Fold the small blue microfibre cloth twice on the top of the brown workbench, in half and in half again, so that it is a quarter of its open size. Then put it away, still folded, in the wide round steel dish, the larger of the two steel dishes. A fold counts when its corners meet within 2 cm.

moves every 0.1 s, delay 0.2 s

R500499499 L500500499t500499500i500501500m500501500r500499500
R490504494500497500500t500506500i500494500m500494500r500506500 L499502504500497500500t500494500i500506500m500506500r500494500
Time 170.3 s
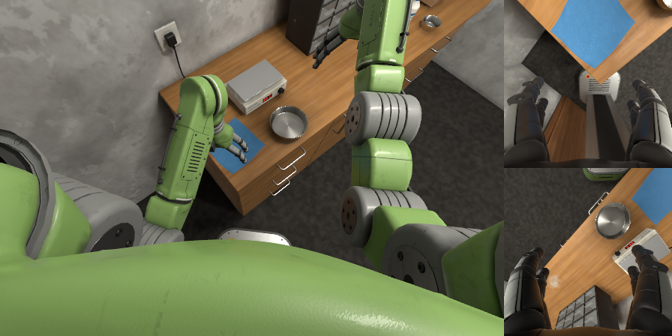C569 R561623374500600500401500511126t518426647i518574647m482574647r482426647e554587302 L473655319500600500599500489126t518574647i518426647m482426647r482574647e450615249

R474512486500492500500t500512500i500489500m500489500r500511500e487508487 L497505513500492500500t500488500i500512500m500512500r500488500
R461518481500487500500t500511500i500489500m500489500r500511500e482509479 L496507520500488500500t500489500i500511500m500511500r500489500
R455520479500485500500t500509499i500490499m500490499r500510499e480507476 L495509524501485500500t500491500i500511500m500511500r500489500
R453521478500485500500t500506500i500489500m500489500r500511500e480506475 L495510526501484500500t500494500i500511500m500511500r500489500
R453522477500485500500t500505500i500489500m500489500r500511500e481507476 L495510527501484500500t500495500i500511500m500511500r500489500
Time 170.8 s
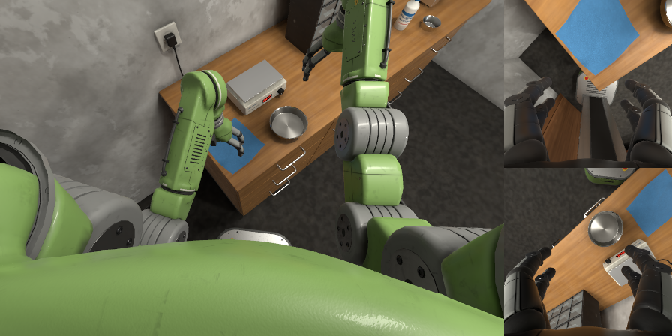C569 R549629369500600500400500498108t518438647i518562647m482562647r482438647e549591297 L472658325500600499600500502107t518561647i518439647m482439647r482561647e451616253

R454522477500485500500t500505500i500488500m500488500r500512500e482513480 L495509527501483500500t500495500i500511500m500511500r500489500e503505514
R454522477499485500500t500507500i500489500m500489500r500511500 L495510527501483500500t500493500i500511500m500511500r500489500
R454521478499485501500t500508500i500489500m500489500r500511500 L495510527501484500500t500492500i500511500m500511500r500489500
R454522478499485501500t500508500i500488500m500488500r500512500 L495511527501484500500t500492500i500511500m500511500r500489500
R455525478500485500500t500509500i500488500m500488500r500512500 L495513526501483500500t500491500i500512500m500512500r500488500
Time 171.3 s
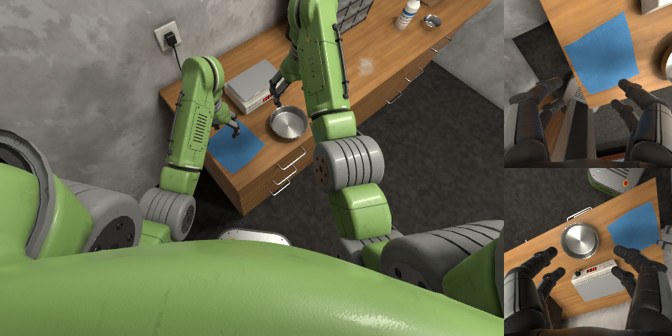C569 R524640357501600500405501470080t518448647i518545647m482545647r482455647e540596285 L470663340500600499595500532080t518551647i518455647m482455647r482545647e454618266

R456527478500485500500t500509500i500488500m500488500r500512500 L496514525501483500500t500491500i500512500m500512500r500488500
R459531480500485501500t500509500i500489500m500489500r500511500 L496516523501484500500t500491500i500512500m500512500r500488500
R463535481500485501500t500511500i500494500m500494500r500506500 L496517521501485500500t500489500i500506500m500506500r500494500
R468541484500485501500t500512500i500496500m500496500r500504500 L498518517501486500500t500488500i500504500m500504500r500496500
R473545486500485501500t500505500 L499519512501487500500t500498499i500503499m500503499r500497499
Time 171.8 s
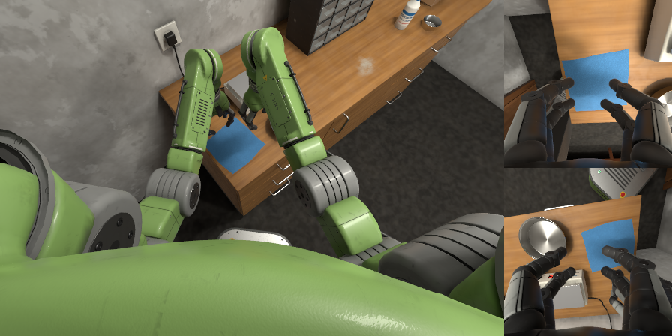C569 R501655346501600500417501445049t518463647i518527647m482527647r482473647e532605277 L467671354500600499581500558048t518537647i518473647m482473647r482527647e455622278

R479544489500488501500t500507498i500486496m500486496r500514496 L499518509501491500500t500493498i500514496m500514496r500486496
R484540491501493501500t500503500i500499500m500499500r500501500 L499515506501496500500t500496500i500501500m500501500r500499500
R489532494t500506499i500494498m500494498r500506498 L499512504i500497501m500497501r500503501
R493524495t500502501i500506502m500506502r500494502 L499509503t500498500i500499500m500499500r500501500
R496514497 L500505502t500499500i500497500m500497500r500503500
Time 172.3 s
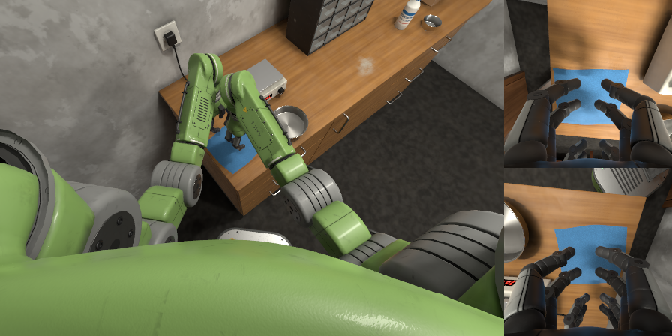C569 R489677340501600500429500429030t518474646i518520646m482520646r482480646e528616274 L466680360500600499571500571030t518526646i518480646m482480646r482520646e455624284

Ri500505501m500505501r500495501 L501502500501500500500t500499500
R500500499500500500500 Li500497501m500497501r500503501
R501499499
hold
hold
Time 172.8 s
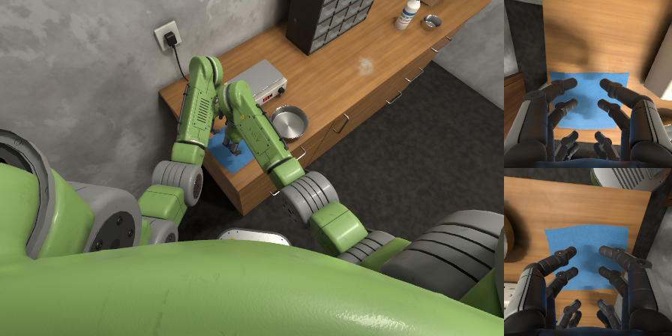C569 R487682340500600500429500429033t518476647i518524647m482524647r482476647e527618273 L466682361500600500571500571033t518525646i518476646m482476646r482524646e455625284

hold
R501499499 L501499498
R501499498
hold
hold
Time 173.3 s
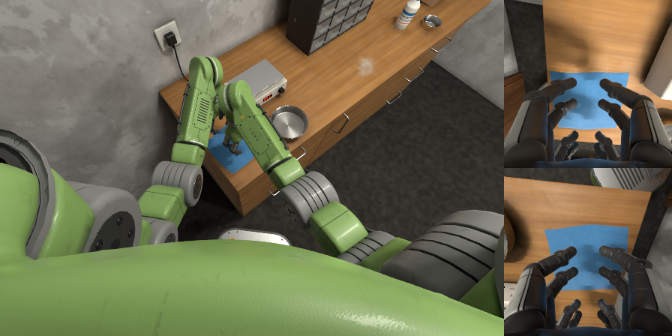C569 R487682340500600500429500429033t518476647i518525647m482525647r482475647e527618273 L466682361500600500571500571033t518524646i518475647m482475647r482525647e455625284

hold
R504512497 L504512496
R507525494 L507524493
R506529493 L507529493
R504525495 L505525495
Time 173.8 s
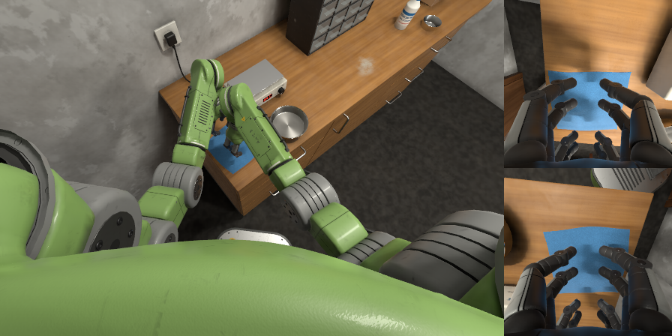C569 R488686339501600500429500429033t518476647i518525647m482525647r482475647e528619273 L467686360500600500571500571033t518524646i518475647m482475647r482525647e455626284

R502520497 L503520497
R501515499 L501515498
R501508499e500501501 Le500506500
R501502499e500498500 L500502499
Rt500499500
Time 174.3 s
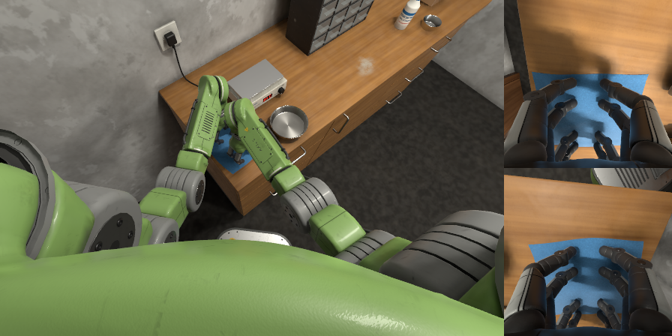C569 R489697338500600500429500429033t518476647i518524646m482524646r482476646e528623272 L469697358500600500571500571033t518524646i518475646m482475647r482525647e456630282

hold
Rt500503500i500498500m500498500r500502500 L500501499t500498500i500502500m500503500r500497500
R501501499t500505500i500496500m500496500r500504500 Lt500495500i500504500m500505500r500495500
R501500499t500505500r500504500 L500500499r500495500
Rt500505500i500496500m500496500r500504500 Lt500495500i500504500m500505500r500495500
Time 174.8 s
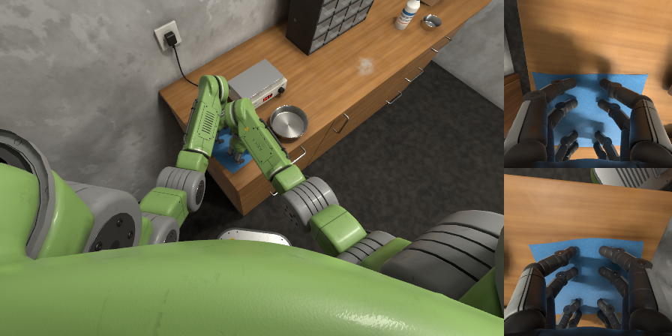C569 R489697338500600500429500429031t518477647i518524646m482524646r482476646e528623272 L469697359500600500571500571031t518523646i518476646m482477646r482524647e456630283

Rt500505500i500496500m500496500r500504500 Lt500495500i500504500m500505500r500495500
Rt500505500i500496500m500496500r500504500 L500499498t500495500i500504500m500505500r500495500
Rt500505500i500496500m500496500r500504500 Lt500495500i500504500m500505500r500495500
Rt500505500i500496500m500496500r500504500 Lt500495500i500504500m500505500r500495500
Rt500505500i500496500m500496500r500504500 Lt500495500i500504500m500505500r500495500
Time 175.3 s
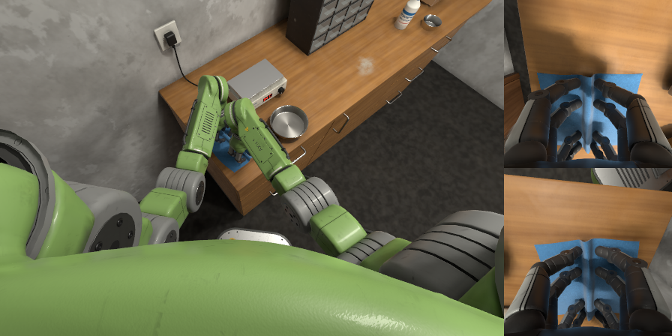C569 R490697338500600500429500429016t518485647i518518646m482518646r482483646e528622272 L469696358500600500571500571017t518515646i518482646m482484646r482516647e456630282

Rt500505500i500496500m500496500r500504500 Lt500495500i500504500m500505500r500495500
R500497498t500505500i500496500m500496500r500504500 L500497499t500495500i500504501m500505500r500495500
R498487496t500505500i500496500m500496500r500504500 L498487497t500495500i500504501m500505500r500495500
R495475494t500505500i500496500m500496500r500504500 L495475494t500495500i500504500m500505500r500495500
R491467490t500505500i500496500m500496500r500504500 L491468489t500495500i500506500m500506500r500495500
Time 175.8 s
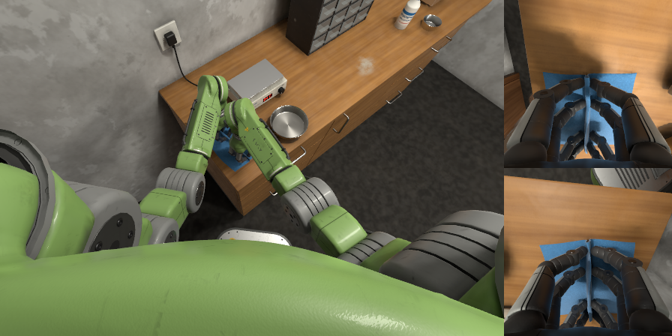C569 R489696337500600500429500429003t518493647i518512646m482512646r482488646e529622271 L469696358500600500571500571003t518507647i518488647m482491647r482509647e456630282

R488466486t500505500i500495500m500496500r500504500 L488466486t500495499i500507499m500507499r500494499
R487468485i500494499m500496500r500504500 L487468486i500508499m500508499r500492499
R488473487t500503499i500497499m500495500r500505500 L488472487t500493497i500511495m500511495r500489495
R492484493m500494499r500506499 L493483492t500482491i500527486m500527485r500474485
R498494497m500493499r500507499 Lt500473483i500539474m500539472r500461473
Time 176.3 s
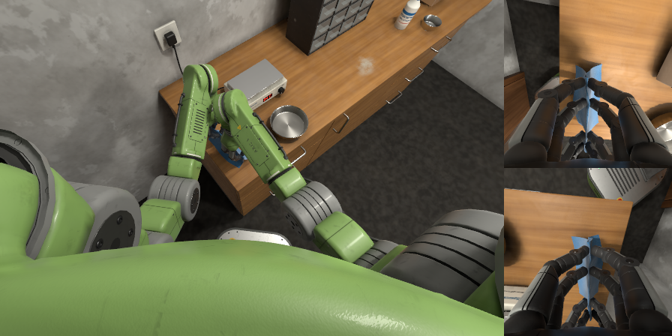C569 R484679332500600501429501429000t518496648i518512648m482509647r482492647e528619268 L463679353501600501571499571000t518505648i518489649m482492649r482508649e454628277

Rt500504498i500496498m500496498r500506498 Lt500470480i500543470m500543468r500458469
Rt500514493i500481492m500481491r500519491
Rt500524486i500467482m500468480r500532480 Lm500542469
Rt500531480i500458472m500458470r500541470
R500500498t500531479m500459470 L500499498
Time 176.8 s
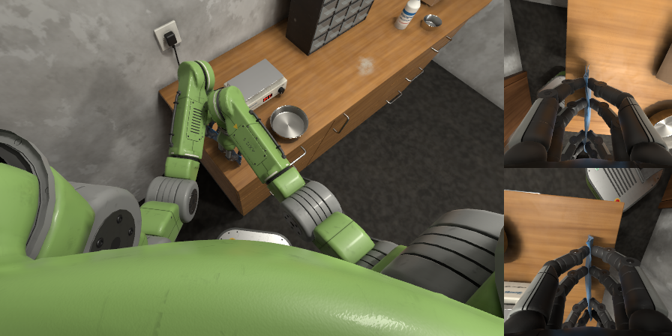C569 R483677330500600500429500429000t518496648i518512648m482508648r482493648e527618267 L462677351500600500571500571000t519504647i518489648m482493648r482507648e453627275

R500500498
hold
hold
hold
hold
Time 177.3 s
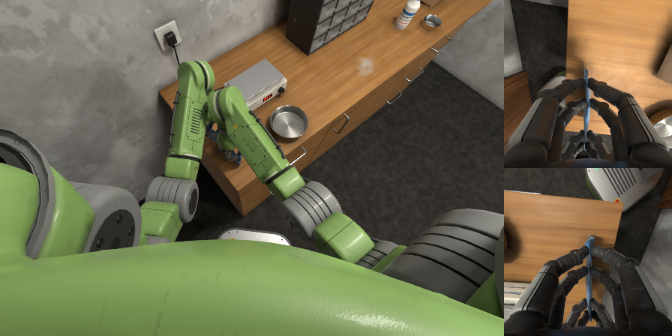C569 R482677330500600500429500429000t518496648i518511647m482508648r482493648e527618268 L462677351500600500571500571000t519504647i518489648m482492648r482507648e453627276

hold
hold
hold
hold
hold
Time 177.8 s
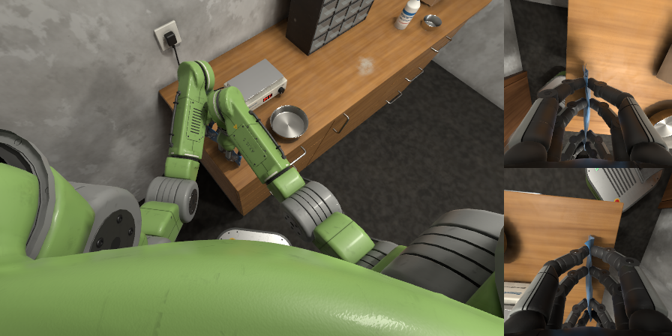C569 R482677330500600500429500429000t518496648i518511647m482508648r482493648e527618268 L462677351500600500571500571000t519504647i518489648m482492648r482507648e453627275

hold
hold
hold
hold
hold
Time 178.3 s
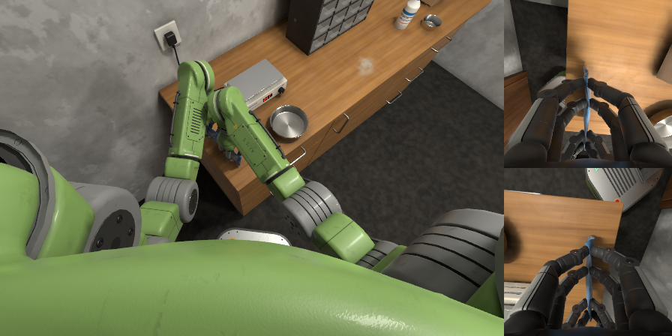C569 R482677330500600500429500429000t518496648i518511647m482508648r482493648e527618268 L462677351500600500571500571000t519504647i518489648m482492648r482507648e453627275

hold
hold
hold
hold
hold
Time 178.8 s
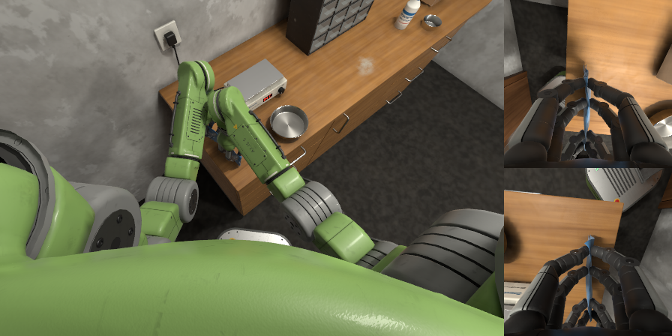C569 R482677330500600500429500429000t518496648i518511647m482508648r482493648e527618268 L462677351500600500571500571000t519504647i518489648m482492648r482507648e453627275

hold
hold
R509506507 L509506507
R517514515 L517513516
R522519520 L521518521
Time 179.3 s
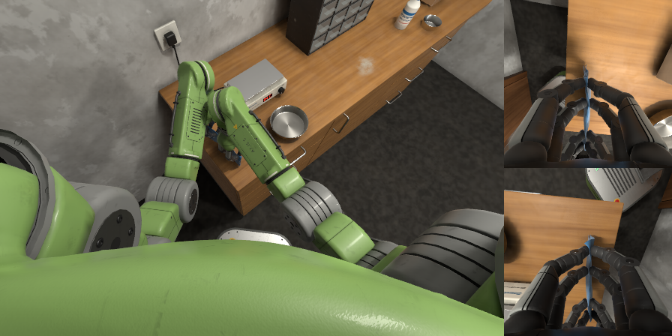C569 R483677331500600500429500429000t518496648i518511647m482508648r482493648e527618268 L462677352500600500571500571000t519504647i518489648m482492648r482507648e453627276

R522520521 L522520521
R521521520 L522521519
R520522517 L520521517
R516520513 L516520513
R511517509 L511517509
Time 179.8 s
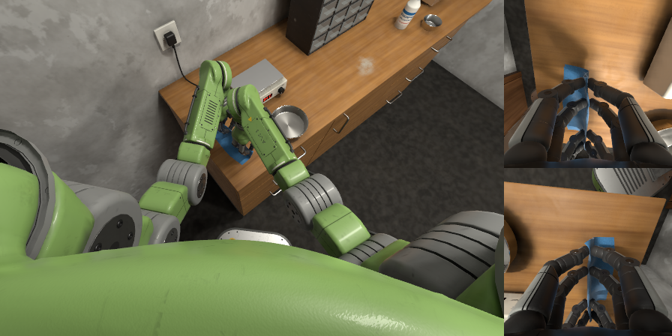C569 R493688341500600499429500429000t518496648i518511647m482508648r482493648e529620272 L473688362500600499571501571000t519504647i518489648m482492648r482507648e457627285

R506509505 L506510505
hold
hold
hold
hold
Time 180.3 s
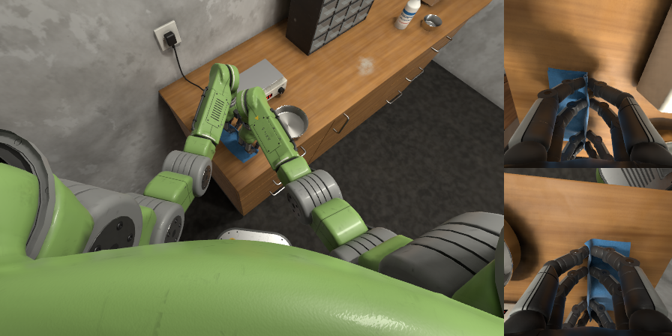C569 R497694345500600500429500429000t518496648i518511647m482508648r482493648e530621276 L477694366500600500571500571000t519504647i518489648m482492648r482507648e460626291

R500500499
R500500500
hold
hold
hold
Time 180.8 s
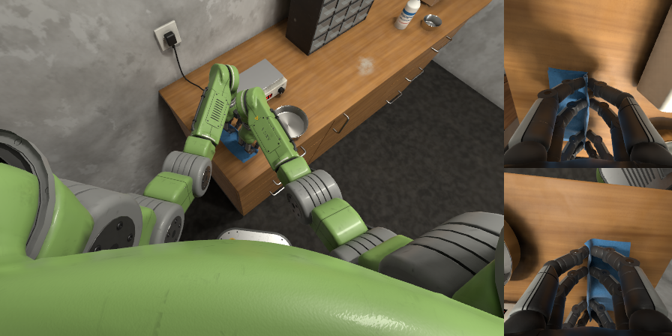C569 R497694345500600500429500429000t518496648i518511647m482508648r482493648e530621276 L477694366500600500571500571000t519504647i518489648m482492648r482507648e459627291

hold
hold
hold
hold
hold
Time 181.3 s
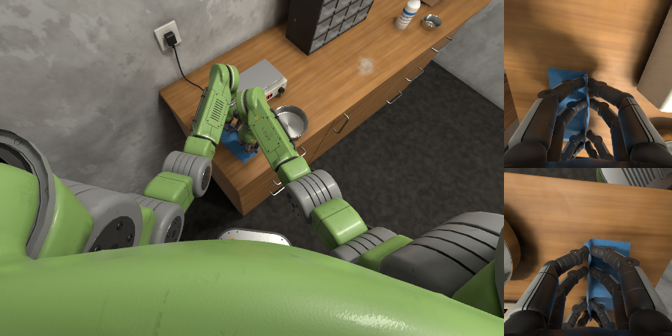C569 R497694345500600500429500429000t518496648i518511647m482508648r482493648e530621276 L477694366500600500571500571000t519504647i518489648m482492648r482507648e459627291

hold
hold
Rt500530480i500460473m500460471r500540471 Lt500471481i500542471r500459470
Rt500519487i500470482m500471481r500528481 Lt500482488i500531481m500530480r500471481
Rt500497496i500493495m500496494r500503494 Lt500503497i500507494m500505494r500496494
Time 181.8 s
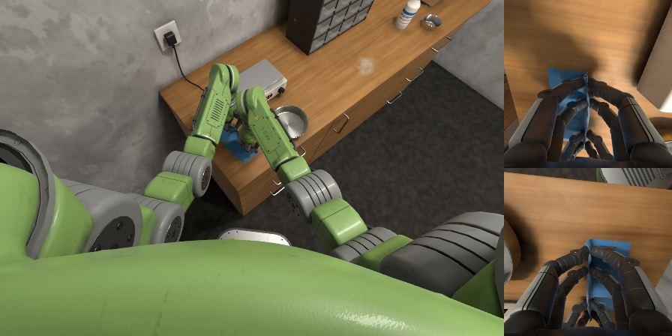C569 R497694345500600500429500429000t518496648i518511647m482508648r482493648e530621276 L477694366500600500571500571000t519504647i518489648m482492648r482507648e459627291

Rt500481499i500511499m500514499r500485499 Lt500518499i500489498m500486498r500515498
Rt500480500i500515500m500518500r500482500 Lt500520500i500484499m500482499r500518499
Rt500483501i500517502m500517502r500482502 Lt500517501i500483501m500481501r500518501
Rt500494500i500508501m500508501r500492501 Lt500506501i500492501m500491501r500508501
Rt500499500i500502500m500502500r500498500 Li500498501m500498501r500502501
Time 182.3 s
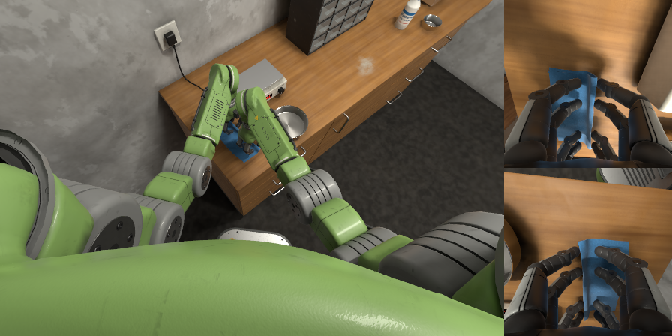C569 R497694345500600500429500429027t518478647i518521646m482521646r482480646e530621276 L477694366500600500571500571027t519522646i518479646m482480646r482521646e459627291

R501498499t500501500 L500498499t500499500m500501500
R501488499 L500488499t500499500i500501500
R500478499500497500500t500501500 L499476498r500499500
R499478499500486500500 L493466497
R499484499500475500500 L485463493
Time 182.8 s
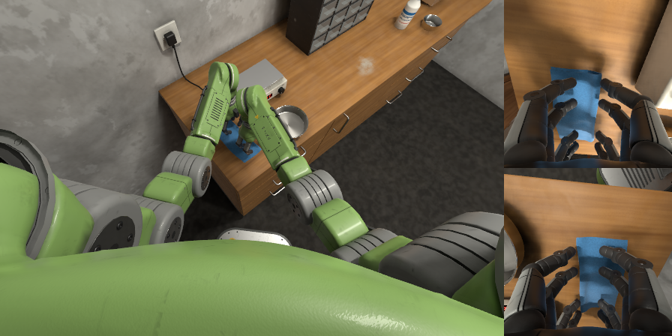C569 R497692345500600500429500429034t518475647i518525646m482525647r482475647e530621275 L477692366500600500571500571034t519525647i518475647m482475647r482525647e459626290

R497488501500471500500 L473469490
R495490502500470500500 L461479487
R493491504500469500500 L455487486
R492492505500469500500 L453489485
R491494505500470500500 L453489485
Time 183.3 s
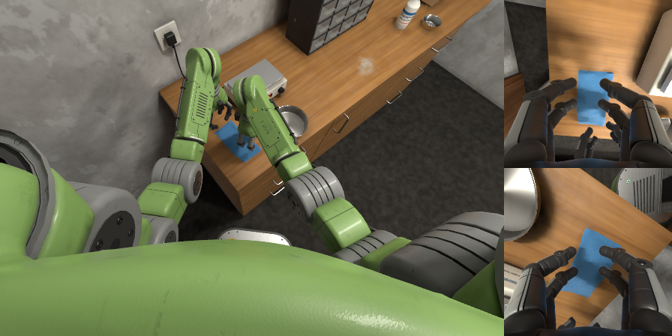C569 R495684346500600500469500405034t518475647i518525646m482525647r482475647e530617276 L463676362501600501571499571033t519525647i518475647m482475646r482525647e455624286

R491496505500470500500 L454489485
R491497505500469500500 L454490485
R490497506500469500500 L455490485
R490498505500470500500e492489510 L459491486
R490499505501470500500e493489509 L466492488e491498497
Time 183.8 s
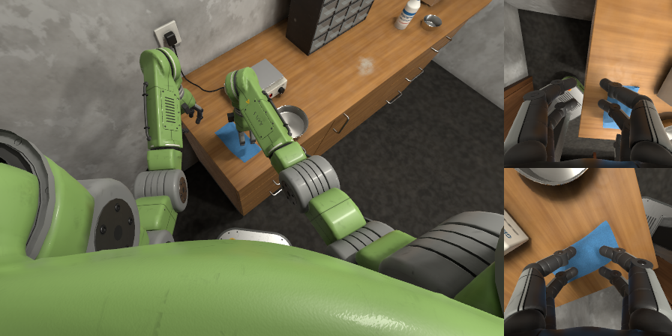C569 R491681349500600500525500403034t518475647i518525646m482525647r482475647e527613281 L439671354501600501571499571033t519525647i518475647m482475646r482525647e448623279

R491500506501469500500 L480495492
R491501505500471500500
R491503506500482501500
R492508505500493501500
R495506503
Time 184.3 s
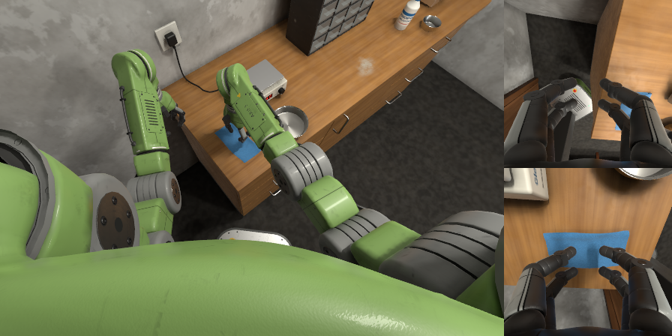C569 R485682353501600500571499430034t518475647i518525646m482525647r482475647e523608286 L427669350501600500571499571033t519525647i518475647m482475646r482525647e444623277

hold
hold
hold
hold
hold
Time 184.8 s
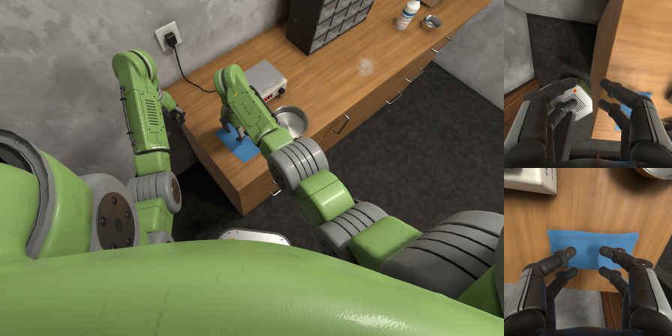C569 R483685354500600500573500432034t518475647i518525646m482525647r482475647e521608288 L427669350500600500571500571033t519525647i518475647m482475646r482525647e444623277

R501511499501501500500
R502522499501502500500
R502525499
R502520500500501500500
R501516499
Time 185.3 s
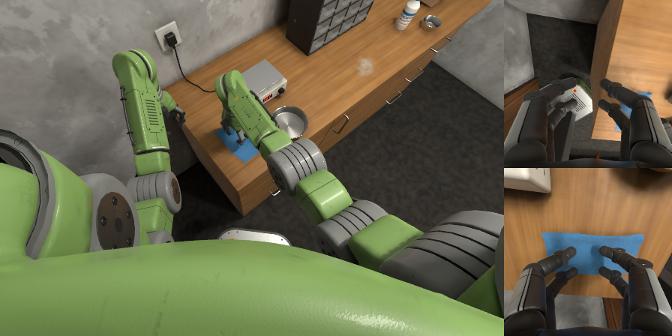C569 R483691354500600500572500431033t518475647i518525646m482525647r482475647e520609288 L427669350500600500571500571033t519525647i518475647m482475646r482525647e444623277

R501511498
R501506498
hold
Rm500499500
hold
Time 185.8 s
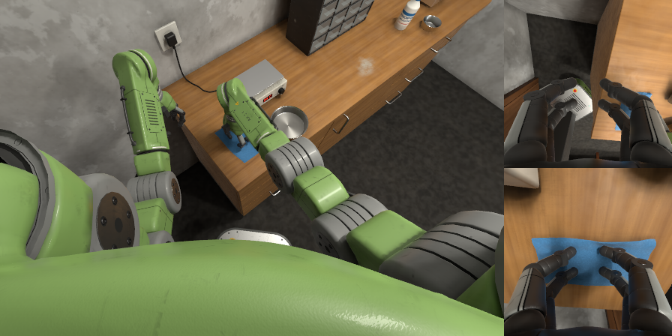C569 R483697354500600500571500430033t518476647i518525646m482525646r482476646e519611290 L427669350500600500571500571033t519525647i518475647m482475646r482525647e444623277

Rt500503500i500498500m500498500r500502500
Rt500505500i500496500m500495500r500504500
R501500499t500505500r500504500
Rt500505500i500496500m500496500r500504500
R501500498t500505500i500496500m500496500r500504500
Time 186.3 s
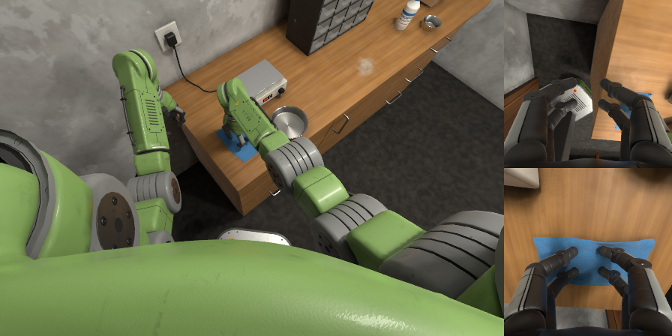C569 R483697355500600500571500430027t518479647i518522646m482522646r482478646e519611290 L427669350500600500571500571033t519525647i518475647m482475646r482525647e444623277

Rt500505500i500496500m500496500r500504500
Rt500505500i500496500m500496500r500504500
Rt500505500i500496500m500496500r500504500
Rt500505500i500496500m500496500r500504500
Rt500505500i500496500m500496500r500504500
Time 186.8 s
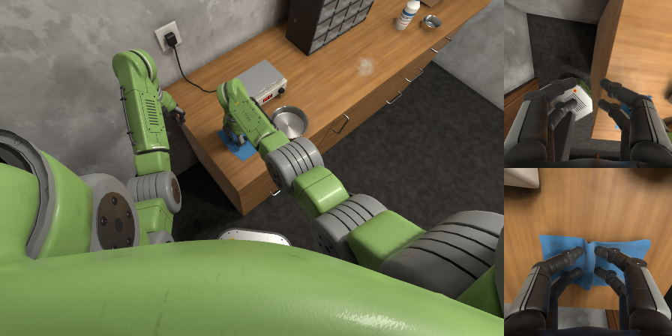C569 R483697354500600500571500430014t518487647i518517646m482517646r482483646e519611290 L427669350500600500571500571033t519525647i518475647m482475646r482525647e444623277

R501498499t500505500i500496500m500496500r500504500
R500490500t500505500i500496500m500496500r500504500
R498481502t500505500i500496500m500496500r500504500
R494474505t500505500i500496500m500495500r500504500
R491472508t500506499i500495500m500495500r500504500
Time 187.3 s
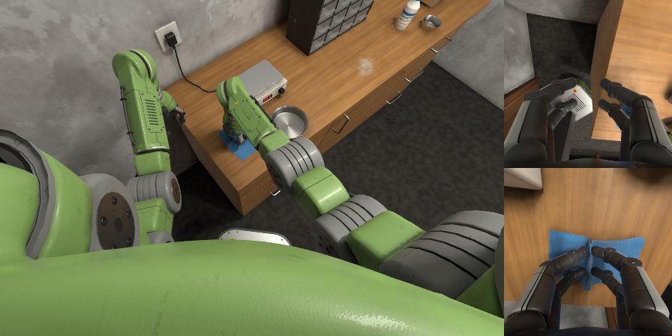C569 R483694355500600500571500430002t518494647i518512647m482511646r482489646e520611290 L427669350500600500571500571033t519525647i518475647m482475646r482525647e444623277

R489471510t500505499i500494499m500495500r500504500
R489472511t500503499i500497499m500495500r500505500 L500499499
R490474510m500494500r500506500
R491478508m500493499r500507499e493488510
R496487504t500504498m500494498r500506498e496496506 Le500501502
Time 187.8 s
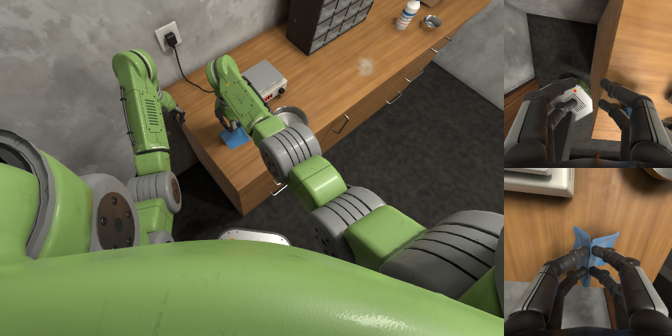C569 R478682359500600500572500430001t518495648i518512648m482508648r482492647e516603294 L427669350500600500571500571033t519525647i518475647m482475646r482525647e444623277

Rt500514493i500481492m500481490r500519490
R501498499t500524486i500467482m500467479r500533479
Rt500531479i500458472m500458468r500541469
Rm500459469
Rt500530480i500459473
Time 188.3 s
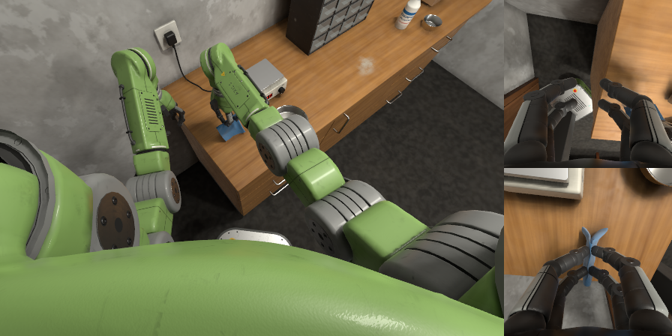C569 R476675362500600500572500430000t518496648i518512647m482507648r482492648e514600296 L427668350500600500571500571033t519525647i518475647m482475646r482525647e444622277

Rr500539472
hold
L501499499
hold
hold
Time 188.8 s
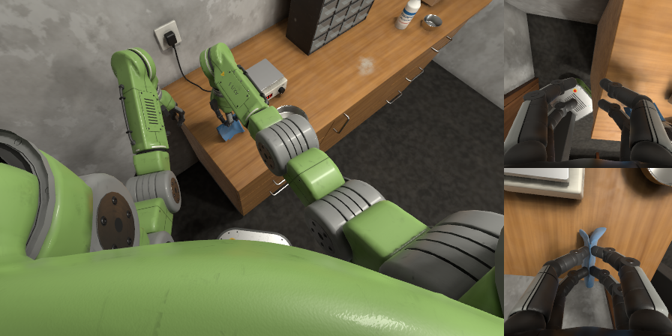C569 R476675362500600500572500430000t518496648i518512647m482508648r482494647e515600296 L427668350500600500571500571033t519525647i518475647m482475646r482525647e444622277

hold
hold
hold
hold
hold
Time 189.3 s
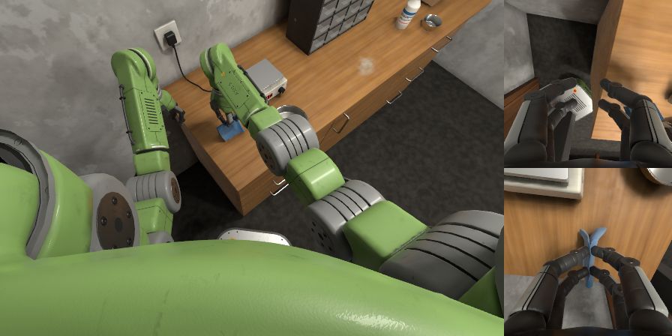C569 R476675362500600500571500430000t518496648i518512647m482508648r482494647e514600296 L427668350500600500571500571033t519525647i518475647m482475646r482525647e444622277

hold
R508506492
R515513485
R519516480
R520514480
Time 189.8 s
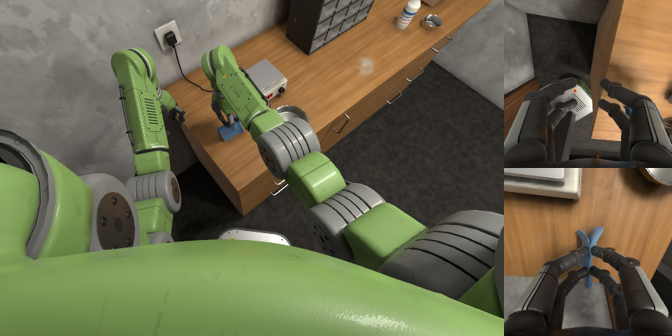C569 R478677360500600500571500430000t518496648i518512647m482508648r482494647e516601295 L427668350500600500571500571033t519525647i518475647m482475646r482525647e444622277

R521514480
R520515480
R519517481
R518518482
R514517486
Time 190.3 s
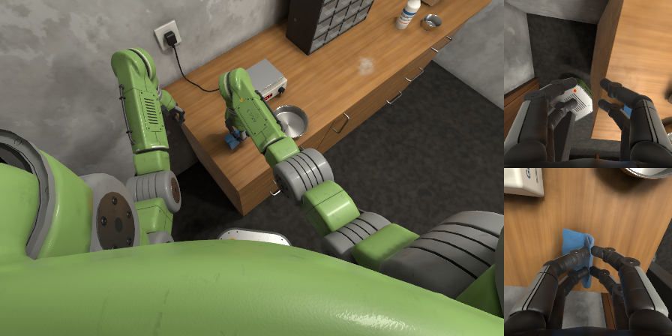C569 R487685350500600500571500430000t518496648i518512647m482508648r482494647e523611284 L427668350500600500571500571033t519525647i518475647m482475646r482525647e444622277

R510515490
R505510494
hold
hold
R501499499
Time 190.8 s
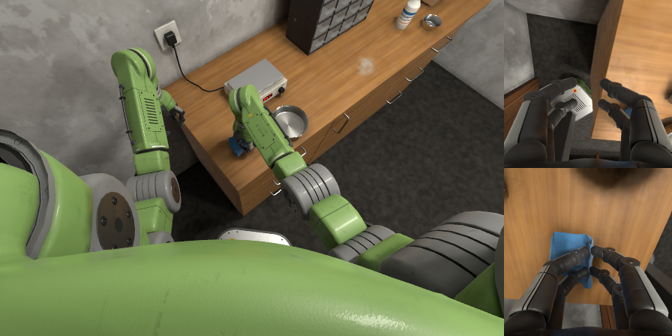C569 R493693345500600500572500430000t518496648i518512647m482508648r482494647e528617278 L427668350500600500571500571033t519525647i518475647m482475646r482525647e444622277

hold
hold
hold
hold
R501499499
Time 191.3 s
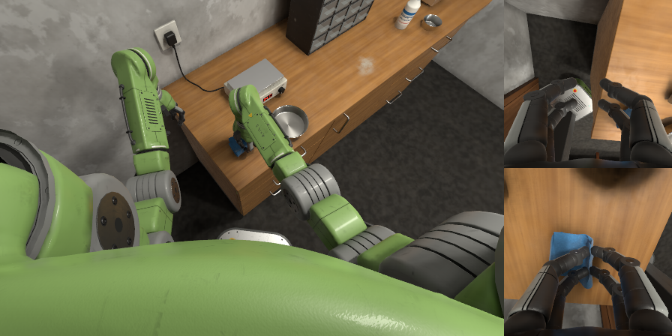C569 R493692345500600500571500430000t518496648i518512647m482508648r482494647e528617278 L427668350500600500571500571033t519525647i518475647m482475646r482525647e444622277

hold
hold
hold
hold
hold
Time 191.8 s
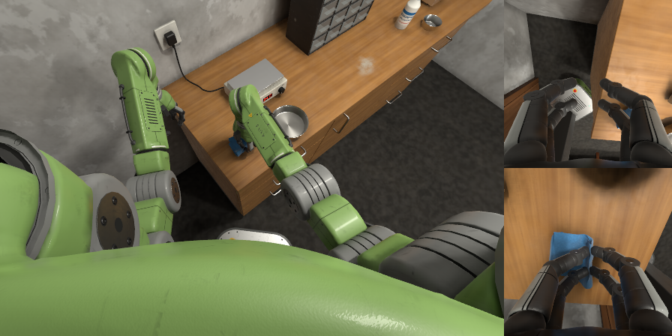C569 R493692345500600500571500430000t518496648i518512647m482508648r482494647e528617278 L427668350500600500571500571033t519525647i518475647m482475646r482525647e444622277

hold
hold
hold
hold
R501494499
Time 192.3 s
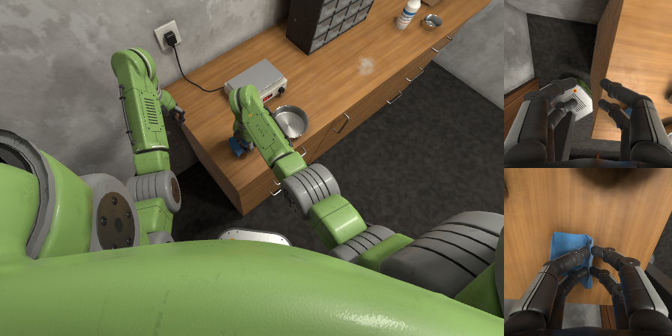C569 R493692345500600500571500430000t518496648i518512647m482508648r482494647e528617278 L427668350500600500571500571033t519525647i518475647m482475646r482525647e444622277

R501489498t501522485i500467480m500466477r500530480
R501487498t501502495i500488493m500489492r500507494
R502487497t500483499i500509499m500511498r500486500
R503487494t500480499i500514500m500516498r500481500
R504489491t500481501i500517502m500519500r500479502
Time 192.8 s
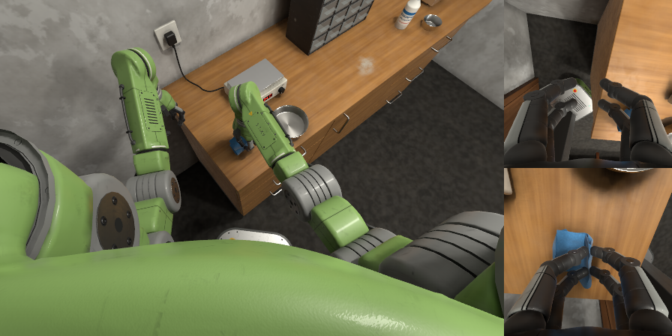C569 R493688345500600500572500430001t518493646i518510646m482509647r482493645e528616277 L427668350500600500571500571033t519525647i518475647m482475646r482525647e444622277

R504491490t500492501i500509501m500510501r500490501
R504493490t500499500i500503500
R503495493r500501500
R502498496m500499500
hold
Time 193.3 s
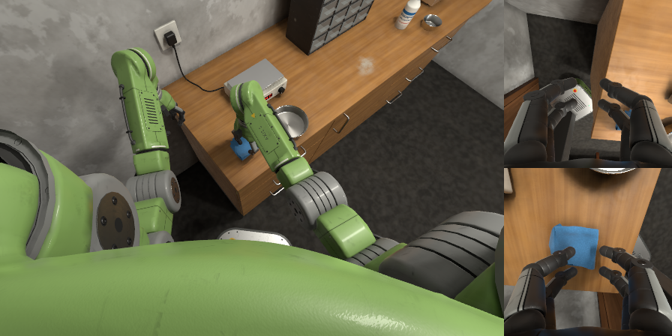C569 R494684341500600500571500430035t518474647i518525647m482525647r482474647e530616273 L427668350500600500571500571033t519525647i518475647m482475646r482525647e444622277

hold
hold
hold
R500510498502505502500t500497500i500503500m500503500r500497500
R500521498504509504500
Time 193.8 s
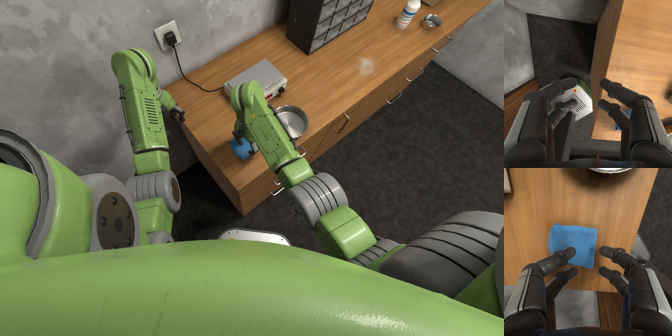C569 R495683341500600500571500430034t518475646i518525646m482525647r482475647e531616272 L427668350500600500571500571033t519525647i518475647m482475646r482525647e444622277

R501525497504509504500i500502500m500502500r500498500
R501522498503506503500
R500518498502503501500
R500513499
hold
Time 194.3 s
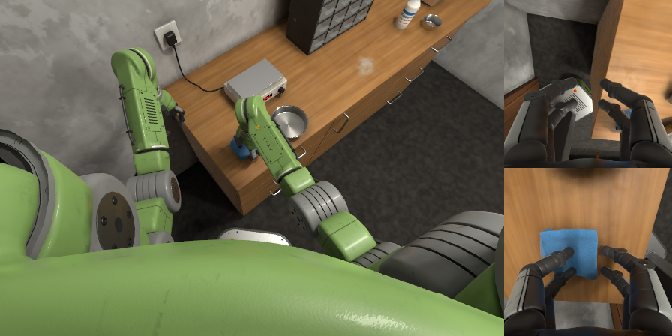C569 R494694340496600505563506422039t518472646i518527646m482527647r482473647e532621269 L427668350500600500571500571033t519525647i518475647m482475646r482525647e444622277

R501501499
hold
hold
R499500501t500504500i500496500m500496500r500505500
R497500504
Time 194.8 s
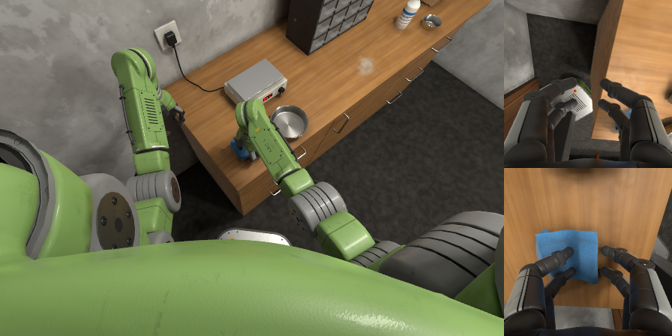C569 R494696340496600505562507422039t518472646i518527646m482527646r482473647e532622269 L427668351500600500571500571033t519525647i518475647m482475646r482525647e444622277

R496500505t500504500i500496500m500495500r500505500
R496499505t500504500i500496500m500496500r500505500
R497499504t500504500i500496500m500496500r500505500
R498499503t500504500i500496500m500496500r500505500
Rt500504500i500496500m500496500r500504500
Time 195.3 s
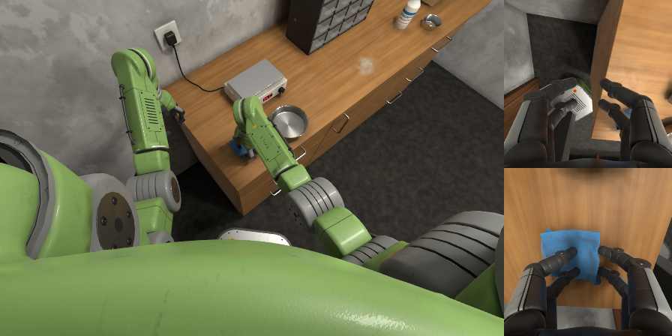C569 R492696343496600505562507422028t518478646i518522646m482522646r482480646e531622271 L427668350500600500571500571033t519525647i518475647m482475646r482525647e444622277

Rt500504500i500496500m500496500r500504500
Rt500504500i500496500m500496500r500504500
R501498499t500504500i500495500m500495500r500505500
R500489500t500504500i500495500m500495500r500505500
R499478501t500504500i500495500m500495500r500505500
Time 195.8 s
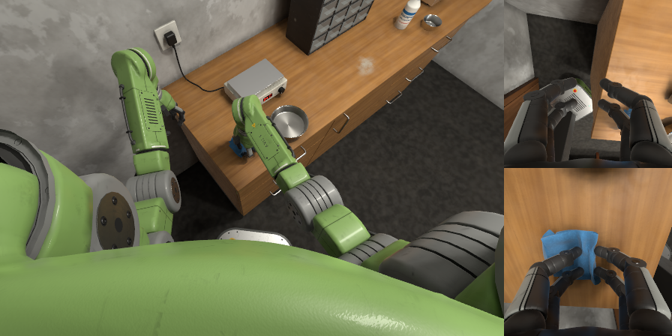C569 R492696343496600506562507422016t518485646i518517646m482517647r482486647e530621273 L427668350500600500571500571033t519525647i518475647m482475646r482525647e444622277

R497469503t500504500i500495500m500495500r500505500
R496465505t500504500i500495500m500495500r500505500
R491467511t500504500i500495500m500495500r500505500
R486473517t500504500i500495500m500495500r500505500
R482481523t500504501i500495500m500495500r500506500
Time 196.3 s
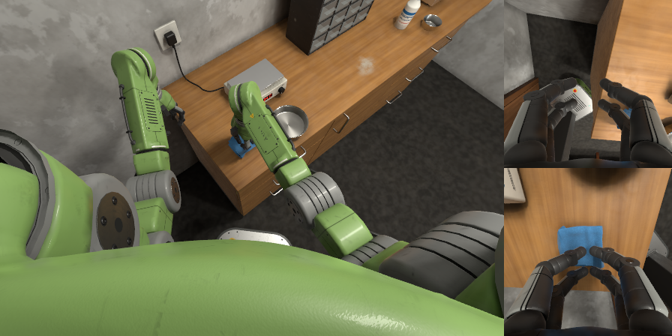C569 R490684345496600506562507422004t518490646i518510647m482510647r482493647e530618273 L427668350500600500571500571033t519525647i518475647m482475646r482525647e444622277

R480487526t500504498i500492497m500491496r500509496
R481492524t500516492i500477487m500475487r500523486
R484494520t500522487i500468479m500466479r500531478
R491496511t500527483i500462472m500460471r500537471
R497497502i500462473m500461472r500537472
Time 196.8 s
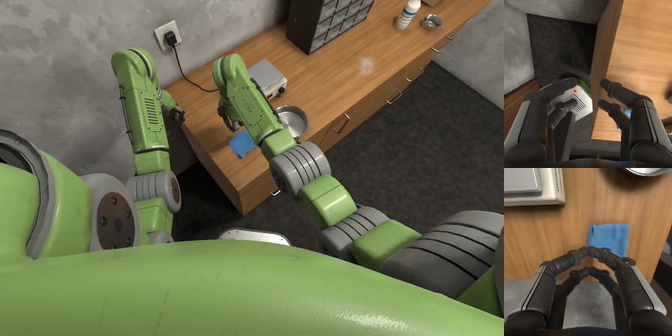C569 R480675358496600505562506422000t518495646i518505646m482507647r482496647e522609286 L427668350500600500571500571033t519525647i518475647m482475646r482525647e444622277

hold
hold
R500504498500511501500t500525484i500463474r500536473
R498508496499521502500t500516490i500474483m500473482r500525483
R496510495498526502500t500498498i500497496m500496495r500501495
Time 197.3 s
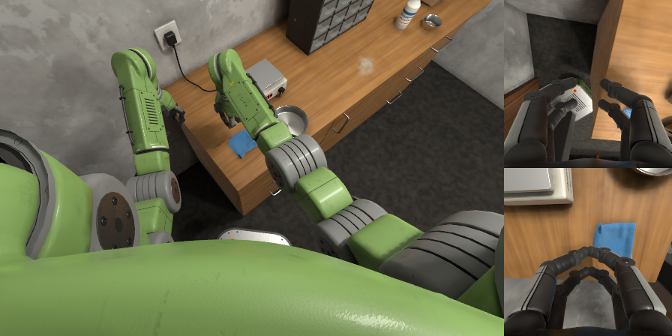C569 R478674360496600506561507421000t518496646i518505646m482506647r482497646e519607289 L427668350500600500571500571033t519525647i518475647m482475646r482525647e444622277

R497510494498526502500t500484501i500515500m500514500r500484500
R497509494498526502500t500484501i500517501m500516501r500483501
R498509494498526502500e499501500
R497509495498526502500
R497510494498526502500
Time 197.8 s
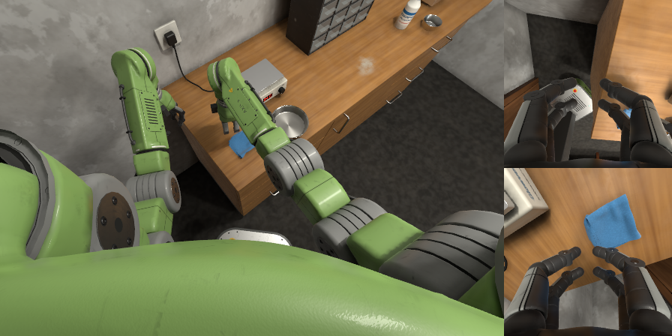C569 R476680357495600504518505402021t518480646i518517646m482518646r482483646e519610288 L427668350500600500571500571033t519525647i518475647m482475646r482525647e444622277

R497510494498526502500
R497509495498526502500
R496510495499522502500
R497510494500516502500
R499506495500508501500
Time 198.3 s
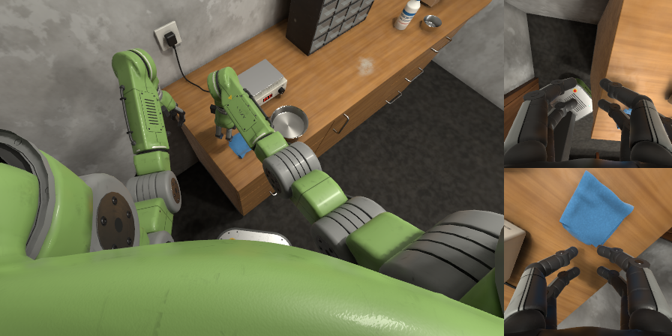C569 R475686355494600503475501403028t518478647i518522647m482522647r482479647e518612288 L427668350500600500571500571033t519525647i518475647m482475646r482525647e444623277

hold
hold
R501500499500500500500
hold
R501501499
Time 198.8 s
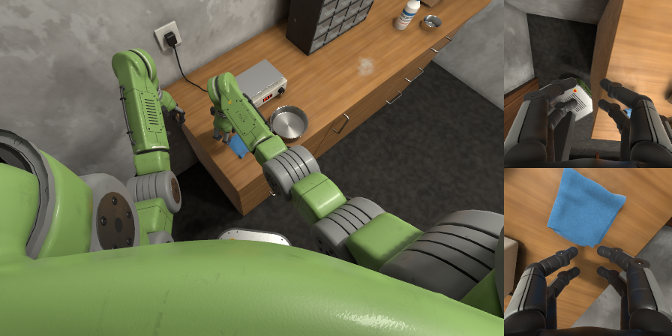C569 R473689354493600503461500408028t518478647i518522647m482522647r482479647e518614287 L427668350500600500571500571033t519525647i518475647m482475646r482525647e444623277

R501509500500503500500
R501518500500506500500
R501519499500505500500
R500514499
R500507499
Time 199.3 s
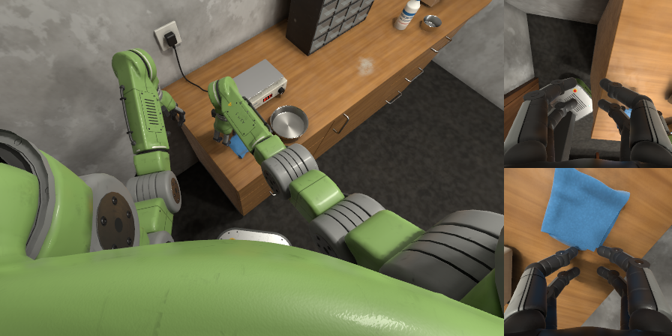C569 R473694354493600503456500410028t518478647i518522647m482522647r482479647e518615288 L427668350500600500571500571033t519525647i518475647m482475646r482525647e444623277

hold
hold
R501500497t500502500i500498500m500497500r500503500
R500500495t500505500i500496500m500495500r500504500
Rr500504500
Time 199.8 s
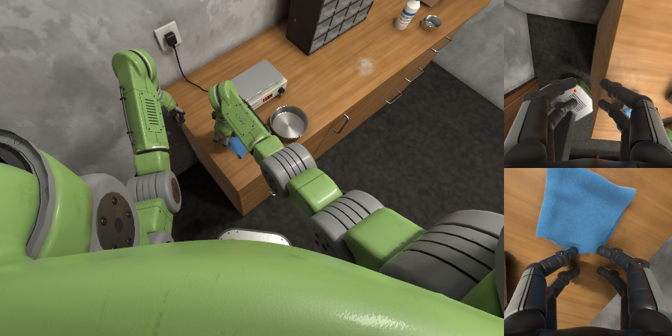C569 R473697354493600504455500410027t518478646i518521646m482522647r482479647e517615289 L427668350500600500571500571033t519525647i518475647m482475646r482525647e444623277

R500499497t500510497i500486496m500485495r500515495
Rt500519491i500472487m500472486r500529486
Rt500519491i500472486m500472485r500528485
Rt500508497i500488495m500488495r500512495
Rt500504500i500494499m500494499r500506499
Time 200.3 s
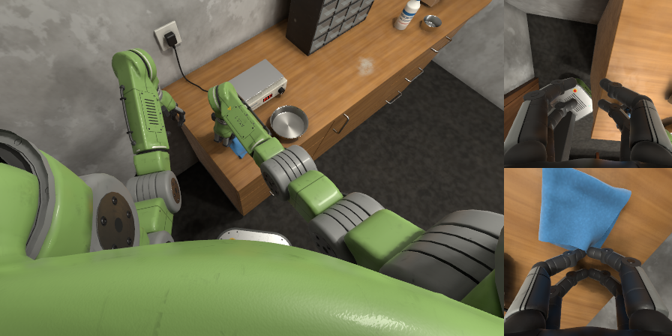C569 R473697353493600503455500410000t518491643i518506642m482506642r482495642e517616287 L427668350500600500571500571033t519525647i518475647m482475646r482525647e444623277

Rt500500501i500499501m500499501r500501501
R501498498t500500501i500501501m500500501r500500501
R500497498t500500501i500501501m500501501r500499501
R499497496t500499501i500502501m500501501r500499501
R498497494i500502501m500501501r500499501
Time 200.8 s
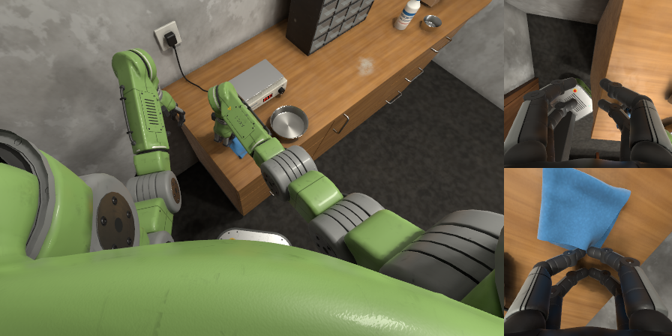C569 R473696353493600504455500410001t518490645i518507644m482507644r482493644e518616287 L427668350500600500571500571033t519525647i518475647m482475646r482525647e444623277

Ri500502501m500501501r500499501
Ri500502501m500501501r500498501
Ri500502501m500501501
Rt500499501
R501498499m500501500
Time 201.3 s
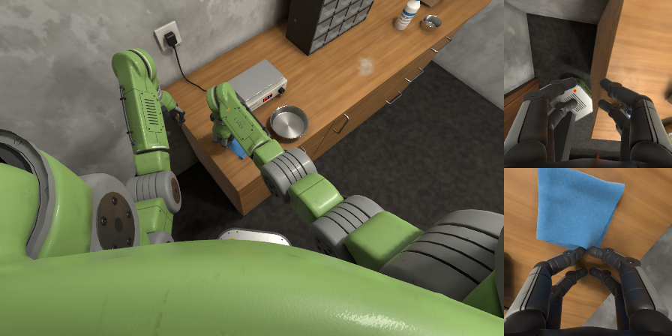C569 R472696352493600504455500410004t518489646i518509645m482509646r482491646e518616286 L427668350500600500571500571033t519525647i518475647m482475646r482525647e444623277

R500494499t500497501i500503501m500504501r500496501
R500489499t500493501i500508501m500509501r500491501
R500486499t500491500i500511500m500511500r500489500
R500484500t500493500i500509500m500509500r500491500
R500484500
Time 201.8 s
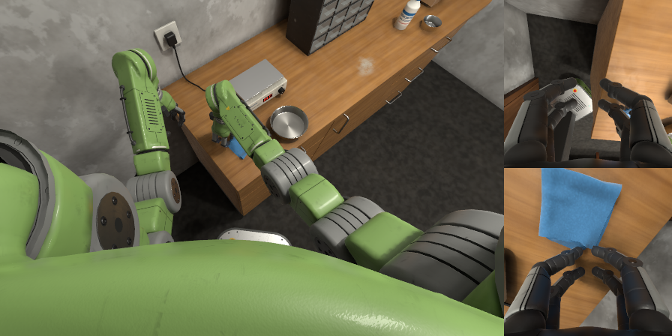C569 R472693352493600504455500410015t518484647i518515647m482515647r482485647e518616286 L427668350500600500571500571033t519525647i518475647m482475646r482525647e444623277

R500486500
R501492500
hold
R501499499
hold
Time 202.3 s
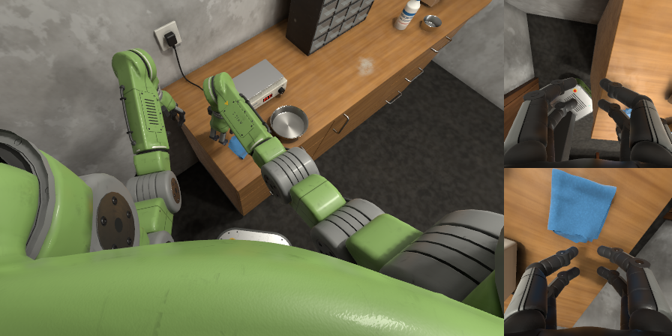C569 R471687353493600504455500410028t518478647i518522646m482522647r482478646e518615286 L427668350500600500571500571033t519525647i518475647m482475646r482525647e444623277

R501499498500498500500
R506499498500488500500
R511499498500477499500
R514499499501471498500
R514499499501470498500
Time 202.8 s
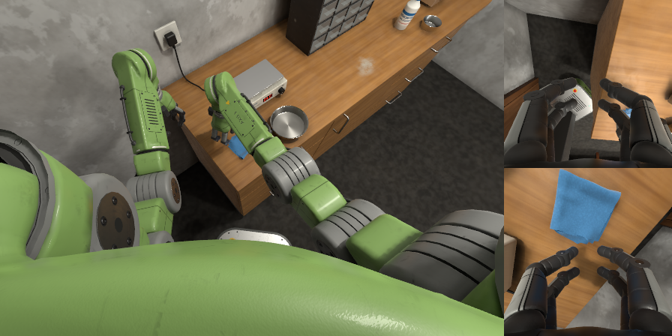C569 R473687352493600503466500406028t518478647i518522646m482522647r482478646e518614286 L427668350500600500571500571033t519525647i518475647m482475646r482525647e444623277

R515500498500471498500
R514499498500471498500
R514499498501470498500
R514500498501470498500
R514499499500470498500
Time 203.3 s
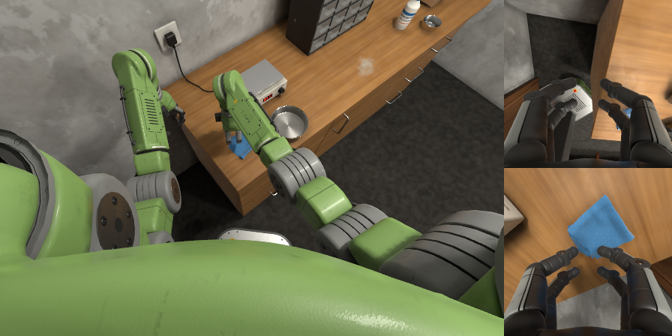C569 R480687352496600500520501402028t518478647i518522646m482522647r482478646e521614285 L427668350500600500571500571033t519525647i518475647m482475646r482525647e444623277

R514499498500471497500
R514499498501474498500
R513499498501478498500
R509499498500487499500
hold
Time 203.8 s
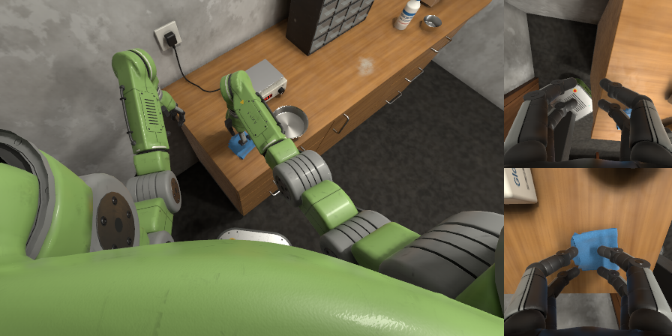C569 R487687352499600500566501425028t518478647i518522646m482522647r482478646e524614284 L427668350500600500571500571033t519525647i518475647m482475646r482525647e444623277

hold
hold
hold
R500512498500498500500
R500524497500497500500
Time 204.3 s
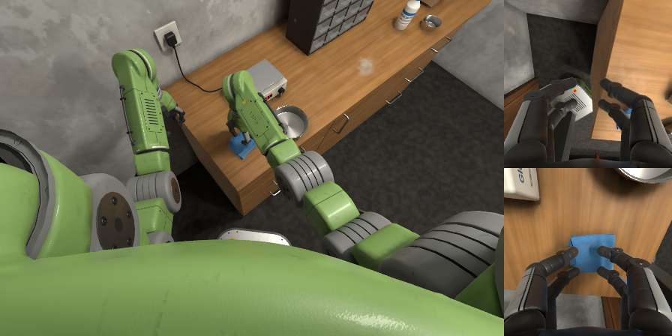C569 R488687351500600500571500430028t518478647i518522646m482522647r482478646e525614284 L427668350500600500571500571033t519525647i518475647m482475646r482525647e444623277

R500525496
R500517498e499501502
R501509499
hold
hold
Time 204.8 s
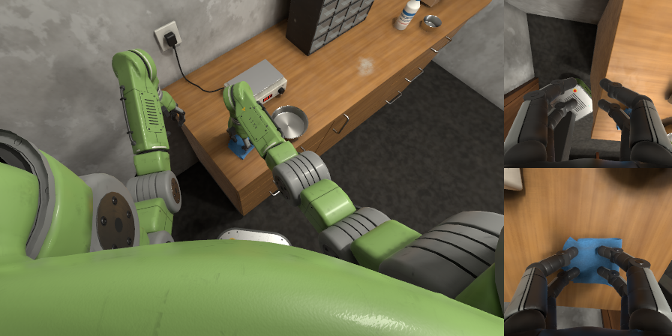C569 R488696351500600500573500432028t518479647i518522646m482522647r482478646e524616284 L427669350500600500571500571033t519525647i518475647m482475646r482525647e444623277

Rt501499500
Rt501503500i500498500m500497500r500502500
Rt500505500i500495500m500495500r500504500
R501499498m500495500
R501499498t500505500i500495500m500495500r500504500
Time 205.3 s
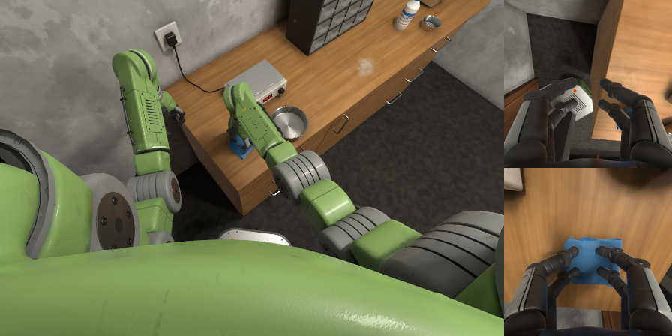C569 R488697351500600500573500432026t519479646i518522646m482522647r482479646e524616285 L427669350500600500571500571033t519525647i518475647m482475646r482525647e444623277

Rt500505500i500495500m500494500r500504500
Rt500505500i500495500m500494500r500504500
Rt500505500i500495500m500494500r500504500
Rt500505500i500495500m500494500r500504500
Rt500505500i500495500m500494500r500504500
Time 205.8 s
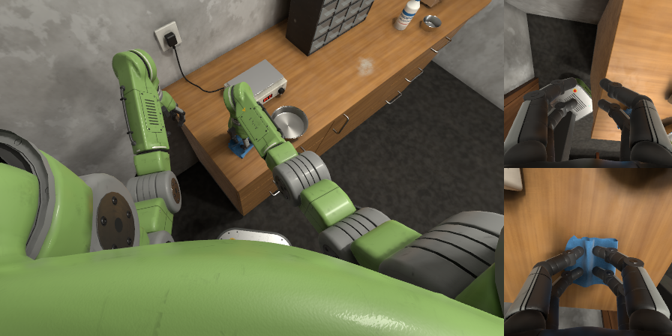C569 R488696351500600500573500432010t518488647i518514647m482513647r482485646e524616284 L427669350500600500571500571033t519525647i518475647m482475646r482525647e444623277

Rt500506500i500494500m500494500r500505501
R501498499t500506499i500494499m500493499r500505500
R503491498t500506499i500493499m500493499r500506499
R504483496i500492499m500494499r500507499
R506479494t500502499i500497499m500494499
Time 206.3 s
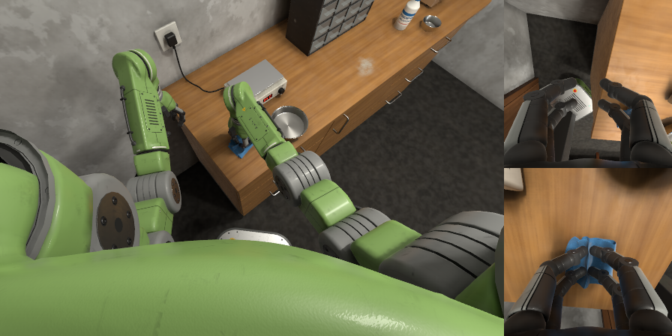C569 R488696351500600500573500432001t518493647i518510648m482506648r482490647e524616284 L427669350500600500571500571033t519525647i518475647m482475646r482525647e444623277

R506481493m500496499r500508499
R505488495t500514494i500481491m500482491r500517492
Rt500523487i500467481m500468479r500531481
Rt500531480i500457470m500458468r500541470
hold
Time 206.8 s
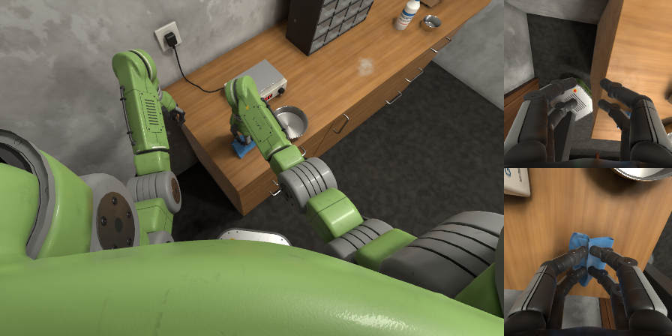C569 R490688349500600500573500432000t519493648i518510648m482506649r482491649e526615281 L427669350500600500571500571033t519525647i518475647m482475646r482525647e444623277

Rr500540471
hold
hold
hold
hold
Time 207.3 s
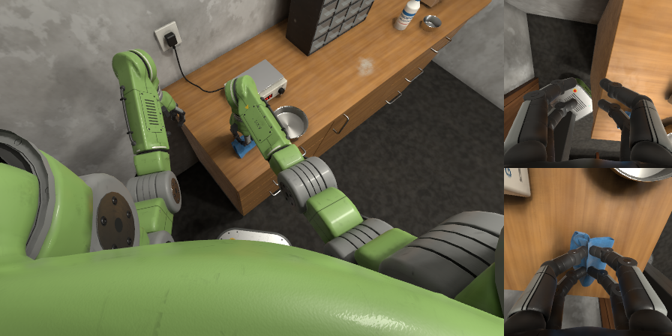C569 R490688349500600500573500432000t519494648i518509648m482505648r482491648e526615281 L427669350500600500571500571033t519525647i518475647m482475646r482525647e444623277

hold
Rt500501496i500491494m500495496r500508496
Rt500489499i500507499m500497497r500509496
Rt500489499i500507499m500496497r500510495
Rm500493496
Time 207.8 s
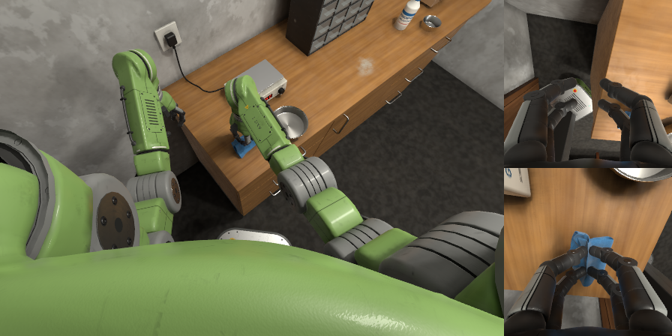C569 R490688349500600500573500432000t519492647i518508647m482506647r482491648e526615281 L427669350500600500571500571033t519525647i518475647m482475646r482525647e444623277

Rm500492495r500509495
hold
Ri500501500m500491495r500510495
Rm500490494r500510494
hold
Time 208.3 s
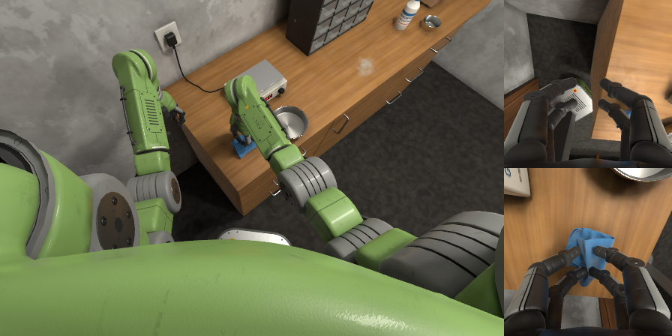C569 R490688349500600500573500432018t518482646i518516647m482507646r482492646e526615281 L427669350500600500571500571033t519525647i518475647m482475646r482525647e444623277

Rm500489494r500511494
Rm500489494r500512494
Rr500512494
Rt500509500i500491499
Rt500522492i500485494m500488494r500512494
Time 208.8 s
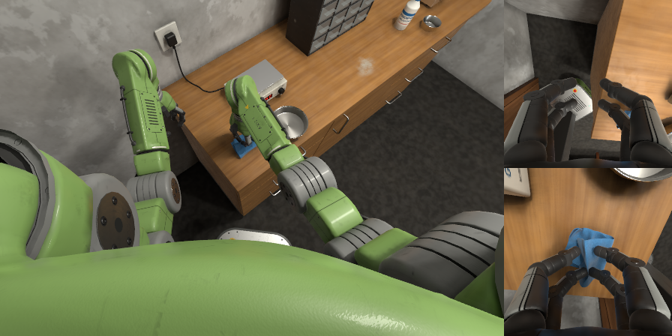C569 R490688349500600500573500432018t518482646i518516647m482507645r482492645e526615281 L427669350500600500571500571033t519525647i518475647m482475646r482525647e444623277

Rt500523491i500485494
Rt500517491i500486493
Ri500486493
hold
hold
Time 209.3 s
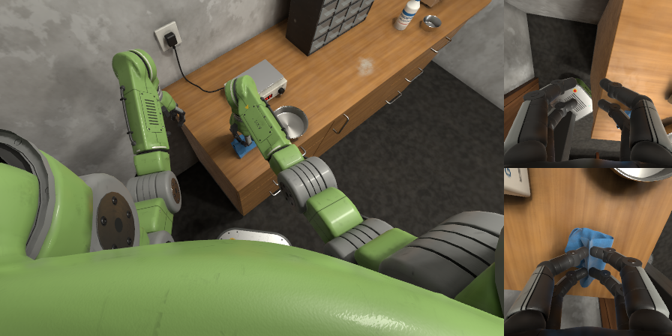C569 R490688349500600500573500432000t518495644i518510645m482507645r482492645e526615281 L427669350500600500571500571033t519525647i518475647m482475646r482525647e444623277

Ri500486493
hold
hold
R502486498
R503473497
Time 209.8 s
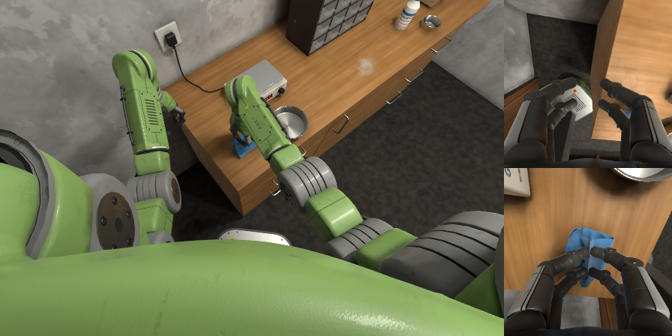C569 R490688349500600500573500432000t518496644i518511644m482507645r482492645e526615281 L427669350500600500571500571033t519525647i518475647m482475646r482525647e444623277

R502465497i500486493
R500463498
R497462502
R493464507
R487469513
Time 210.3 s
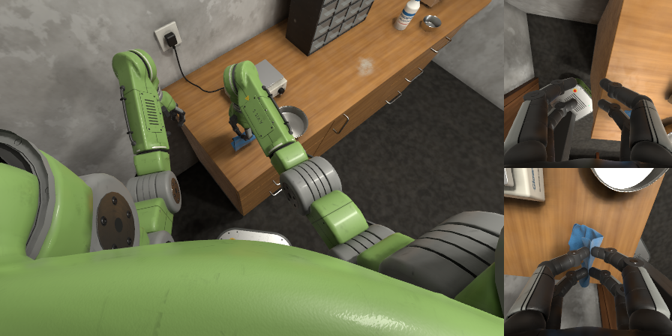C569 R490673348500600501573501432000t518496644i518512644m482507645r482492645e527612280 L427669350500600500571500571033t519525647i518475647m482475646r482525647e444623277

R482475518
R477483521
R476488523
R479491520
R484493516
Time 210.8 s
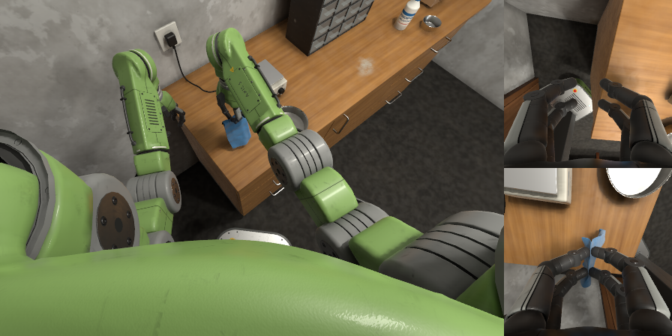C569 R481660357500600499573499432000t518496643i518512644m482507645r482492645e520601289 L427669350500600500571500571033t519525647i518475647m482475646r482525647e444623277

R491496508
hold
hold
hold
hold
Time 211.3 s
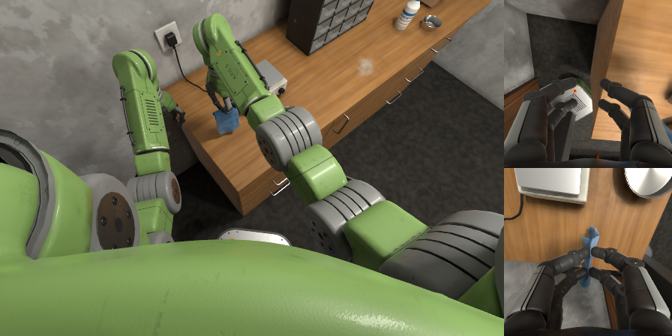C569 R475658363500600500573499432000t518496643i518512644m482507645r482492645e515595296 L427669350500600500571500571033t519525647i518475647m482475646r482525647e444623276

hold
hold
hold
R501499499
hold
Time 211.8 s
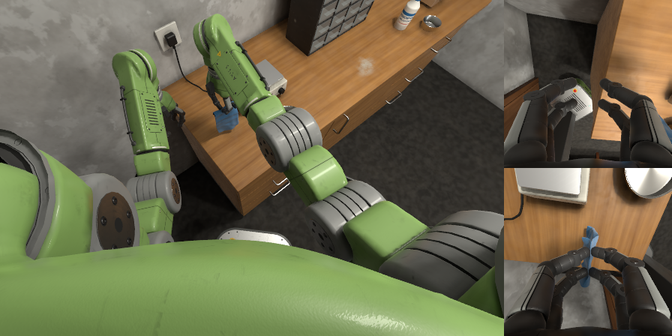C569 R475658363500600500573500432000t518496643i518512644m482507645r482492645e515595296 L427669350500600500571500571033t519525647i518475647m482475646r482525647e444623277

hold
hold
hold
hold
hold
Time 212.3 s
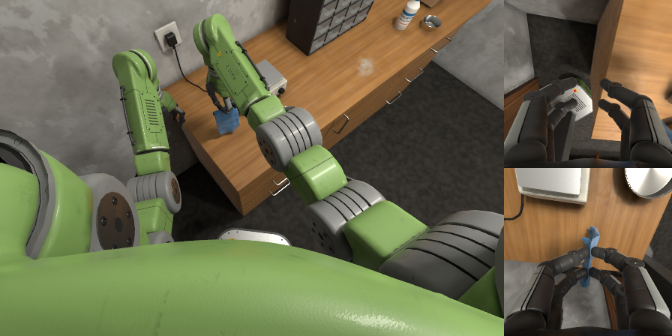C569 R475658363500600500573500432000t518496643i518512644m482507645r482492645e515595296 L427669350500600500571500571033t519525647i518475647m482475646r482525647e444623277

hold
hold
hold
hold
hold
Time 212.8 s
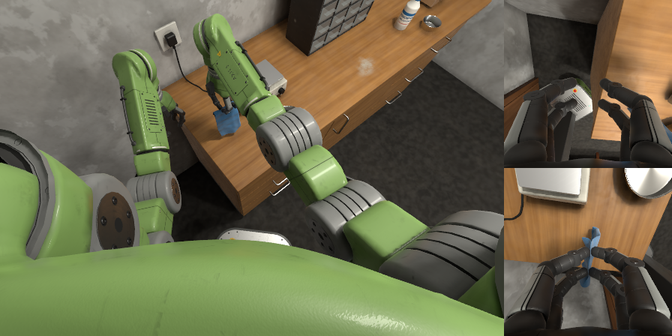C569 R475658363500600500573500432000t518496643i518512644m482507645r482492645e515595296 L427669350500600500571500571033t519525647i518475647m482475646r482525647e444623277

hold
hold
hold
hold
hold
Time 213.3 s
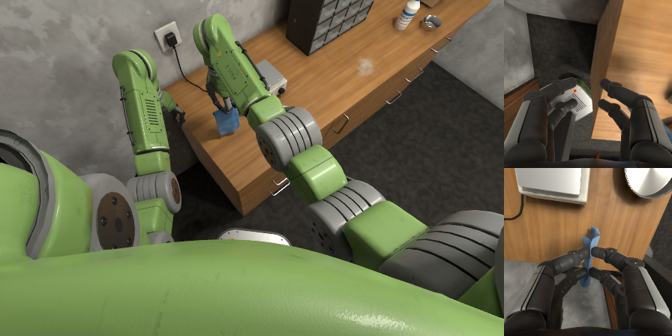C569 R475658363500600500573500432000t518496643i518512644m482507645r482492645e515595296 L427669350500600500571500571033t519525647i518475647m482475646r482525647e444623277

R506508493
R511517488
R516520484
R517517483
R519517481
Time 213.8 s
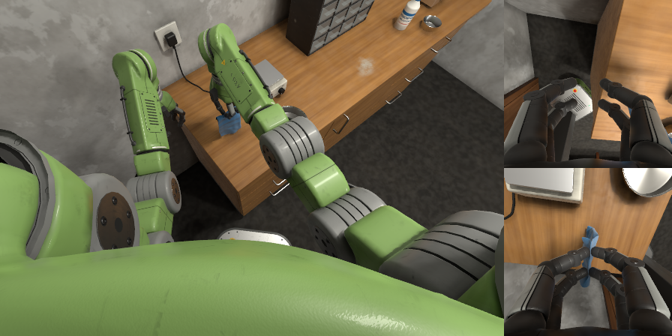C569 R478663360500600500573500432000t518496643i518512644m482507645r482492645e516598294 L427669350500600500571500571033t519525647i518475647m482475646r482525647e444623276

R519516481
R520515481
R519516481
R519517482
R519517482
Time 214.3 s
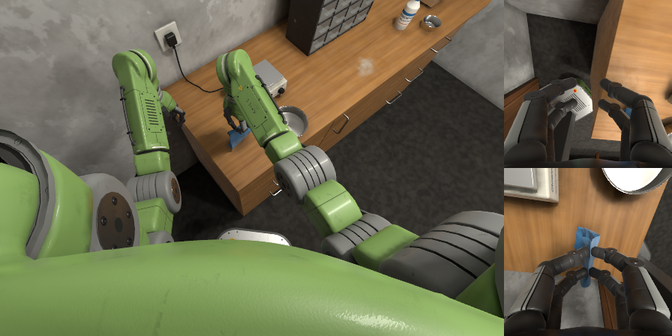C569 R488672351500600500573500432000t518496643i518512644m482507645r482492645e524609284 L427669350500600500571500571033t519525647i518475647m482475646r482525647e444623277

R519516482e513509482
R519517482
R519517482
R519518482
R516514484
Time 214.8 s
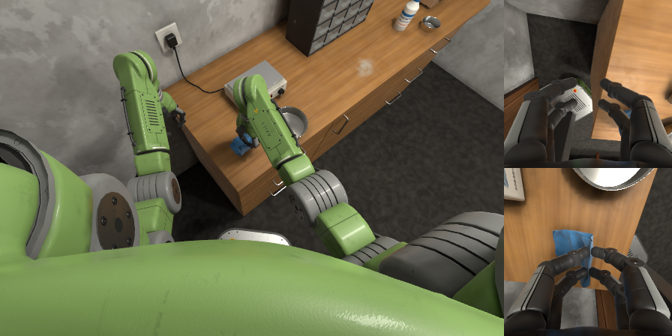C569 R497682342500600500573500432000t518496643i518512644m482507645r482492645e531616274 L427670350500600500571500571033t519525647i518475647m482475646r482525647e444623277

R513511487
R508506492
hold
R501500499
hold
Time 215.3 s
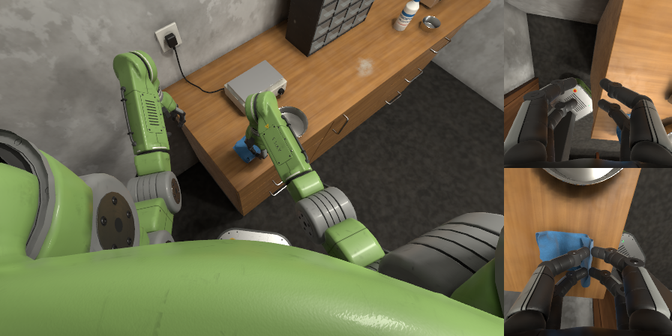C569 R504688337500600500573500432000t518496643i518512644m482507645r482492645e536621266 L427670351500600500571500571033t519525647i518475647m482475646r482525647e444623277

hold
hold
R496500504503501503500
R492500509507501506500
R491501512509502508500
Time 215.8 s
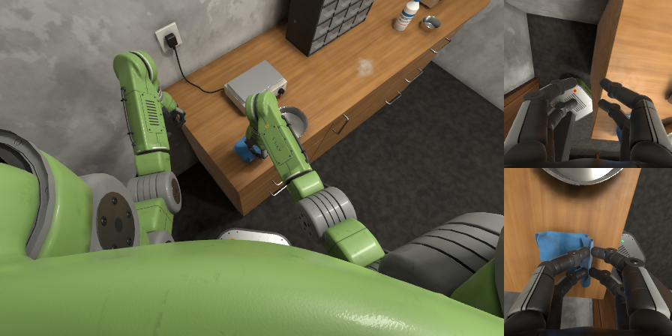C569 R504688337500600500573500432000t518496643i518512644m482507645r482492645e536621266 L427670350500600500571500571033t519525647i518475647m482475646r482525647e444623277

R491502512509502509500
R490503512509502509500
R490504511509502509500
R491505510508502508500
R492505508507502507500
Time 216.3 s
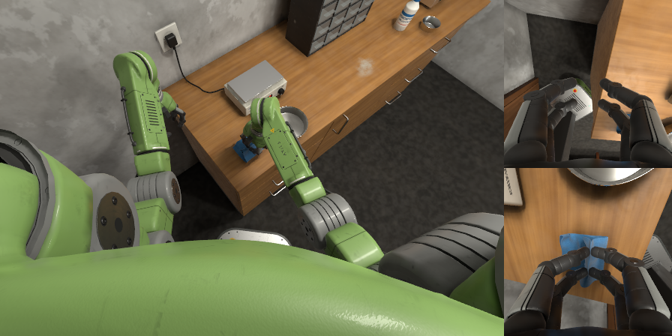C569 R498689344486598515569521431000t518496644i518512644m482507645r482492645e537624264 L427670350500600500571500571033t519525647i518475647m482475646r482525647e444623277

R495503505505501505500
hold
hold
hold
hold
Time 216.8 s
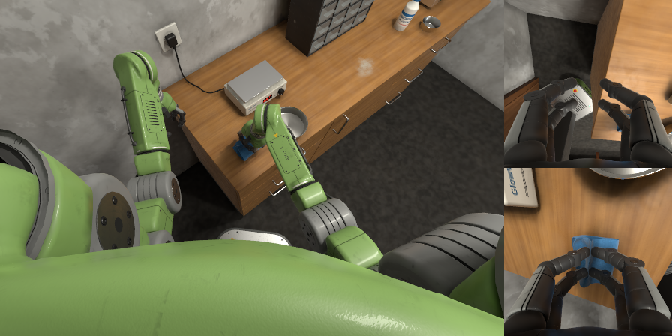C569 R494691347478595523566532432000t518496644i518512644m482507645r482492645e539627262 L427670350500600500571500571033t519525647i518475647m482475646r482525647e444623277

R501502498
R502505498
R503507497497500497500
R502507497493500494500
R501507499491500491500
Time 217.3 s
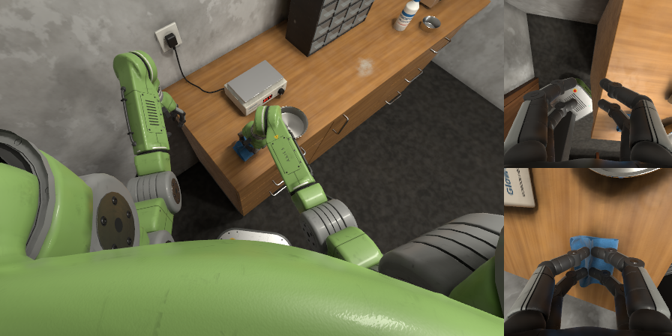C569 R495693347478595523566532432000t518496644i518512644m482507645r482492645e539628261 L427670350500600500571500571033t519525647i518475647m482475646r482525647e444623277

R500506500489500489500
R499505500488500488500
R499503500488500489500
R500501499493500493500
hold
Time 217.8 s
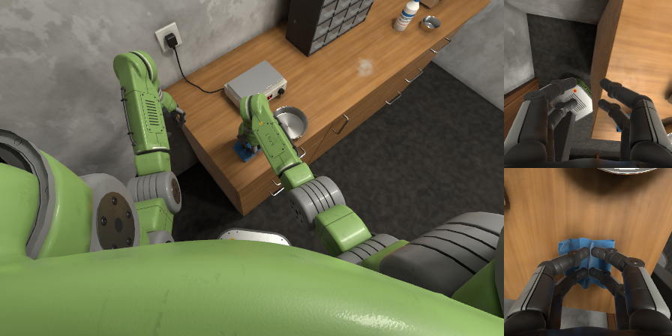C569 R496697346496600505569506428000t518496643i518512644m482507645r482492645e532623273 L427670350500600500571500571033t519525647i518475647m482475646r482525647e444623277

hold
R501499499500500500500
hold
hold
hold
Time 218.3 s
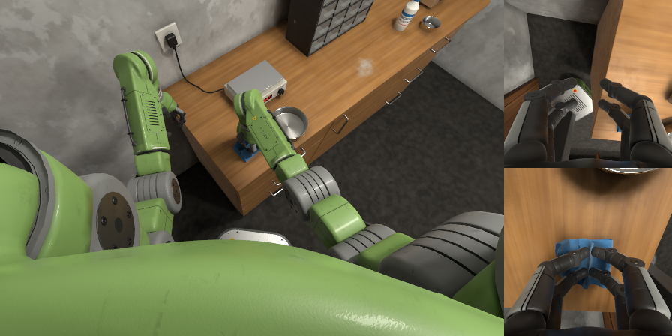C569 R496697346500600500569500428000t518496643i518512644m482507645r482492645e529620278 L427670350500600500571500571033t519525647i518475647m482475646r482525647e444623277

hold
R501500499
R501502499
hold
hold
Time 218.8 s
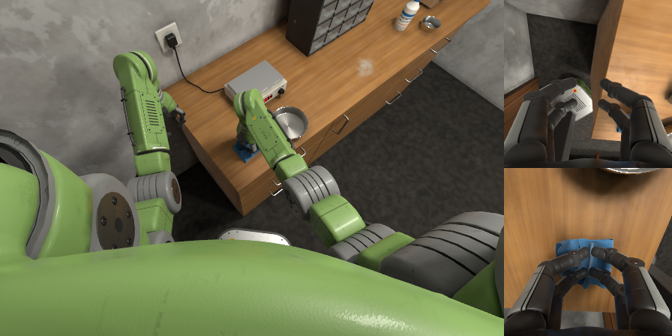C569 R496697346500600500569500428000t518496643i518512644m482507645r482493645e529620278 L427670350500600500571500571033t519525647i518475647m482475646r482525647e444623277

hold
hold
hold
R500501499
hold
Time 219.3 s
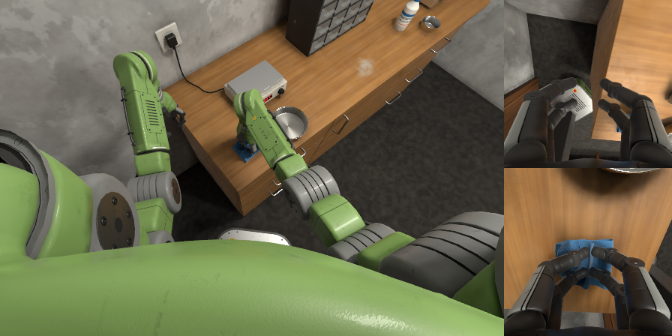C569 R496698346500600500569500428000t518496643i518512644m482507645r482493645e529620278 L427670350500600500571500571033t519525647i518475647m482475646r482525647e444623277

Rr500512494
hold
hold
hold
hold
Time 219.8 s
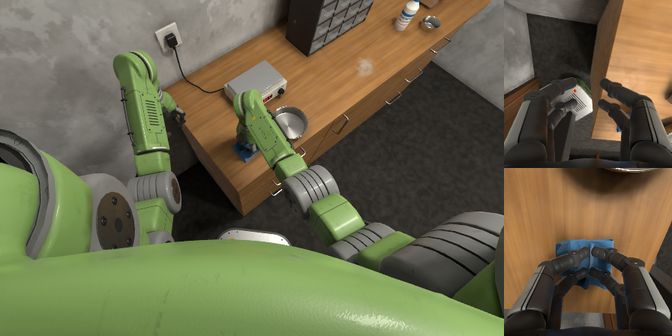C569 R495698346500600500569500428000t518496643i518512644m482507645r482493645e529620278 L427670350500600500571500571033t519525647i518475647m482475646r482525647e444623277

hold
hold
R500500500t500504498i500495500m500499499r500501499
R498500502t500482504i500508504m500513502r500487502
R496500504t500475504i500513504m500520502r500480502
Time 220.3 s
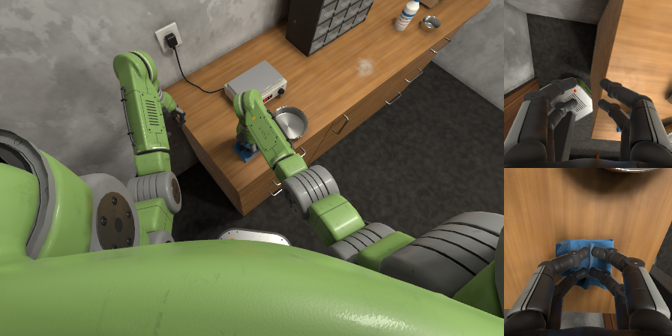C569 R495698346500600500569500428000t518496643i518512644m482507645r482492645e529620278 L427670350500600500571500571033t519525647i518475647m482475646r482525647e444623277

R495500505t500474503i500515503r500479502
R496501504t500483500i500512501m500511501r500484501
R498501502t500499500i500510501m500506501r500488501
Rt500510498i500491497m500492498r500507498
R501500499t500521495i500473491m500475492r500528492
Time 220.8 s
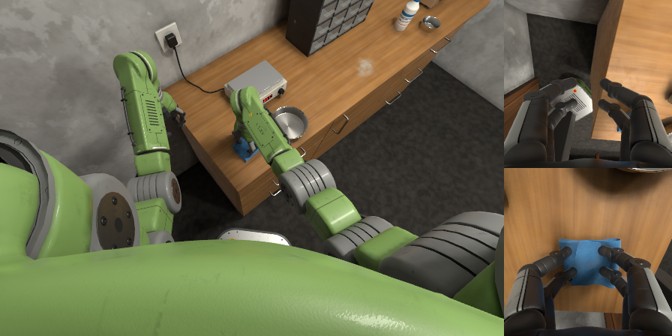C569 R493698349500600500569500428041t518468647i518524647m482526647r482472646e527619281 L427670350500600500571500571033t519525647i518475647m482475646r482525647e444623277

R501494499t500527490i500461482m500462483r500540483
R501485499t500523490i500468483m500468484r500534484
R502480496t500512495i500484493m500483493r500518493
R504481491t500506499i500492499m500491498r500509498
R506483487t500503500i500497500m500495500r500505500
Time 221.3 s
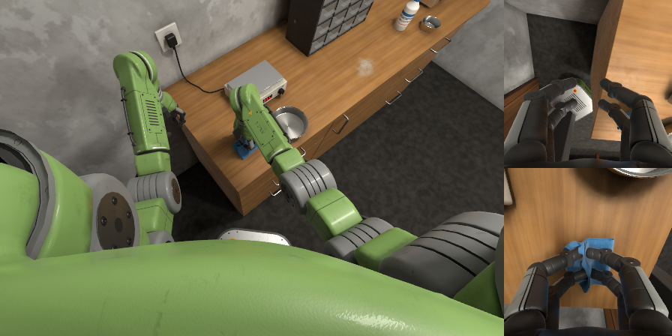C569 R493694348500600500569500428001t518487643i518504640m482508641r482492641e527618280 L427670350500600500571500571033t519525647i518475647m482475646r482525647e444623277

R508485483t500502500i500499501m500498500r500502500
R509488483t500501501i500501502m500500501r500501501
R508491485t500500501i500502502m500501501r500499501
R505495491i500502502m500502501r500499501
Ri500502501m500501501r500499501
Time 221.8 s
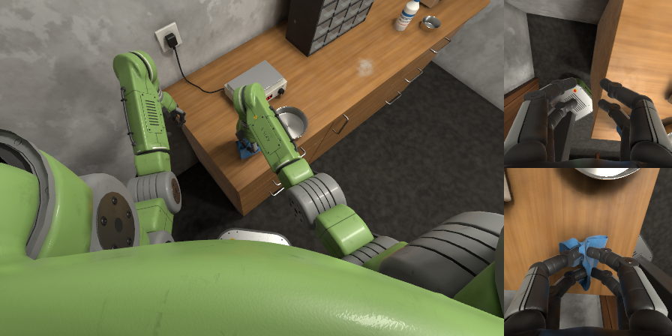C569 R496687342500600501569501428003t518486645i518505643m482509644r482491644e531619273 L427670350500600500571500571033t519525647i518475647m482475646r482525647e444623277

Ri500502501m500502501r500498501
Rt500499501i500502501
Rr500498501
Rm500501501
hold
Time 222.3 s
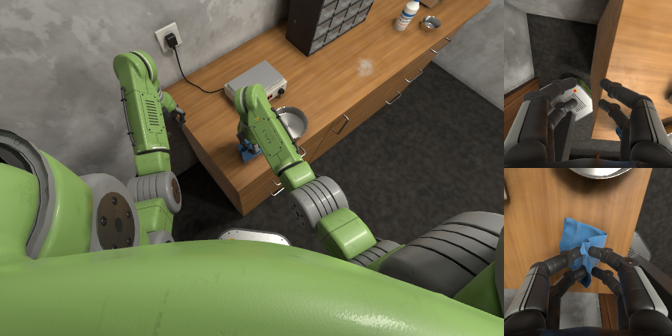C569 R497686340500600500569500428007t518485646i518508645m482512645r482489645e532619271 L427670350500600500571500571033t519525647i518475647m482475646r482525647e444623277

hold
hold
hold
hold
hold
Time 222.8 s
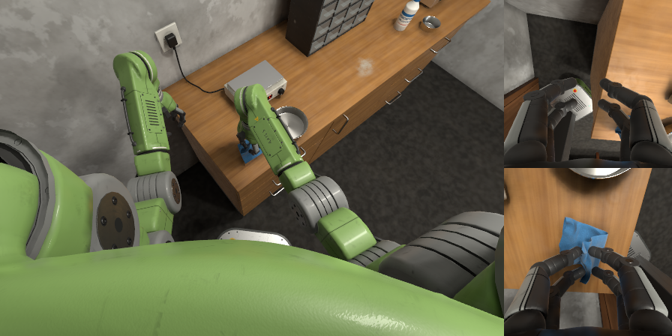C569 R497686340500600500569500428008t518484646i518508646m482513646r482488646e532619271 L427670350500600500571500571033t519525647i518475647m482475646r482525647e444623277

hold
hold
Rt500496500i500512501m500507500r500492501
Rt500493500i500514501m500510500r500490501
hold
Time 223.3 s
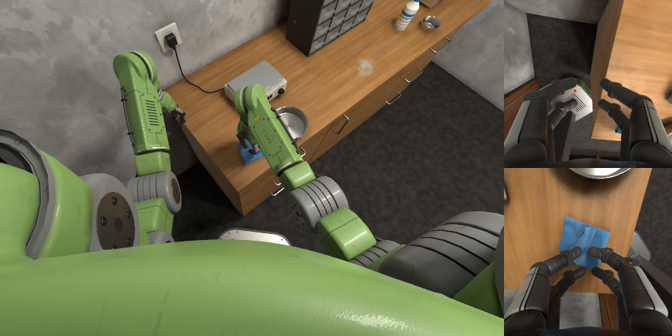C569 R497686340500600500569500428009t518484646i518509646m482513646r482487646e532619271 L427670350500600500571500571033t519525647i518475647m482475646r482525647e444623277

hold
R504500499494507502500
R508501499488514504500
R510502500485518505500
R510502500485518505500
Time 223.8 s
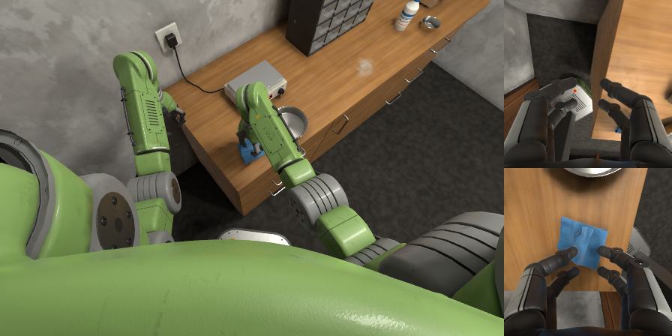C569 R498686340498600495564497423029t518478646i518522647m482523646r482478647e532618273 L427670351500600500571500571033t519525647i518475647m482475646r482525647e444623277

R509502500485518505500
R509501499487516504500
R506500499492510502500
R503500498497504501500
hold
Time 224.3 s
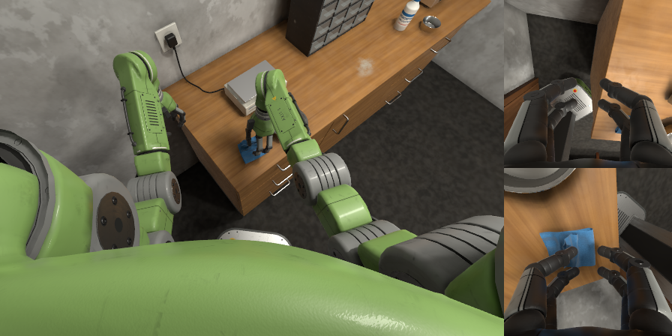C569 R502687339485595472539479410029t518478646i518522647m482523646r482478647e534615284 L427670350500600500571500571033t519525647i518475647m482475646r482525647e444623276

hold
R500504500
R500509501
R501512501
R501511501
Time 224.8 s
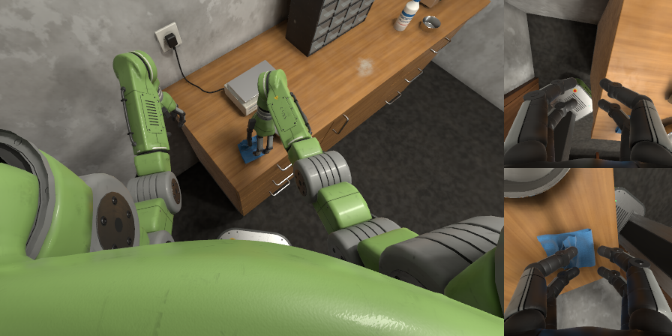C569 R502688340484594470538478410029t518478646i518522647m482523646r482478647e534615285 L427670350500600500571500571033t519525647i518475647m482475646r482525647e444623277

R501511500
R501509500
R500506502
R498502505
R497500507
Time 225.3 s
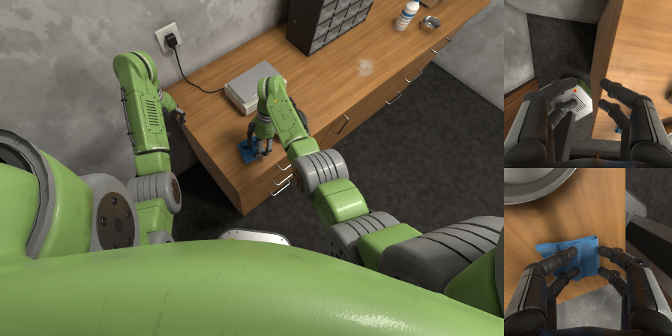C569 R502694340485594470538478410029t518478646i518522647m482523646r482478647e534616287 L427670350500600500571500571033t519525647i518475647m482475646r482525647e444623277

R498500507
R498500507
R497499506
R497499506
R498499506
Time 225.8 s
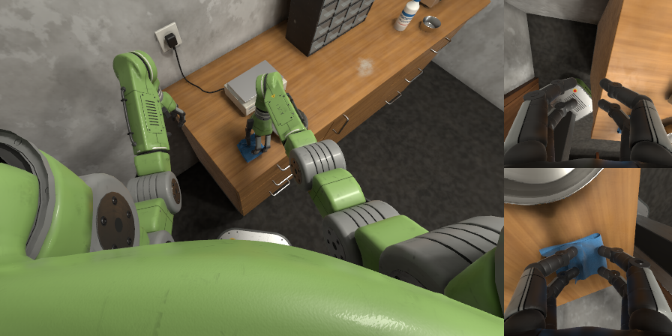C569 R500695344485594470538478410029t518478646i518522647m482523646r482478647e532614291 L427670350500600500571500571033t519525647i518475647m482475646r482525647e444623276

R499500504
hold
R501499499
hold
Ri500491500m500493501
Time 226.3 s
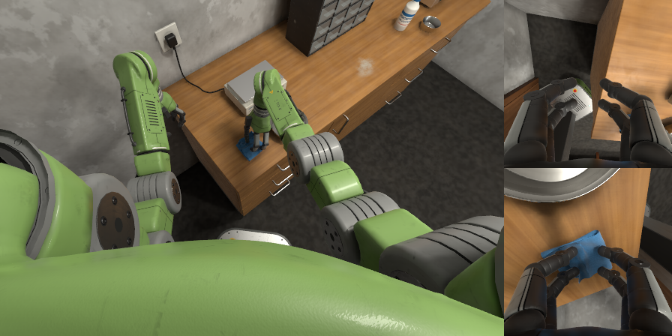C569 R499695347484594471538478410029t518478646i518522647m482523646r482478647e531612295 L427670350500600500571500571033t519525647i518475647m482475646r482525647e444623276

hold
Rm500495500
hold
hold
hold
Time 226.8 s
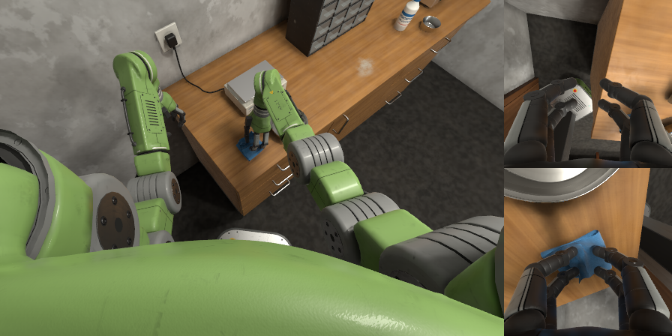C569 R499695347484594471538478410020t518478646i518514647m482517647r482478647e531613295 L427670350500600500571500571033t519525647i518475647m482475646r482525647e444623277

hold
hold
hold
hold
R502500498502494499500
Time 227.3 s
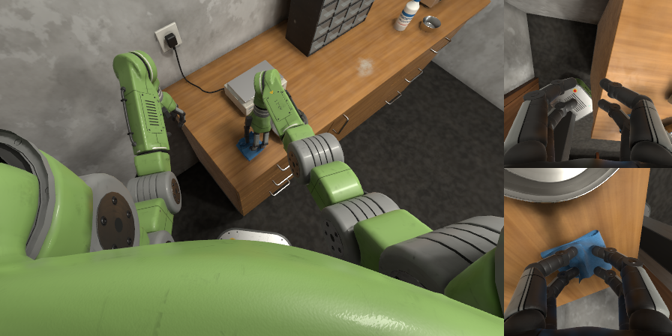C569 R499695347484594471538478410020t518478646i518513647m482517647r482478647e531613295 L427670350500600500571500571033t519525647i518475647m482475646r482525647e444623277

R503500497504488499500
R503500497506486499500
R503501497507487498500
R502502497510491497500
R501503496515496496500
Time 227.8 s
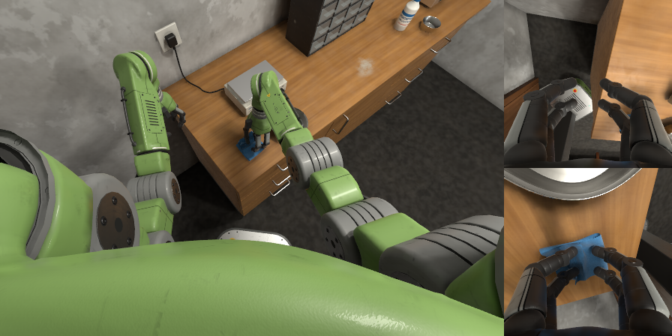C569 R500696346490596475551483416020t518478646i518513647m482517647r482478647e531613292 L427670350500600500571500571033t519525647i518475647m482475646r482525647e444623276

R500504495517499495500
R500504495516499495500
R500503497510499497500
R501503499504500499500
hold
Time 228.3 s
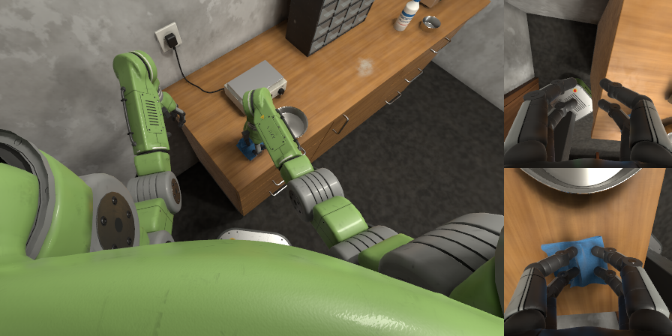C569 R501697346499600500557500418019t518478646i518513646m482516647r482478647e532622278 L427670350500600500571500571033t519525647i518475647m482475646r482525647e444623277

R501502499
hold
hold
hold
Rt500488500r500490500
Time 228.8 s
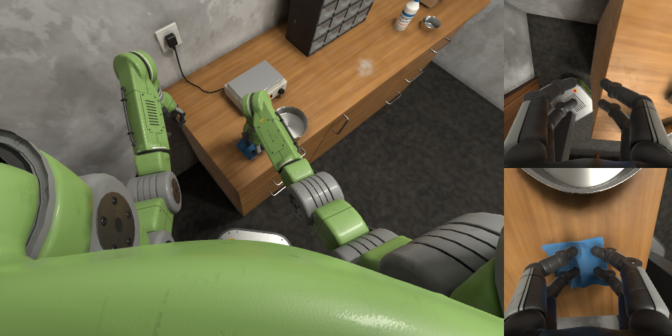C569 R501698346500600501556501417019t518478646i518512646m482516646r482478647e532623275 L427670350500600500571500571033t519525647i518475647m482475646r482525647e444623277

Rt500476501r500487501
Rt500475501r500486501
Rt500482499r500486500
Rt500491499r500487500
Rr500487499
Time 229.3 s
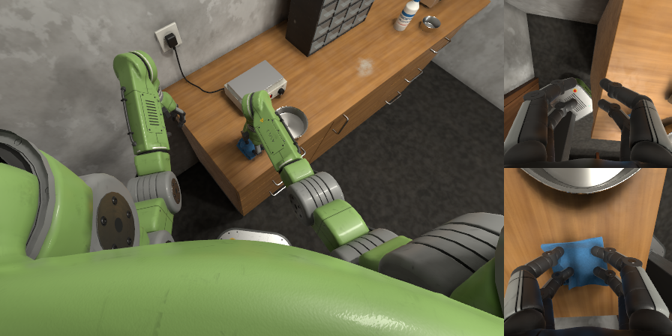C569 R501698346500600502556502417042t518454647i518512646m482516646r482468647e532623276 L427670351500600500571500571033t519525647i518475647m482475646r482525647e444623277

hold
Rr500493500
hold
hold
R501495499
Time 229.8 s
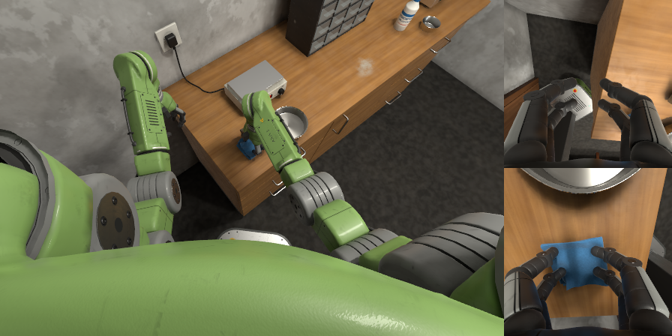C569 R501698346500600502556502417048t518448646i518512646m482515646r482455646e532623275 L427670351500600500571500571033t519525647i518475647m482475646r482525647e444623277

R501487498
R501481498500499500500
R501478496500497500500
R501479492499495500500
R502480489499493500500
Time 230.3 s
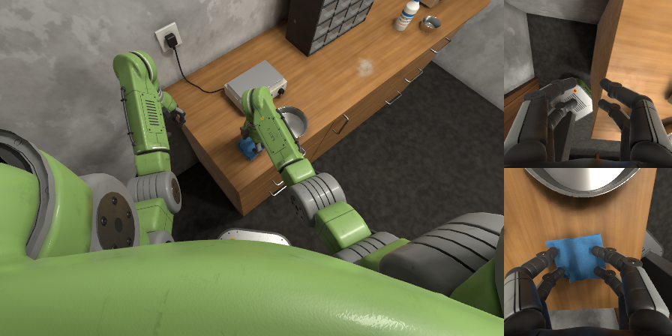C569 R501692346499600502557502418049t518448646i518513647m482516647r482453647e532622274 L427670350500600500571500571033t519525647i518475647m482475646r482525647e444623277

R503483488499493499500
R503487488499494499500
R502492493
R501497497
hold
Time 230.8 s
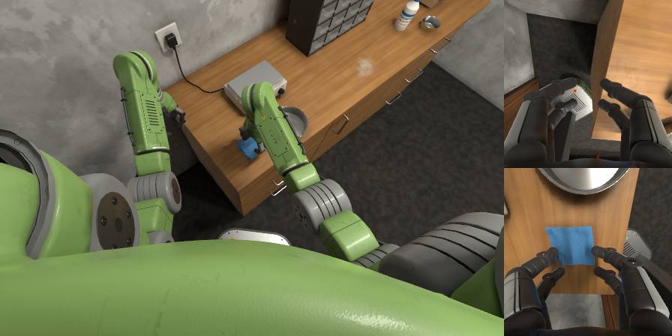C569 R502683341500600501566501425049t518448646i518513647m482516647r482453647e534620270 L427670350500600500571500571033t519525647i518475647m482475646r482525647e444623277

hold
Rt500521500r500515500
hold
Rr500514500
Rr500507500
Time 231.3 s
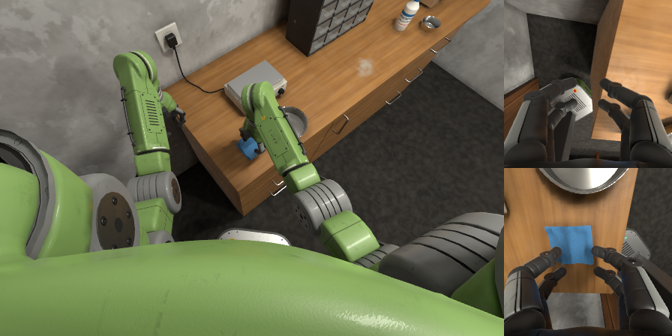C569 R502683340500600500566500425044t518453647i518513647m482516647r482456647e534620270 L427670350500600500571500571033t519525647i518475647m482475646r482525647e444623277

hold
hold
hold
hold
hold
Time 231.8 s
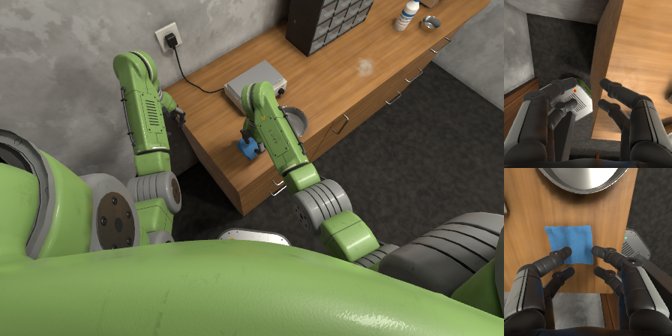C569 R502683340500600500566500425028t518469647i518513647m482516647r482470647e534620270 L427670350500600500571500571033t519525647i518475647m482475646r482525647e444623277

R494512498501501501500
R488524498501502501500
R488528498
R491525498501501501500
R496521498
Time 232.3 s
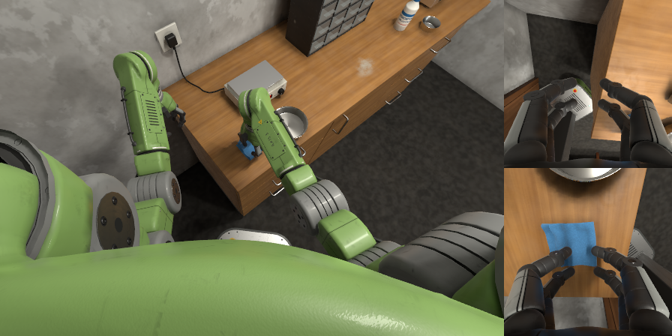C569 R498690340500600501565501424028t518469647i518513647m482516647r482470647e533621270 L427670350500600500571500571033t519525647i518475647m482475646r482525647e444623277

R499515498
R500507499
hold
hold
hold
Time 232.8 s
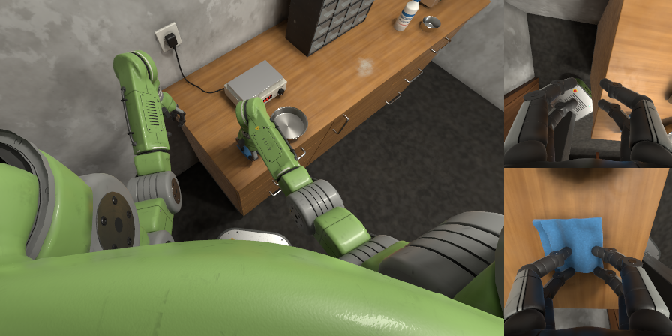C569 R496698340499600501564502423028t518469647i518513647m482516646r482471647e532624271 L427670350500600500571500571033t519525647i518475647m482475646r482525647e444623277

Rt500490500r500488500
Rt500476500r500484501
Rr500484501
Rt500485500r500484500
Rr500484499
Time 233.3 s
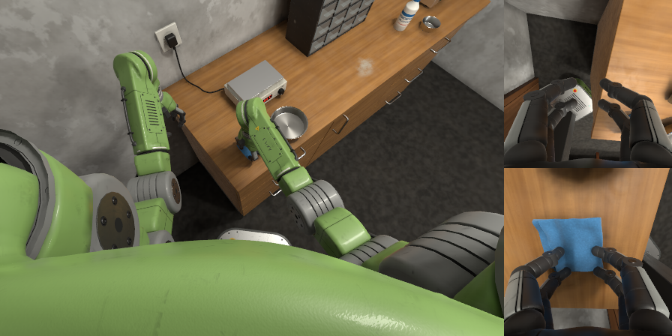C569 R496698340499600501564502423045t518452647i518513647m482516646r482461647e532624271 L427670351500600500571500571033t519525647i518475647m482475646r482525647e444623277

Rr500486499
Rr500489499
hold
hold
R501492499
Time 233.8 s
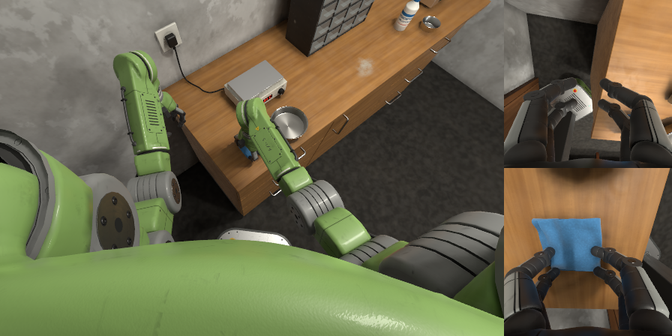C569 R496698340499600502564502423053t518443647i518512646m482516646r482443647e532624271 L427670351500600500571500571033t519525647i518475647m482475646r482525647e444623277

R502483499
R504476500500500500500
R507474500
R511477501499500499500
R513482501
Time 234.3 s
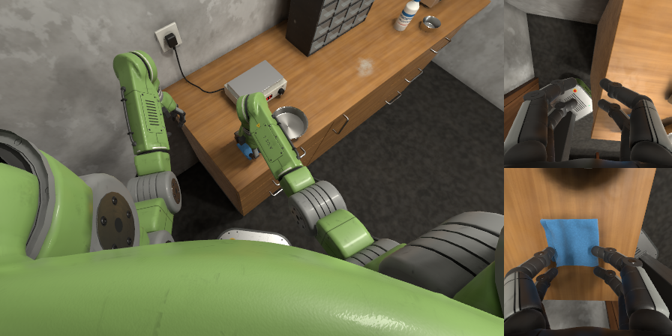C569 R498691340499600502564502423054t518443647i518513647m482516647r482441646e533623270 L427670350500600500571500571033t519525647i518475647m482475646r482525647e444623277

R509489500
hold
hold
hold
Rt500524499i500508499m500510500r500516501
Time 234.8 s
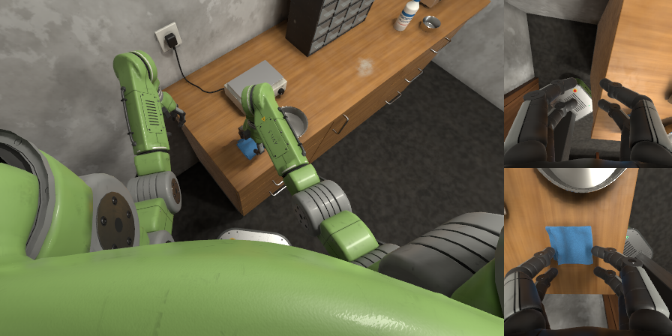C569 R501684341500600501564501423054t518443647i518513647m482516647r482441646e534621270 L427670350500600500571500571033t519525647i518475647m482475646r482525647e444623277

Rt500525501i500511501m500513501
Rt500521501i500512502m500513502r500514502
Rt500517501i500513502m500513501r500511501
Rt500517499i500512500m500512500r500511501
Rt500517498i500511500m500511499r500511501
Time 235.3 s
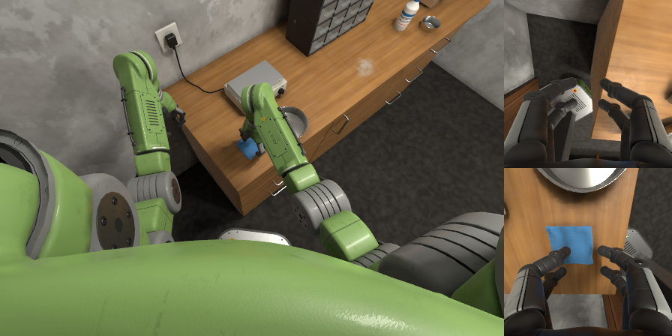C569 R501684341500600501564500423040t518467648i518523647m482528648r482456648e534621270 L427670350500600500571500571033t519525647i518475647m482475646r482525647e444623277

Ri500511500m500511499r500511501
Ri500512499m500509499r500511500
Ri500511498r500512499
Rr500512499
Rr500511498
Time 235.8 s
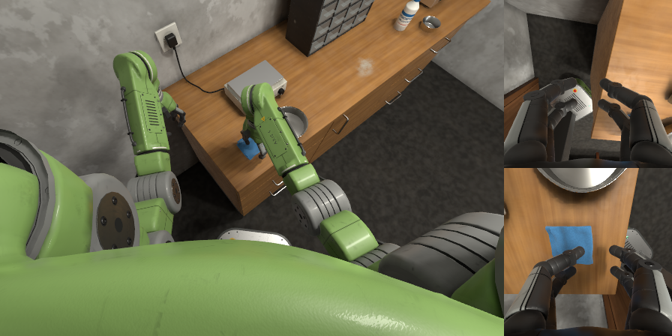C569 R501684341500600501564500423038t518488646i518542648m482545647r482474649e534621270 L427670350500600500571500571033t519525647i518475647m482475646r482525647e444623277

Ri500502500r500511498
R499501501
R490509507
R480517514501500501500
R478522515
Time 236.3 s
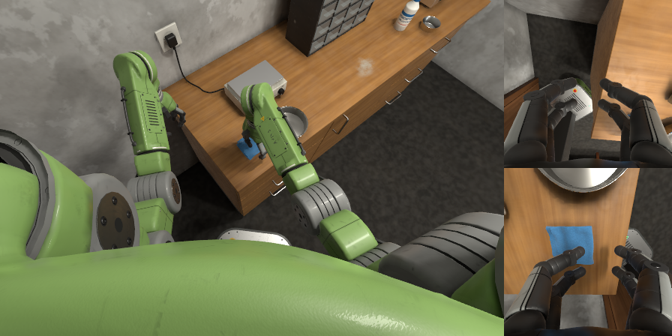C569 R501685341500600501564500423044t518488646i518548646m482547647r482489647e534621270 L427670350500600500571500571033t519525647i518475647m482475646r482525647e444623277

R482523512
R490521506
R497517502
R501509499
hold
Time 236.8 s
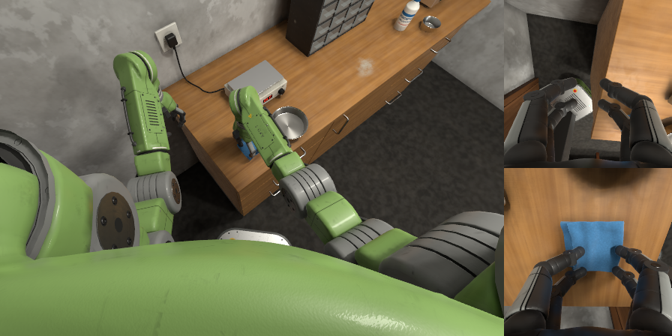C569 R492697347500600500564501423044t518488646i518548647m482547647r482490646e528620279 L427670350500600500571500571033t519525647i518475647m482475646r482525647e444623276

hold
hold
Rt500489500r500491500
Rt500483501
Rt500482501r500490501
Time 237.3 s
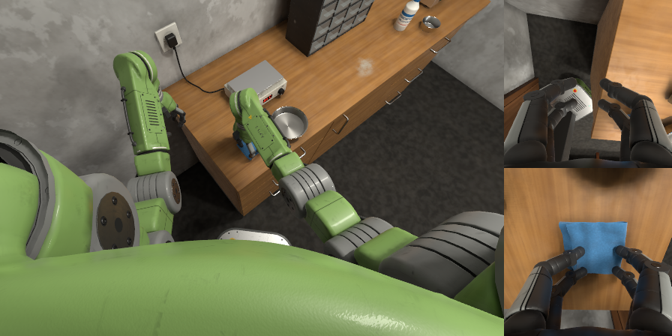C569 R492698348499600501564501423044t518488646i518548646m482547647r482491646e527621279 L427670350500600500571500571033t519525647i518475647m482475646r482525647e444623277

R501501498t500480501r500488502
Rt500484500r500488502
Rr500488501
Rr500488501
Rr500487501
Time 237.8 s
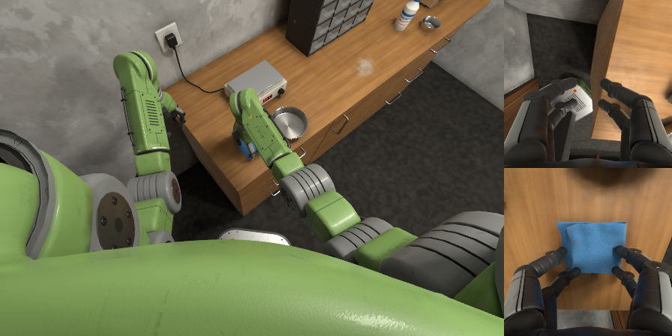C569 R492698348499600501564501423072t518460647i518548646m482547647r482479646e527621279 L427670351500600500571500571033t519525647i518475647m482475646r482525647e444623277

Rr500487501
Rr500486501
Rr500486501
Rr500488501
Rr500493500
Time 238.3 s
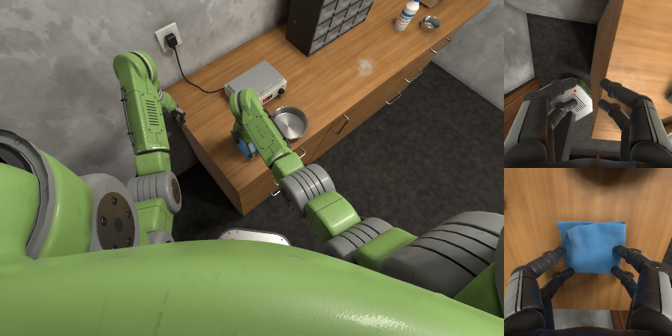C569 R492698348499600501564502423074t518458647i518548647m482546647r482468646e527621279 L427670351500600500571500571033t519525647i518475647m482475646r482525647e444623277

hold
R501500498
R501492498
R502484498
R506478497
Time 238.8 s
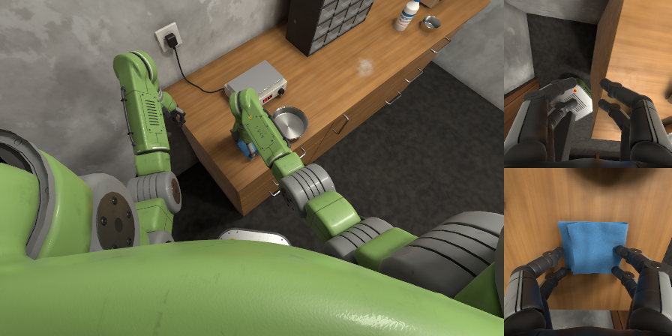C569 R492697347499600501564501423074t518458647i518548647m482546647r482458647e527621279 L427670350500600500571500571033t519525647i518475647m482475646r482525647e444623277

R512478495499500500500
R514482494499500499500
R514488495
R510494496
hold
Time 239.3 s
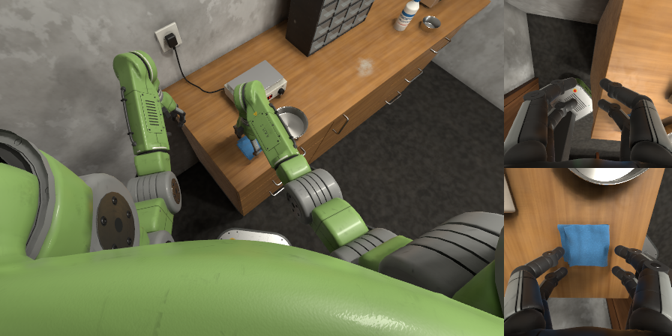C569 R496688346500600501564501424074t518458647i518548647m482547647r482458647e530620276 L427670350500600500571500571033t519525647i518475647m482475646r482525647e444623277

hold
hold
Rt500520500r500513500
Rt500516502r500509502
Rt500516501r500508502
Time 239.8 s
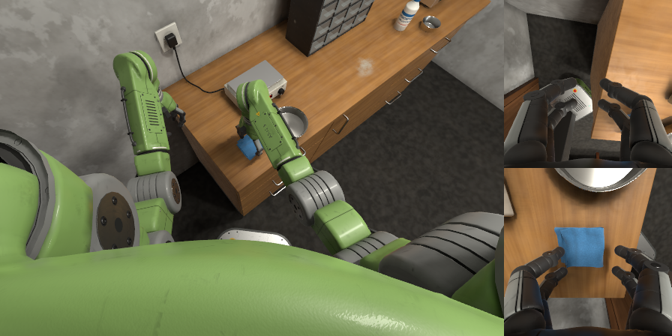C569 R498687345500600501564500423073t518459647i518548647m482547647r482458647e531620275 L427670350500600500571500571033t519525647i518475647m482475646r482525647e444623277

Rt500516499r500509501
Rt500516498r500511500
Rr500511500
Rr500511499
Rt500501500r500511499
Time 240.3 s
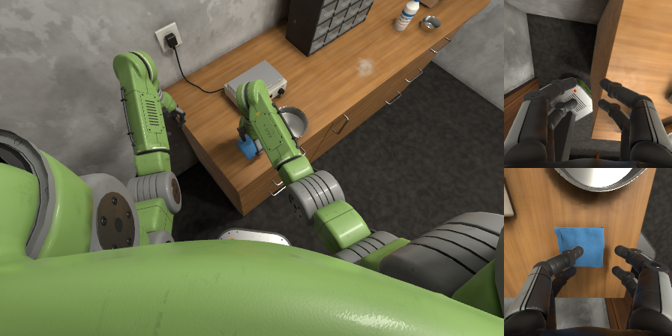C569 R498687345500600501564500423044t518488647i518548647m482547647r482474649e531620275 L427670350500600500571500571033t519525647i518475647m482475646r482525647e444623277

Rr500511498
hold
hold
R499513501502500502500
R498526502503500503500r500501500
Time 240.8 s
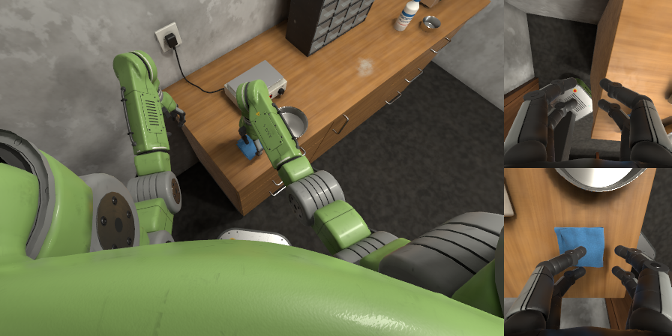C569 R498687345500600501564500423042t518490647i518548647m482547647r482489647e531620275 L427670350500600500571500571033t519525647i518475647m482475646r482525647e444623277

R499528501503500503500
R500520500
R501511499
hold
hold
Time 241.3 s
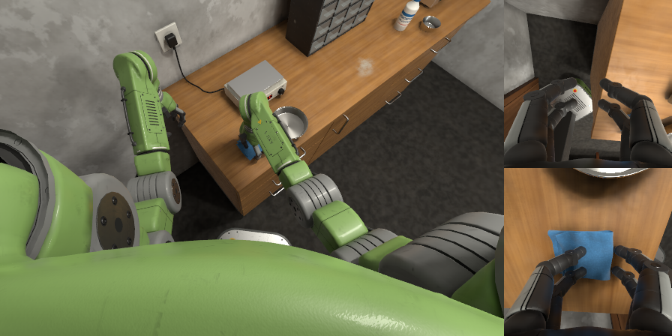C569 R497698346497600504564505424042t518491647i518548647m482547647r482490647e532624274 L427670350500600500571500571033t519525647i518475647m482475646r482525647e444623277

Ri500491500m500490500
Ri500487501m500486500
Ri500492502
Ri500496502m500492500
hold
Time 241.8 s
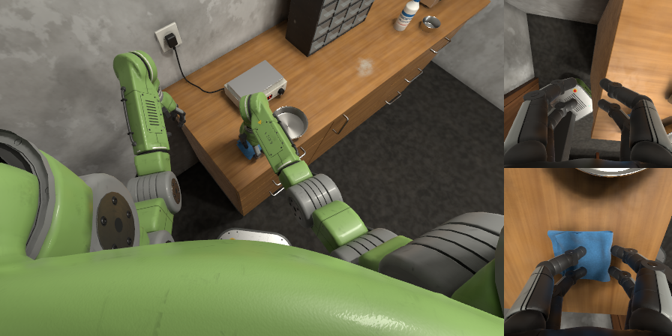C569 R497698346497600504564505424034t518491647i518541647m482538647r482490647e532624275 L427670351500600500571500571033t519525647i518475647m482475646r482525647e444623277

R501502499500500500500
hold
hold
hold
hold
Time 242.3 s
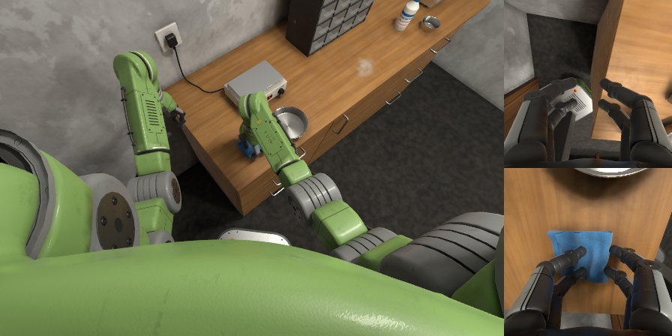C569 R497698346497600504564504423034t518491647i518540648m482533647r482490647e531624275 L427670351500600500571500571033t519525647i518475647m482475646r482525647e444623277

hold
Ri500485499m500491501
Ri500486499m500485497
Rm500485497
R501501499i500492499m500485496
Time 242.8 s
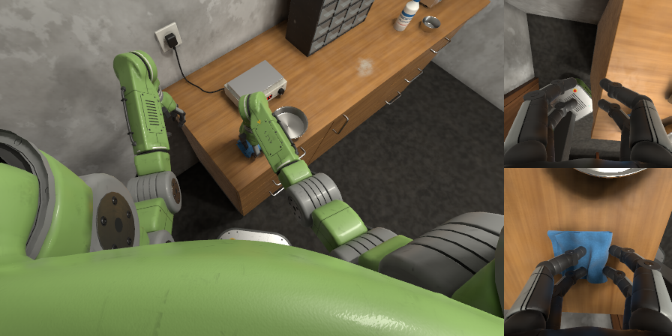C569 R497698346498600504564504423029t518491647i518536648m482529647r482490647e531624275 L427670351500600500571500571033t519525647i518475647m482475646r482525647e444623277

Ri500493499m500486495
Ri500494499m500486494
Rm500486493
Rm500488494
Rm500489495
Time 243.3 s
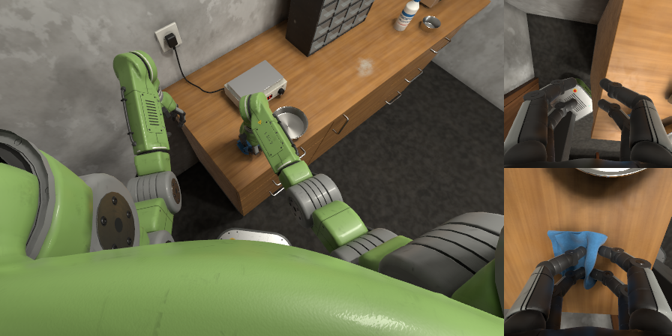C569 R497698346497600504564505424016t518491647i518522646m482508640r482490647e532624275 L427670350500600500571500571033t519525647i518475647m482475646r482525647e444623277

Rm500489495
Rm500489495
Rm500490495
hold
Ri500492501m500491495
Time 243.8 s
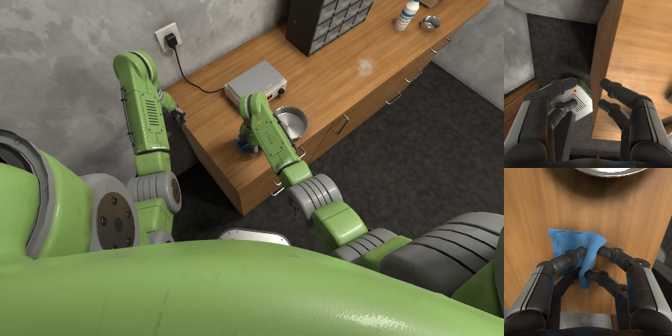C569 R497698346497600504564505424015t518491647i518521646m482501638r482486648e532624275 L427670351500600500571500571033t519525647i518475647m482475646r482525647e444623277

Ri500486496
Ri500485495
Ri500486494
Ri500488495
hold
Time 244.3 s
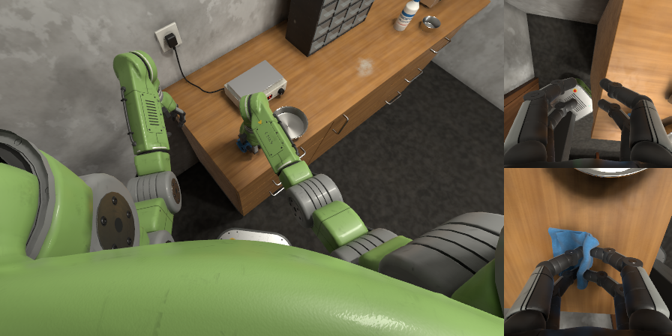C569 R497698346496600504564505424004t518490647i518510644m482499637r482485648e532624275 L427670351500600500571500571033t519525647i518475647m482475646r482525647e444623277

hold
hold
hold
hold
R500491500
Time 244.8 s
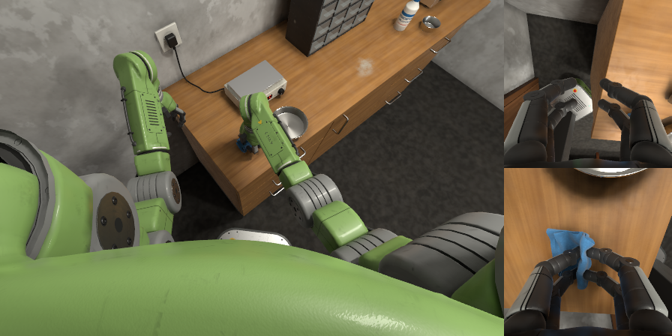C569 R497698346496600504564505424001t518488648i518504642m482499637r482485648e532624275 L427670351500600500571500571033t519525647i518475647m482475646r482525647e444623277

R499481501
R498473502
R499470501
R498468502
R498469502
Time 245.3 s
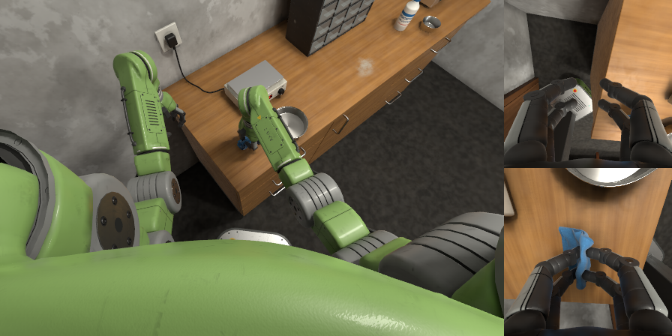C569 R496689347497600504564505424001t518487648i518504642m482497637r482484649e532622274 L427670350500600500571500571033t519525647i518475647m482475646r482525647e444623277

R498471501
R499474501
R500484501
hold
hold
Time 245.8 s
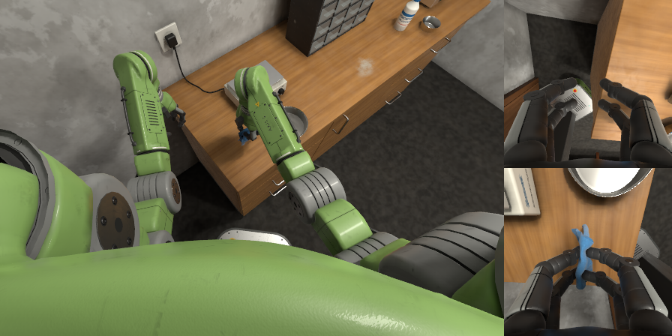C569 R495675348497600504564505424001t518487648i518504642m482497637r482484649e531617276 L427670350500600500571500571033t519525647i518475647m482475646r482525647e444623277

hold
hold
hold
hold
hold
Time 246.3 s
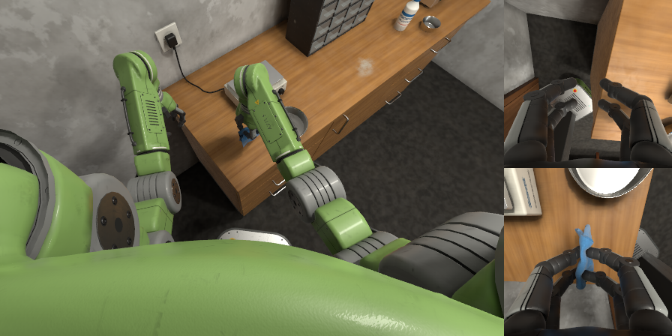C569 R495674348497600504564505424001t518487648i518504642m482497637r482484649e530617276 L427670350500600500571500571033t519525647i518475647m482475646r482525647e444623277

hold
hold
R507495512500494499500
R514491527499487499500
R519490538499482499500
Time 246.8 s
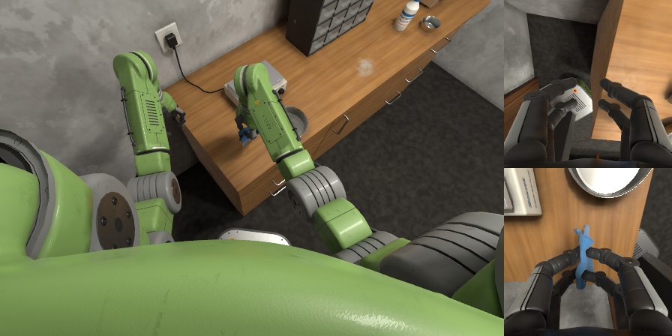C569 R495674349497600504565505424001t518487648i518504642m482497637r482484649e530617276 L427670350500600500571500571033t519525647i518475647m482475646r482525647e444623277

R521493542499480499500
R521498542499480498500
R520503540500482498500
R517506533500486499500e501477534
R514506526501491500500e502483527
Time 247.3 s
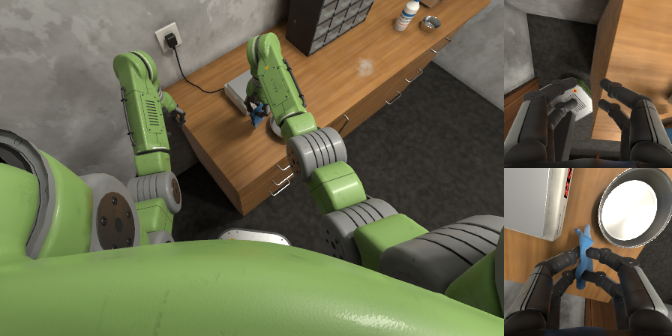C569 R505672369500600500586500450000t518487648i518504642m482497636r482484649e530606294 L427670350500600500571500571033t519525647i518475647m482475646r482525647e444623276

R508504514e501493515
R503501504501499500500e501500504 Le500500502
hold
hold
R501499498501500500500
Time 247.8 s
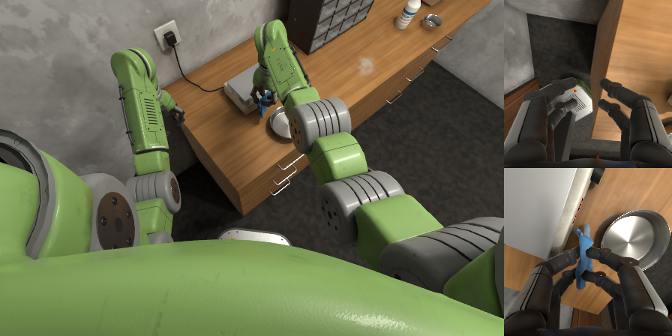C569 R510672379500600500592500460000t518487648i518504642m482497636r482484649e530597305 L427668350500600500571500571033t519525647i518475647m482475646r482525647e444622276

hold
R502501498
R510507495
R518513491
R523515488
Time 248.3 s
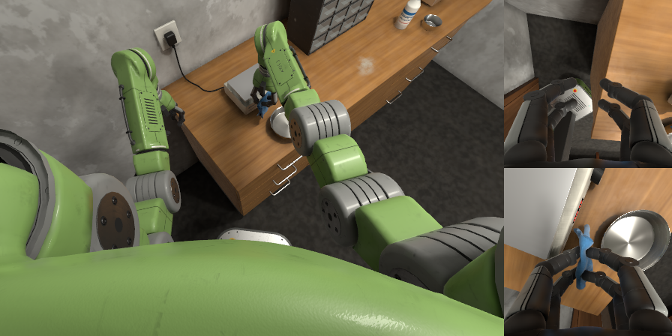C569 R510673379500600501592500460000t518487648i518504642m482497636r482484649e530598305 L427668350500600500571500571033t519525647i518475647m482475646r482525647e444622277

R525514488
R526513487
R526513487
R526513488
R526513488
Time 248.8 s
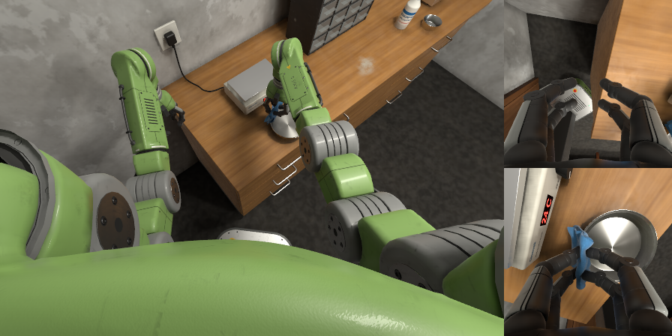C569 R522681373500600501592500460000t518487648i518504642m482497636r482484649e536606298 L427668350500600500571500571033t519525647i518475647m482475646r482525647e444622277

R525513488
R524514488
R521512490
R517510492
R509505495
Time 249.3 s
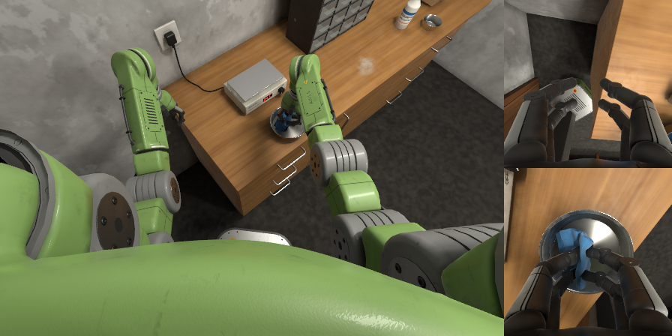C569 R535688368500600500591500460000t518487648i518504642m482497636r482484649e542612292 L427668350500600500571500571033t519525647i518475647m482475646r482525647e444622277

R503502497
hold
hold
hold
hold
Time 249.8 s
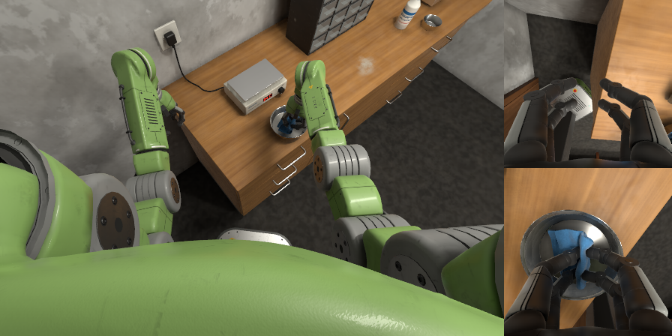C569 R539690367500600501592500460000t518487648i518504642m482497636r482484649e544614290 L427668350500600500571500571033t519525647i518475647m482475646r482525647e444622277

R500498499
hold
hold
hold
Ri500513504m500514507
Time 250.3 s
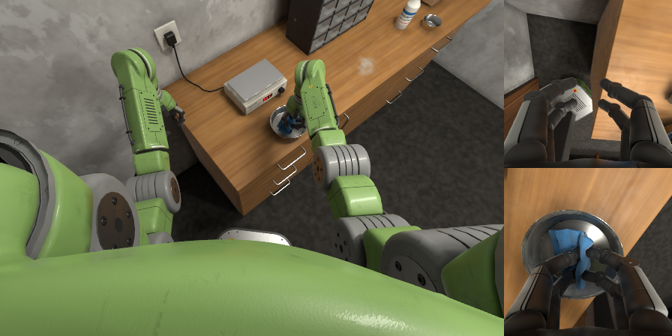C569 R538690367500600501592500460000t518487648i518504642m482497636r482484649e544614290 L427668350500600500571500571033t519525647i518475647m482475646r482525647e444622277

hold
Ri500513504m500514507
Ri500511502m500515505
Rm500513504
hold
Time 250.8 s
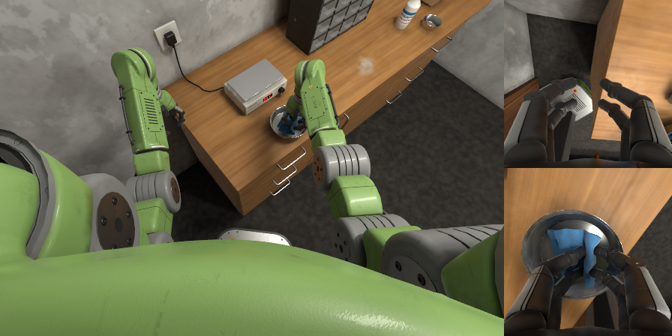C569 R538690367500600501592500460011t518490647i518517646m482511644r482489647e544614290 L427668350500600500571500571033t519525647i518475647m482475646r482525647e444622277

hold
Rm500502500
hold
hold
R500489499
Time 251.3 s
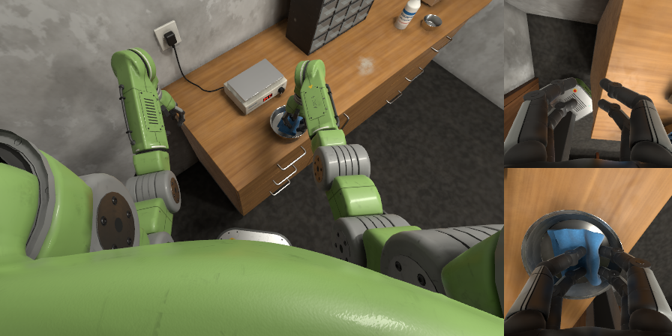C569 R538690367500600501592500460017t518490647i518523647m482522647r482490647e544614290 L427668350500600500571500571033t519525647i518475647m482475646r482525647e444622277

R500479499
R501472499
R501471498
R501470498
R500474498
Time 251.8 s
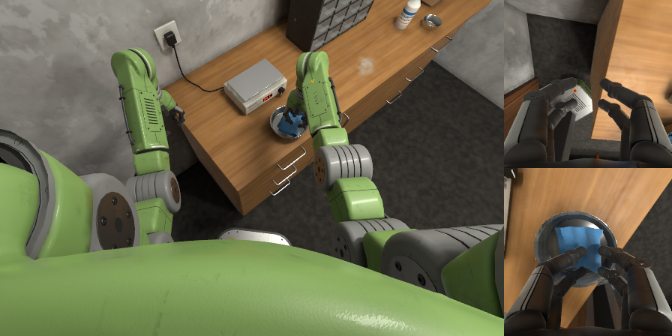C569 R538681367500600501592500460017t518490647i518523647m482523647r482490647e544612289 L427668350500600500571500571033t519525647i518475647m482475646r482525647e444622277

R500483499
hold
hold
hold
R511494490
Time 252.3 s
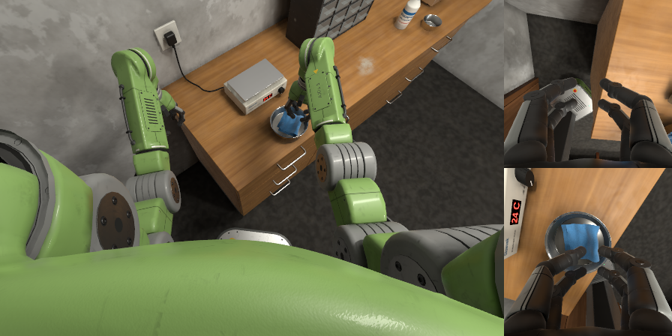C569 R538673366500600501592500460017t518490647i518523647m482523647r482490647e544609289 L427668350500600500571500571033t519525647i518475647m482475646r482525647e444622277

R522490480
R529487473
R532486470
R533486470499500500500
R532487471
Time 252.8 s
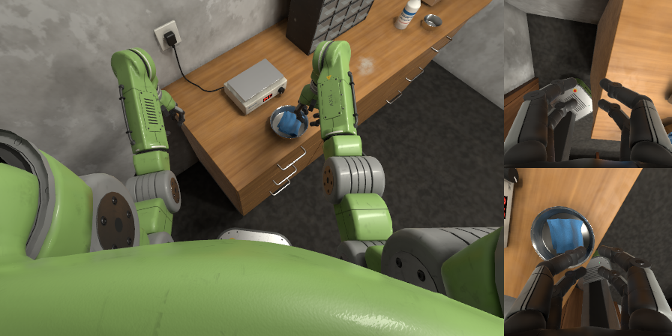C569 R547668358500600501592501460017t518490647i518523647m482523647r482490647e547610282 L427668350500600500571500571033t519525647i518475647m482475646r482525647e444622277

R529488474
R524490478
R514494486
hold
hold
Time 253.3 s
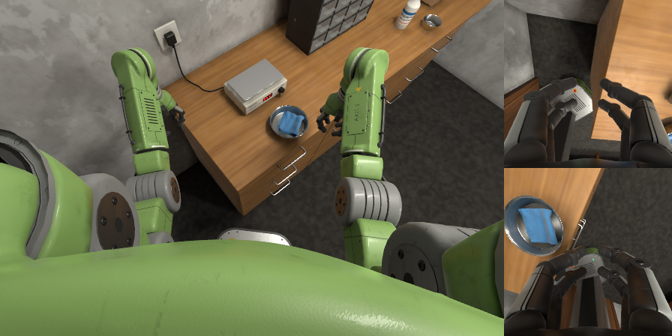C569 R562662346500600501592501460017t518490647i518523647m482523647r482490647e552609270 L427668350500600500571500571033t519525647i518475647m482475646r482525647e444622277

hold
hold
R489505508
R477511518
R469515525
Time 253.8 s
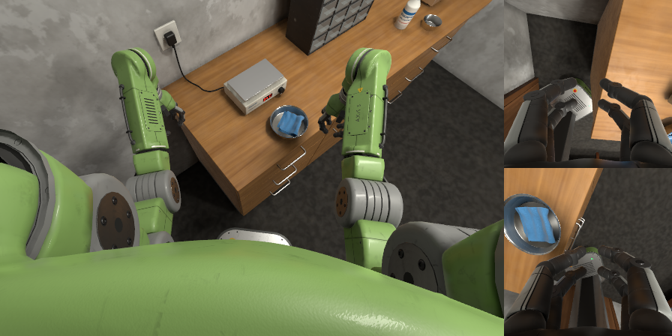C569 R562662346500600500592500460017t518490647i518523647m482523647r482490647e552609269 L427668350500600500571500571033t519525647i518475647m482475646r482525647e444622277

R467517527
R465518527501500501500
R466519526
R471523522
R478526517502500501500
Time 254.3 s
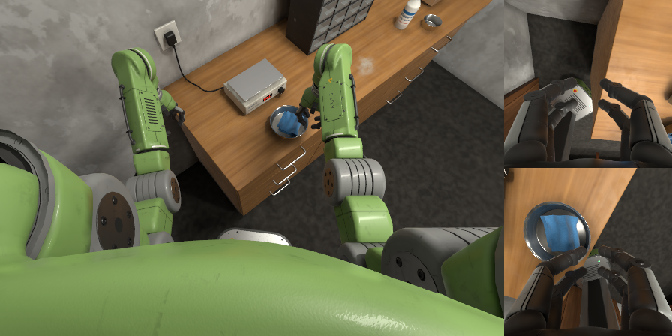C569 R545671359500600499592500460017t518490647i518523647m482523647r482490647e548610281 L427668350500600500571500571033t519525647i518475647m482475646r482525647e444622277

R486525510
R492520505
R497511501
hold
R501500499
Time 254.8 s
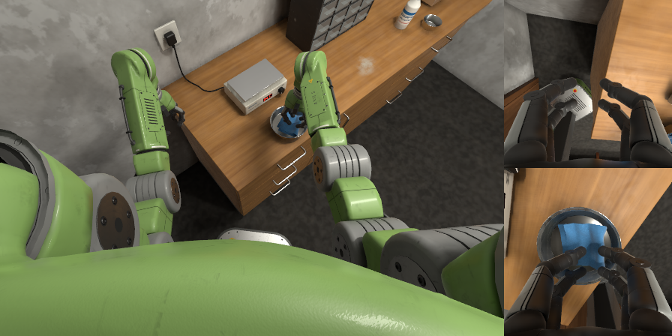C569 R536684366499600500592501460017t518490647i518523647m482523647r482490647e544612289 L427668350500600500571500571033t519525647i518475647m482475646r482525647e444622277

hold
R500501499
R500505500
R500509500
R499512501e500497505
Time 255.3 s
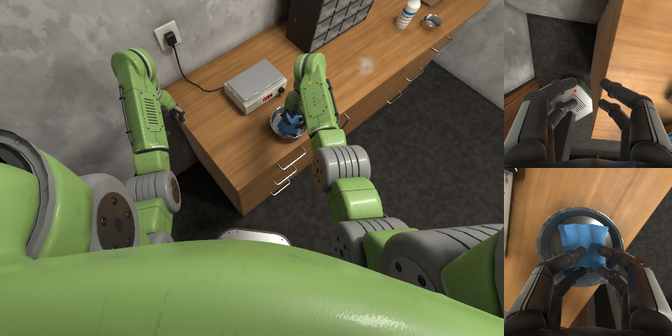C569 R536684366499600501592501460017t518490647i518523647m482523647r482490647e544613289 L427668350500600500571500571033t519525647i518475647m482475646r482525647e444622277

R499513500e499497505
R498511500e499500504
R498510499e499504503 Le500500501
R499505500
hold
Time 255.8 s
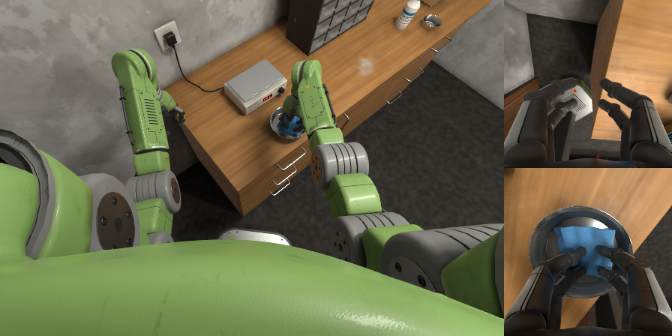C569 R535691367499600501592501460017t518490647i518523647m482523647r482490647e543613291 L427668350500600500571500571033t519525647i518475647m482475646r482525647e444622277

hold
hold
R500500499
R500501499
hold
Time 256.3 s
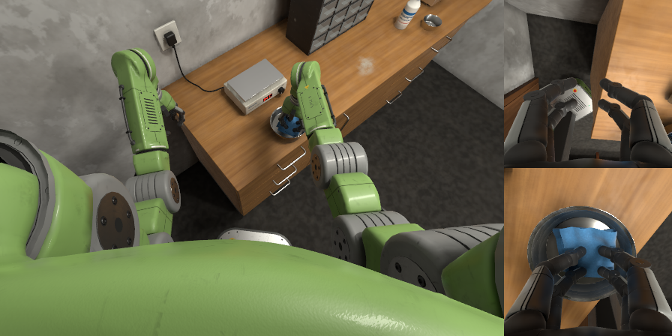C569 R535692367499600501592501460017t518490647i518523647m482523647r482490647e543614291 L427668350500600500571500571033t519525647i518475647m482475646r482525647e444622277

hold
R501501499
hold
hold
Rt500489500r500492500
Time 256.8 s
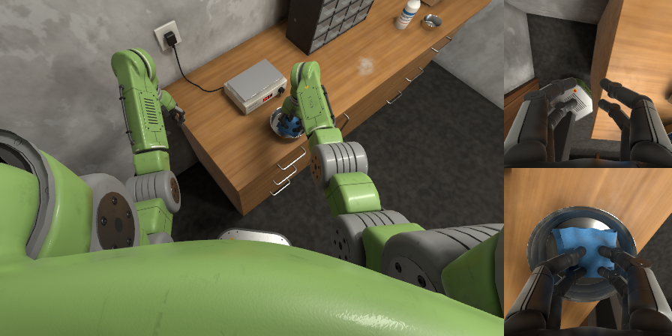C569 R535692367499600501592501460017t518490647i518523647m482523646r482490647e543614291 L427668350500600500571500571033t519525647i518475647m482475646r482525647e444622277

Rt500485500
Rt500484501r500491501
Rt500481500r500489501
Rt500481500r500489501
Rr500489501
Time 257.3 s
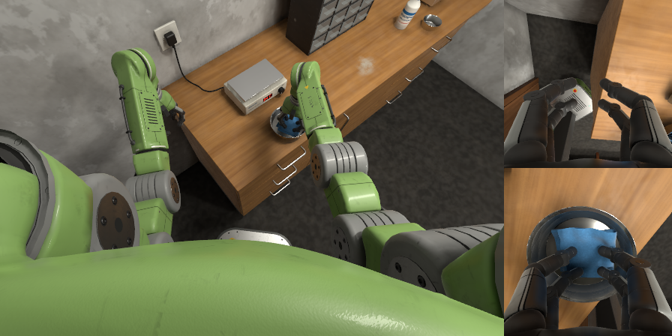C569 R535692367499600501592501460032t518475647i518523646m482522646r482484646e543614292 L427668350500600500571500571033t519525647i518475647m482475646r482525647e444622277

Rr500488501
Rr500488501
Rr500488500
Rr500488500
Rr500488500
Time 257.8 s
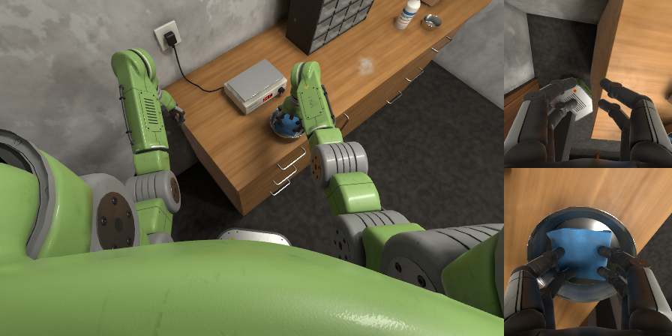C569 R535692367499600501592501460048t518458647i518522646m482522646r482470647e543614291 L427668350500600500571500571033t519525647i518475647m482475646r482525647e444622277

hold
hold
hold
R500491498
R501481498
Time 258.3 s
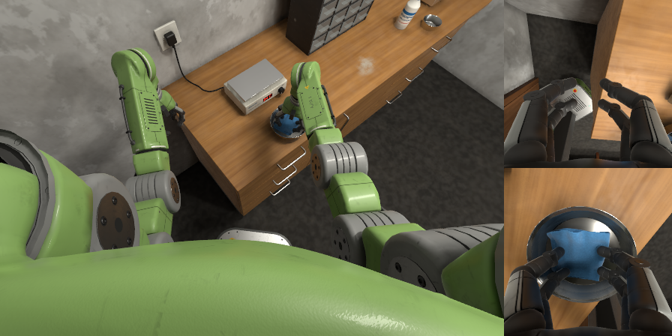C569 R535692367499600501592501460047t518458647i518521646m482523646r482461647e543614291 L427668350500600500571500571033t519525647i518475647m482475646r482525647e444622277

R502470498
R504464496
R511464491
R520470485
R527477481
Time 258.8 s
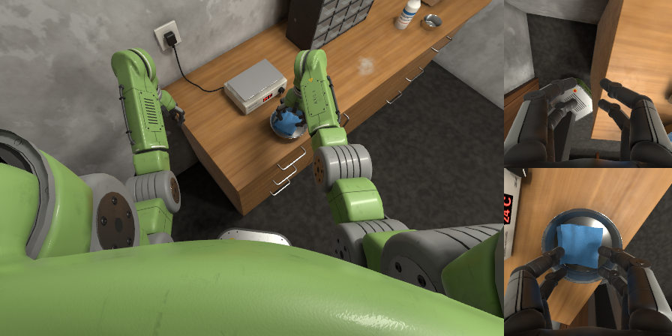C569 R536679366499600502592502460049t518458647i518523647m482523646r482457647e544611289 L427668350500600500571500571033t519525647i518475647m482475646r482525647e444622276

R530481478
R532483477
R532484477
R530485478
R528487479
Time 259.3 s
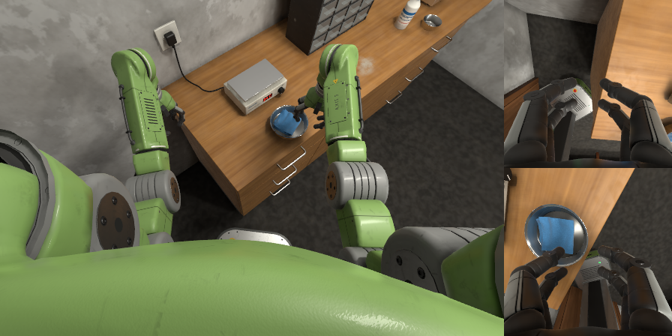C569 R551668356499600502592502460049t518458647i518523647m482523646r482457647e549610279 L427668350500600500571500571033t519525647i518475647m482475646r482525647e444622277

R523489483
R517491487
R510495493
hold
hold
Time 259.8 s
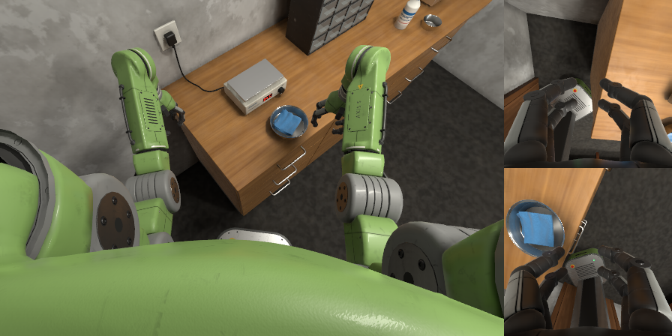C569 R562662348499600502592502460049t518458647i518523647m482523646r482457647e552608271 L427668350500600500571500571033t519525647i518475647m482475646r482525647e444622277

hold
hold
hold
hold
hold
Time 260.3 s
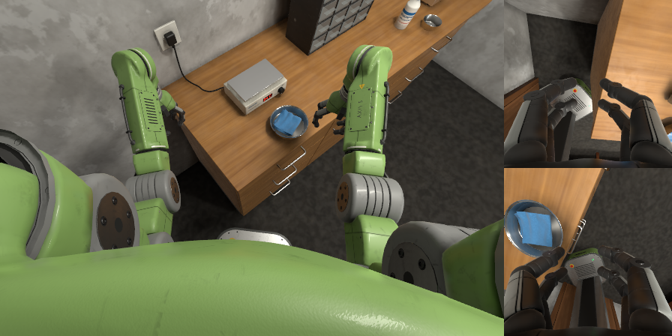C569 R563662348499600501592501460049t518458647i518523647m482523646r482457647e553608271 L427668350500600500571500571033t519525647i518475647m482475646r482525647e444622277

hold
hold
hold
hold
hold
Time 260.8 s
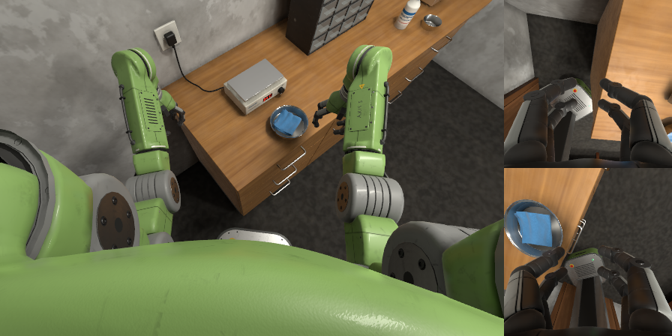C569 R563662348499600501592501460049t518458647i518523647m482523646r482457647e553608271 L427668350500600500571500571033t519525647i518475647m482475646r482525647e444622277

hold
hold
hold
hold
hold
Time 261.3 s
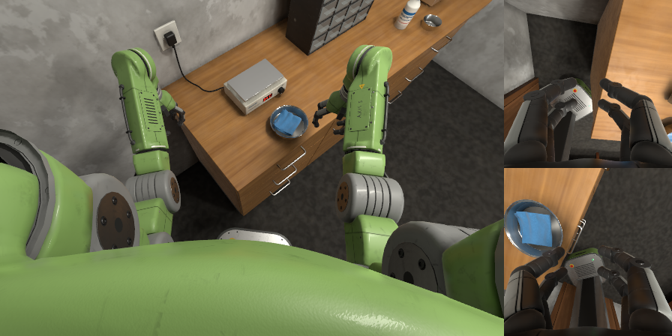C569 R563662348499600501592501460049t518458647i518523647m482523646r482457647e553608271 L427668350500600500571500571033t519525647i518475647m482475646r482525647e444622277

done
